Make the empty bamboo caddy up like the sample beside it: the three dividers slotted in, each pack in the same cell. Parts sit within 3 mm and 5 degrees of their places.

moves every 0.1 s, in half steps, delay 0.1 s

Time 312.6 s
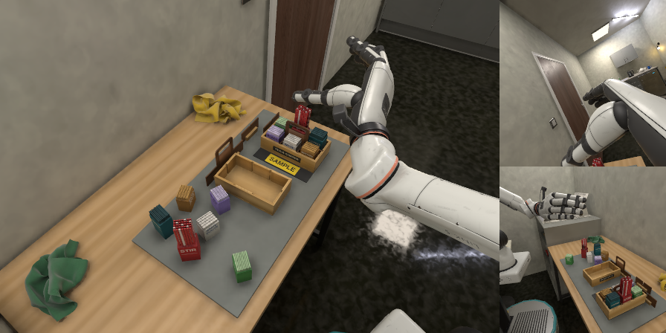C549 R542598398453526584573457554136t521485675i530648677m506649678r482650673l460647646e591558242

hold
B501495500
B505484500
B509469501
B512457501
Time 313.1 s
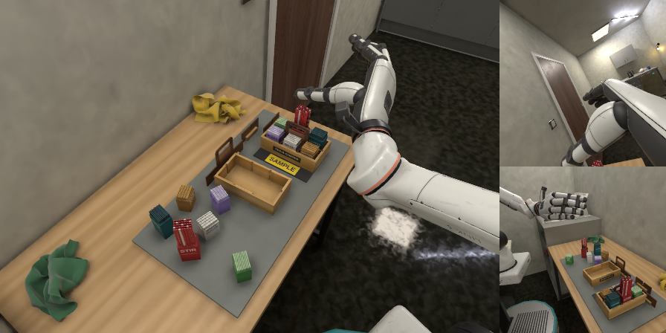C549 R545598404453526585573457553136t521484675i530648677m506649678r482650673l460647646e596558248

B514450501
B515449501
B514454501
B511462501
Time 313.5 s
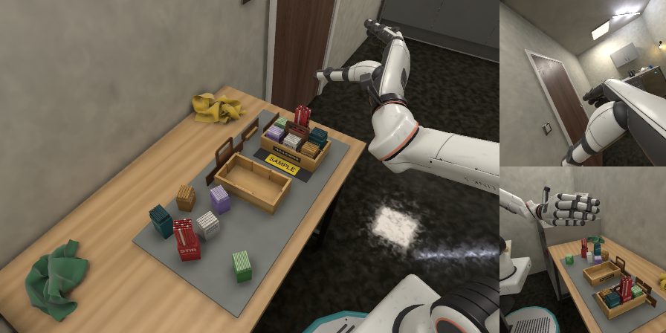C549 R559598423453526584573457554136t521484675i530648677m506649678r482650673l460647646e609558267

B507476500
hold
hold
hold
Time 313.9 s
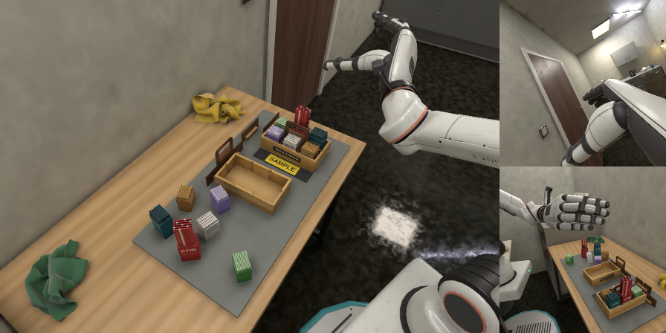C549 R562598428452526584572457554136t521484675i530648677m506649678r482650673l460647646e613558272

hold
hold
hold
hold
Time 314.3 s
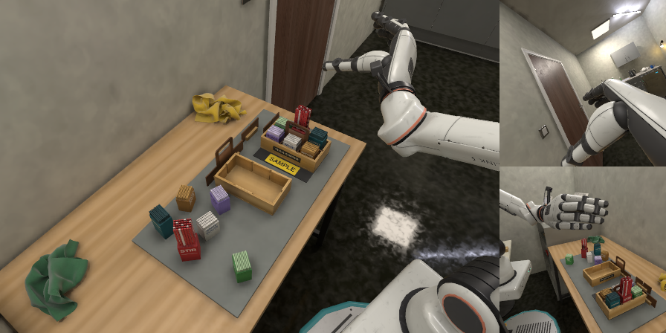C549 R562598428453526584573457554136t521484675i530648677m506649678r482650673l460647646e613558272

hold
R500508500e500510500
R500522500e500524500
R500536500e500536500
R500546500e498540504
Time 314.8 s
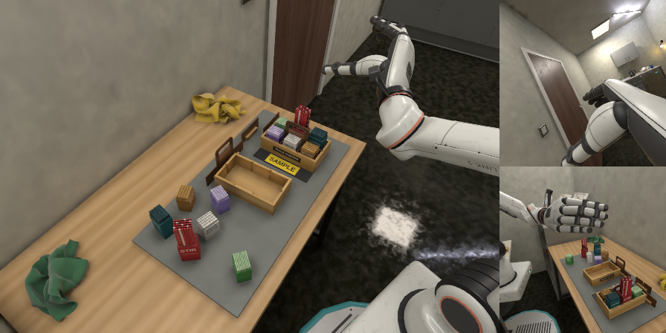C549 R562603428453526584573457554136t521484675i530648677m506649678r482650673l460647646e613562272

R500554500e497540505
R502546501e498540504
R502538501e500540500
R500540500e500540500
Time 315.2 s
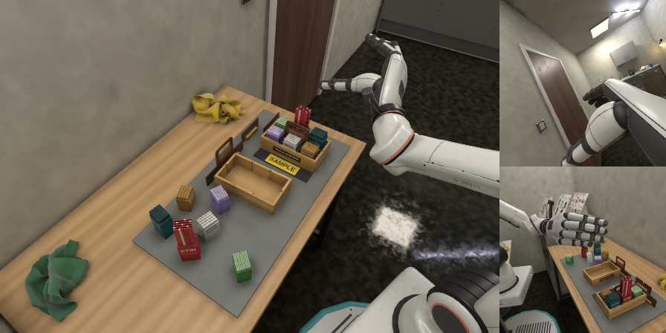C549 R562613428453526584573457554136t521484675i530648677m506649678r482650673l460647646e612571272

R500540500e501542498
R500542500e500542500
R501540498e500542500
R500538500e501540498
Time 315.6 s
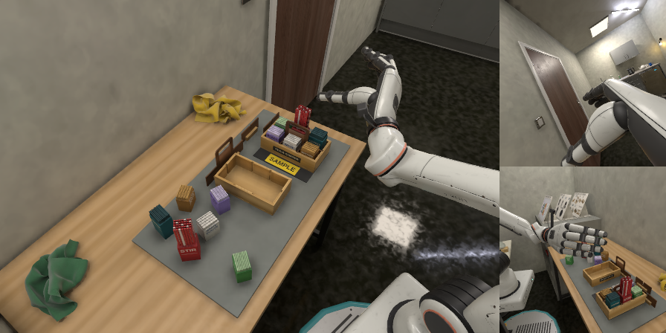C549 R562623427453526584573457554136t521484675i530648677m506649678r482650673l460647646e612581272

R500532500e502542496
R502522501e504538493
hold
hold
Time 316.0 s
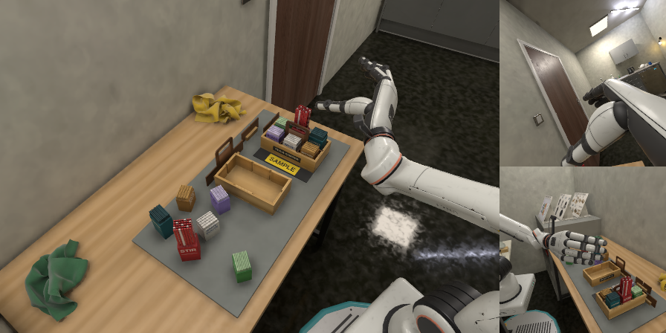C549 R562627428453526584573457554136t521484675i530648677m506649678r482650673l460647646e613588272

hold
hold
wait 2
Ri501500500r500495501
Ri502500500m501500500r500467498l502482507
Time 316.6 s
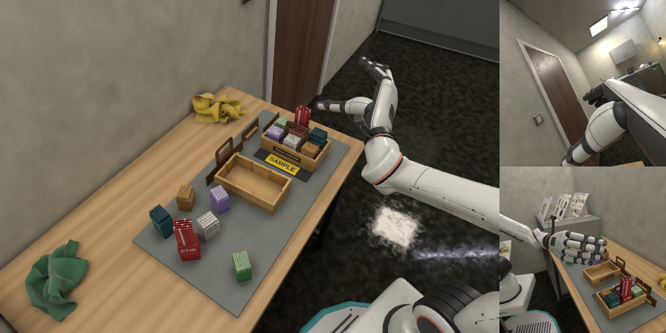C549 R562627428453526584573457554136t521484675i530648677m506649678r482649673l460647646e613587272

Ri503500500m502500500r502419471l506440504
Rm503500500r503418436l510413472
Rr503450428l508433436
Rr501488453l503471440
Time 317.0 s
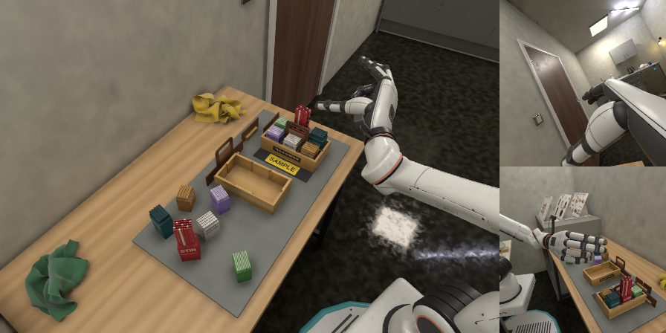C549 R563627428453526584573457554136t521484675i533648677m509649678r485557612l470557619e613588271

Ri501500500r501499483l500498467
R500500500r500501496l501500494
R494500504499498497500t500504501i500493501m500496500r500500498l501501496
R478498513497494492500t500509501i500488501m500491500
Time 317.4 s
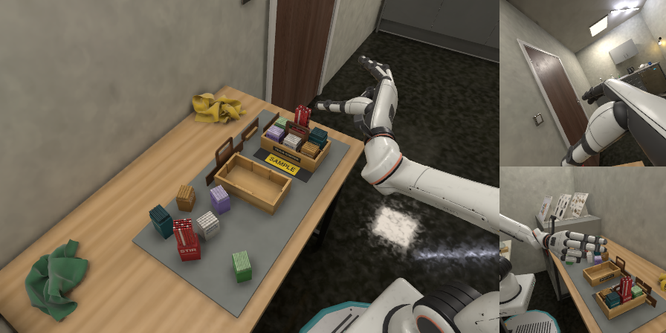C549 R562627428452526584572457554136t521485675i534646678m509648678r486557595l470554587e613587272

R462494526494488486500t500511501i500486500m500488500r500500499
R447496538490482479500t500513500i500489500m500488500
R439498545490480475500t500512500i500488500m500488500
R438502552488480474500t500512500i500487500m500488500
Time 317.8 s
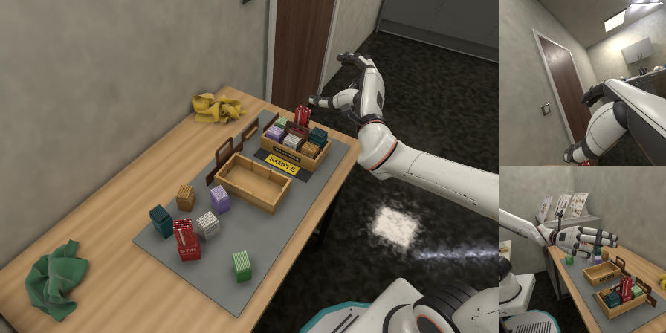C549 R551628435448539576558451565108t522501676i533629678m509633678r486557594l470555585e609585279

R441506555487480473500t500513500i500488500m500488500
R446510558487480473500t500512500i500488500m500488500
R451514558487480473500t500511500i500488500m500488500
R454518560486480475500t500510500i500488500m500488500
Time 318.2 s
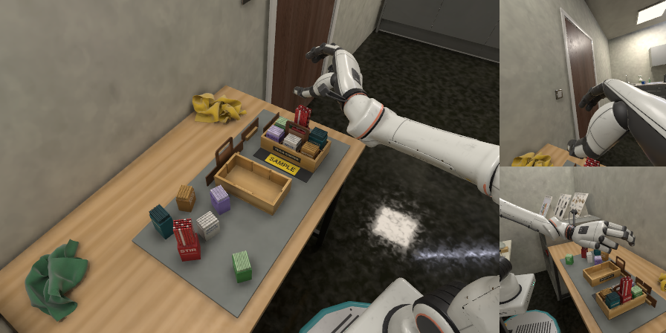C549 R538631448447558562537449578077t522516677i533612678m509617678r486557594l470555585e602584292

R452520563486480475500t500510500i500488500m500488500
R455524562487478478500t500510500i500488500m500488500
R458528562488476478500t500509500i500488500m500488500
R460530561490476479500t500509500i500488500m500488500
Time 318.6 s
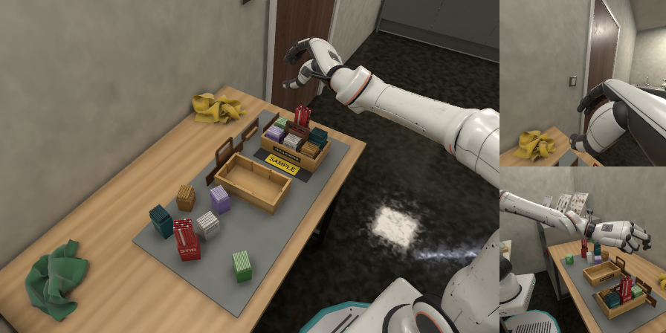C549 R529638461450574546513454588050t522528677i533597678m509602678r486557594l470555585e596585309

R460530558492474480500t500510500i500488500m500488500
R462532553494472481500t500510500i500494500m500488500
R466534550495470484500t500511500i500496500m500495500
R473536545496470485500t500511500m500495500
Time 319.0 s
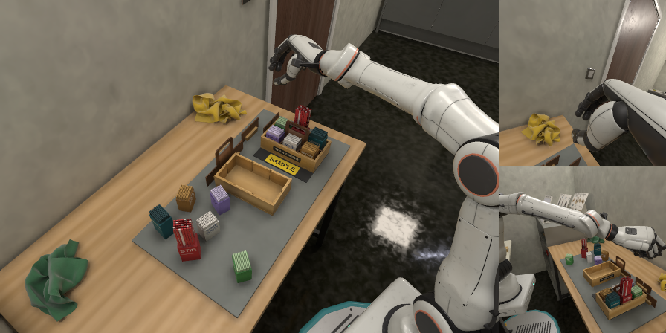C549 R521648473455584529487461591025t522540677i534586678m509588678r486557594l470555585e590591329

R477540540499470484500t500505499i500495499m500496499r500500499l500500499
R482546536500470482500t499500500i500499500m500499500r501500500l501500500
R489550530501470485500t500501500i500499500m500499500r500500501
R495552527501470485500t501512497i499496498m500495498r500500498l501501498
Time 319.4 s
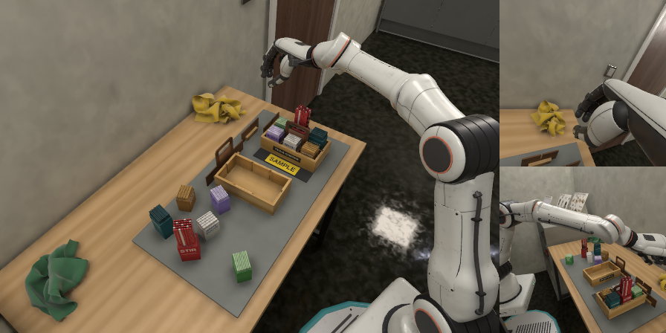C549 R517659480462591518461467586018t521545677i534584678m509585678r486557594l470555584e587600344

R500554522502470483500t500502500i500501500m501500500r499500500l500501500
R504558518501470480500m500501500l500500501
R509562513501472480500t499495502m500503501
R515564510501474480500
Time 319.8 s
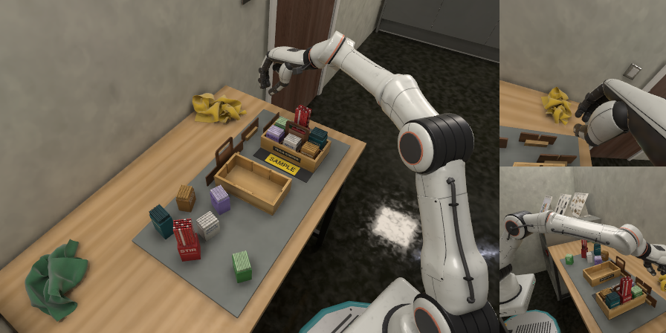C549 R519672484473596510437475574015t521548676i534584678m509585678r486557594l470555585e585610357

R520564505501474480500
R525566504500474478500
R526564502499476479500
R521548499498482486500
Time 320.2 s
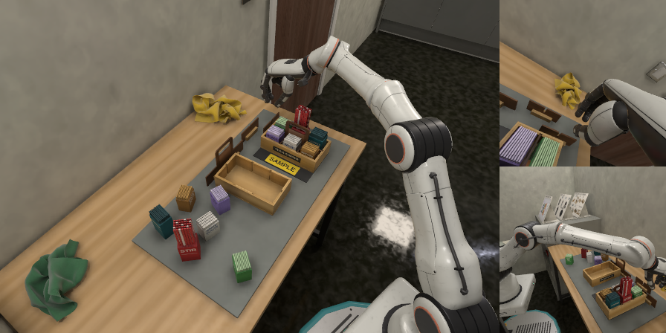C549 R524687486488599506421486559016t521548677i534585678m509585678r486557594l470555585e585620365

R514532498500488491500
R508518497501494494500
R504510497499498497500
hold
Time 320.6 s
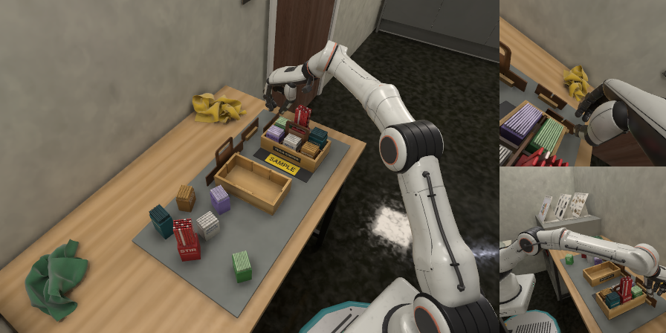C549 R526693485492600505417490555016t521548677i534585678m509585678r486557594l470555585e585624368

R501498498
hold
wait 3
R500496496
hold
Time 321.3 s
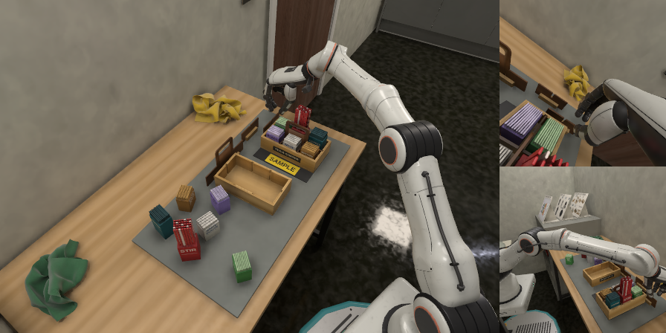C549 R527693485492600505417491555016t521548677i534585678m509585678r486557594l470555585e585624368

hold
R501496498
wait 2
R499508493
R493520487501502498500
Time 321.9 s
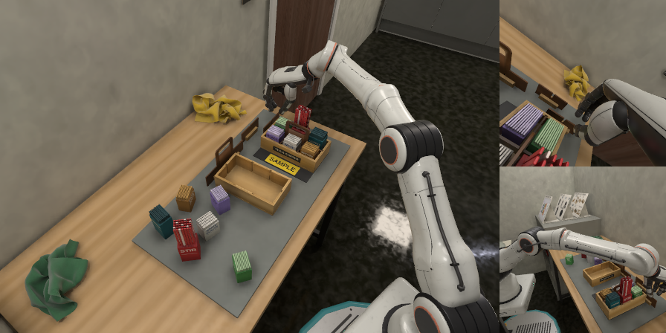C549 R527692485492600505417490555016t521548677i534585678m509585678r486557594l470555585e585623367

R493530487
R496532494t500502500i500499500
R501526498t500504499m500499500l500500499
R501518498t500502500m500500501l501500500
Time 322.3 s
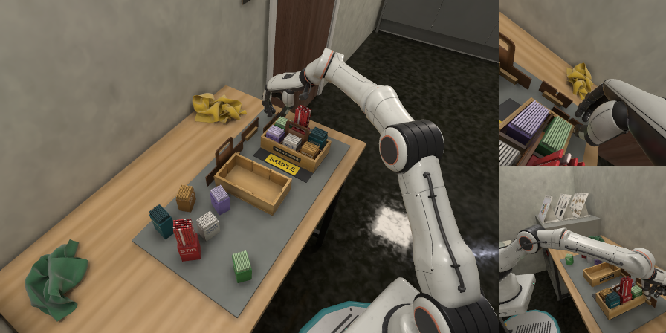C549 R525699484493600505417491555015t521548677i534584678m509585678r486557594l470555585e584622367

R502508496i500499500m500498500
R501502498
R501498498
Rt500502500i500499500m500499500
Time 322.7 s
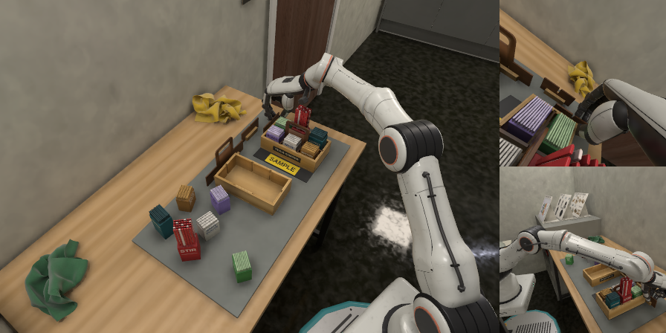C549 R525701483493600505417491555012t521550677i534583678m509583678r486557594l470555585e584623367

Rt500506500i500495500m500495500
hold
Rt500506500i500495500m500495500
Rt500505500i500497500m500498500
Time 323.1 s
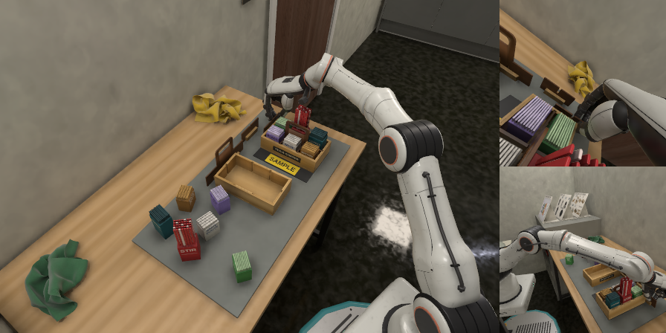C549 R525701483493600505417491555002t521555677i534579678m509579678r486557594l470555585e584622367

R501498498t500505498i499497499m500498499r500500499l500500499
Rt501511496i499494498m500495497r500500496l500500497
Rt502516493i498491496m499492495l501500496
Rr500500496l501501496
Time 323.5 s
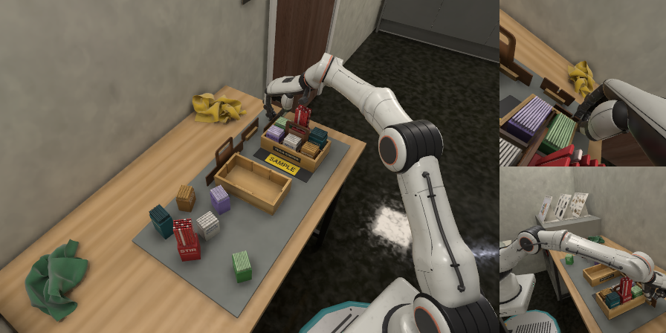C549 R525701483493600505417491555000t521557676i534578678m509578677r486557591l470556582e584623367

Rt502517494i498491497m499492497r500500496l501501496
R501482498r500501496
R501464498r500501496l501501497
R502438496r500501496l500501497
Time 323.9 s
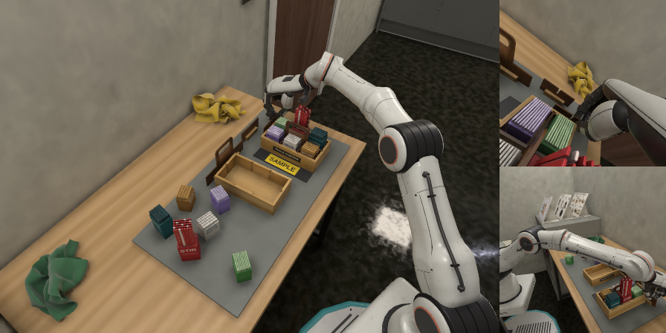C549 R525698484493600506417491555000t521557676i534577678m508577678r486557586l470557578e584622366

R501418494
R498404481r500501496l500501497
R494402463501500498500
R490418439r500501497l500501497
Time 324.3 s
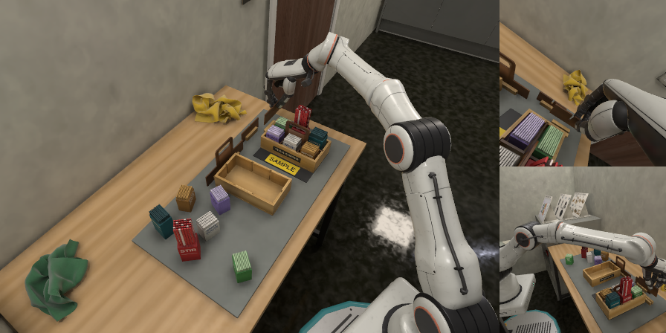C549 R525679480493600506417491556000t521557676i534577678m508577678r486558582l469558574e585615361

R487438415502500496500r499502498l500501498
R485466401502498496500
R484486394502498496500
R484502394502498496500r500502499
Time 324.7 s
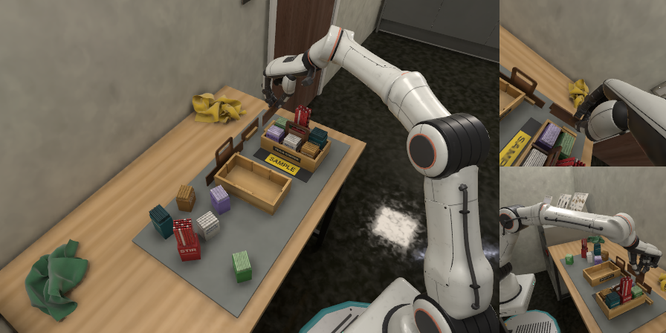C549 R522670459495599509417491555000t521557676i534577678m508577678r485560580l469559572e586598342

R484508394500498496500
R483512391500498496500
R484510394
R485510392502498496500
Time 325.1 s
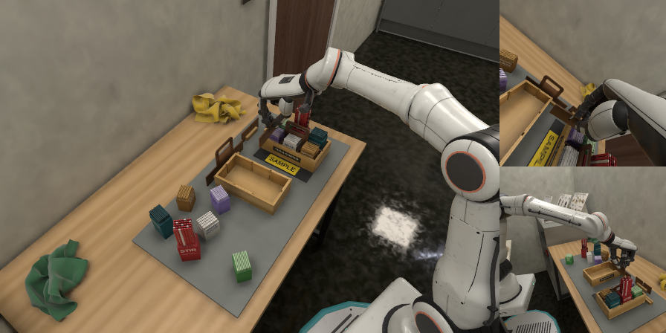C549 R518673436497599511417491554000t521557676i534577678m508577678r486561579l469559572e590588322

R484512394
R485516396500498496500
R487522402500498496500
R490528423
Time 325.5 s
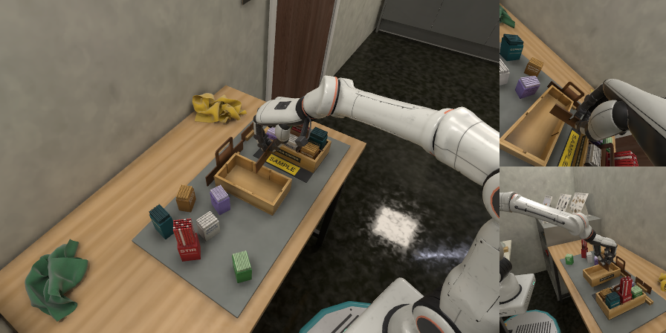C549 R515676413499599514416492553000t521557676i534577678m508577678r486561579l469559572e595584306

R494530454498498499500
R497524479
R500516491
hold
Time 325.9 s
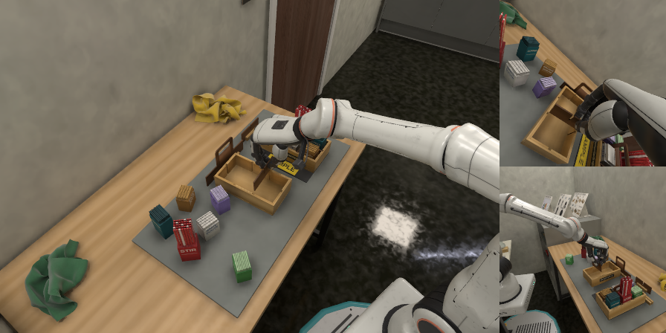C549 R514682407499599514415492553000t521557676i534577678m508577678r486561579l469559572e596584303

R502502501
hold
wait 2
R501498498
hold
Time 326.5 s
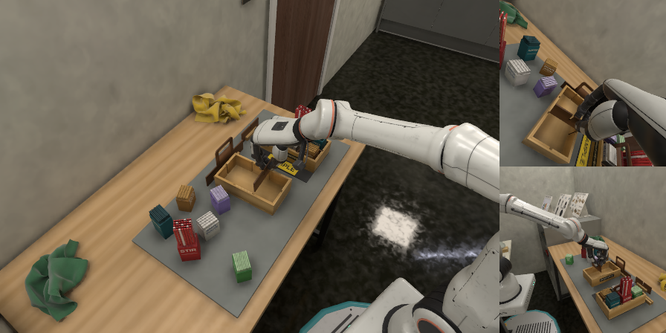C549 R514682407499599513415493553000t521557676i534577678m508577678r486561579l469559572e596584303

R499506502
R496516504
R494520504501498498500
R495518502t501516494i498491496
R499512497500500500500
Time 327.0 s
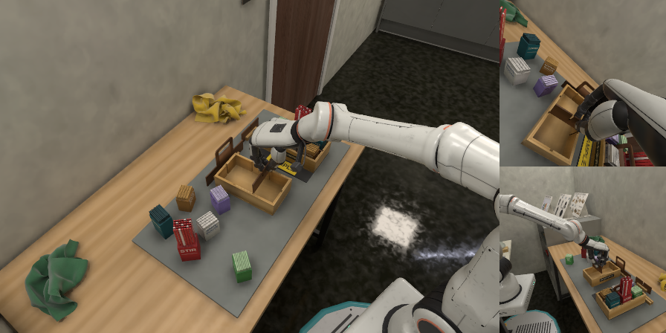C549 R513686408500599513415493552000t521557676i534577678m508577678r486561579l469559572e594584306

R503506495
R504504497496500503500
R503504499494500504500
R504506502493500505500
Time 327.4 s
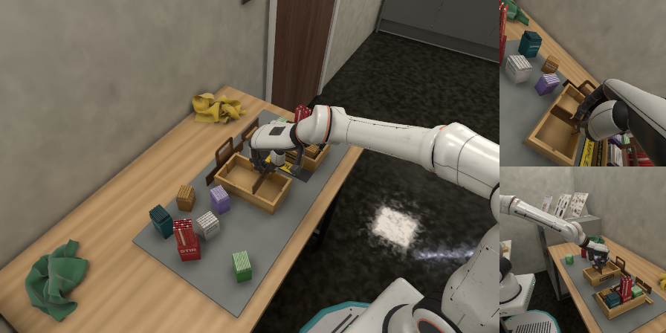C549 R513688407499599511415493552000t521557676i534577678m508577678r486561579l469559572e594585307

R504506504492500507500
R504506506493500505500
R504504506493500505500
R504502504
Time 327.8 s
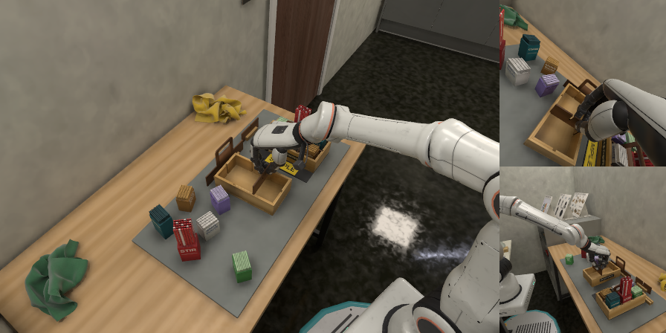C549 R513689408495600506415493553000t521557676i534577678m508577678r486561579l469559572e593585310

hold
hold
R501498498500500500500
hold
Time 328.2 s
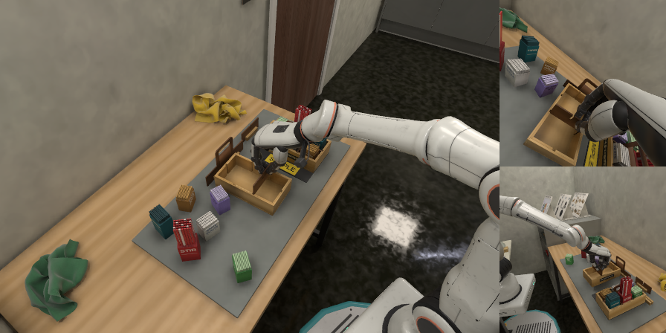C549 R514690409494600505415493553000t521557676i534577678m508577678r486561579l469559572e593585310

R501502498
R501512498
R498522499
R498532499
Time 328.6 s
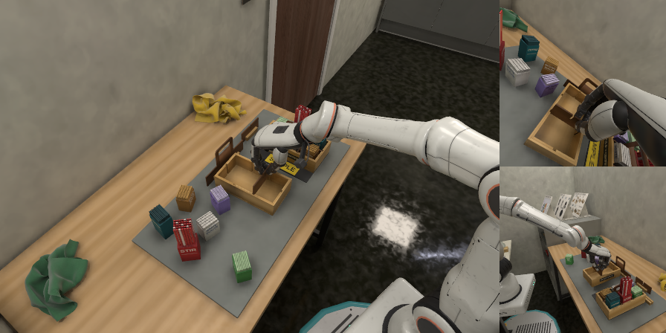C549 R514691409494600504415493553000t521557676i534577678m508577678r486561579l469559572e592585311

R500534500
R500530500
R499522502502502501500
R499514502
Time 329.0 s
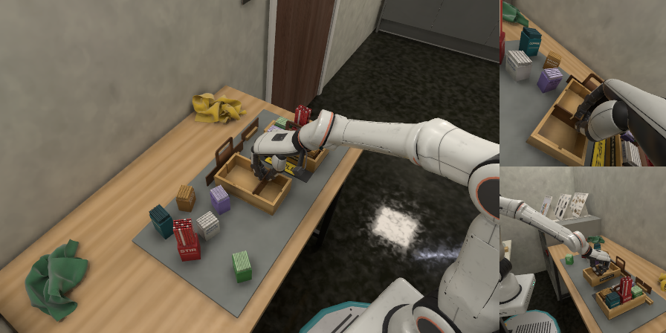C549 R513699409495600504416493553000t521556676i534576677m508577677r486561579l469559572e591586314

R500508500
hold
hold
hold
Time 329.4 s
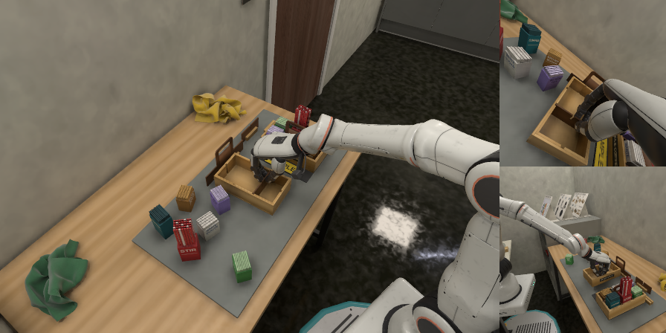C549 R513700409494600505416493554000t521556676i534576677m508577678r486561579l469559572e590586314

Rt502511497i499495499m500495498
Rt500503499i500499499m500499499
Rt500499500i500501500m500501500
Rt500499500i500502500m500502500
Rt500499500i500502500m500502500
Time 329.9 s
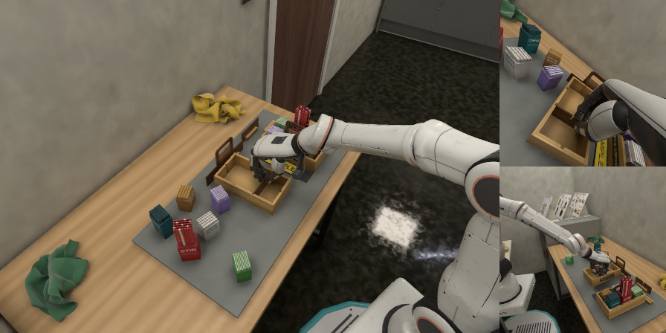C549 R513700409494600505416493554003t521554677i534578678m509578678r486561579l469559572e590586315

R501500498t500498500i500503500m500503500
Rt500495499i500504500m500505500r500499502l500499502
Rt501495499i500504500r500495505l501496504
Rt501497500r500499507l500499506
Ri500502500m500501500r500499505l501499504
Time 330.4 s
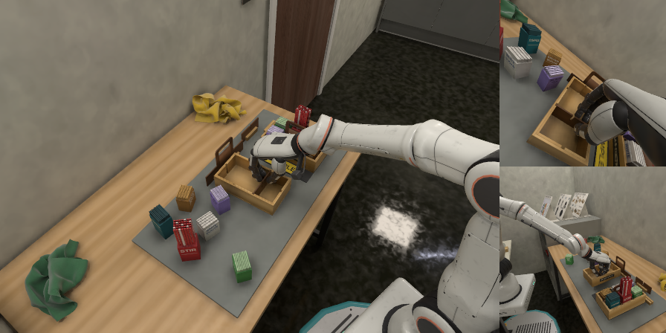C549 R513700409494600505416493554012t521549676i534582677m509583678r486558583l469557575e590586315

R502490501r500502506l501499508
R502468501r500501505
R500448509r500501504l501499505
R497442541r500499502
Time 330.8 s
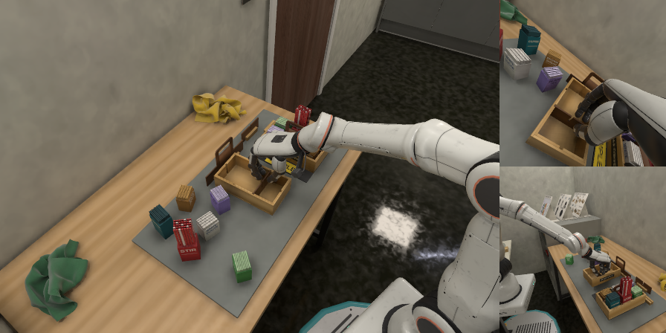C549 R513696409494600505416492554013t521549676i534584677m509584678r486560590l470555583e591586313

R493446575t500499500i500501500m500501500r500499502
R492464592
R490478600500502500500r500499502
R489484602
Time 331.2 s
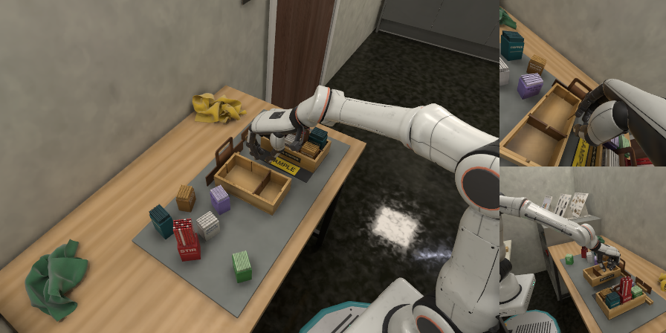C549 R511686426495600504416493554015t521548676i534584677m509585678r486559592l470555584e587590325

R491484603503502504500r500499501
R491484603503502504500
R491486603504504502500
R488488604
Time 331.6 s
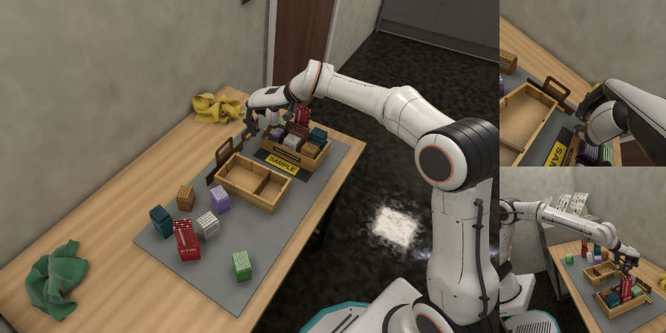C549 R509683449494600504417493555015t521548676i534585677m509585678r486557594l470555584e581600343

R488498599
R491516594503502504500
R492530579
R494536548
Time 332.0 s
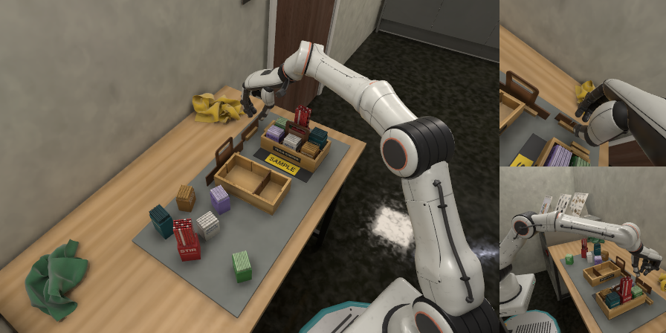C549 R506685471494600504417493556015t521548676i534585677m509585678r486557594l470555584e577616360

R497532523
R498522508
R500512500
hold
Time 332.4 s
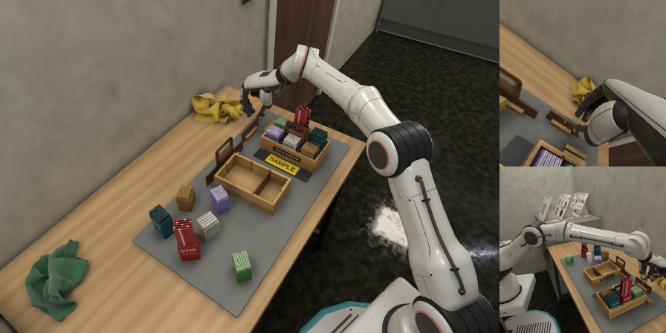C549 R506692476493600505418492556015t521548676i534585677m509585678r486557594l470555584e576620362

hold
hold
hold
R494512495502502501500
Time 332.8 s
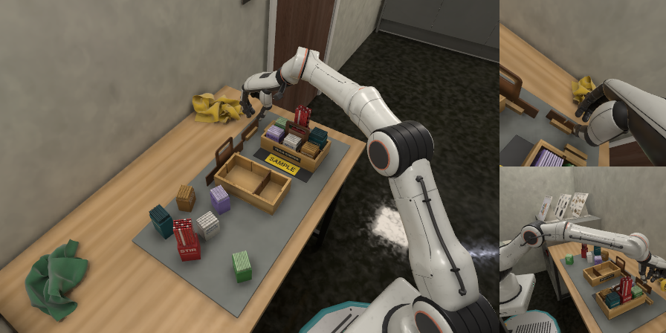C549 R506692476493600505418491556015t521548676i534585677m509585678r486557594l470555584e576620362

R489526490
R493534492
R498532495t500502500i500499500m500499500
R501526498t500503499i499500500
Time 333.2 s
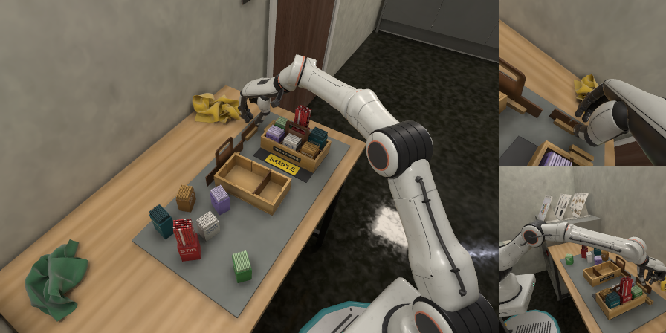C549 R504699475493600506418491557015t521548676i534585677m509585678r486557594l470555584e575619362

R501516498t501508498i499498500m500497499r500500497l500501498
R501506498t499500500i500501500m501500500r500499500l500500501
Rt500504499i500498499m500498499r500500499l500500499
Rt501509497i500495498m500495498r500500496l501501497
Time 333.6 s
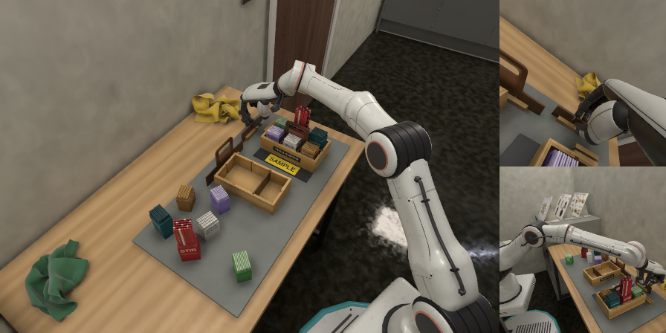C549 R504701475493600506418491557010t522552676i533584677m509583677r486557593l470555584e575620362

Rt500500501i501498501m500497501r500500501l501500501
Rt499498502m500498501
Rt499492502i500499501m500503501
Ri500495500
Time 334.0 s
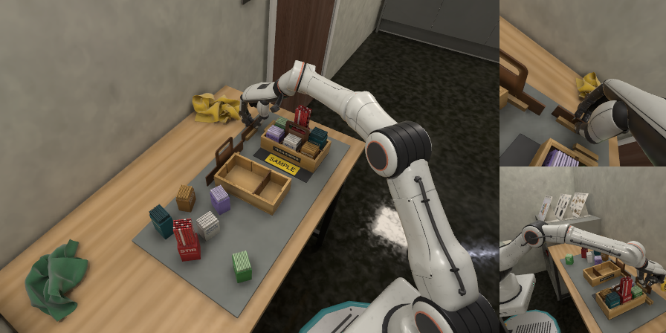C549 R504701475493600506418491557007t521553676i534581678m509580678r486557594l470555585e575620362

Ri500495500
Ri500495500
Rt500501500i500499500
Rt501508498i499497498m500497499r500500498l500500498
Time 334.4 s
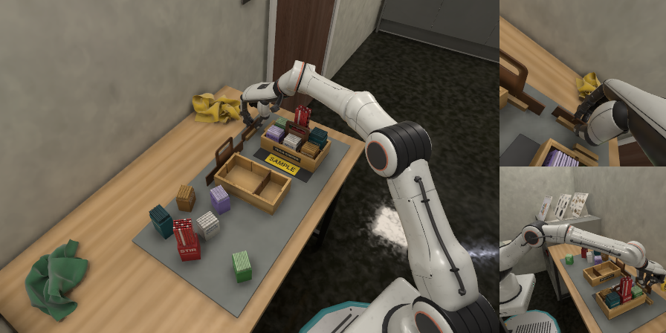C549 R504701475493600506418491557010t521549676i534577678m509583678r486557594l470555585e575620362

Rt502515496i498494497m500494497r500500496l500500496
Rt502516495i498492497m499492497r500500496l501500496
Rr500500496l501501496
Ri498491497r500500496l501501496
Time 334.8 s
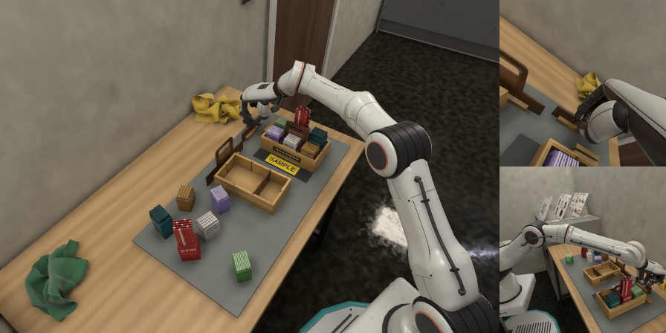C549 R504701475493600506418491557000t522556675i534577678m508578676r486557589l470556581e575620362

Rt501511496r500500496
Rt501512496r499501496l500501497
Ri498491497r499501496l500501497
hold
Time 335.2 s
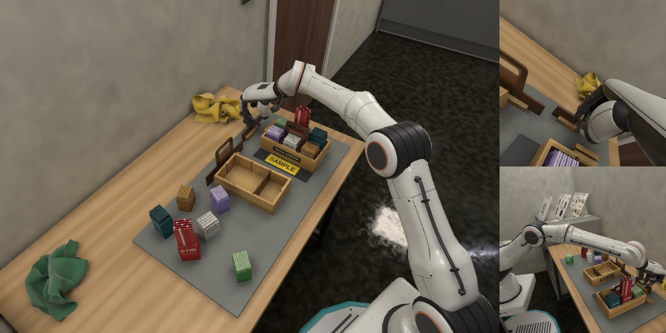C549 R504701475493600506418491557000t522556675i534576678m508578676r486557584l470557576e575620362

Rm500496499r500501497l500501497
R501494498
R501478498
R501458498r500502498l500501498
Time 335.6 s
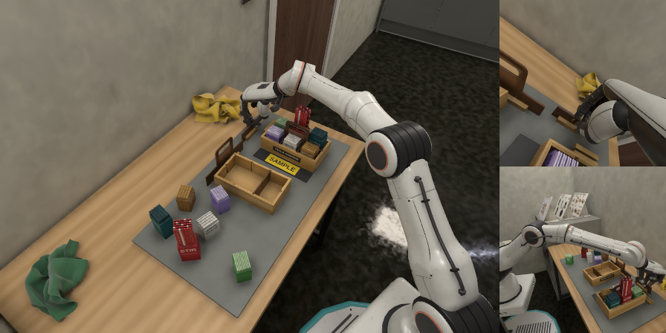C549 R504700475493600506418491557000t522556675i533576678m508577676r486558581l469558573e575619362

R502432496
R502416492
R499404479t501513496i498491497r499502499
R496406460501498498500
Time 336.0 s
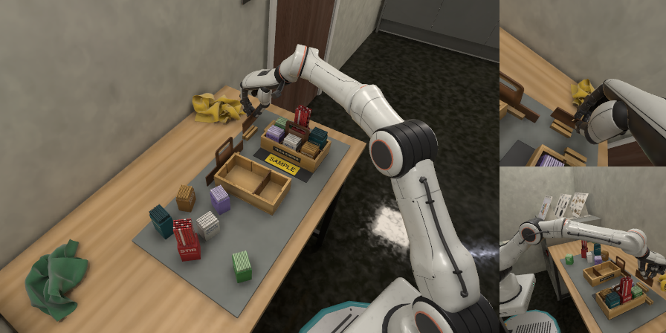C549 R504683473493600506418490557000t521556675i533575678m508578676r486560579l469559572e576615358

R494418436502498496500
R493438416502498496500
R491462403502498496500m500495498
R490482396503498495500
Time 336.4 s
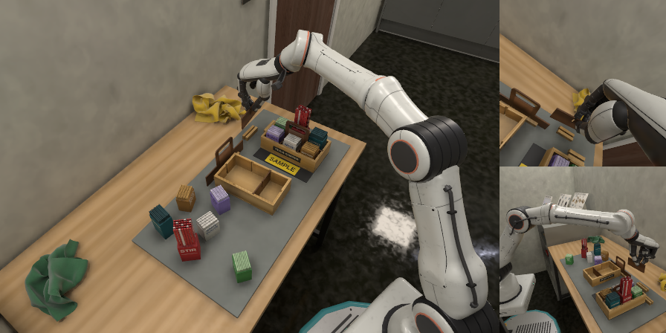C549 R502669456494599509417490555000t521556675i533575678m508578677r486561579l469559572e579601343

R491496394503498495500
R491504394502498496500
R490512392502498496500
R490518396503498495500
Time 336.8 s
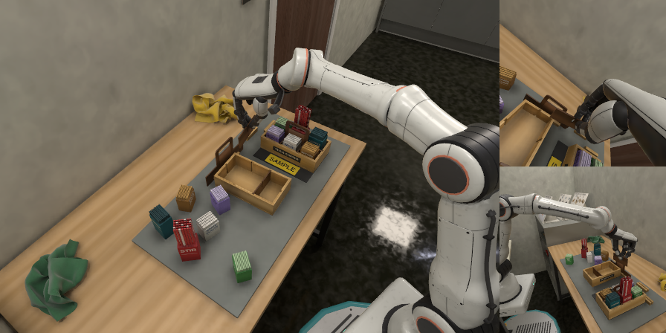C549 R500670433497599512417490554000t521556675i533575678m509578677r486561579l469559572e584590324

R492532404502496496500
R494544419502496496500
R497546449
R497540474
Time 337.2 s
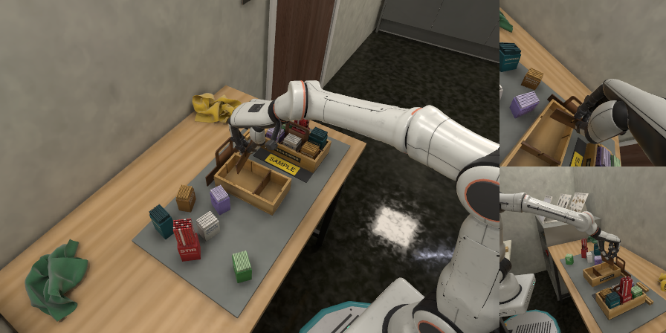C549 R498679416499599515416491553000t521556675i533575678m509578677r486561579l469559572e588587314

R500526491
R502514496t502513496m500494497
R503504499
hold
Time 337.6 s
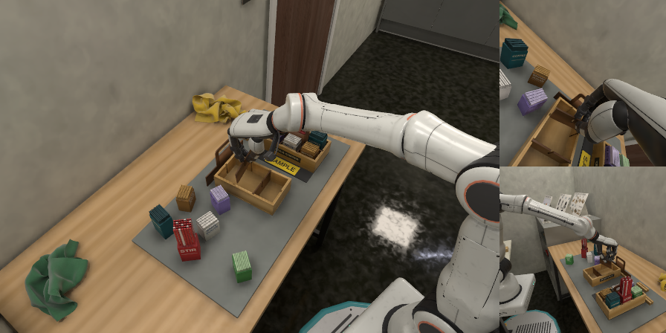C549 R498683415499599514415491553000t521556675i533575678m509578677r486561579l469559572e587587314

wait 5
R503498499
hold
hold
R502500501500504500500
R502502501501508503500
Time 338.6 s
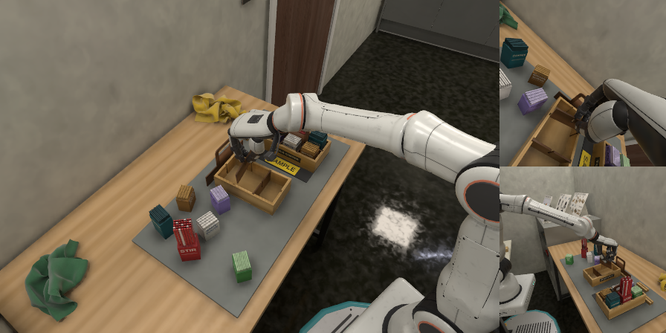C549 R498683415499599514416492554000t521556675i533575678m509578677r486561579l469559572e587587315

R500504500501510503500
R500504500501510503500
R500508500502508501500
R499512502
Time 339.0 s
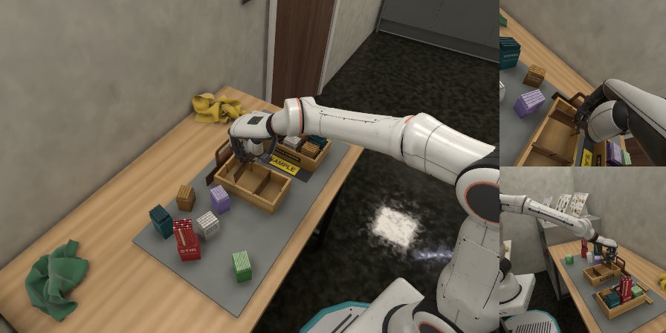C549 R498685416498599515420490559000t521556675i533575678m509578677r486561579l469559572e587587314

R499514502500502500500
R500514500
R500510496
R501504494
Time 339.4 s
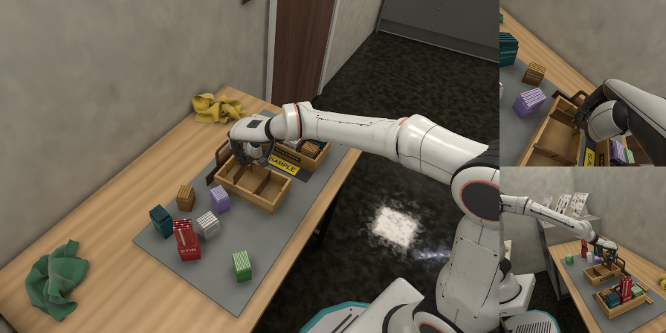C549 R497688416498599514421490560000t521556675i533575678m509578677r486561579l469559572e586587315

R504502497496500503500
R505504503493500505500
R506506505493500505500
R504502506493500505500
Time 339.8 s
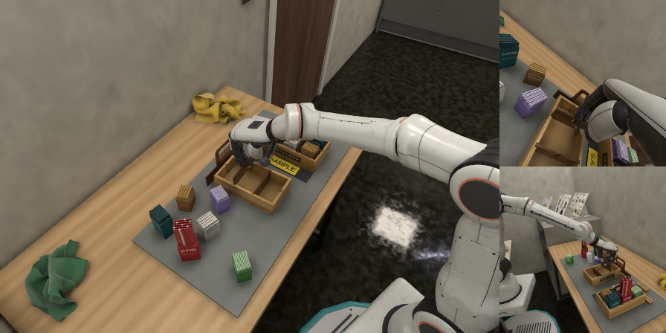C549 R498689416496599511421490561000t521556675i533575678m509578677r486561579l469559572e586587316

R504500506493500505500
R504502504493500505500
R505502503
Rt503513496i498493497m499493497
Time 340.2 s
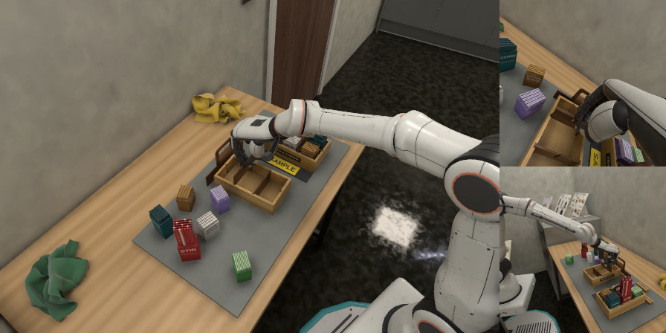C549 R498690417493600506421491561000t521556675i533575678m509578677r486561579l469559572e585588319

hold
hold
R501508498501500498500
R498522499502500496500
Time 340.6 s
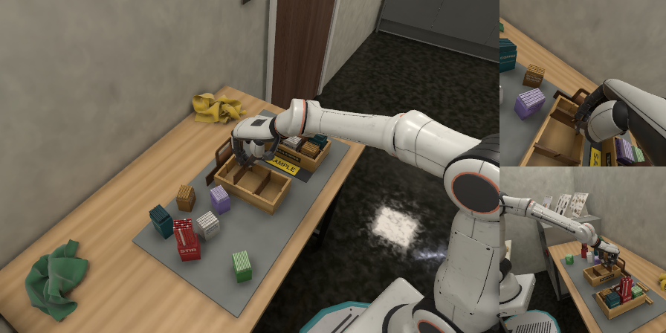C549 R498690417493600506421491561000t521556676i533575678m509577677r486561579l469559572e585588319

R498532499
R500534500
R500530500502502501500
R500522500
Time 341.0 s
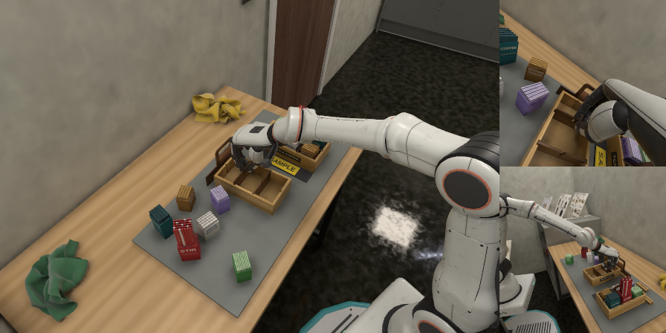C549 R498698417494600507421492561000t521555676i533574678m509577677r486561579l469559572e583589321

R500516500
R500512500
hold
hold
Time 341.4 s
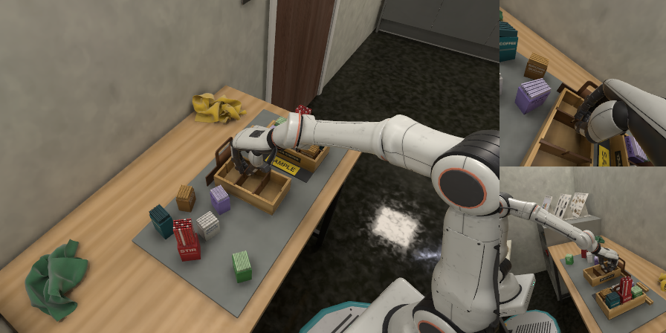C549 R498700417494600507422491561000t521555676i533574678m509577677r486561579l469559572e582590322

hold
Rt501507498i500497499m500497498
Rt500501500i500499500m500499500
Rt500499500i500501500m500501500
Rt500499500i499502500m500502500
Rt500499500i500503500m500503500
Rt500498500i500503500m500503500
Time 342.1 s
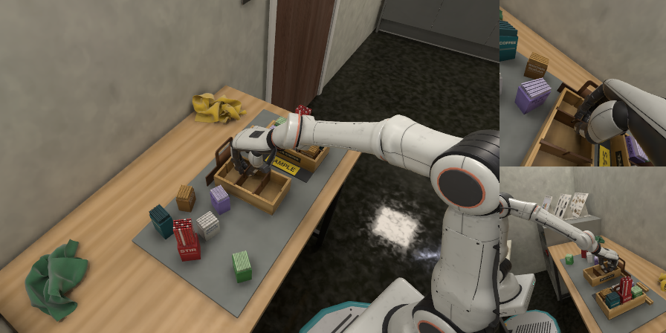C549 R497701417494600507422491561004t521552676i533576678m509579677r486561579l469559572e582590322

Rt501497499i500503500
hold
Rt500499500i500505500m500502500r500498503l501498503
Ri501504500m500502501r500499505l500498504
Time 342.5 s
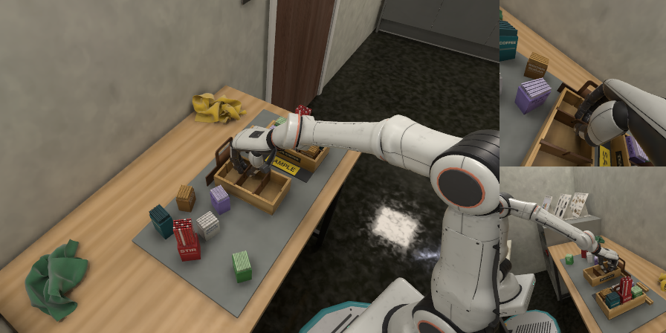C549 R497701417494600507422491562010t521550676i533580678m509582677r486560580l469559572e582590322

R503486499t500499501i501504500m500502501r501495507l500497508
R503464499r501498508l500499506
R496438503r500500506l501500503
R490418511500498500500m500501500r499501505l501500502
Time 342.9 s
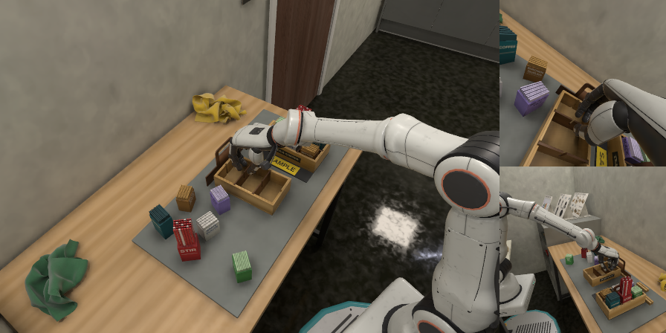C549 R497694417494600507422491561013t521549676i534584678m509583677r487557589l469556580e584589320

R477412524498496499500t500499500i500501500m500502500l501500502
R461420537497496501500r500500503
R450434546499494502500r500500502l500500502
R449450548499494502500l500500502
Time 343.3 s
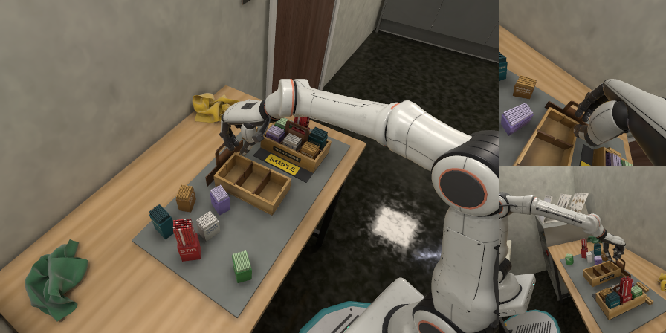C549 R489676425494600506420491559016t521548677i534585678m509585677r486558593l469556582e581591324

R456470543499494502500
R469494529l501499502
R484508514
R493510505
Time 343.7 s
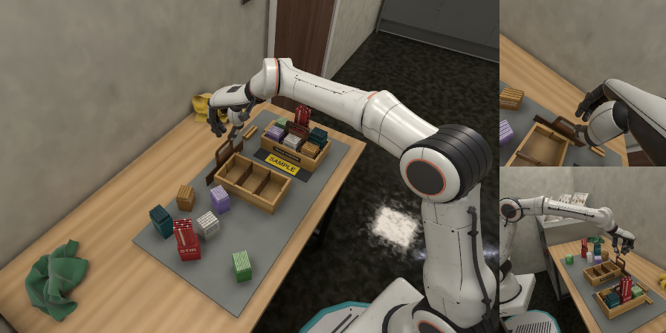C549 R481674432494600505418492557016t521548676i534585678m509585678r486558594l470555585e575596332

hold
R503502499
hold
hold
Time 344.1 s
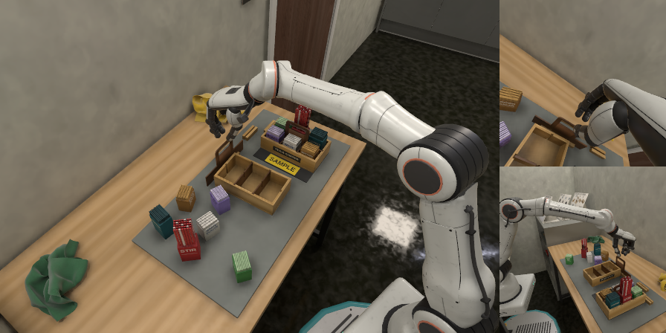C549 R481675432493600505418491557016t521548676i534585678m509585678r486558594l470555585e575596332

R501498498
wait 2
R499512493502498501500
R495526488
R494532490
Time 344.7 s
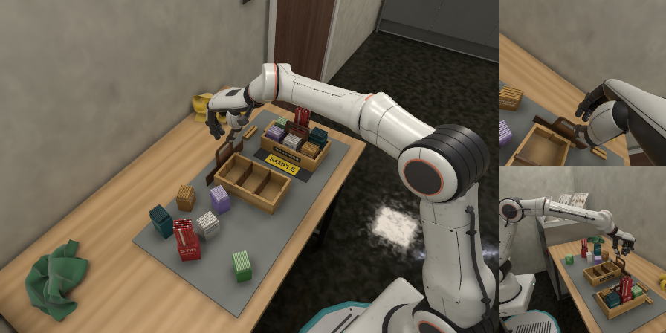C549 R480678431493600506418490556016t521548676i534585678m509585678r486558594l470555585e575596332

R498530495t500502500i500499500m500498500
R502526496t500503499i499500500m500499500l500500499
R503514499t501510497i499496499m500496498r500500497l500501497
R503506499t500501500i500501500m500500501r500499500l500501500
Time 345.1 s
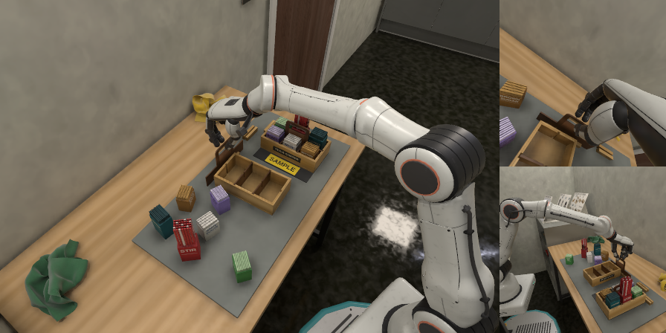C549 R480684431493600506418491556010t522552675i533584677m509583677r486557593l470555584e574596332

Rt501506499i500498499m500497499r500500499l501500499
Rt501511497i499495499m499494498r500501496l501501497
Rt500497501i501501501m500499500r500500501l500500501
Ri501500501m500503501
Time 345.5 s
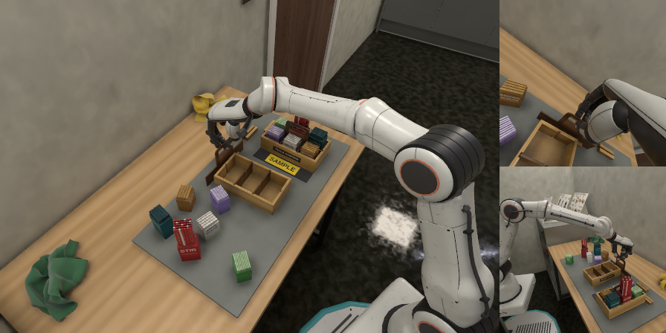C549 R480684431493600506418490556002t522558674i533581677m509580677r486558590l470556582e574596332

Rt500498500i501502500m500501500
Rt501511497i499496498m500495498r500501497l501500498
Rt502521493i498492497m499490496r500500496l501501496
Rt499499502i500499501m500498501r500500501l501500501
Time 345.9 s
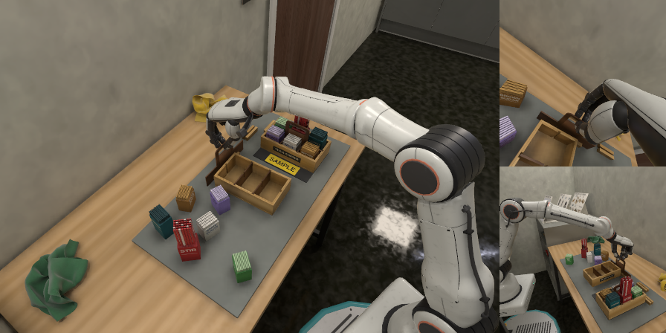C549 R480684431493600506418490556000t522559674i533580676m509580676r486557591l470556582e574596332

Rt499496501i500503501m500501500l500499502
Rt501506498i500499499m500497498r500501499l500500499
Rt502517493i499494497m500493496r500500496
Rt502519493i499491497m500490496r500500496l501501496
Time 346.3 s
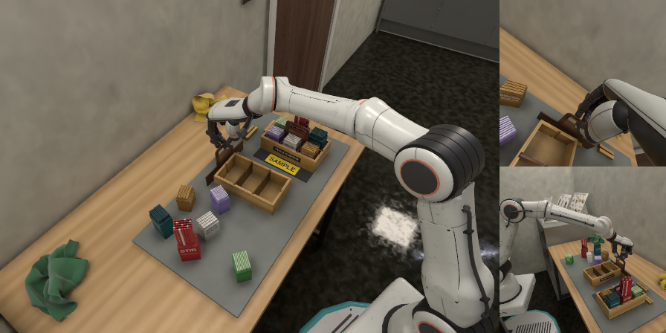C549 R480684431493600506418490556000t522559674i533580676m509580676r486558590l470556582e574596332

Rr500500496l501501496
Rt501516494r500500496
Rr500501496l501501497
Rr500501496l500501497
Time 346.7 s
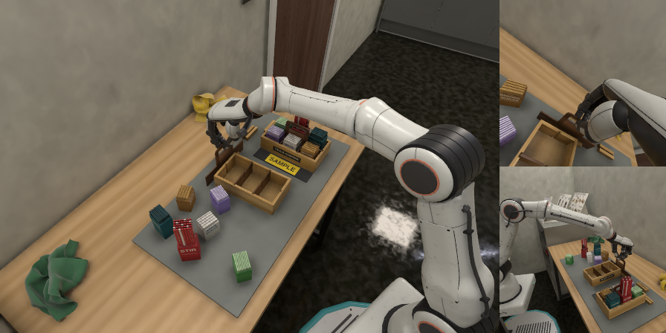C549 R480684431493600506418490556000t522559674i533579676m509579676r486557586l470557577e574596332

Rr500501496l500501497
R502494501
R503476499r499501497l500501497
R503456499
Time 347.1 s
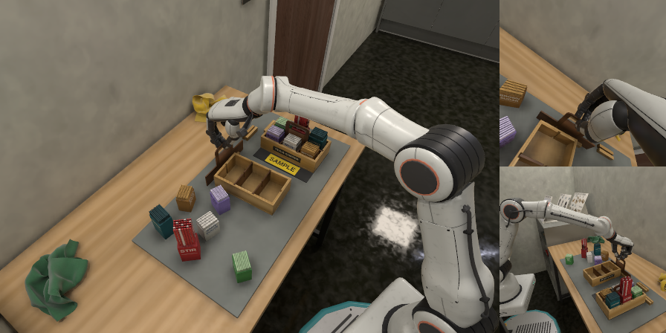C549 R480682431492600506418490556000t522559674i533579676m509579676r486558582l469559574e574596332

R502430496500502500500
R504412496500506500500r500502499
R510406489500516500500
R515414483501528498500
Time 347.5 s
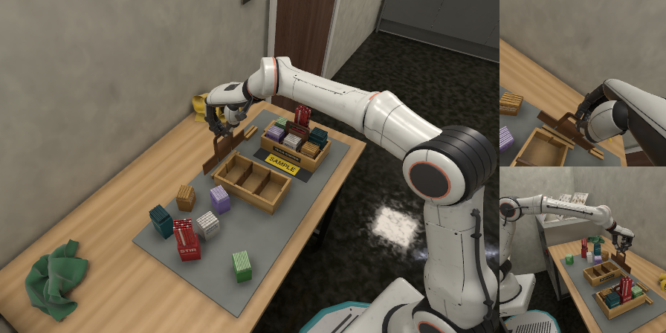C549 R481665430492599506421490561000t522559674i533579676m509579676r486560580l469559572e577593327

R517436479501534498500
R519458480501538498500
R519476480501538498500
R518486478501538498500
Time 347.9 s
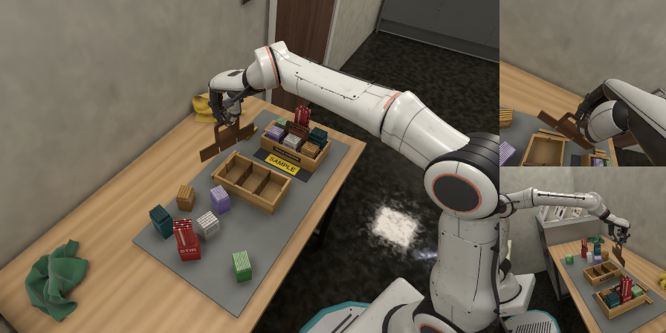C549 R485655426494599509441489580000t522559674i533579676m509579676r486560580l469559572e580589319

R520494479500538496500
R520498479500538496500
R518502478502538496500
R520504479502538496500
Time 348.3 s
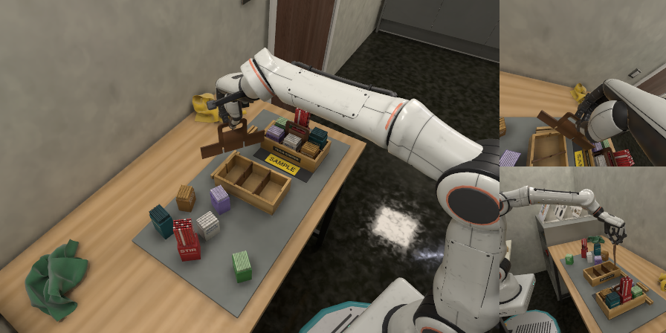C549 R489654421498599510467489594000t522559674i533579676m509579676r486560580l469559572e581588314

R520506479502538496500
R520510479500538496500
R518512478500538496500
R517512479500538496500
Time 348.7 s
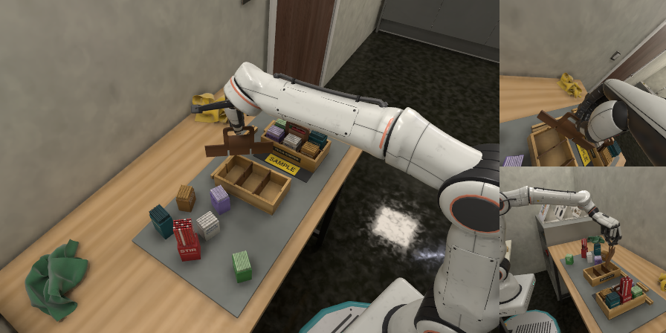C549 R493655417502599512495489599000t522559674i533579676m509579676r486560580l469559572e579588313

R520514479498538495500
R520514479497538496500
R519516480497536496500
R518518478498536495500
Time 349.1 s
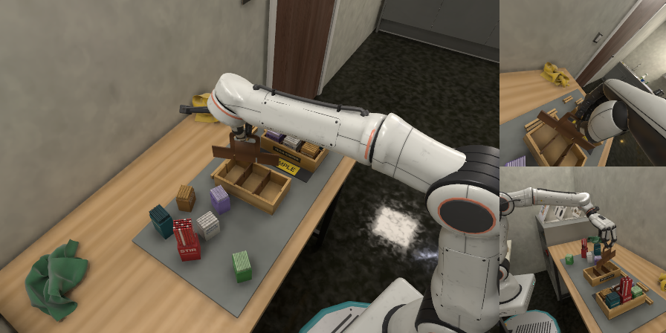C549 R497658413506599510524489597000t522559674i533579676m509579676r486560580l469559572e575590314

R519522480498536495500
R517524479499536497500
R514524485499528497500
R512524490497520496500
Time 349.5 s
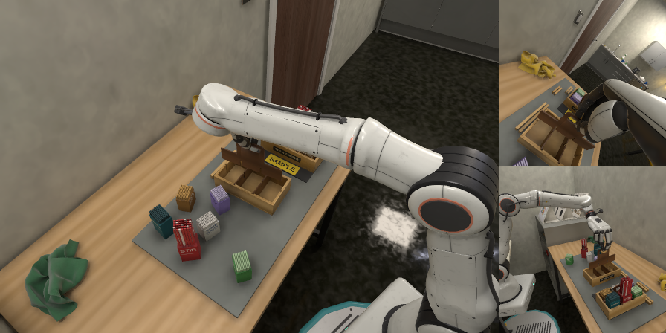C549 R500663409509599509547488588000t522559674i533579676m509579676r486560580l469559572e569592316

R507520495
R504514496498504499500
R504506497498502499500
hold
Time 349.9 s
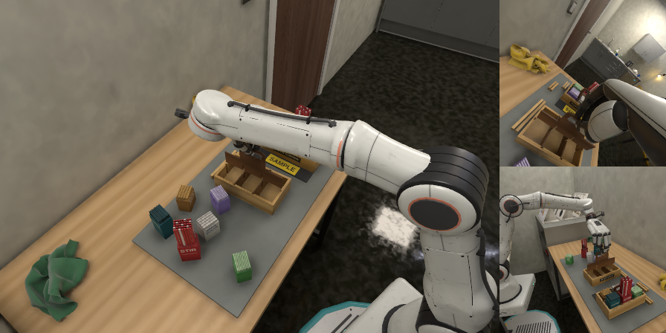C549 R501666408510599507551489585000t522559674i533579676m509579676r486560580l469559572e568593317

hold
hold
hold
R501504503500496500500
R501512507498492499500
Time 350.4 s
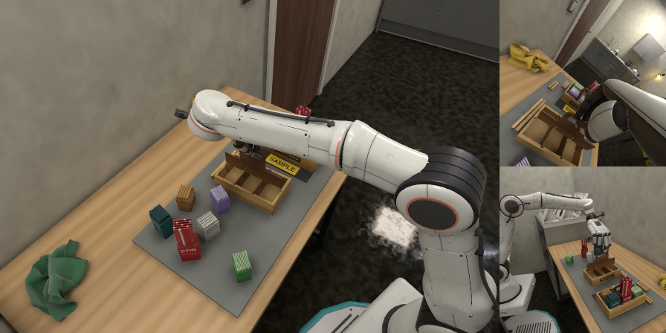C549 R501667408511599507550489586000t522559674i533579676m509579676r486560580l469559572e567593317

R502516505
R501516503
R499512502
R499506502502500501500
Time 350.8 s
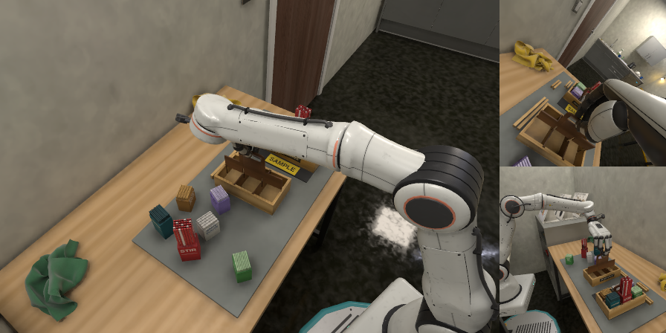C549 R500670409511599506548489587000t522559674i533579676m509579676r486560580l469559572e567594318

R503504499503500504500
R509504496504500506500
R512504495504500506500
R509504496502500505500
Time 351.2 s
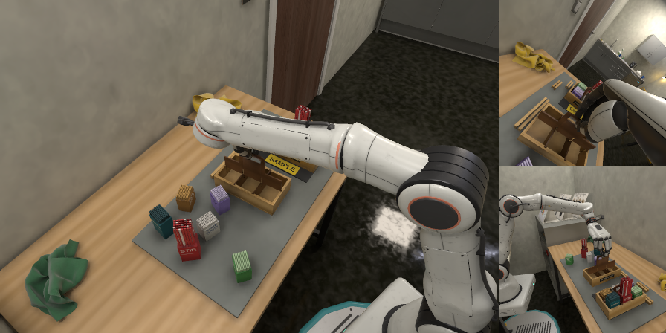C549 R501672409508599508549489587000t522559674i533579676m509579676r486560580l469559572e569592316

Rt502515495m499491496r499501499
hold
R503498499
hold
Rt501516494i498492498m499490496
hold
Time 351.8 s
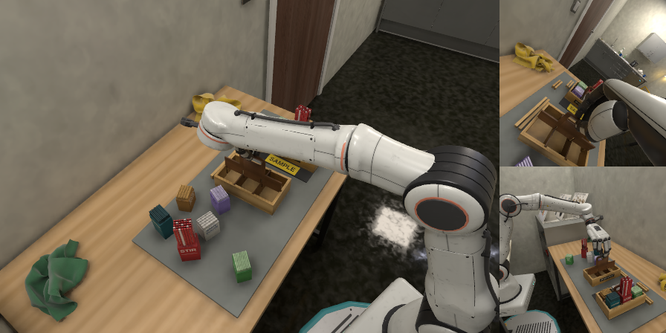C549 R501672409507599508549489587000t522559675i533579677m509578677r485561579l469559572e570592316

R503498499
R504508497502500501500
R504518497
R504518497
R503512499502500501500
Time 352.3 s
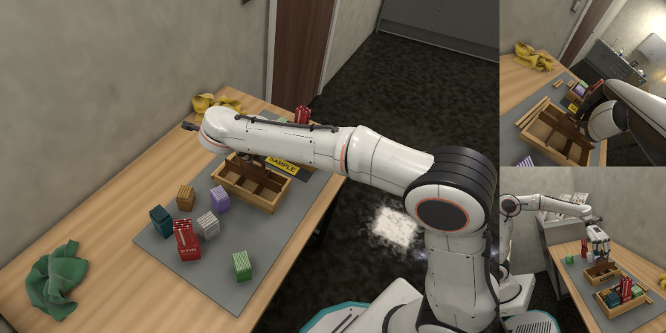C549 R501676409506599509549489587000t522559675i533579677m509578677r485561579l469559572e570592316

R503510499
R503510499
hold
hold
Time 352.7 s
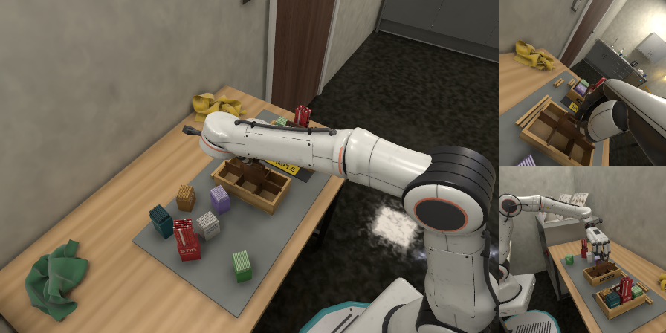C549 R501678409506599510549488587000t522559675i533579677m509578677r485561579l469559572e569592316

hold
R503510499
R503524499
R503524499
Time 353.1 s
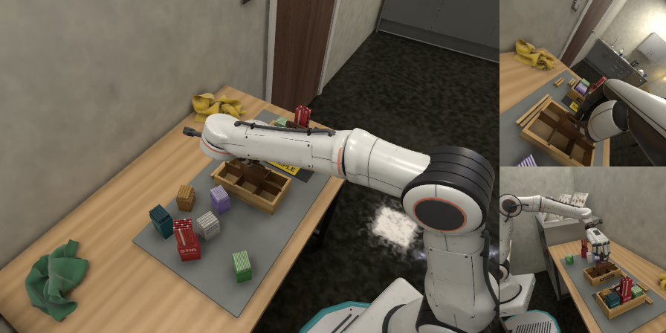C549 R501681409506599510548488587000t522559675i533579677m509578677r485561579l469559572e569592316

R504516497500500500500t501513496i499494498m499492497
Rt500504499i500498499m500497499
Rt500499500i500501500m500501500
Rt500499500i500501500
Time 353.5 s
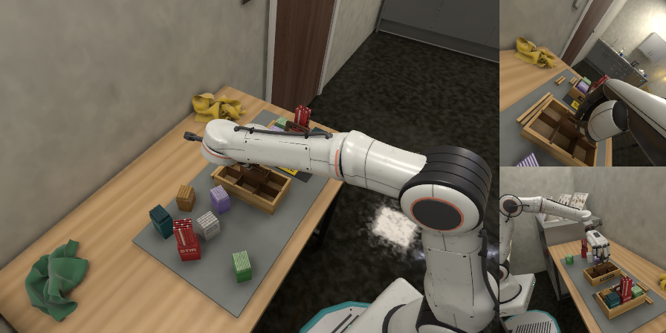C549 R501683408506599510548488587001t522557676i533580677m509579677r485561579l469559572e568592317

R503504499t500498500i500502500m500502500
Rt500498500i500502500m500502500
Ri500502500m500502500
Rt500497500m500502500r500499502l500499502
Rt500496500m500502500
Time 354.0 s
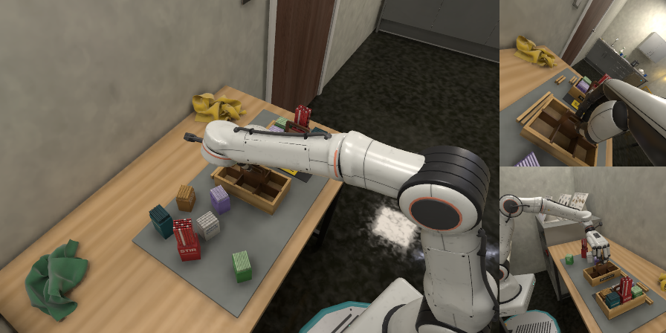C549 R501683408506599510548488587006t522555676i533582677m509581677r485561579l469559572e568593317

Rt500496501i501501501m500502501r500497508l501497507
Rt500496501r501498506l500498505
Rr500499504l502497505
Rr500500503l501499506
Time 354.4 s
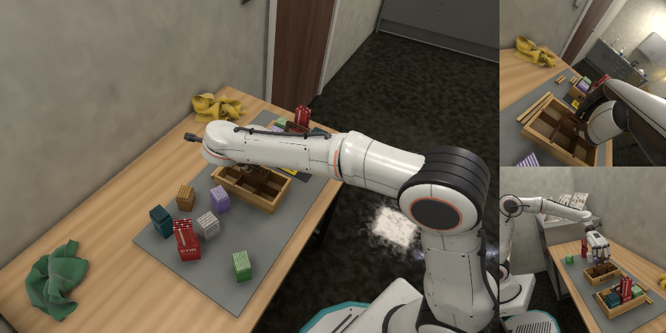C549 R501683408506599510548488587012t522550676i534584678m509584678r486558587l469556578e568593317

R503494499
R503476499r500500503
R498458495r500500503
R480456472497506501500r500500503
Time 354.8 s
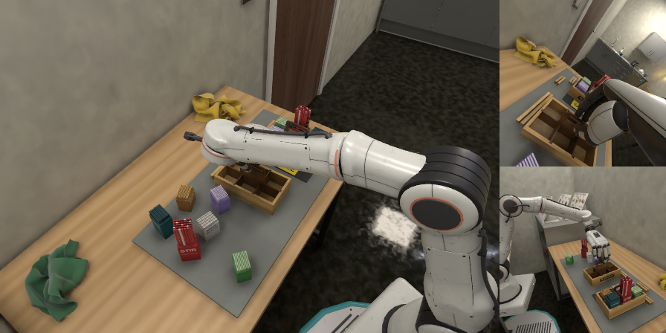C549 R501680408506599510548488587013t522549676i534584678m509584678r486558590l470555584e569592316

R459468448496514503500t500497500i500503500m500503500r500500503
R447488431496518503500t500492500i500508500m500509500r500499502
R444504425495520502500t500487500i500513500m500514500
R440514423495520502500t500483500i500516500m500516500
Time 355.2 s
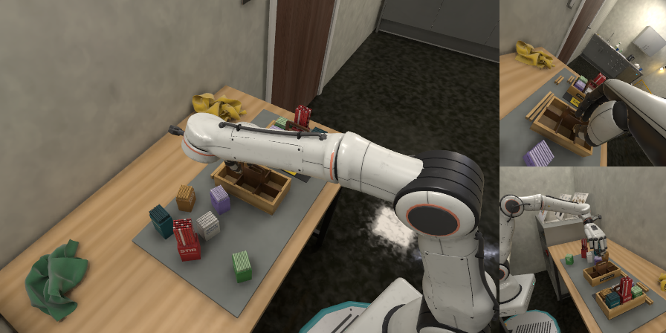C549 R492674397505600508558491581024t522544676i534589678m509590678r486557594l470555584e562595315

R439516425495520502500t500484500i500515500m500514500
R443516426494518504500
R443518426494518504500
R449524432496518504500t500499500
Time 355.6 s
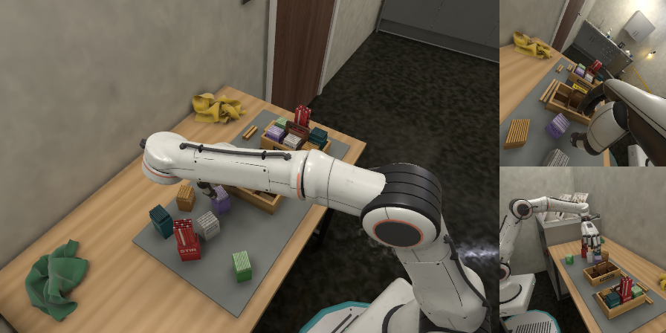C549 R479678380504600504569494572058t521527676i534606678m509606678r486557594l470555584e551602314

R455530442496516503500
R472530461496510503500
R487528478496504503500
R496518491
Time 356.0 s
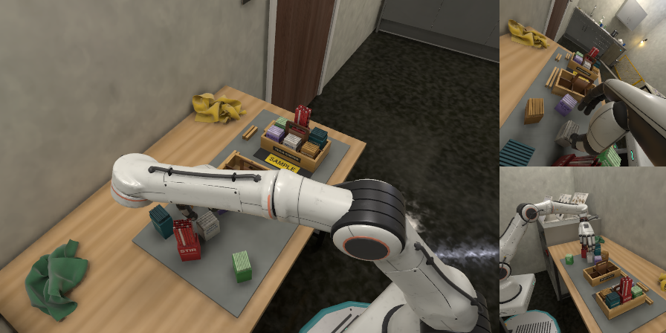C549 R470684370503600503576496564059t521526676i534606678m509606678r486557594l470555584e544607312

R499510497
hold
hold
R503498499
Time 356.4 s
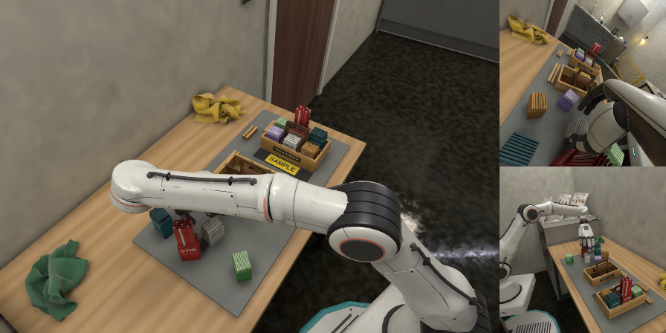C549 R469686369503600502576497564058t521526676i534606678m509606678r486557594l470555584e543607313

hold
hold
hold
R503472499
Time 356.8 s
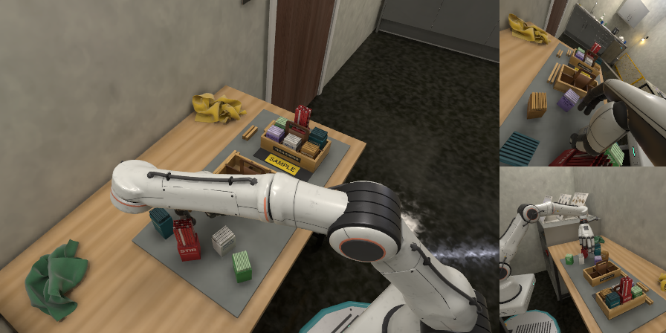C549 R469686369502600502576497564058t521526676i534606678m509606678r486557594l470555584e543607313

R505444498
R509422496
R514414489
R529426474500496500500
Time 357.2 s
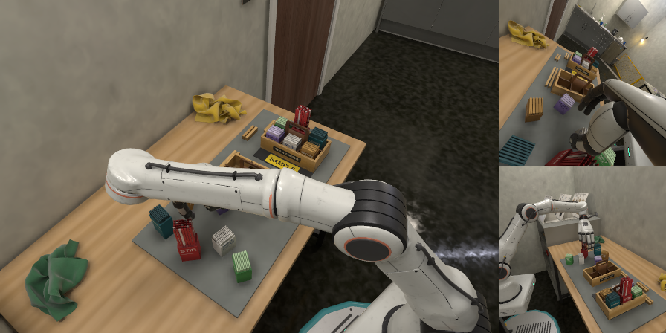C549 R470673368502600502576497565058t521526676i534606678m509606678r486557594l470555584e546604311

R541450463500494500500
R546500458501494498500
R543550463499494497500
R530574477
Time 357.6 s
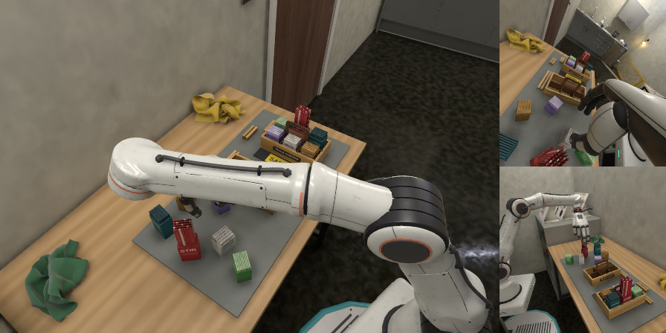C549 R478668360502600502573497568059t521526676i534606678m509606678r486557594l470555584e557596306

R518574487
R507556495500500500500
R505538498
R505520498
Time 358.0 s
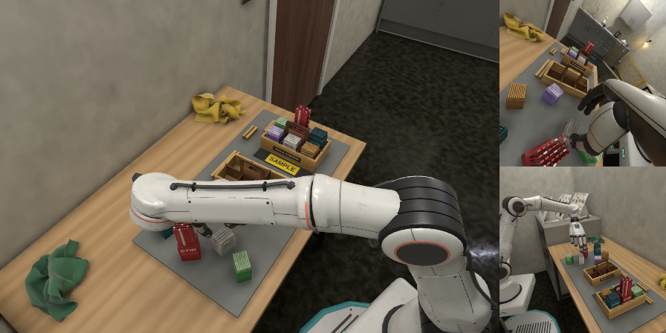C549 R481683358502600502573497569059t521526676i534606678m509606678r486557594l470555584e557596306

R503510499
hold
hold
hold
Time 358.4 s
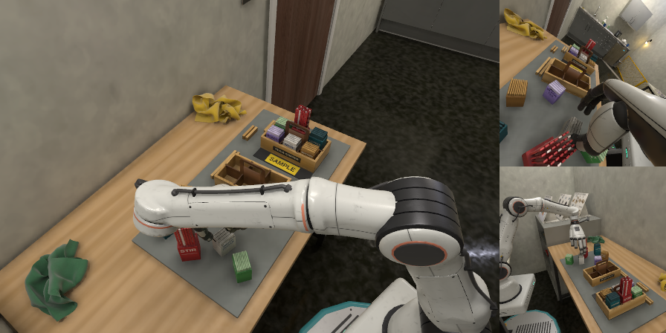C549 R481686358502600502573497569059t521526676i534606678m509606678r486557594l470555584e556596306

hold
R505520498
R509540496t500501500i500499500
R507542495t500505500i500497500m500498500r500500499l501500499
R503526499t500501500i500499500m499500500r500501500l501500501
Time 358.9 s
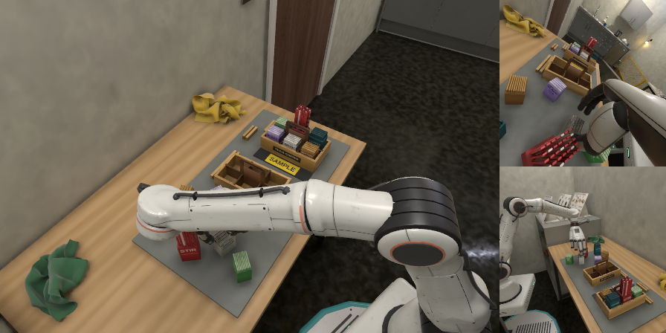C549 R482692357502600502573497569058t521527676i534606678m509606678r486557594l470555584e555597306

R503512499m500499500r500500501
Rr500500501l500500501
hold
Rt500502500i500497500m500497500
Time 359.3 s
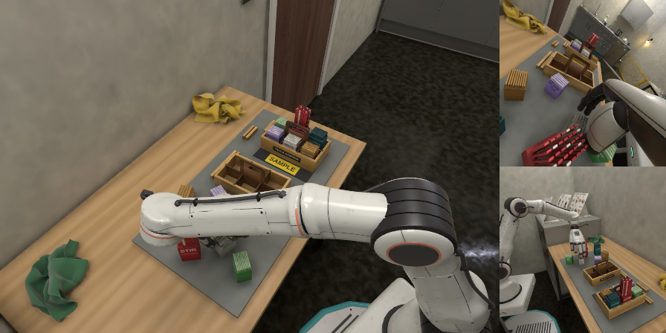C549 R482694357502600502573497569056t521528676i534605678m509605678r486557594l470555585e555597306

Rt500505500i500495500m500495500
Ri500495500m500495500
Rt500504500i500495500m500495500
Rt500499500i500499500m500499500
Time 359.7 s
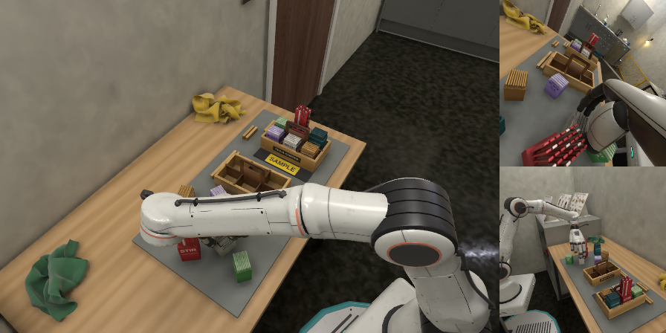C549 R482694357502600502573497569047t522532677i534600678m509600678r486557594l470555585e555597306

Rt500509499i499496499m500496499r500500498l500501498
Rt501519496i499492498m499493497r500500496l501500496
Rt502526494i499488497m499489496r500500496l501501496
Rt502523494r500500496l501501496
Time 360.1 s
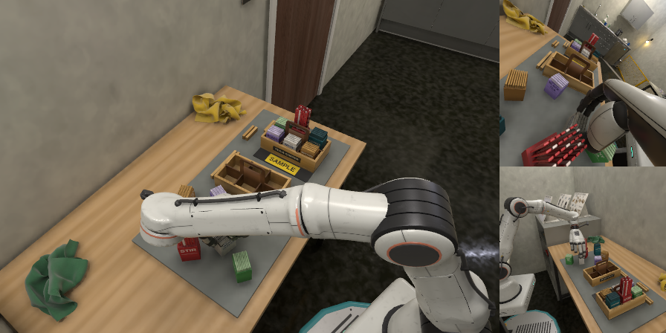C549 R482694357502600502573497569043t521534676i533599678m509598678r486557592l470556583e555597306

Rt502524494i499486497m500487496r500500496l501501496
Rt502523494i498487497m500488496r500500496
Rt502522495m500488497r500501496l500501497
Rt502521495i498489498m499490497r500501496l500501497
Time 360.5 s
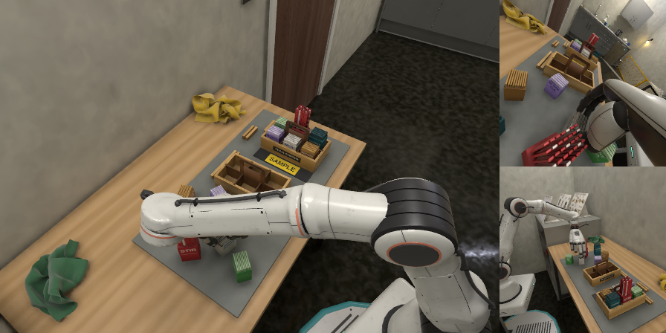C549 R482694357502600502573497569042t521534676i534598678m509598677r486557586l470557578e555597306

Rt501515497i499492499m499492498l500500498
Rt500505499i500497499m500497499r500499501l501499501
Rt500499500i500500499m501500500r500499503
Rt500499500i500501500m501502500
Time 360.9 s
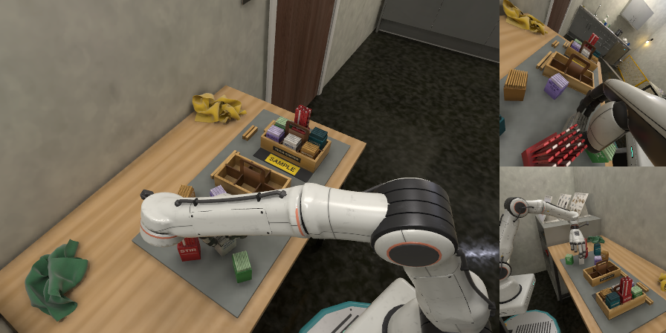C549 R482694357502600502573497569043t521533676i533598678m509598678r487557585l470557576e555597306

Rt500499500i500502500m500502500l500500501
Rt500499499i500503500m500503499
Rt500495500i500506500m500506500r500500501l500500501
Rt500495500i500506500m500506500r500500503l500500502
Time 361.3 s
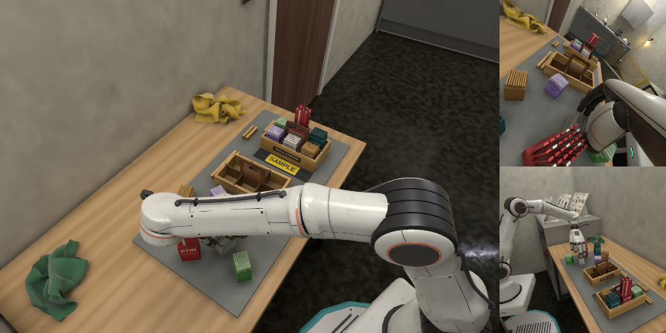C549 R482694357502600502573497569049t521531676i533601678m509601677r487557586l470556578e555597306

hold
Rr499500503l500500502
R502496501r499500503l500500502
R502480501r500500503l500500502
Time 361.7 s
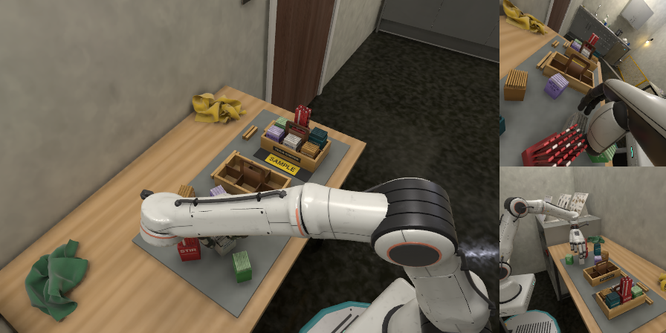C549 R482694357502600502573497569058t521526676i533606678m509606678r486557590l469556580e555597306

R502464501r500500503l500500502
R502462501l500500502
R501470503l501500502
R500480504
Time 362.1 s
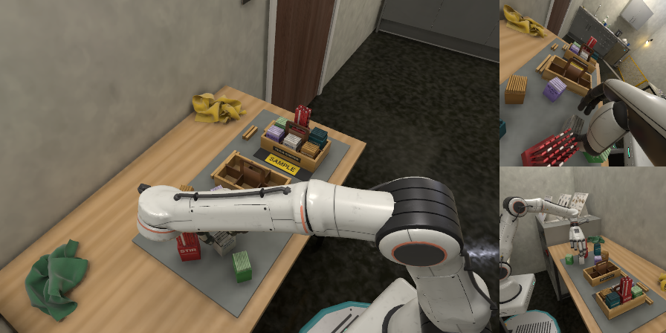C549 R482688357502600502573497569059t521526676i533606678m509606678r486557593l469556583e557596306

R498488504500498500500l501499501
Rl500499501
R503498499
hold
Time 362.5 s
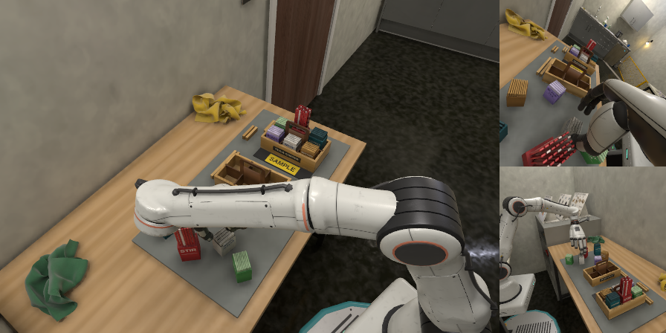C549 R481686358502600502572497569059t521526676i533606678m509606678r486557593l469555584e557596306

hold
hold
R504520496t500497500i500503500m500504500
R507540490500502500500t500502500i500499500m500499500
R504540493t501505500r500501500
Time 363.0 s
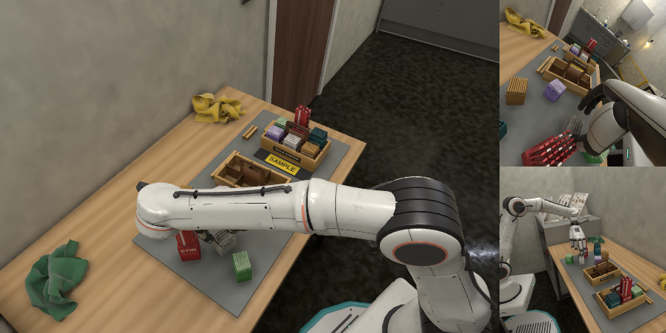C549 R482689357502600502572497569061t521525676i533608678m509608678r486557593l469555584e556596306

R504526497t500502500i500499500m500498500
R503512499t500505500i500498500m499498500
Rt500499500i500499500m499500500
hold
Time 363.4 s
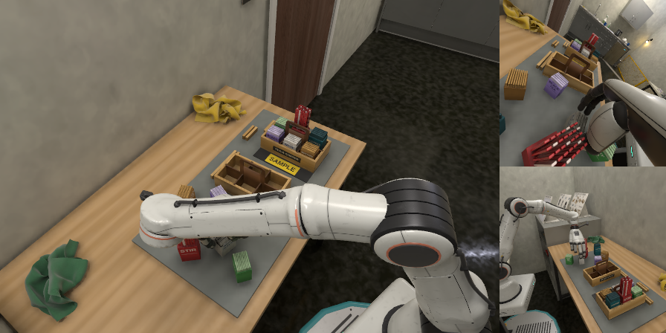C549 R482694356502600502573497569054t521529676i533605678m509605678r486557593l469555584e555597306

Rt500501500i500498500m500498500
Rt500504500i500496500m500496500
hold
Rt500504500i500496500m500496500
Rt500504500i500496500m500496500
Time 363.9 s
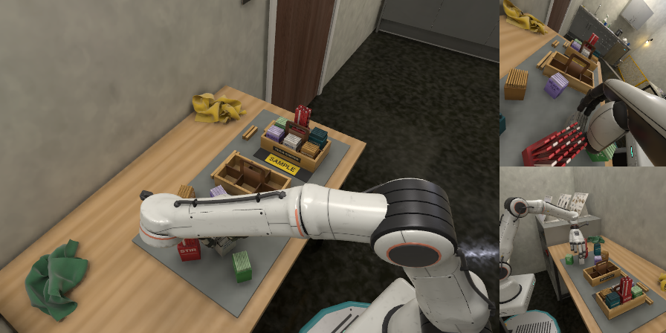C549 R482694356502600502573497569047t522533676i533601678m508601678r486557593l469555584e555597306

Rt500499500i500500501m501500500
Rt500508498i500497499m500497499r500500499l501500499
Rt501518496i499492498m500493498r500500496l501501496
Rt502525494i499488497m499489497
Rm500489496r500500496l501501496
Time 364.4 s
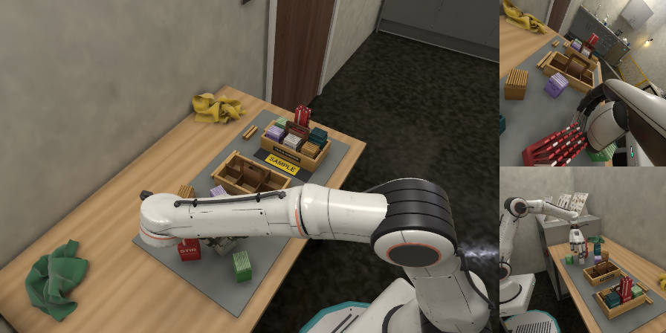C549 R482694356502600502573497569043t521535676i533599678m509600677r486557591l470556582e555597306

Rt502524494i499487497m500487496r500500496l501501497
Rr500500496l501501497
Rr500501496l500501497
R502492501m499489497r500501496l500501497
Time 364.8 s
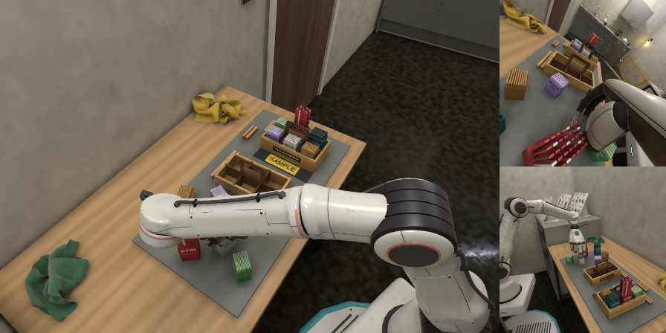C549 R482694356502600502573497569042t521535676i534598678m509599677r486557586l470557578e555597306

R502468501
R504440502t502522495i498489498r499501496l500501497
R503412504500498500500l500501497
R503396508500494500500t502521495m500490497r499501497
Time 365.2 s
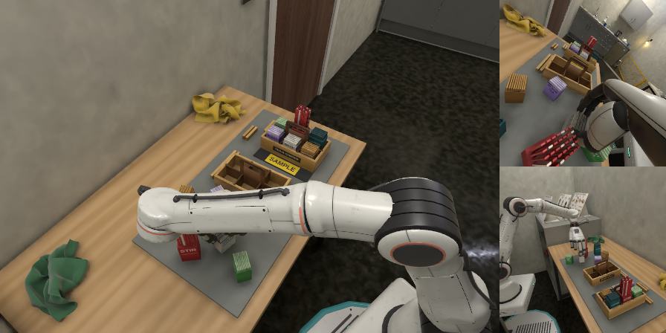C549 R482685357502600502572497569042t522535676i533599678m509599677r486558582l469559574e558595305

R502394514500492500500t502520495i499490498r500502498
R503398521500488500500t502518496i499491498m500491498
R502400532500482500500r500502499
R503402542500478500500t501517496m499492497
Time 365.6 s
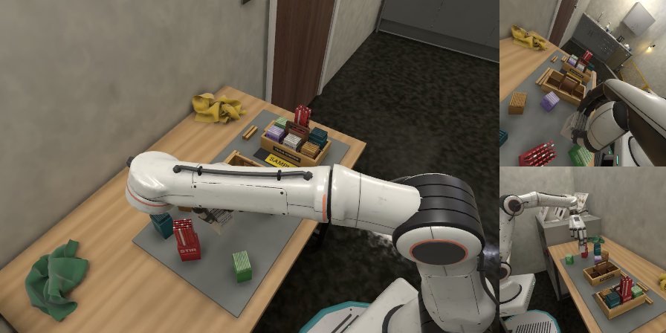C549 R482662361502600502567497575042t522535676i533599678m509599678r486560579l469559572e563593305

R504418554500472500500t501516496i499492498
R502434564502466501500m500493497
R502454566502464501500m500493498
R502470568502464501500t501518496i500491498m500492498
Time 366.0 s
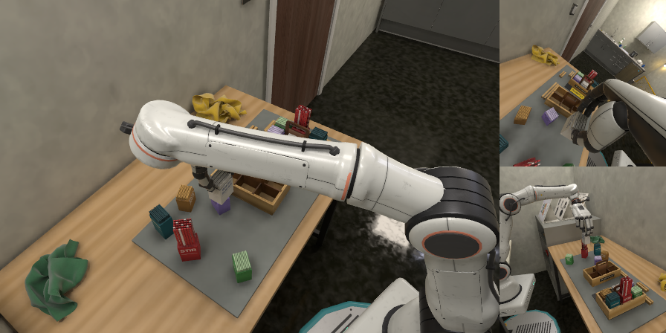C549 R482646373502600502548498588042t522535676i533599678m509599677r486561579l469559572e567591307

R503480569502462501500t501520495i499490498m500491497
R505488565504462502500m500490497
R508490560503464504500
R510490556503464504500
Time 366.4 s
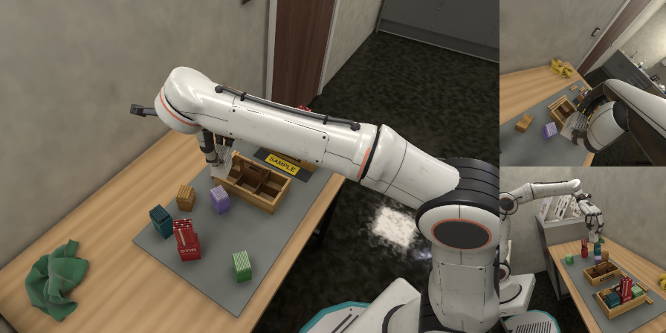C549 R482642388502600502521498598042t522535676i533599678m509599677r486561579l469559572e572589309

R513490554503464504500
R516490548503464504500
R520490546503464504500
R521490542503464504500
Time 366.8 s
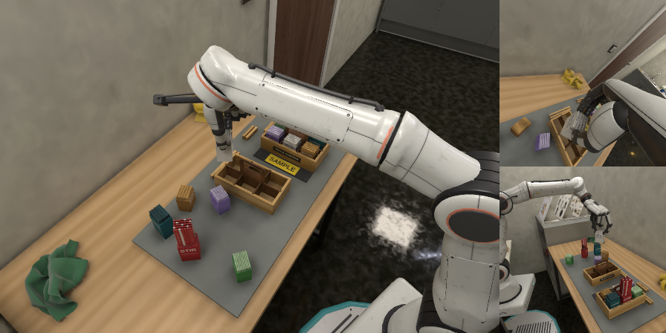C549 R484641399502600502493498600042t522535676i533599678m509599677r486561579l469559572e578588310

R524490537503462504500
R527490531501464503500
R530488529501464503500
R534490526501464503500
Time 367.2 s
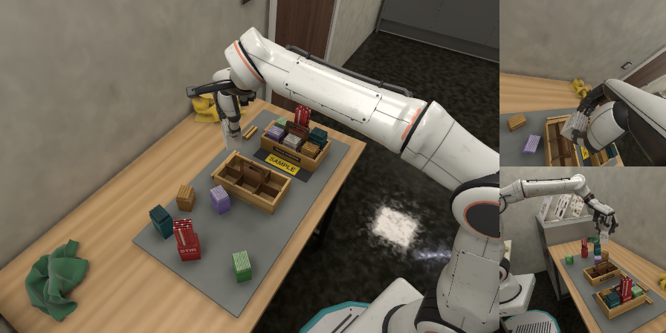C549 R489639407501600502465498594042t522535676i533599678m509599677r486561579l469559572e584586310

R537490521501464503500
R537494519501464503500t502519496m499491497
R538502517501464503500
R539516515501464503500
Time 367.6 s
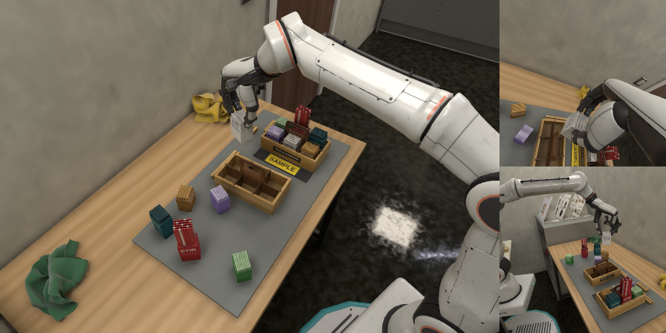C549 R497638412500600503440498580042t522535676i533599678m509599677r486561579l469559572e589586310

R538540517501464503500
R537562516499466502500
R531584514499472502500
R524596510500480500500
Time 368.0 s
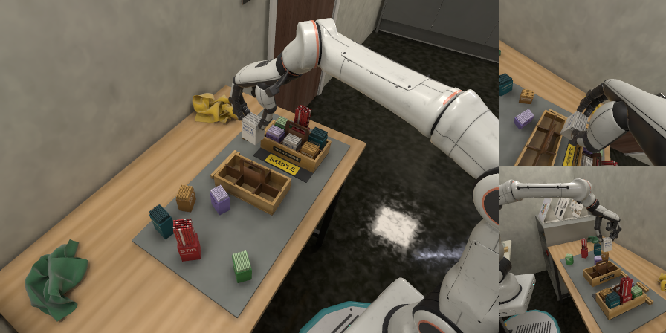C549 R504648416498600503421497561042t522535676i533599678m508599677r486561579l469559572e591586311

R515602505500486500500t501518496i500491498
R510598503500492500500m500492498
R506576501
R504556497i499491498
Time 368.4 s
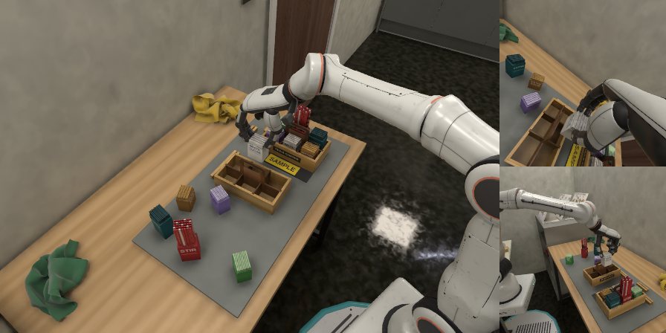C549 R507670417499600503415497553042t522535676i534599678m509599678r486561579l469559572e590587315

R503534499t501517496
R503518499
R501506498
hold
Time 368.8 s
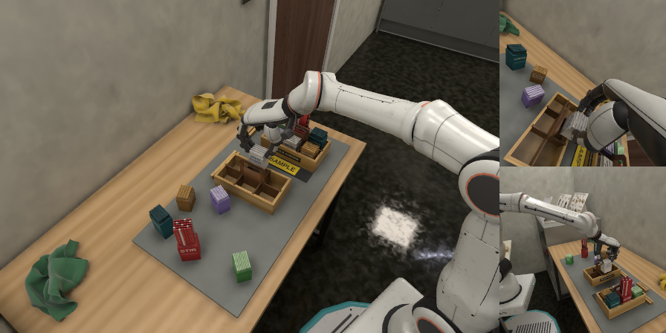C549 R508677417498600503415497553042t522535676i534599678m509599678r486561579l469559572e589587316

hold
hold
R496508487
R492520476499500497500
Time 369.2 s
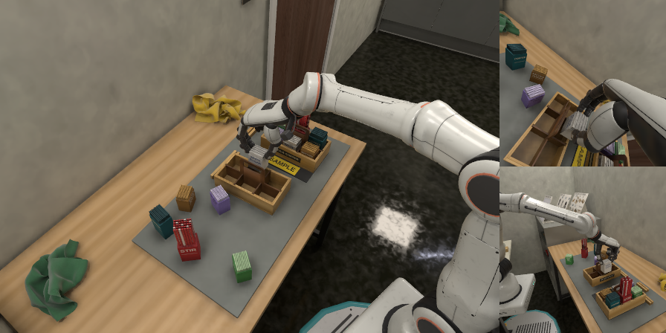C549 R507678416498600503415497553042t522535676i534599678m509599678r486561579l469559572e589587316

R494538481
R496550494
R501554498
R503542499
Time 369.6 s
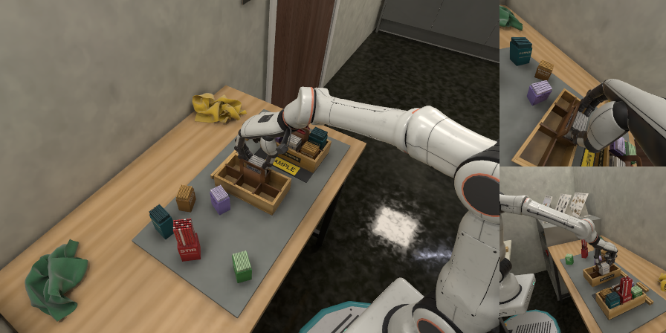C549 R506689414500600502415499553042t522535676i534599678m509599678r486561579l469559572e587587317

R503528499500500500500
R501518498t501512498i499494499m500494498
R501508498t500504499i500498499m500498499
Rt500499500i500501500m500501500
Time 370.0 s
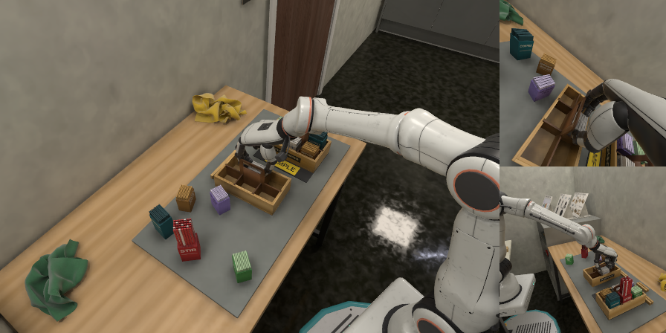C549 R506693414500600502415499553043t522534677i534599678m509599677r486561579l469559572e586588319

Rt500499500i500502500m500502500
Rt500499500i500502500m500502500
Rt500498500i500503500m500503500
R501500498t500497500i500503500m500503500
Ri500503500m500502500
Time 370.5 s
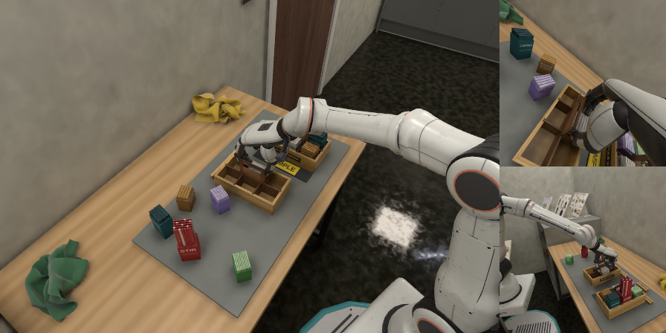C549 R506694414500600502415499553049t522532676i534602678m509602678r486561579l469559572e586588319

Rt500499500i500501500
hold
hold
R503472499
R501444498r501500500l499500500
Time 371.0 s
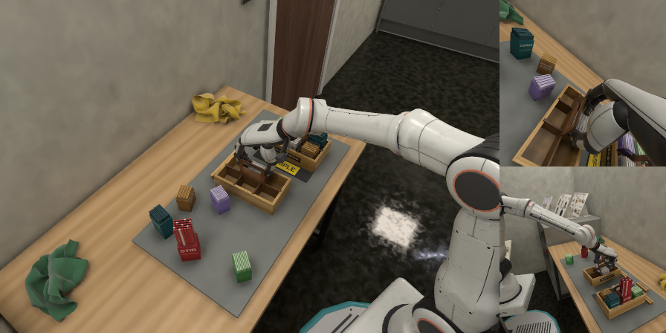C549 R506692414500600502415499553052t521530676i534604678m509604678r486561579l469559572e587588318

R499418497r501500501l499500501
R497404496500498500500t500499500r501496504l500499502
R492396494r499497509l502497507
R484398492498496499500r499498506l501498504
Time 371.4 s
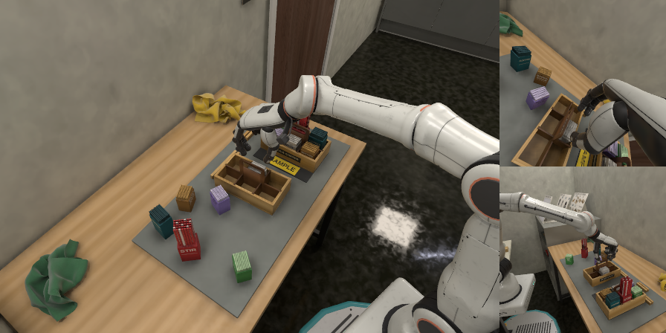C549 R505672413500600503415498553053t521530676i534604678m509604678r487557584l469558575e590586313

R469402486498492499500r499499504l501498507
R454416481500490500500r500500503l501499506
R435452474500488500500l501499506
R418488467497484501500r500500503
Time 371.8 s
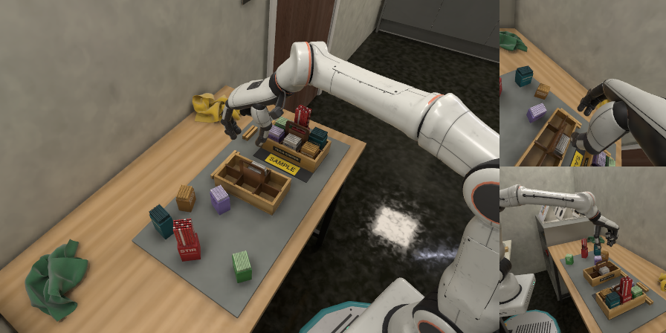C549 R494655409500600503411499547053t521529676i534604678m509604678r486557589l470555583e587587314

R413526467497482501500r500500503
R415546468499482502500r500500503
R420554468501484503500r500500503
R420558468501484503500
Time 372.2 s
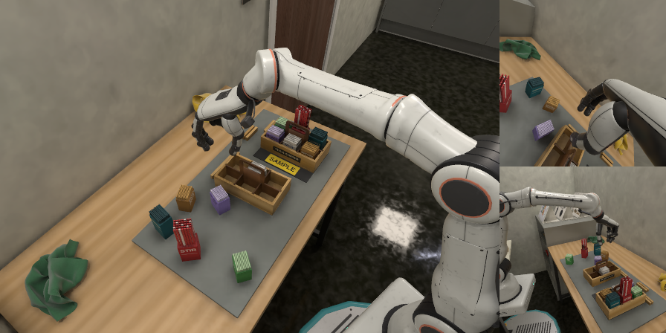C549 R475663402500600501406500534053t521529676i534604678m509604678r486557593l470555585e578590320

R421558469500484504500
R421558469500486504500
R429560471500486504500
R438560476500488504500
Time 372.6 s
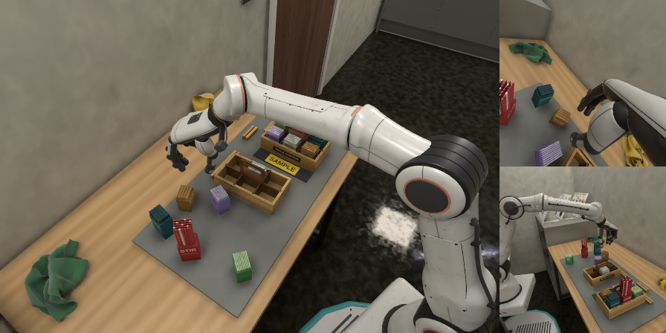C549 R458676396500600501403499523053t521529676i534604678m509604678r486557594l470555585e568595325

R459552484499492502500
R478538491501496503500
R493524496
R501514498
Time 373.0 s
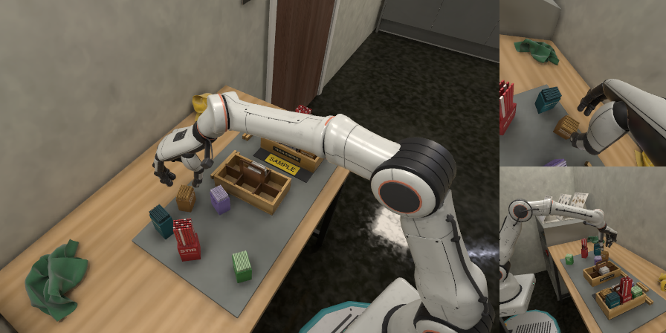C549 R452685394499600501402499519053t521529676i534604678m509604678r486557594l470555585e563599327

R503506499499500502500
R502500501
hold
hold
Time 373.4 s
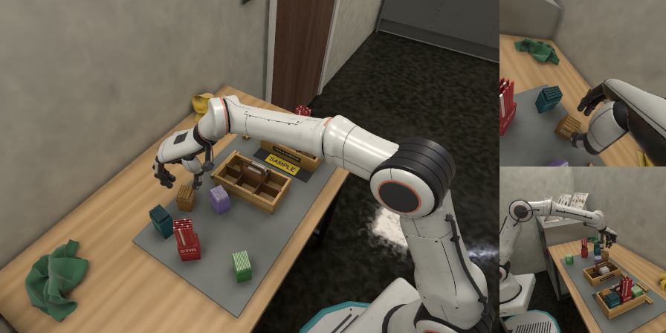C549 R451686394499600501402498519053t521529676i534604678m509604678r486557594l470555585e563599327

hold
R503520495
R500540491t500502500i500498500m500498500
R499542493t500505500i500496500m500496500
R502526496m500496500
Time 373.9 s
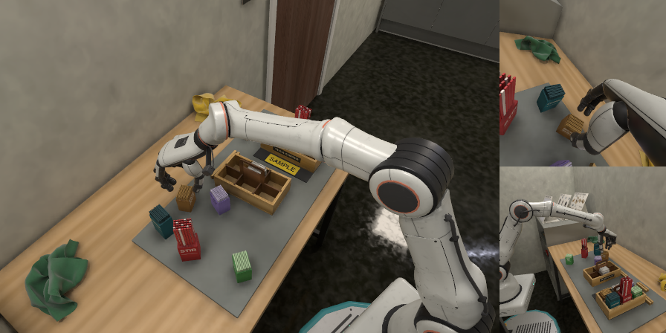C549 R451692393499600501402499519051t522530676i534603678m509603678r486557594l470555585e562600328

R503510499t500502500i500499500m500499500
Rt500510498i500496499m500496499r500501497l500501498
R503496499502500501500t500502500i500499500m500499500r499500500l501500500
Rt500507499i500496500m500496499r500501497l500500498
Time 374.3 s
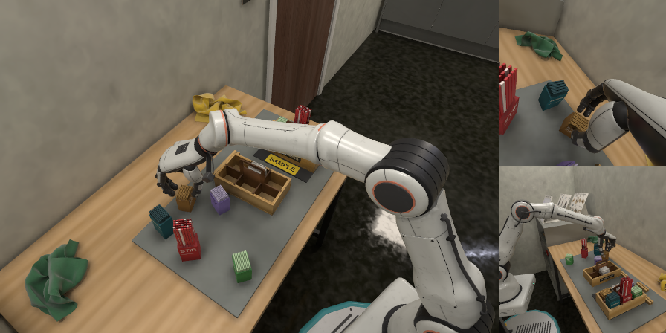C549 R451695393499600501402498519039t522538676i534598677m509598677r486557592l470556584e562600328

Rt500499501i500498501m500497501r500500502l500500501
R502498501t500502501i500497501r500500501l500500501
Ri500496500m500497501
Rt500503500i500495500m500495500
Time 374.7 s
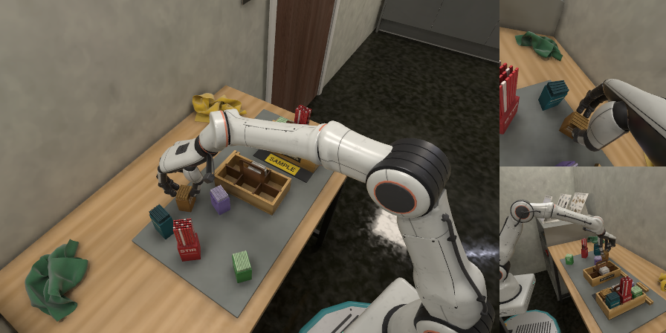C549 R451695393498600502402498519035t521539677i534596678m509595678r486557594l470556584e562600328

Rt500507498i500496499m500496499r500500499l501500499
Rt501517495i499493498m500493497r500500496l501500496
Rt502524493i498490497m500491496
Rr500500496l501501496
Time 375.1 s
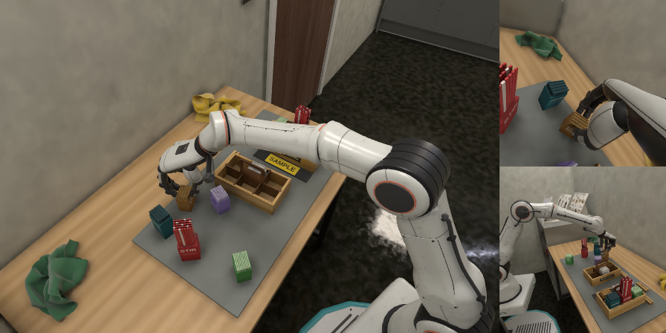C549 R451695393498600502402498519030t522541676i534593678m509593678r486557591l470556582e562600328

Ri499489497m499490496r500500496l501501496
Rr500500496
Rr500501496l500501497
Rt502521494r500501496l500501497
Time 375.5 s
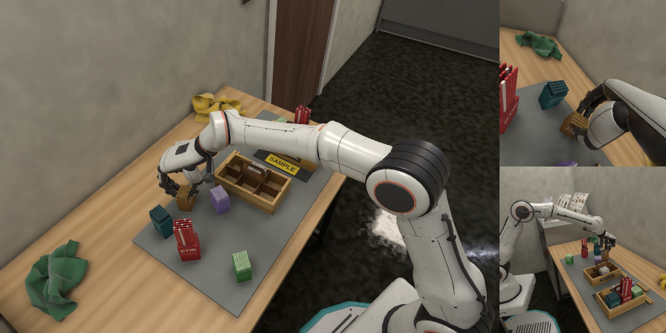C549 R451695393498600502402498519029t522542676i534593678m509593677r486557586l470557578e562600328

R503492499
R504472502499502502500t502520494i498490497m500491496r499501496l500501497
R504446504499506502500
R508422515500514500500
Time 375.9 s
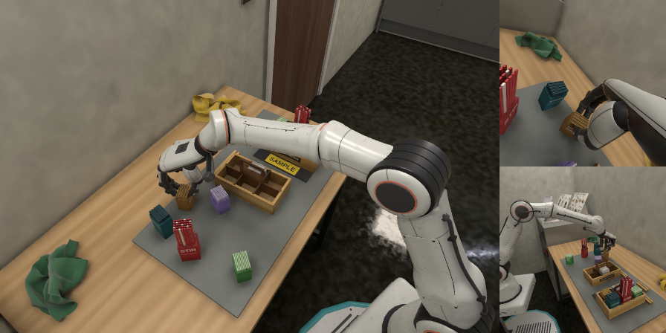C549 R451691393498600501402498521029t522542676i533593678m509592677r486558582l469558574e563598327

R513412527501524498500r500502499l500501499
R516420535500532500500t502521494r500502499l500501499
R514438539500536500500
R514454539500536500500t502522494i499489497m499490497r499502499
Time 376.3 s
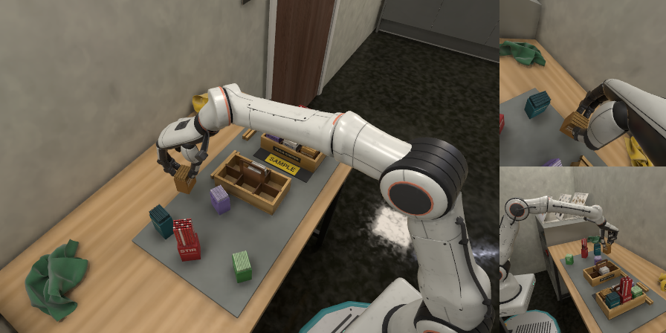C549 R454674399498600501408497540029t522542676i533593678m509593677r486560580l469559573e566596324

R516462539501536498500
R518466540501536498500
R517470538503536499500
R516472535503536499500t501520494i499490497m500491497
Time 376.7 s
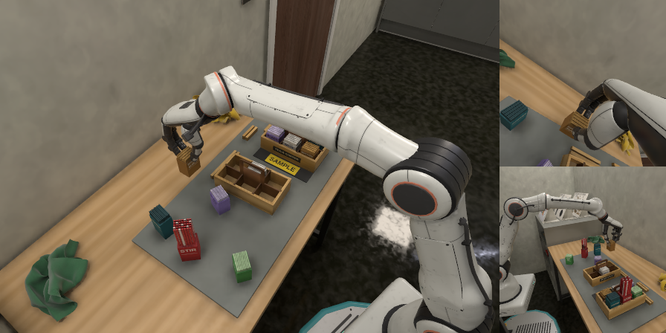C549 R457666408498600501423498563029t522542676i533593678m508593677r485561579l469560572e566596324

R518472531501536498500t501519494i499491497
R522472531501536498500t501518495m500492497
R523474530503538499500
R525472526503538499500t502519495
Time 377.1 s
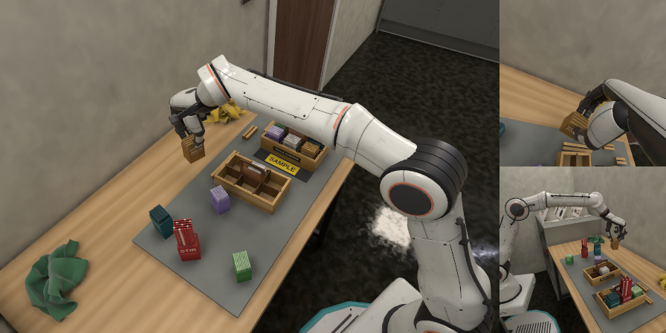C549 R461660415498600502443497582029t521542676i534593677m509593678r485561579l469560572e565597324

R527472522501536498500t502520494m500491496
R531472522501536498500
R533474519502536496500
R535474515502536496500t502521493i499489497m499490496
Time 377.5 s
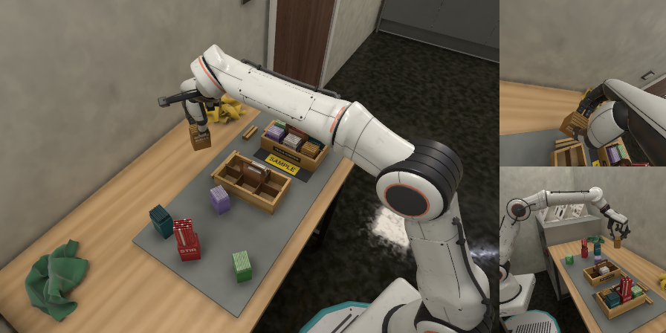C549 R466653421498600503468497595029t521542676i534593677m509593677r485561579l469560572e563597325

R534474513501536498500t502522493
R538474510499536497500
R539474506499536497500i498489497
R540476505499536497500
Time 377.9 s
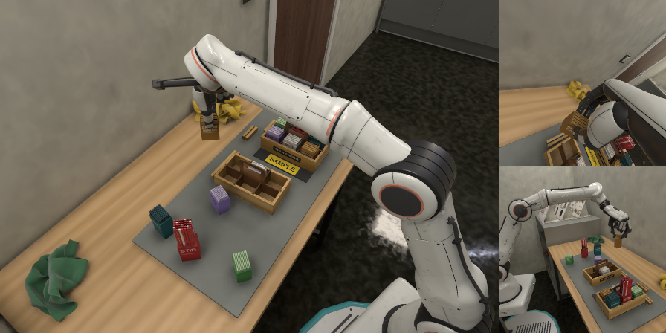C549 R474648424499600503496497600029t521542676i534593677m509593677r485561579l469560572e562599325

R543478504499536497500
R543486504500536496500
R544498502500536496500
R544518502499536497500
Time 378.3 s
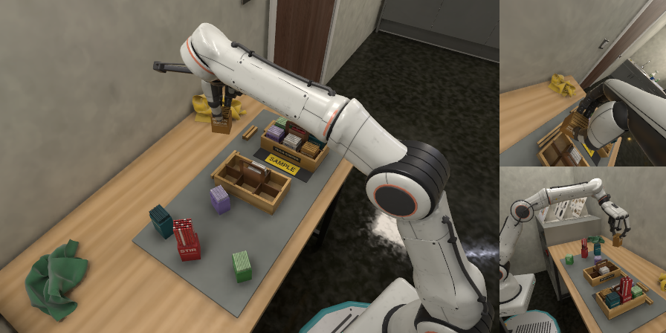C549 R483643425500600504524496597029t521542676i533593677m509593677r485561579l469560572e560600327

R544540502499536497500
R537570503497530496500
R529592501497524496500
R522604500499518497500
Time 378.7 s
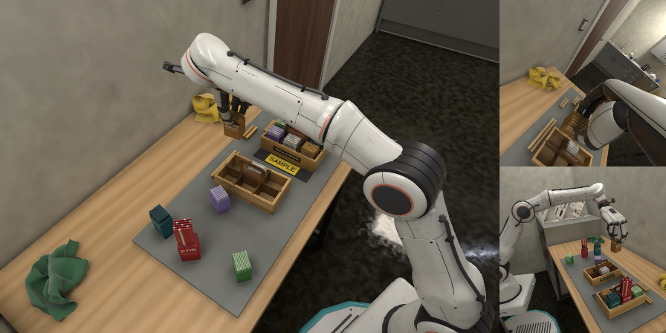C549 R491654425501600503546497588029t521542676i533593677m509593677r485561579l469560572e560601328

R513596500501510498500
R507576499
R505554498
R505532498
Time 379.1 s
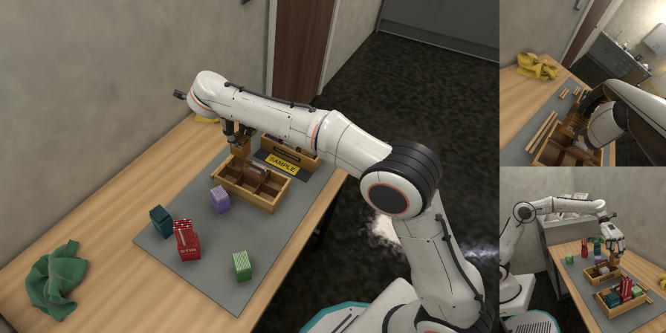C549 R493674425502600503552496585029t521542676i533593677m509593677r485561579l469560572e559601328

R503516499
hold
R503500499
hold
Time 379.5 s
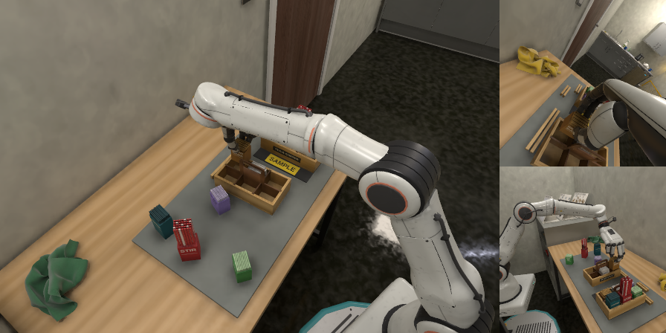C549 R493678425502600503552496585029t521542676i533593677m509593677r485561579l469560572e559601328

hold
hold
R495510493497500501500
R491524487495500502500
R494540490
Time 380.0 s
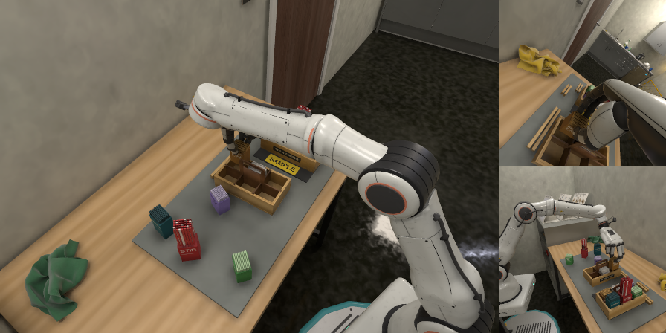C549 R492681424502600501552498585029t521542676i533593677m509593677r485561579l469560572e558602329

R500548496
R501546498
R503536499499500502500
R503524499
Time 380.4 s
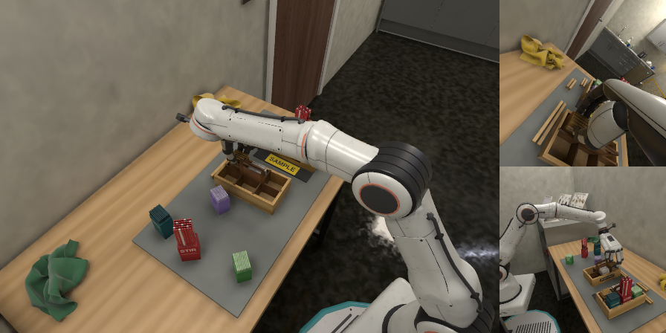C549 R492691423502600500552499585029t521542676i533593677m509593677r485561579l469560572e557603330

R503516499t501517496i499491498m500492498
Rt500506498i500497499m500497499
R503500499t500499500i500501500m500501500
Rt500499500
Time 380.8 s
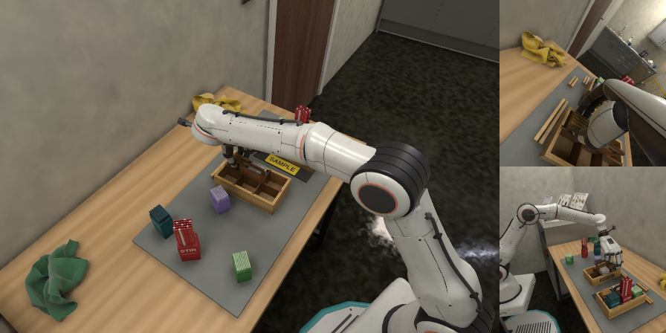C549 R492693423501600500552499585031t521541676i534593677m509593677r485561579l469560572e557604330

Rt500499500i500502500m500502500
Rt500499500i500503500m500502500
Rt500498500i500503500m500503500
Ri500501500m500502500
hold
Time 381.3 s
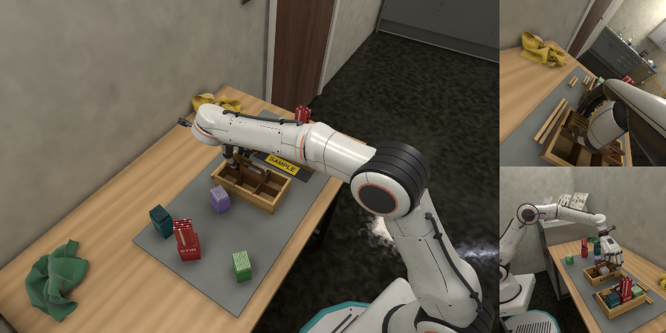C549 R492693423501600500552499585037t521538676i534597678m509597677r485561579l469560572e557604330

Ri500499500
Rm500499500r501500500l499500500
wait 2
R503474499
R500446496500502500500r499500500l501500500
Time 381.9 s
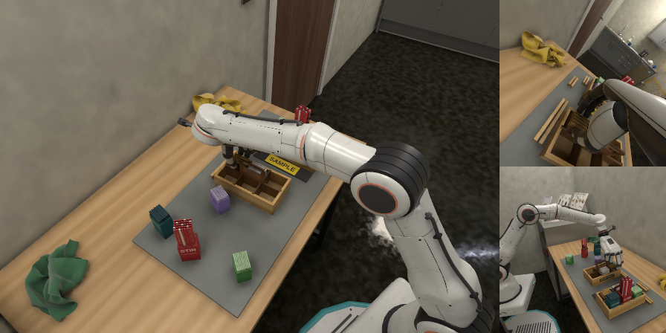C549 R492693423501600500552499585037t521537676i533596677m509596677r486561579l467560572e557603330

R496420482500506500500r499500501l501500501
R488414462500512500500t500496500i500503500m500503500r500498506l502498505
R478430437500522500500t500493500i500507500m500507500r500498505l502497507
R471454416501530498500t500493500r500497509l501498504
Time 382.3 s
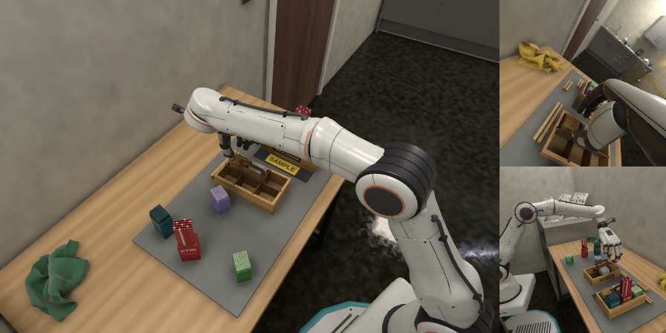C549 R490676418501600501558499581041t521536676i534598678m509598677r486560583l469558575e557602326

R464484403499534497500r500498507l501498505
R464506403499536497500r500499507l501498504
R466530411499534497500r500500503l501498504
R473546424496528498500r500500502l501500503
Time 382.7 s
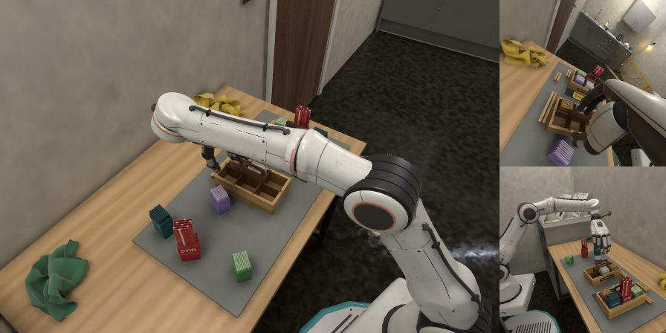C549 R482673398502600503577497563052t521530676i534603678m509603677r486557592l470555582e548606322

R485550450496516498500
R496542478498508499500r500500501
R501530494
R502516496
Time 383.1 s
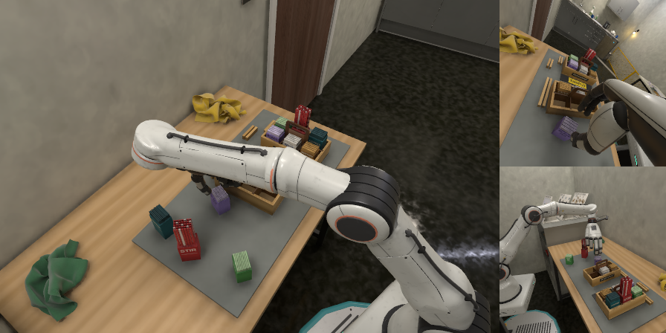C549 R478683389503600502584496554052t521530676i534603678m509603677r486557593l470555584e545609321

hold
R503500499
hold
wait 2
R501510507
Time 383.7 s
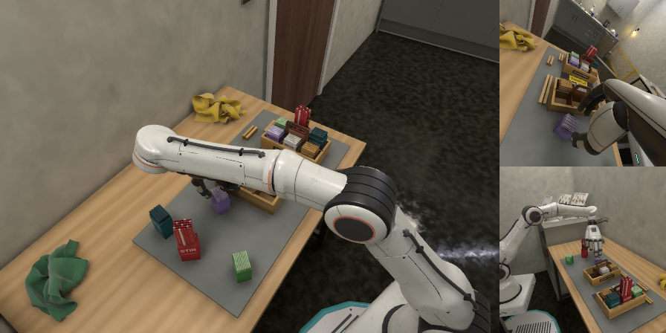C549 R478685388503600501584497554052t521530676i534603678m509603677r486557594l470555584e544609321

R497524514
R498532513
R502532505t500502501i500499501m500498501
R503524499t500504501i500497501m500496501
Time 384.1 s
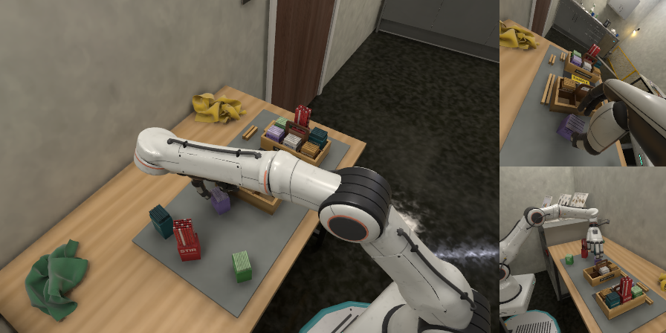C549 R477690391503600501584497554052t521530676i534603678m509603677r486557594l470555584e543612323

R503514499t500504500i500496500m500496500
Rt501507499i500496499m500496499r500500499
R503500499499500502500t500501500i500498500m500499500r500500501
hold
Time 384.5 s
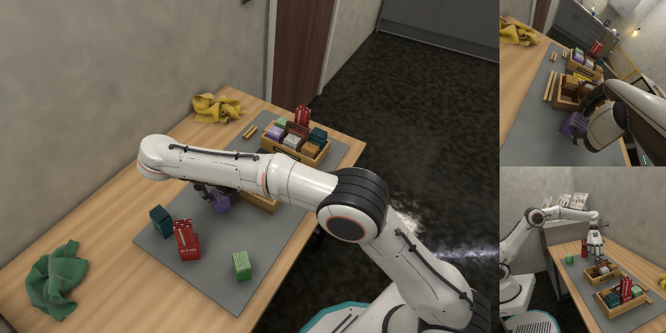C549 R478693391503600501584497555043t521535677i533599678m509599678r486557594l470555584e542612323

Rt500501500i500499500m500498500
Rt500505500i500494500m500495500
Rm500495500
Rt500504500i500495500m500495500
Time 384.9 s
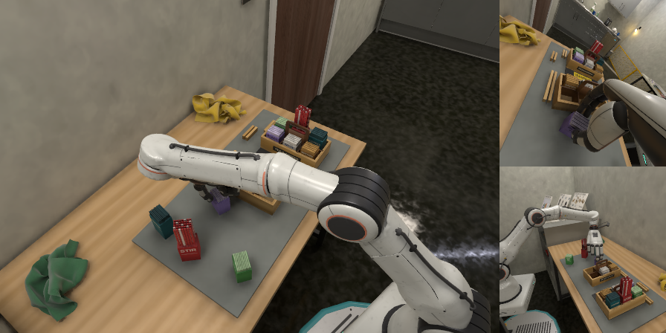C549 R477693391502600501584498555036t522538677i534595678m509595678r486557594l470555584e543612323

Rt500503499m500498499r500500499
Rt500506498i500497499m500498499r500500497l500500498
Rt500508498i500496499m500497499r500500496l500501497
Rt500508498m500496499r500500496
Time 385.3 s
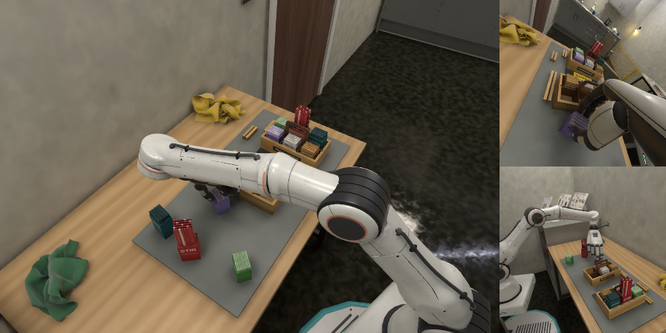C549 R477693391502600501584498555032t521539676i534593678m509593678r486557592l470555583e543612323

Rt501509499i499495499r500501497l500501497
Rm500495499r500501497
Rt501510498i499495499r500501497l501500498
R504494500t501512497i499494498m500494498l501500498
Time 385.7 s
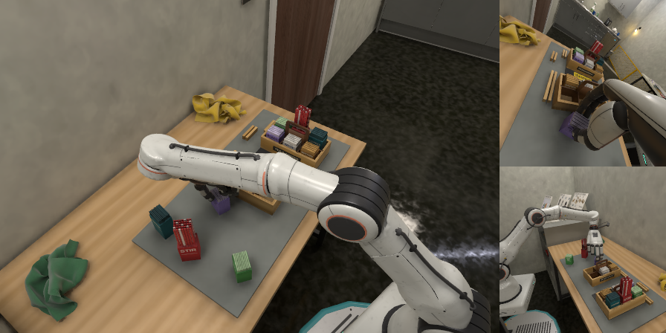C549 R477693391502600501584498555031t521540677i534592678m509593678r486558588l469557580e543611323

R506470501t501514497i499493499m500494498r500501497
R510442503500498500500i499492498m499493497l500501498
R521418506500494500500t501515496m499492497r499501497l500501498
R534406513500490500500t502516496i499491498r499501497l500501497
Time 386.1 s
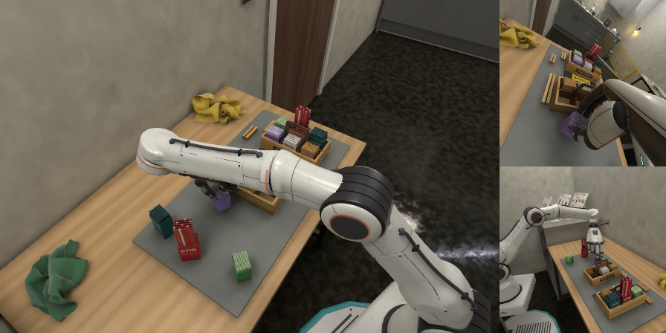C549 R479685391502600501583497556030t521540677i534592678m509592678r486559585l470557577e546608322

R547406517500488500500i499492498r499501496l500501497
R557410520500486500500t501515496m500493498l500501497
R566416524501482498500t501514497i499493498m500494498r500501497
R571422527501480498500t501513497r500502498
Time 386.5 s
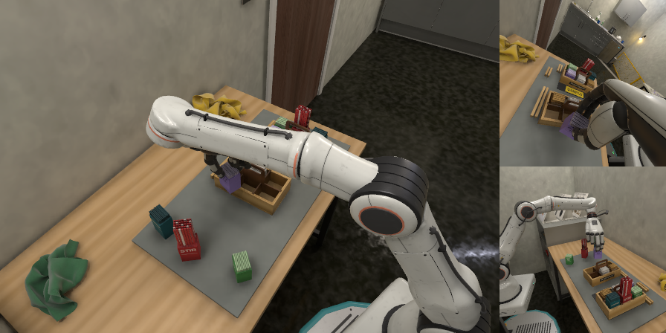C549 R489665395502600501577498564030t521541677i534592678m509592678r485560581l469559574e558598319

R576426527500480500500t501512497i499494498l500501499
R579430529501480498500t501511497m500495498
R585450532501478498500
R588476533501476498500
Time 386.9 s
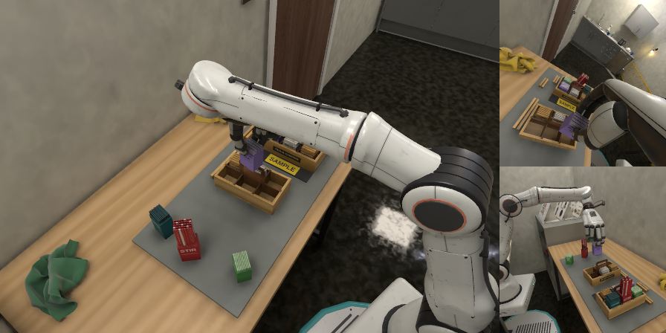C549 R506650402502600501565498576030t521540677i533592678m509592678r486561580l468560573e575590314

R574526526503482499500t501514497i499493499m500494498
R554570518503488499500t502516496i499492498m500493498
R532596512503492499500
R517596506502496501500
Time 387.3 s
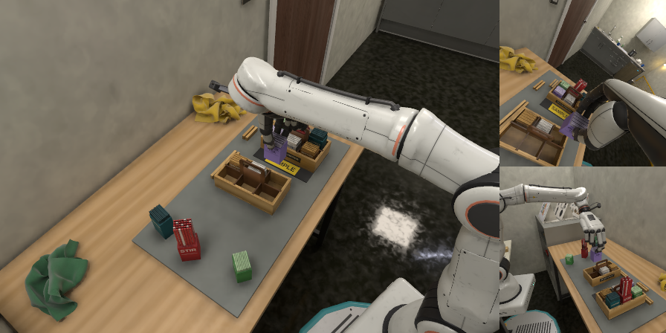C549 R520659407502600501554498584030t522541677i533592678m509592678r486561580l468560572e584586309

R509582500t501514497i499493498
R504558500t501513497m499494498
R501536498i499494498
R501520498t501512497
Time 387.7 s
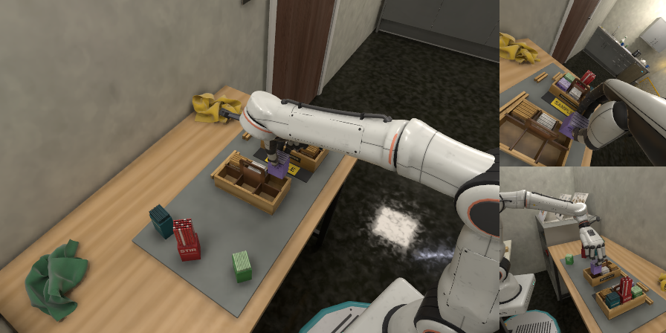C549 R522675408502600502553498585030t521540677i533592678m509592678r486561580l468560572e583587310

R501508498m500495498
Rt501513497
Rt501514497m500494498
Ri499493499
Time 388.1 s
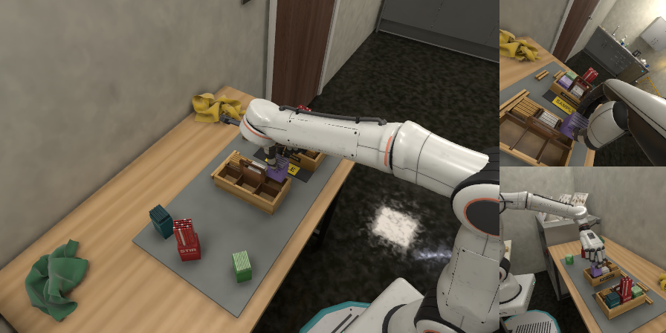C549 R522677408502600502553497585030t522540677i533592678m509592678r486561580l468560572e583587311

hold
hold
R496510491498500499500t501512497i500494498
R493524483498498499500t501510497m500495498
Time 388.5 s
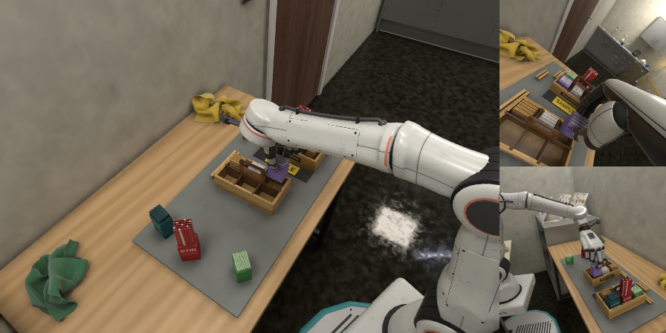C549 R521677407502600502553498585030t522541677i533592679m509592678r486561580l468560572e583587311

R496542487t501509498i500495499
R498552495m500496499
R500550500t501513497i499494498m499495498
R502538501
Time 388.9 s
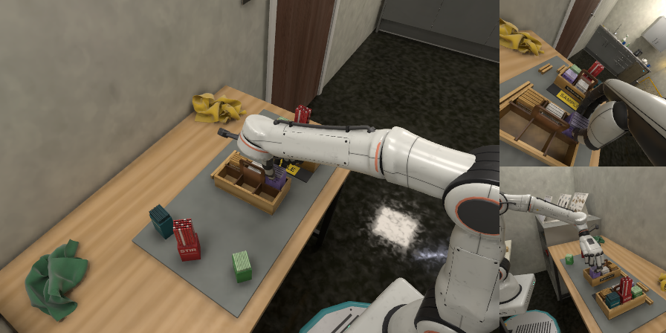C549 R520688405503600501553498585031t522540677i534592678m509592678r486561580l468560572e580588312

R503526499500500500500t501512497
R503516499t501509498i499496499m500496499
R503506499t500503500i500499500m500499500
R503500499t500499500i500501500m500501500
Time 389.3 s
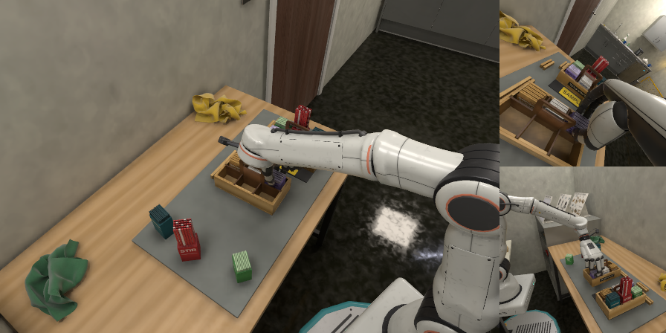C549 R520692405503600501553498585031t521540677i534592678m509592678r486561580l468560572e579588313

Rt500499500i500501500m500502500
Rt500498500i500502500m500502500
Rt500498500i500502500m500503500
Rt500495500i500505500m500504500r500499502l500499502
Rr500500505l500500504
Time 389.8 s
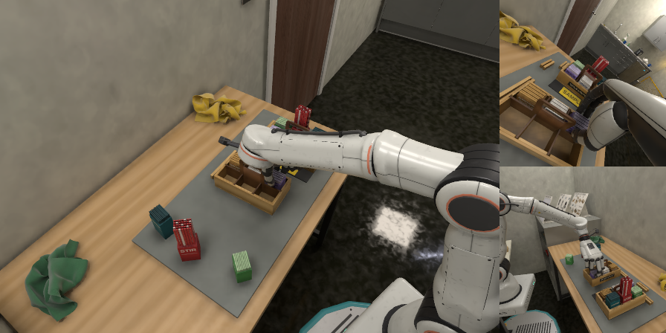C549 R520693405503600501553498585038t521536677i534596678m509596678r486561580l468560573e579588313

Rt500498500r500497508l501498505
Rr500499504l502497508
Rr500496506l502497505
Rr500497505l501498504
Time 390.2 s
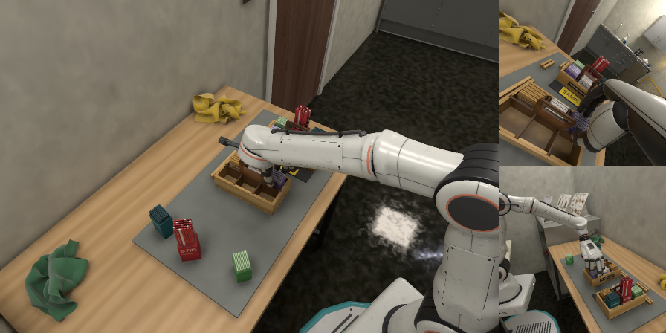C549 R520693405503600501553498585043t521534677i534599678m509598678r486558588l469556581e579588313

Rr500498505l500500503
Rr500500503
Rr500501502l501500502
R501494498
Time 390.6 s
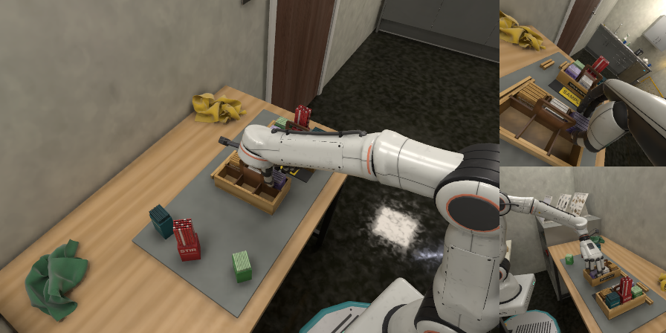C549 R520692405503600501553498585043t521534677i534599678m509598678r486557593l469556584e579588313

R501472498
R500446496500498500500
R493428474500492500500
R486426448500484500500t500498500i500502500m500503500
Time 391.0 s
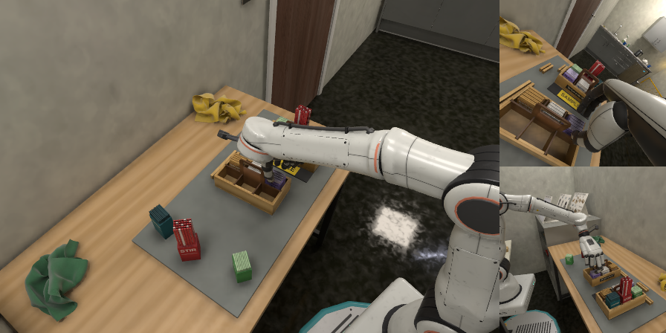C549 R519682403503600501550498586043t521534677i534599678m509598678r486557593l470556585e583587310

R476446423500474500500t500492500i500508500m500508500
R469474406498466499500t500489500i500511500m500511500
R466498398497464501500i500508500
R467512396499464502500
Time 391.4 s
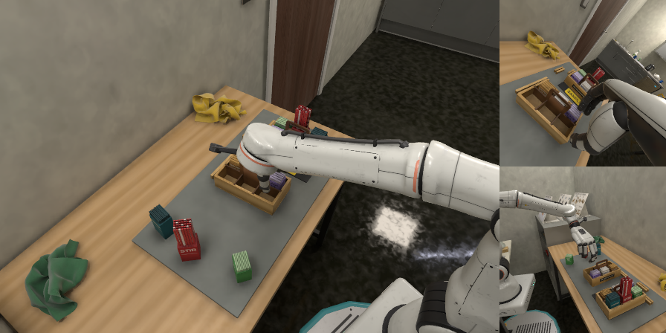C549 R513675384502600502529497596063t521524677i534609678m509609678r486557593l470556585e593584300

R468518399499466502500
R466520398497466501500
R467520401496464500500
R466522398496464500500
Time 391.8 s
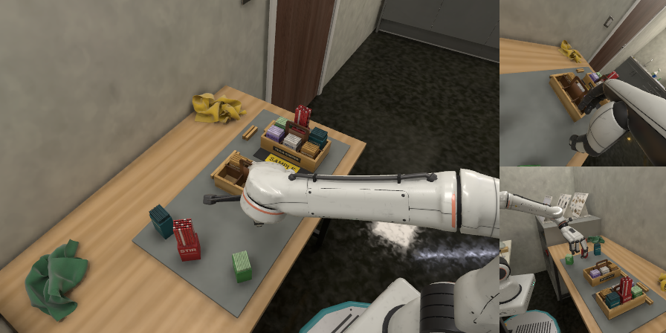C549 R505680361502600503502496600065t521523677i534609678m509610678r486557593l470556585e601583295

R469520401496466503500
R471520407496468503500
R476516427496474503500
R481512448496482500500
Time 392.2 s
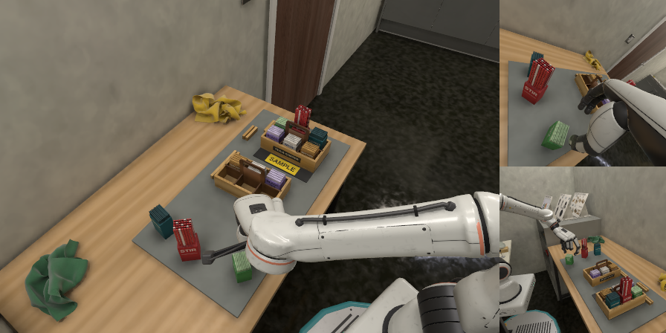C549 R498684342501600504479496598065t521523677i534609678m509610678r486557593l470556585e605584295

R491506469496488500500
R496502482
R498500495
R500500500
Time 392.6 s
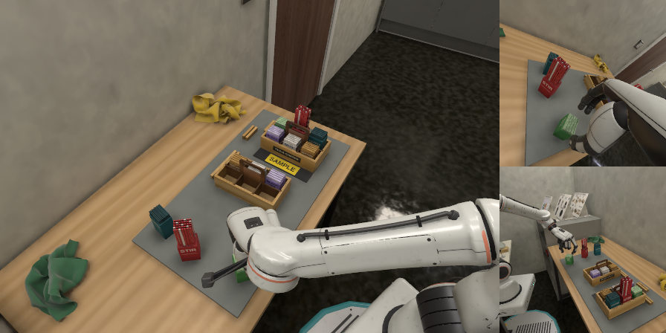C549 R496685337501600503474498596065t521523677i534609678m509610678r486557593l470556585e605584295

R502500501499498502500
hold
hold
hold
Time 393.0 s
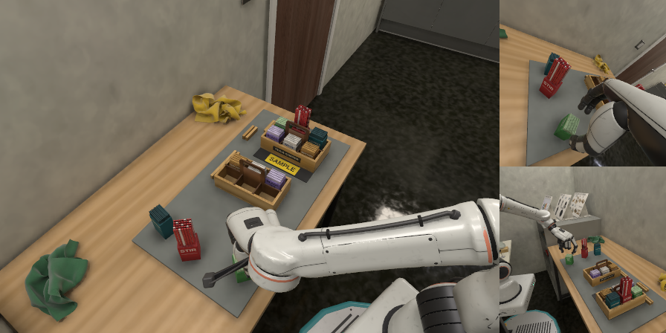C549 R496685337500600502473498596065t521523677i534609678m509610678r486557593l470556585e606584295

hold
hold
R501500503
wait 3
R497520501
R490540502500502500500t500505500i500497500m500497500
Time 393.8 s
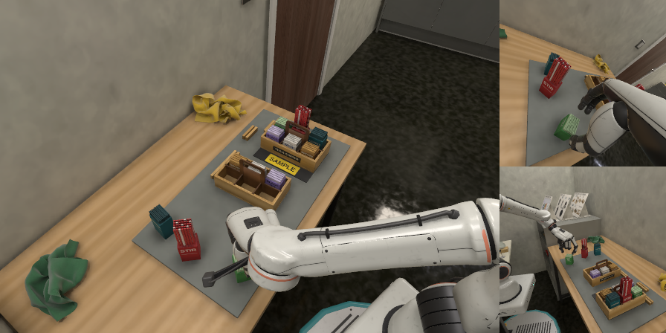C549 R496685337500600502473498596065t521523677i534609678m509610678r486557593l470556585e605584295

R492542503i500498500m500498500
R499528502t501513498i499494499m500494498r500501497l500500497
R503514499t500502500i500499500m500499500r500500501l500499500
Rt500508498i500495499m500495499r500500499l500500498
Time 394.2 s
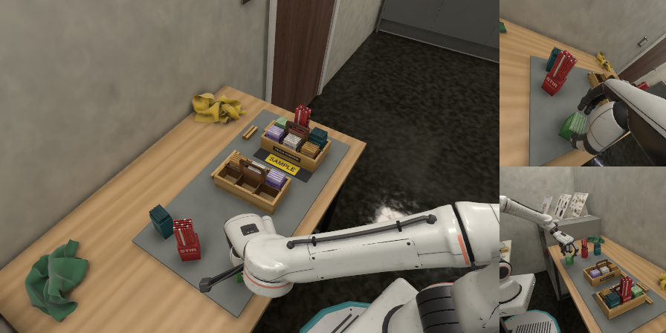C549 R495693337501600502473498596052t522532676i533605678m509605677r486557592l470556583e600584295

R502498501t499495501i500500501m500500501r500500502l500500502
Rt500500501i500498500m500498500
Rt500501501i500497501m500496501
Rt500505500i500495500
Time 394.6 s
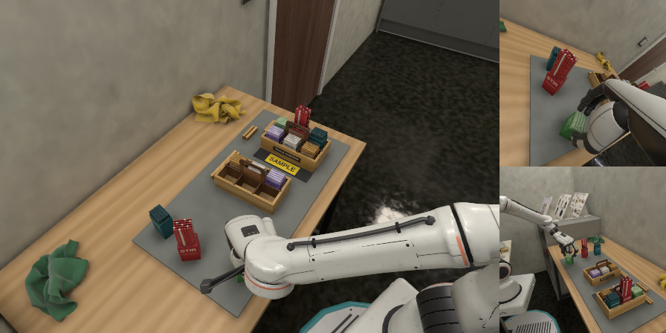C549 R495693337500600502473498596051t521531677i533604678m509604678r486557594l469555585e600584295

Ri500495500m500495500
Rt500505499i500498499m500498499l501500499
Rt501515497i499494499m500494498r500500496l501501497
Rt502524494i499490498m500490497l501501496
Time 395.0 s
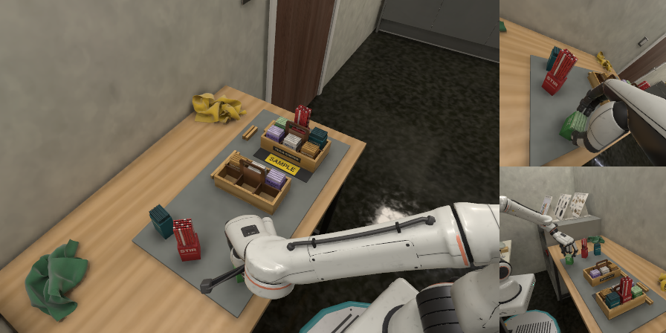C549 R495693337500600502473498596045t521534677i534600678m509600678r486557594l470555584e600584295

Rt502525493i499488497m500489496r500500496l501501496
Rt502524494i499487497m500487496r500500496l501501496
Rt502522494m499488496r500500496
Rt502522495r500501496l500501497
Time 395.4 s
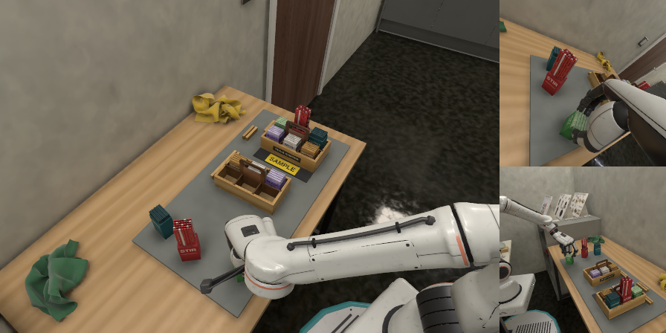C549 R495693337500600502473498596042t522536676i534599678m509599678r486557588l470557579e600584295

Rt501521495i499489498m499489497r500501496l500501497
Rt501520495m500490497r500501496l500501497
R502494501t501518496i499491498m500491498r499501496l500501497
R504476511500496500500t501517496m500492497r499501497l500501497
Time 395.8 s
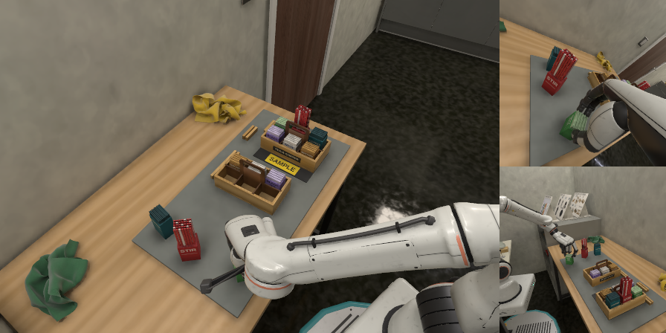C549 R495693337500600502473498596042t521536676i534599678m509599678r486558583l470558575e600584295

R510458525500490500500t501515497i499492499m500492498r499501497
R519452550500480500500m500493498r500502498
R527454576500472500500t501514497i499493498l500500499
R530460591500466500500t501513497i499493498r500502499
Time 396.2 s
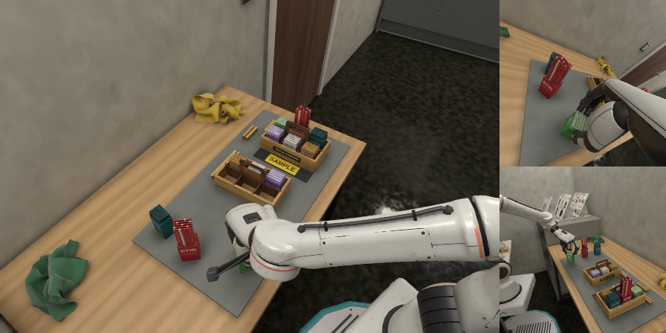C549 R497685345500600502463498593042t521535676i534599678m509599678r486560580l469559573e609584293

R532468592501466503500t501512497i499494498m500494498
R528474581501470503500t501513497
R527476572502472501500t502515497i499493499m499493498
R525478571504474502500t502520495i499491498m499491497
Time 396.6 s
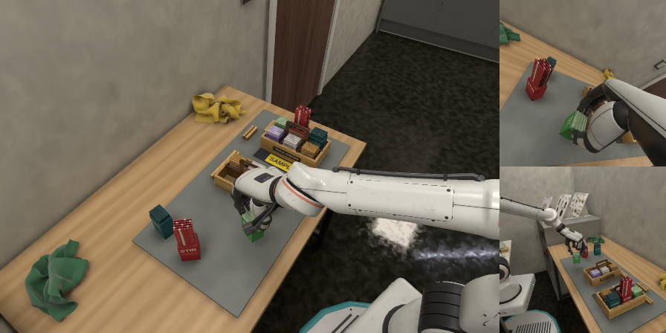C549 R503679364500600501440499580043t521535676i534599678m509599678r486561579l469559572e611584289

R523480565504476502500
R522480567502476501500i499490498
R521482564502476501500
R522486567502476501500
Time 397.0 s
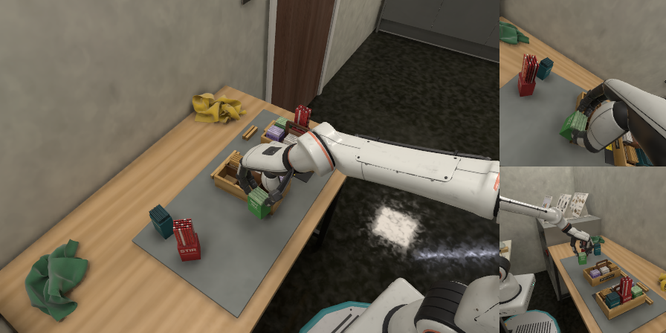C549 R508674378499600501426499567042t522536676i534599678m509599678r486561579l469559572e606584290

R523492565502476501500
R519504552502482501500
R513514536502486501500
R508516515
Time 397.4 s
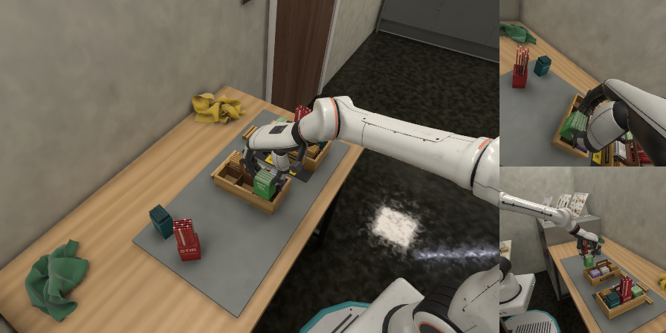C549 R512674391499600501416498555042t522536676i534599678m509599678r486561579l469559572e601584296

R504512506t501518496
hold
hold
hold
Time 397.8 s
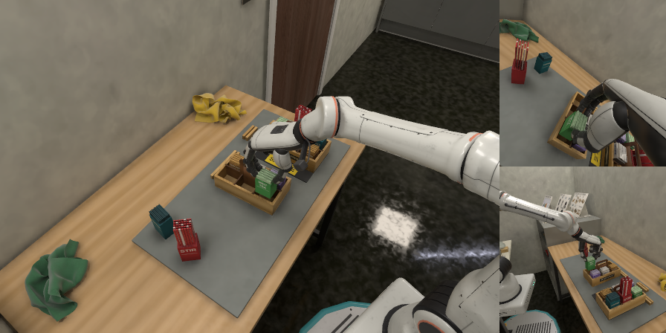C549 R512676393499600502415498553042t522536676i534599678m509599678r486561579l469559572e600584297

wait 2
R501500498
hold
R501498498
hold
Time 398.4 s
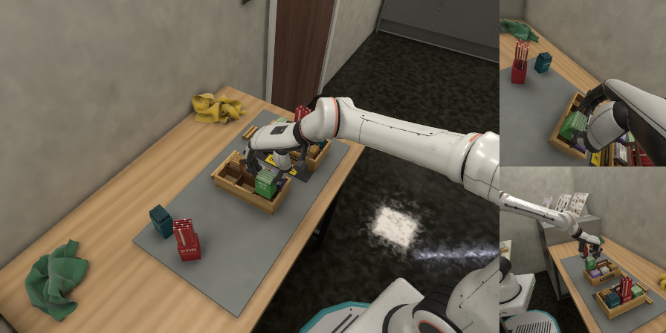C549 R512676392499600502415498553042t522536676i534599678m509599678r486561579l469559572e600584297

hold
R506522505501498498500
R509544509504498497500
R508562506
R504560502
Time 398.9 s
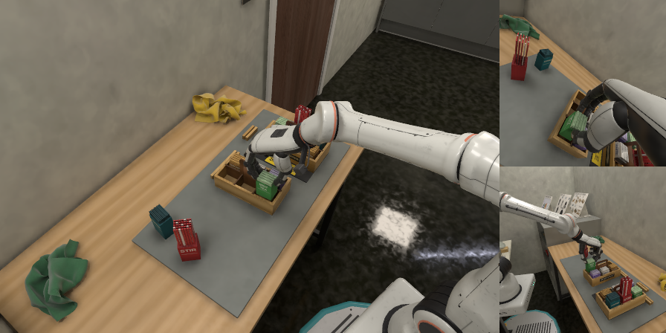C549 R513683394500600503415498552042t522535676i534599678m509599678r486561579l469559572e598584299

R501546498
R501526498t501513498i499493499m500494499
R503512499t500504499i500498499m500498499
Rt500499500i500501500m500501500
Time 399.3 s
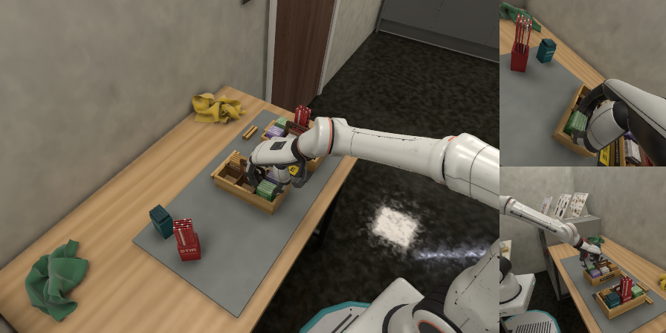C549 R514692394500600503415498552043t521535677i533599678m509599678r486561579l469559572e597584302

Ri500502500m500501500
Rt500499500i500502500m500502500
Rt500499500i500502500m500502500
Rt500497500i500503500m500503500
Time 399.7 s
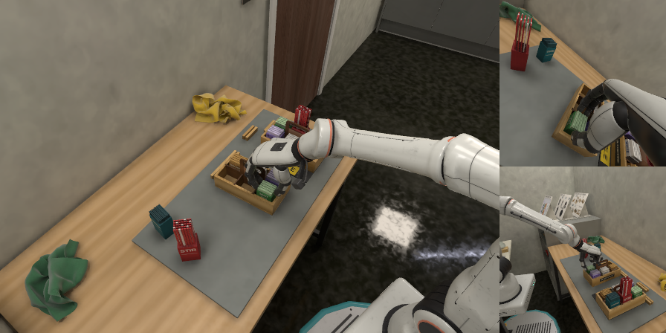C549 R514692394500600504415498553048t521533677i534601678m509602678r486561579l469559572e597584302

Ri500502500m500502500
Rm500501500
Rr500499502l500499502
Rr500495505l501496504
Rt500499500r500497508l501499506
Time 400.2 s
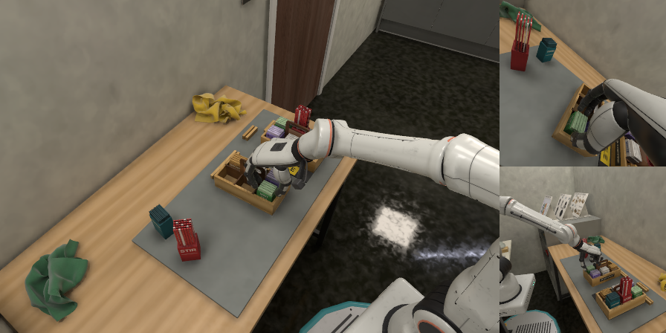C549 R514692394500600504415498553052t521530677i534603678m509603678r486560581l468559573e597584302

Rr500499505l501499504
Rr500500503l500501505
Rr500500503l501499506
R498494499
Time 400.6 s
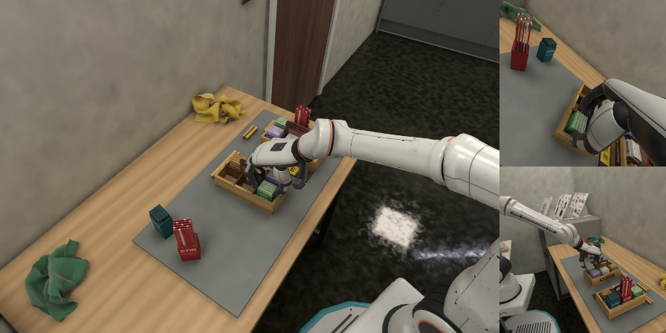C549 R514692394500600504415498553052t521530676i534603678m509603678r486557587l469557580e597584302

R493476496500502500500r500500503l501499503
R481460493t500497500i500503500m500503500r500500503
R450464484500504500500t500492500i500508500m500508500r500500503
R420480473498508499500r500500503l500500501
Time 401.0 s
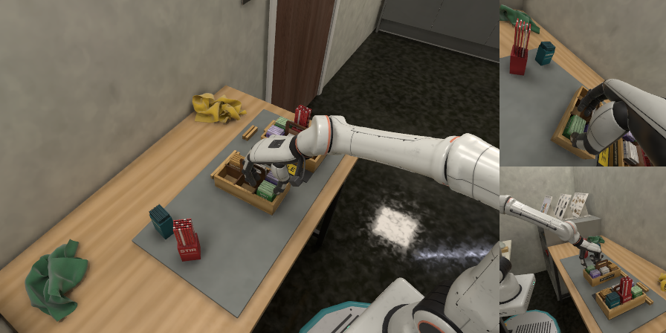C549 R510687393500600504416498554056t521528676i534605678m509605678r486557591l470556584e597584301

R404488469498508499500
R400490467499508502500
R400490467501510503500
R400490467501510503500
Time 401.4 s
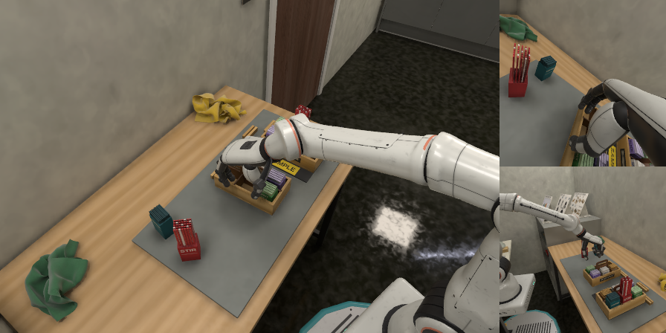C549 R489684386501600502419499559068t521522676i534611678m509611678r486557594l469556585e589585305

R402490468501508503500
R402490468500508504500
R402490468498508504500
R404490469499508502500
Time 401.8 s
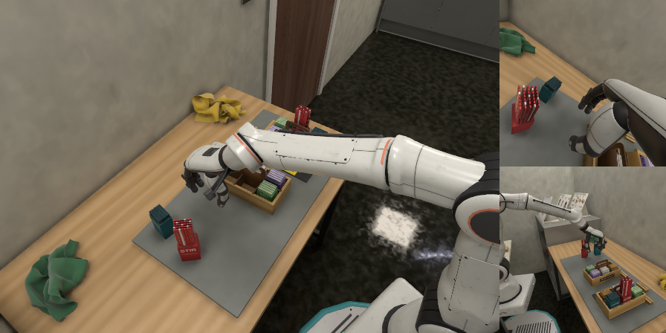C549 R466682379500600502424499565068t521522676i534611678m509611678r486557594l469556585e577588309

R405490470501508503500
R410490470500508504500
R431492476500506504500
R453494483501504503500
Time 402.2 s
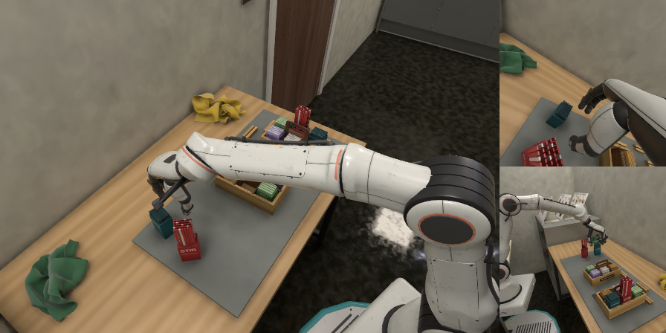C549 R445680373500600501428499569068t521522677i534611678m509611678r486557594l469556585e563594312

R471494490501502503500
R485496495
hold
hold
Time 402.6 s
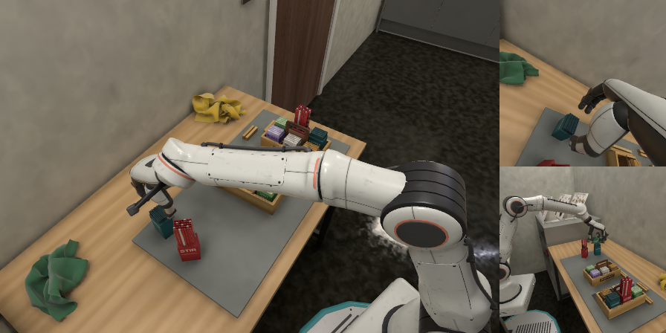C549 R439680371500600502429498571068t521522677i534611678m509611678r486557594l469556585e560595312

hold
hold
R502496501
R504494502
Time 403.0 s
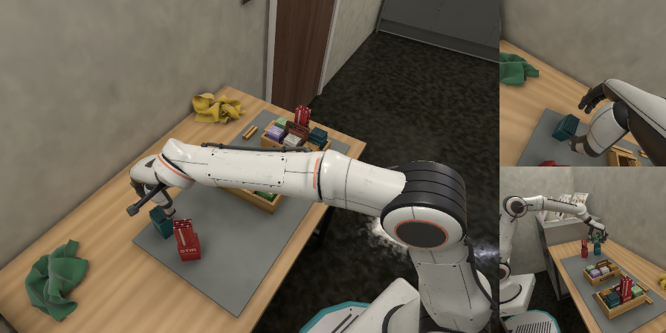C549 R439680371499600502429498570068t521522677i534611678m509611678r486557594l469556585e560595312

hold
hold
hold
R498518495
R494536490
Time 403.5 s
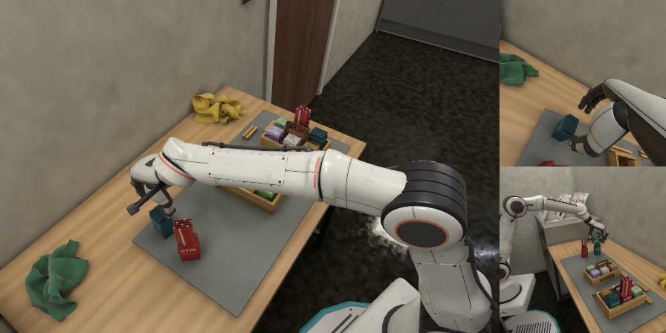C549 R439680371499600502429498570068t521522677i534611678m509611678r486557594l469556585e560595312

R495548493
R499544497t500504500i500497500m500497500
R503536499i500499500m500499500
R503522499t501512499i500495500m500495499r500500497l501500497
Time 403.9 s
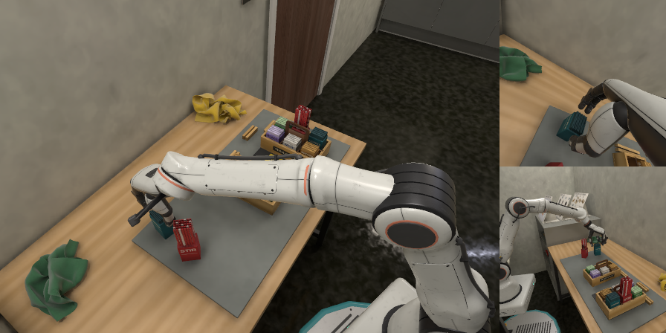C549 R438690370499600502429498570065t521524677i534610678m509610678r486557594l469556585e557597313

R504510500t500501500i500499500m500499500r499500500l501500500
Rt501509499i500494499m500495499r500500498l501500498
Rt500496501i500499500m500500501r500500502l500500501
Rt500500501i500498500m500498500
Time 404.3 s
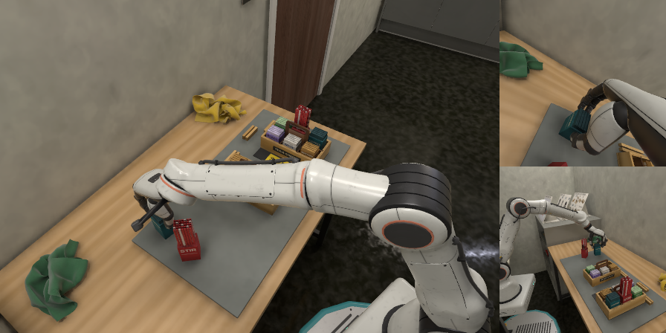C549 R438693370499600502429498570053t522531676i534605677m509606677r486557592l470556583e557597313

Rt499502501i500497501m500496501
hold
Ri500495500m500495500
Rt500505499i500498499m500498499
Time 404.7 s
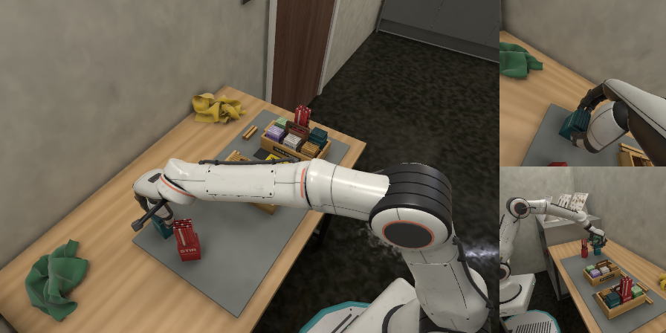C549 R438693370499600502429498570050t521532677i534603678m509603678r486557594l470556584e557597313

Rt501515497i499494499m500494498r500501497l501500497
Rt502523494i499491498m500491497r500500496
Ri499490498m500490497r500500496l501501496
Ri499489498m500489497r500500496l501501496
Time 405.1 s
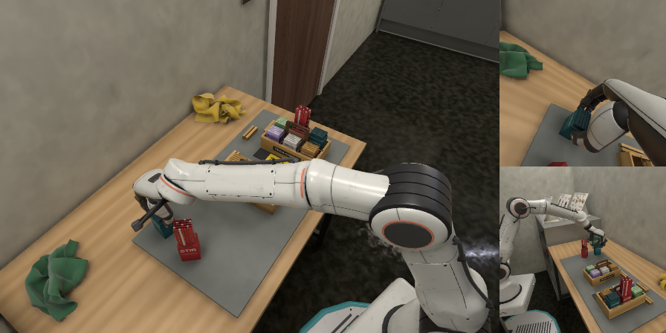C549 R438693370499600502429498570046t522535676i534602678m509602678r486557591l470556582e557597313

Rt501519496r500500496
Rt501518496m500490497r500501496l500501497
R503494499t501517496i499490498r500501496l500501497
R510476507i499491498m499491497r500501496l500501497
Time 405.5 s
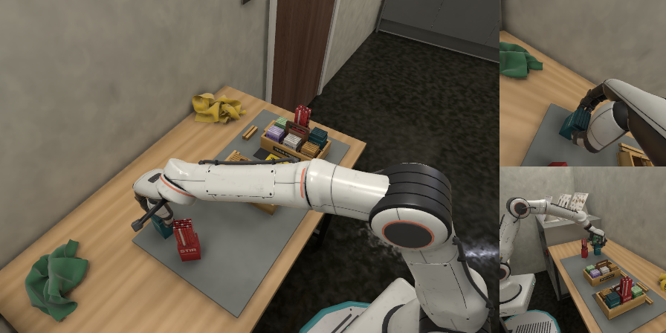C549 R438693370499600502429498570046t521534676i534601678m509602678r486558586l470557577e557597313

R521454517500498500500t501516497m499492498r499501496l500501497
R545446536500494500500i499492499r499501496l500501497
R565454553500490500500r499501497
R576462563499490502500
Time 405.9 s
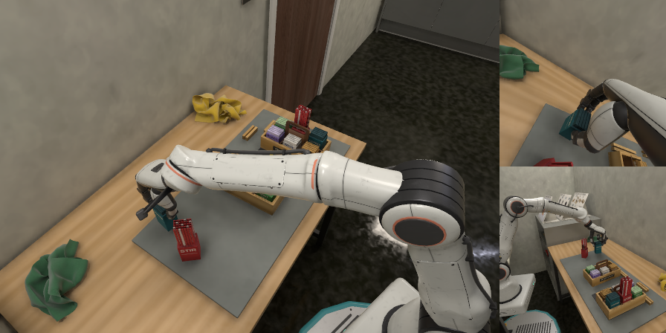C549 R444684376499600502427498568046t521534677i534601678m509601678r486559581l469559573e565593313

R578466566499490502500t501515497m500493498r500502499
R578470566500490500500t501514497i499493498
R580472567502488501500t501513497m500494498r500502499
R579472565500488500500
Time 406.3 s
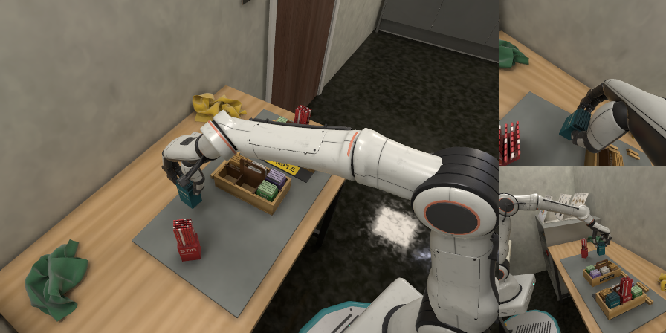C549 R461677390498600502421497562046t521534677i533601678m509602678r486560580l469559573e575590315

R578472566500490500500t501514497m500493498
R577478566500490500500t501518496i500492499m500492498
R575488560500490500500t501520496i499491499m500491498
R553502542500494500500
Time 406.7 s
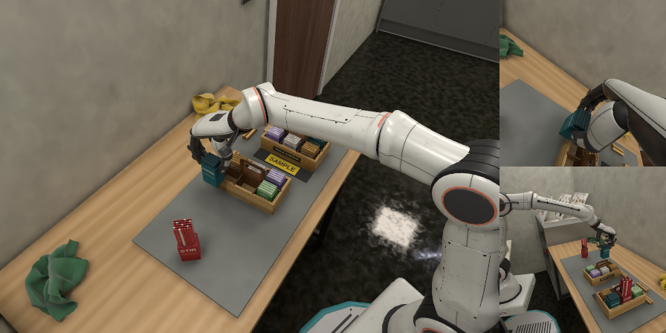C549 R478672405497600502417496555046t521534676i534601678m509601678r486561580l469559573e581589317

R532514525501496498500t502519496
R516516513501498498500t502517496m500491497
R507512504t501514497i500492498m500492498
R503504499t501513497i500493498m500493498
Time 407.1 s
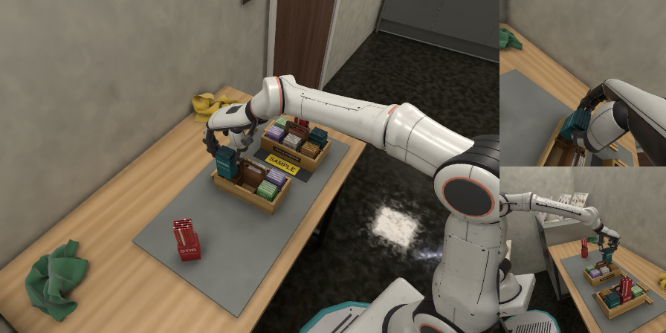C549 R484675410497600502415496553046t521534676i533601678m509602678r486561580l469559573e581589319

hold
Ri499494499m499494498
Rt501516497i499493499m499493498
Rt501518497i499492499m499492498
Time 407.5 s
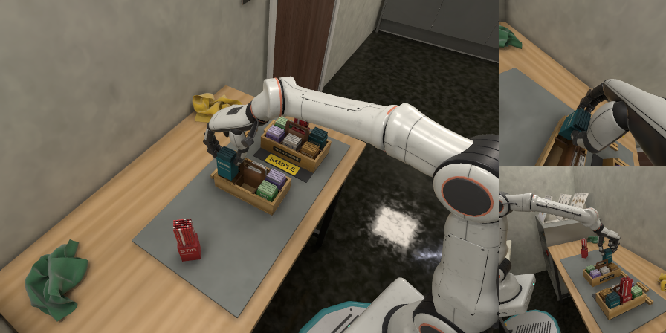C549 R484676410497600502415496553046t521534676i534601678m509602678r486561580l469559573e581589319

Rt502518496i499491498
hold
Rt501516497i499492499
Rt501515497m500493498
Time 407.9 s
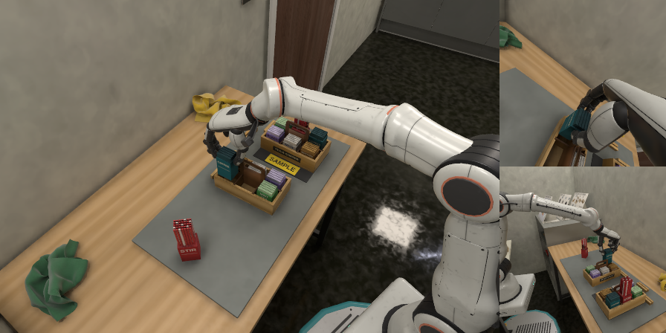C549 R484676410497600502415496553046t522534677i534601678m509602678r486561580l469559573e581589319

R502498496t501514497
Rt501513497i499493498
Rt501512497m500494498
Rt501512498i500494499
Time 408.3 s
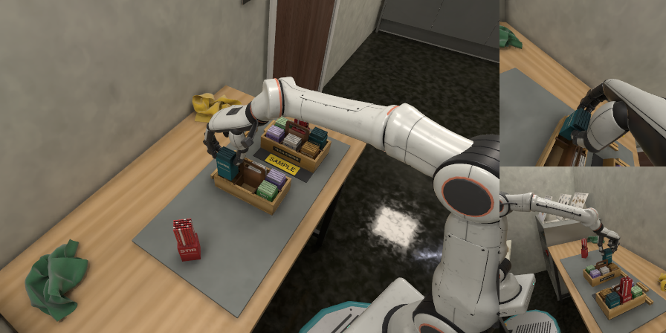C549 R484676410497600502415496553046t521534677i533601678m509602678r486561580l469559573e581589318

Rt501514497i500493499m500493498
R504504504t501520496i499491499m500491498
R509516513498500499500t501519496
R509534513
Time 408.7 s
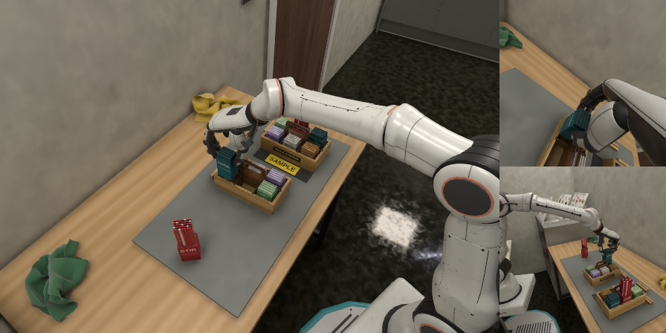C549 R484677411497600502415497553046t521534677i534601678m509601678r486561580l469559573e581589320

R505548507t501516496i499492498m499492497
R503550499t501515497m499493498
R503542499t501514497i499493498
R503530499
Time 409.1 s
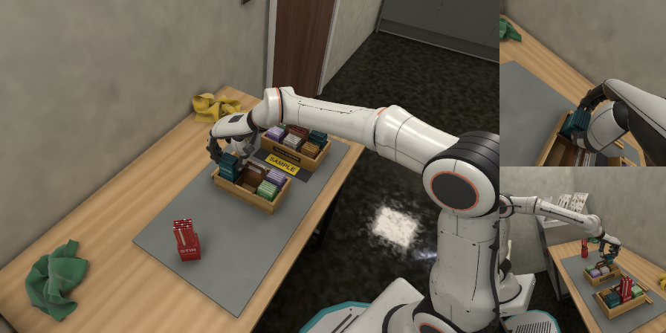C549 R485687412498600501415498553046t521534676i533601678m508601678r486561580l469559573e579591323

R503522499t501516497m500493498
R501512498t501508499i500496500m500496499
R501502498t500499500i500499500m500499500
Ri500501500m500501500
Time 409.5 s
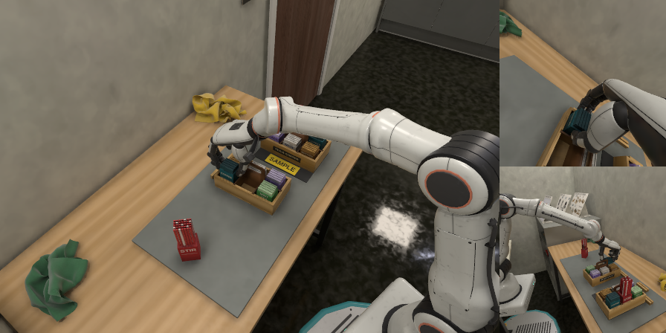C549 R485691412498600501415497553047t522533677i533601678m508601678r486561580l469559573e578591323

Rt500499500i500502500m500502500
Rt500499500i500503500m500503500
Rt500498500i500503500m500503500
Rt500495500i500504500m500504500r500500504l500499502
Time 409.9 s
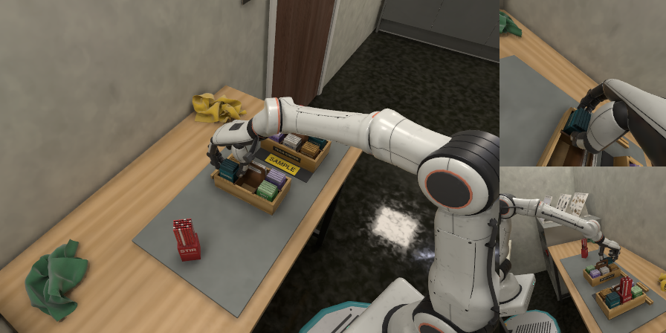C549 R485691412498600502415497553053t521530677i533605678m508605678r486561580l469559573e578591323

Ri500502500m500502500r500499506l501497508
Rr500495507l500499506
Rr500497507l500499503
Rr500501505l500500502
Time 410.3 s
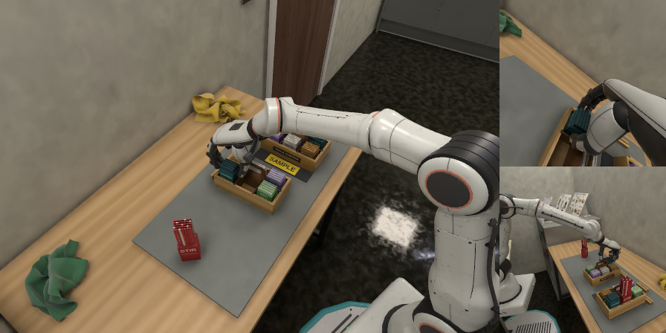C549 R485691412498600502415497553059t521526677i534607678m509607678r486557588l469557579e578591323

Rr500501505l501500502
Rl501500502
Rl500500502
Rr500499502l500500502
R503486499l500500502
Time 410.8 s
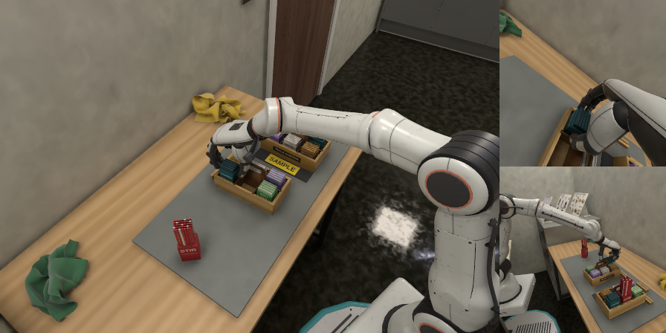C549 R485691412498600502415497553059t521526677i534607678m509607678r486558593l469557582e578591323

R503464499
R496444487503496499500l501499501
R487436464507488495500l501499501
R476440441513482491500t500499500i500501500m500501500
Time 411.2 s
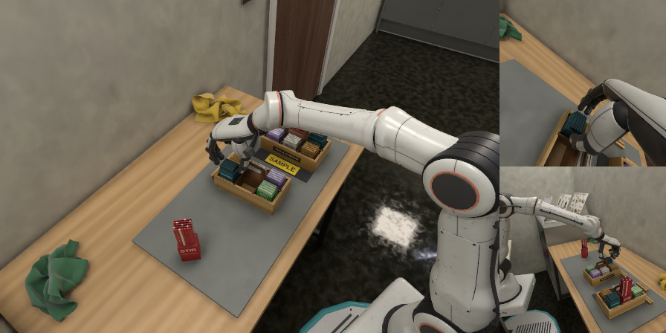C549 R484683410498600503414497551059t521526677i534607678m509607678r486557594l470556584e580589319

R470454427518478491500
R466466416521476490500
R465468413521474490500
R467468414520474492500
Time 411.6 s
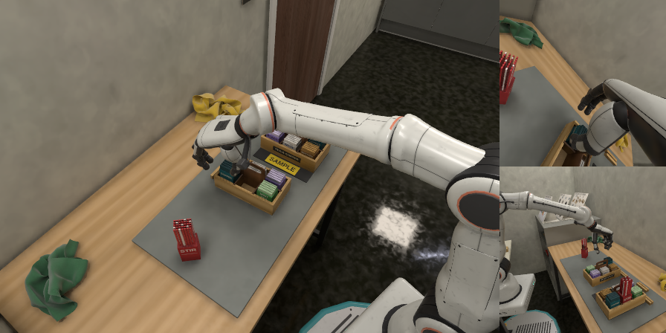C549 R477673395504598518406497535061t521525677i534608678m509608678r486557594l470556584e584586309

R468470417521474493500
R467470414521474495500
R468470412522474496500
R471470416521476497500
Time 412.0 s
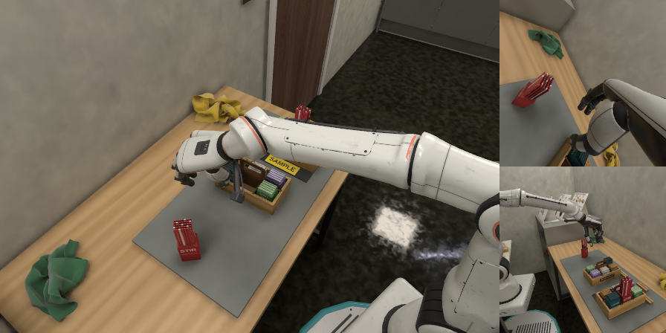C549 R469667377503593536401498515061t521525677i534608678m509608678r486557594l470556584e589585302

R469470415521474499500
R471476420521476499500
R473486424518476500500
R480496438515480501500
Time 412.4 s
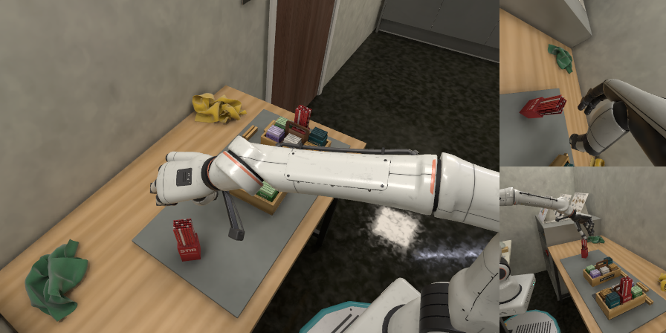C549 R462661359496586552400498496061t521525677i534608678m509608678r486557594l470556584e593584298

R488510458511488501500
R493516479504494502500
R499514493500496500500
R503506499
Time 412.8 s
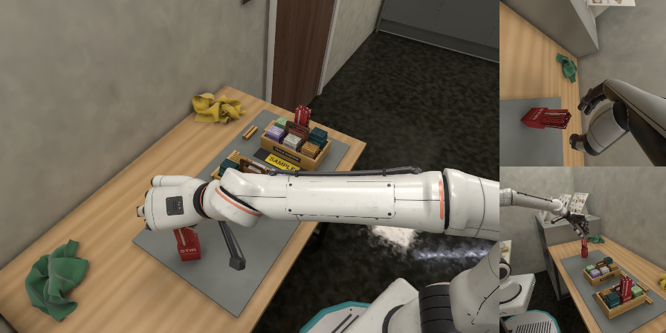C549 R459663351491581557401499487061t521525677i534608678m509608678r486557594l470556584e593584297

hold
hold
R502500501
hold
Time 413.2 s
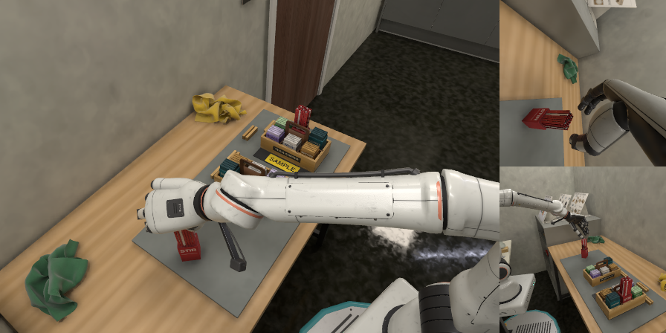C549 R459663351491582557401499486061t521525677i534608678m509608678r486557594l470556584e593584297

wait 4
R504498502
hold
R504498502
hold
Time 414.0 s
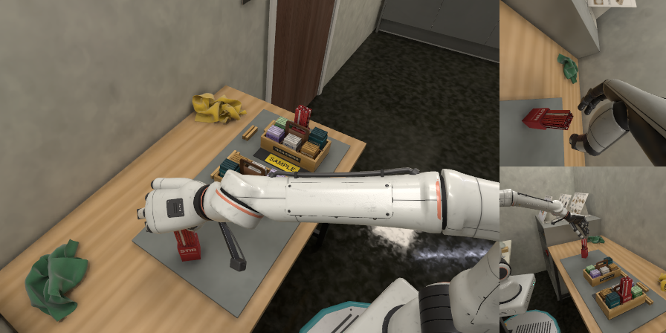C549 R459663352491582557401499486061t521525677i534608678m509608678r486557594l470556584e593584297

hold
R504518493
R503536486
R503548490
R502548496
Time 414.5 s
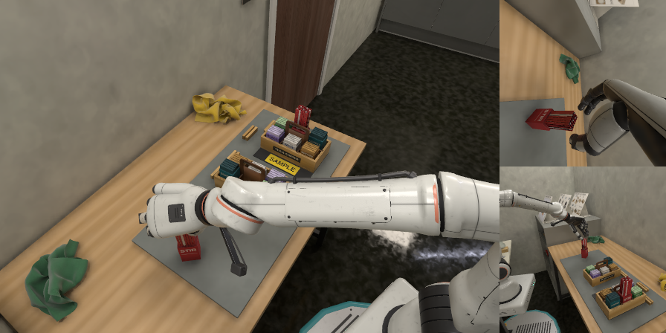C549 R459669350491582557401499486061t521525677i534608678m509608678r486557594l470556584e592584298

R502550501
R502546501t500503500i500497500m500497500
R502538501i500499500m500499500
R503524499t501512498i500495499m500495498r500501497l500500498
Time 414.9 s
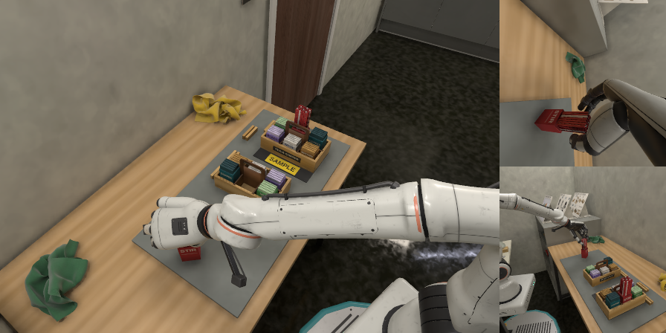C549 R459680350492582557401499486058t521527677i534606678m509606678r486557594l470556584e588584298

R503508499501500503500t500501500i500499500m500499500r499500500l500500501
Rt500508498i500495499m500495499r500500498l500500499
Rt499497501i500500501m500500501r500500501l500500501
Rt500503500i500499500m500499500
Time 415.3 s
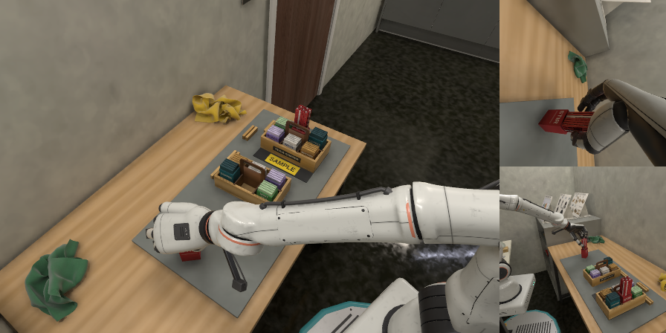C549 R459682349491582557401498486047t522534676i534602677m508603677r486557593l469556584e588585298

Rt501510498i499495499m500496499r500501497l501501498
Rt500502500i500496500m500496500r500500501l501500501
Rt500501501i500497501
Rt500502500i500499500m500499500r500500501l500499501
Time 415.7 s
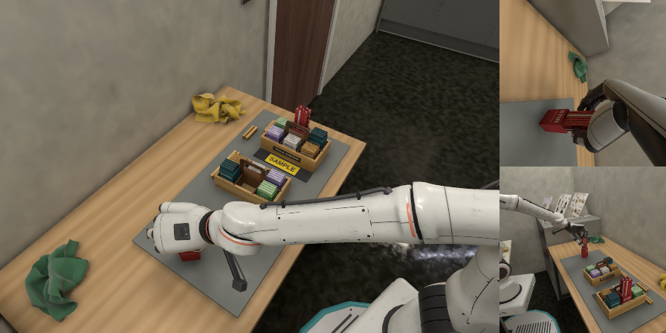C549 R459682349491582557401498486042t522536676i533600678m508600677r486557593l470556583e588585298

Rt501514497i499495499m500496499r500500496l500500497
Rt502523493i499491497m500492497l501500496
Rt502522494i499490498m500491497r500500496l501501496
Rt501522494i499487497m500488496r500500496l501501496
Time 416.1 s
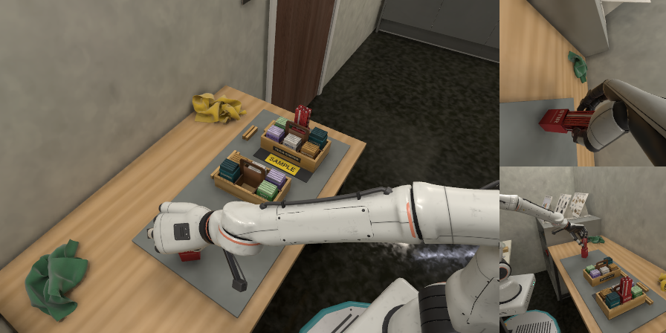C549 R459682349491582557401498486038t522540675i533599678m509600677r486557590l470556581e588585298

Rr500500496
Rr500501496l500501497
Rr500501496l500501497
hold
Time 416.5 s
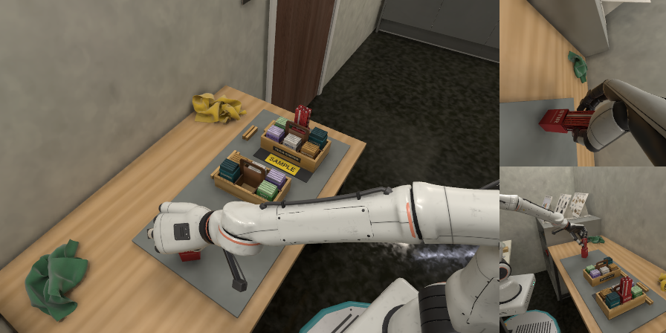C549 R459682350491582557401498486038t522540675i533598678m509599677r486558585l470557577e588585298

R504494502t502522494i499489498r499501496l500501497
R505474503
R508450506500502500500
R517430520500508500500r500502498l500501499
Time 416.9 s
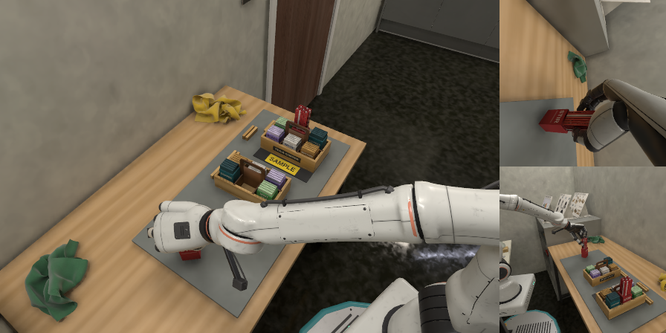C549 R459678350491581557401498486038t522540675i534599678m509599677r486559581l469558573e591584298

R528420534500514500500
R538428548498520499500
R546440559500524500500
R551450568502526501500
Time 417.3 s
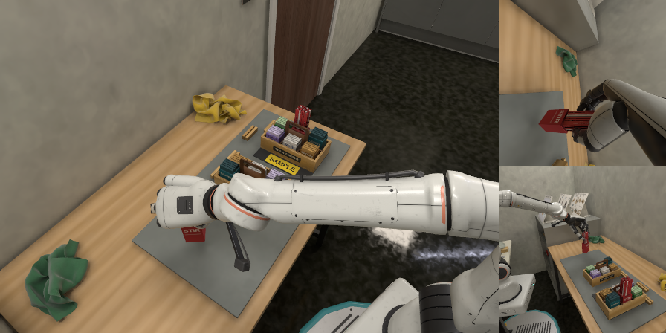C549 R466663359497582557400498498038t522540675i534599678m509599677r486560580l469559573e597584296

R555458573502528501500
R556466575500530500500
R556470575502530501500
R559474579502530501500
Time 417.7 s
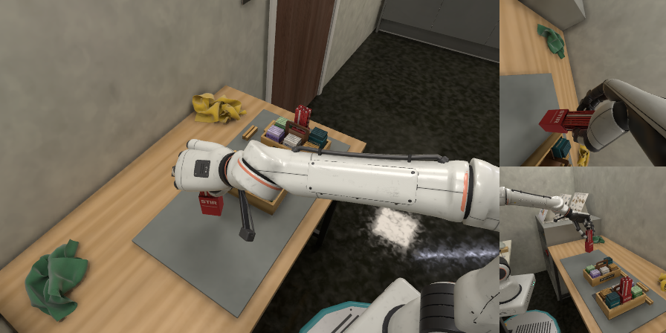C549 R478654374508582556402497519038t522540675i534599678m509599677r486560580l469559573e600584296

R559478579503530499500
R559492579503530499500
R558510576503530499500
R548536565504526500500
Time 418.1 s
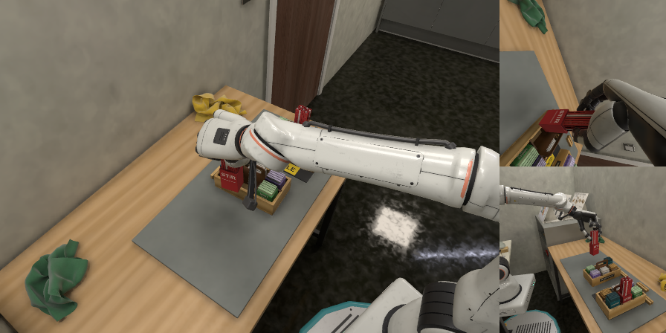C549 R491652391520582553409496541038t522540675i534598678m509599677r486560580l469559573e599584297

R533554546504518500500
R519554525504510497500
R509540509
R504528502
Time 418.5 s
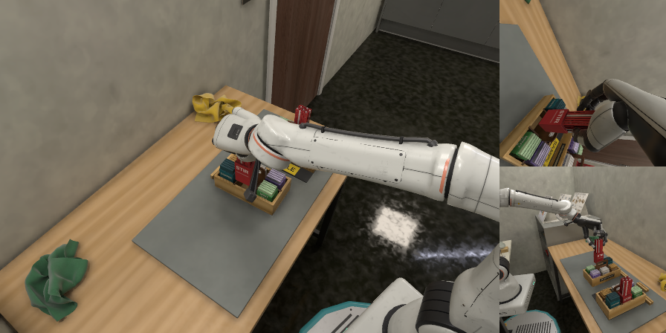C549 R498662400526582551414496551038t522540675i534599678m509599677r486560580l469559573e595584299

R502514501
hold
R503500499
hold
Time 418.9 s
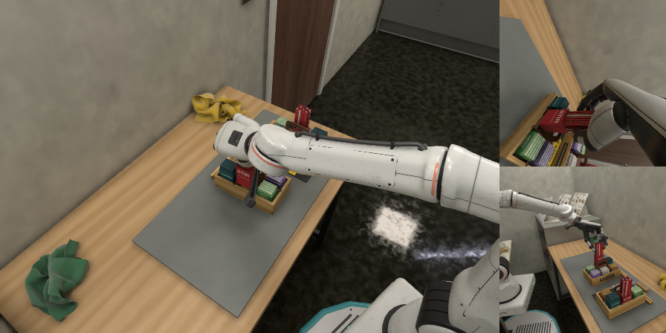C549 R498665400527581552414496551038t522540675i534598678m509599677r486560580l469559573e595584299

hold
hold
R504522504
R506546510497500501500
R506560510
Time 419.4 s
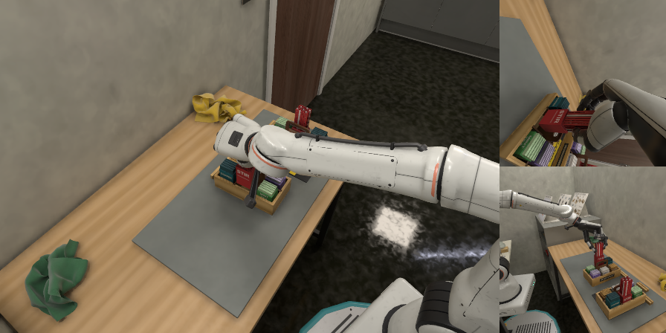C549 R498668400527581551414496551038t522540675i534598678m509599677r486560580l469559573e594584300

R504560504
R503546499
R501528498t502517496i499491498m499491498
R501510498t501506499i500497499m500497499
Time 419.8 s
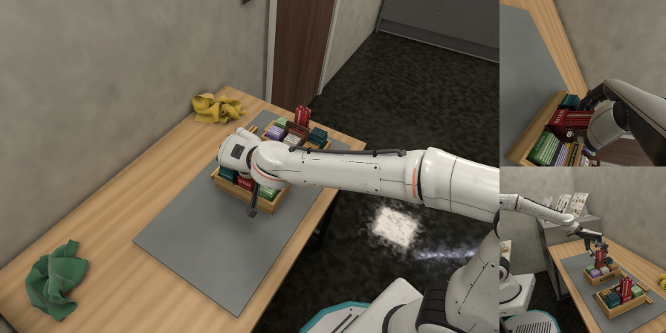C549 R499680401527582551414496551038t522540675i534599678m509599677r486560580l469559573e591584302

Rt500499500i500501500m500501500
Rt500499500i500502500m500502500
Rt500499500i500502500m500502500
Rt500498500i500502500m500502500
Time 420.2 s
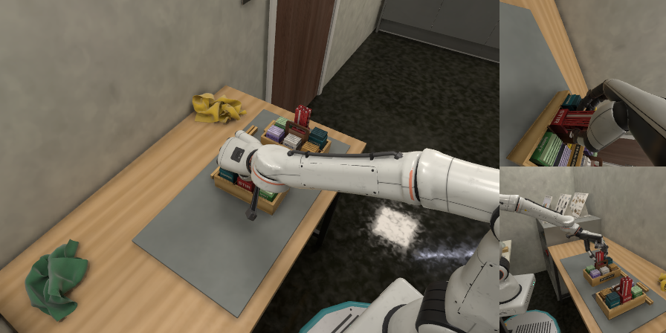C549 R499681401526582551414496551044t522536676i534602678m509602677r486560580l469559573e590584302

Ri500502500m500502500
hold
Rt500497500m500499500r500499502l500499502
Rt500496500m500499500r500496505l500500504
Rr500498508l500498505
Rt500497501r500499506l502496506
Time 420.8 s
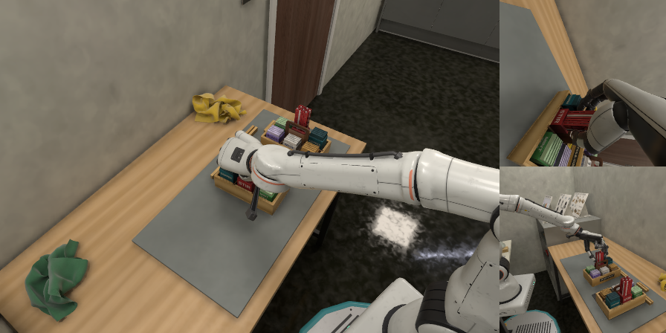C549 R499681401526582551414496551048t522533676i534603678m509602677r486557585l468559576e590584302

Rm500501501r500500504l501497507
R503494499r500500503
R503474499r500500503
R503448499r500500503l501500502
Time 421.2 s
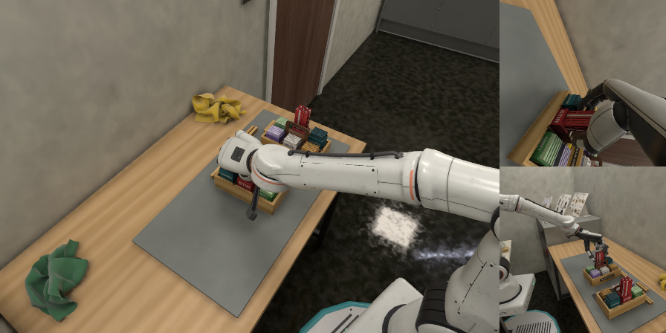C549 R499679401526582551414496551051t522531677i534603678m509603678r486557590l469555583e591584302

R508424493r500500503
R518410482t500497500i500502500m500502500r500500503
R537414463t500491500i500508500m500508500
R553430444t500486500i500513500m500513500
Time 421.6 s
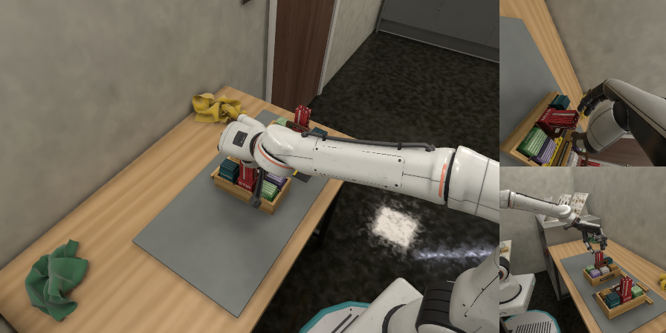C549 R503661397526582551414496551057t521528677i534606678m509606678r486557594l470555585e601583295

R561442437t500488500i500511500m500511500
R560446439
R550456449
R536468464i500501500
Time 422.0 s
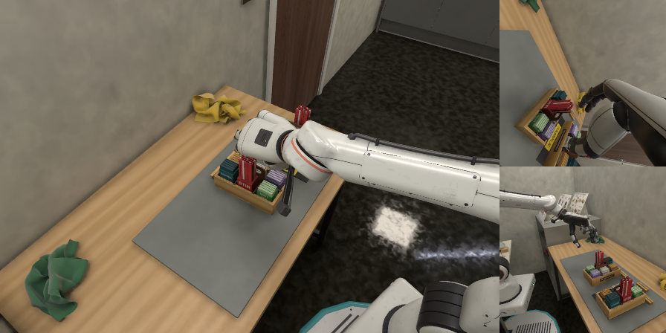C549 R515649384525581552414494550079t521516677i534616678m509617678r486557594l470555585e618586285

R522482478
R513490488
hold
hold
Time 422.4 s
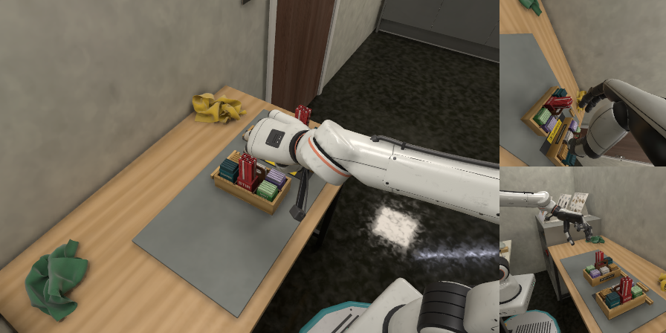C549 R518646381526582551414496551080t521515677i534617678m509617678r486557594l470555585e621587284

hold
hold
hold
hold
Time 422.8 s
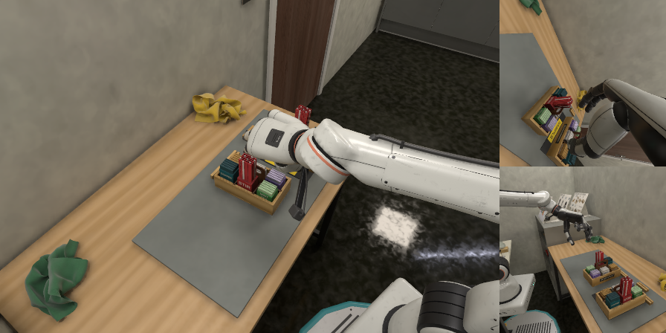C549 R518647381527582551414496551080t521515677i534617678m509617678r486557594l470555585e621587284

hold
hold
hold
hold
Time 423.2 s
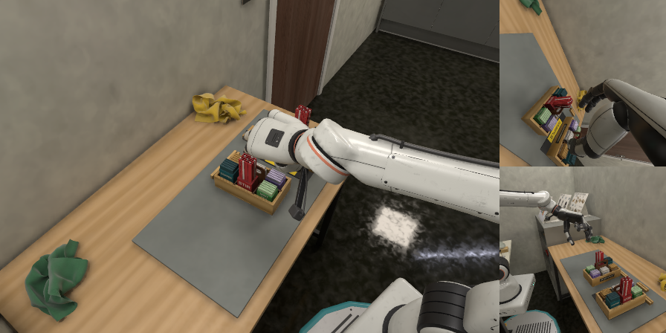C549 R518647381527582551414496551080t521515677i534617678m509617678r486557594l470555585e621587284

hold
hold
hold
hold
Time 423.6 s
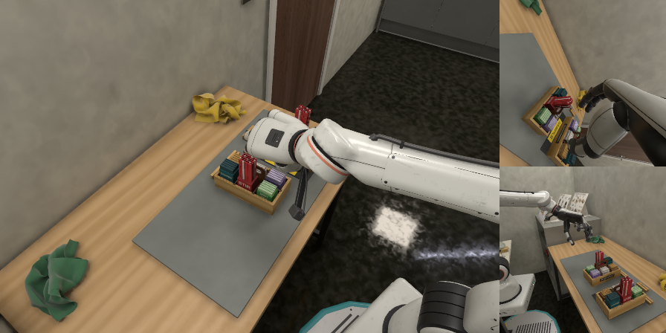C549 R518647381527582551414496551080t521515677i534617678m509617678r486557594l470555585e621587284

done
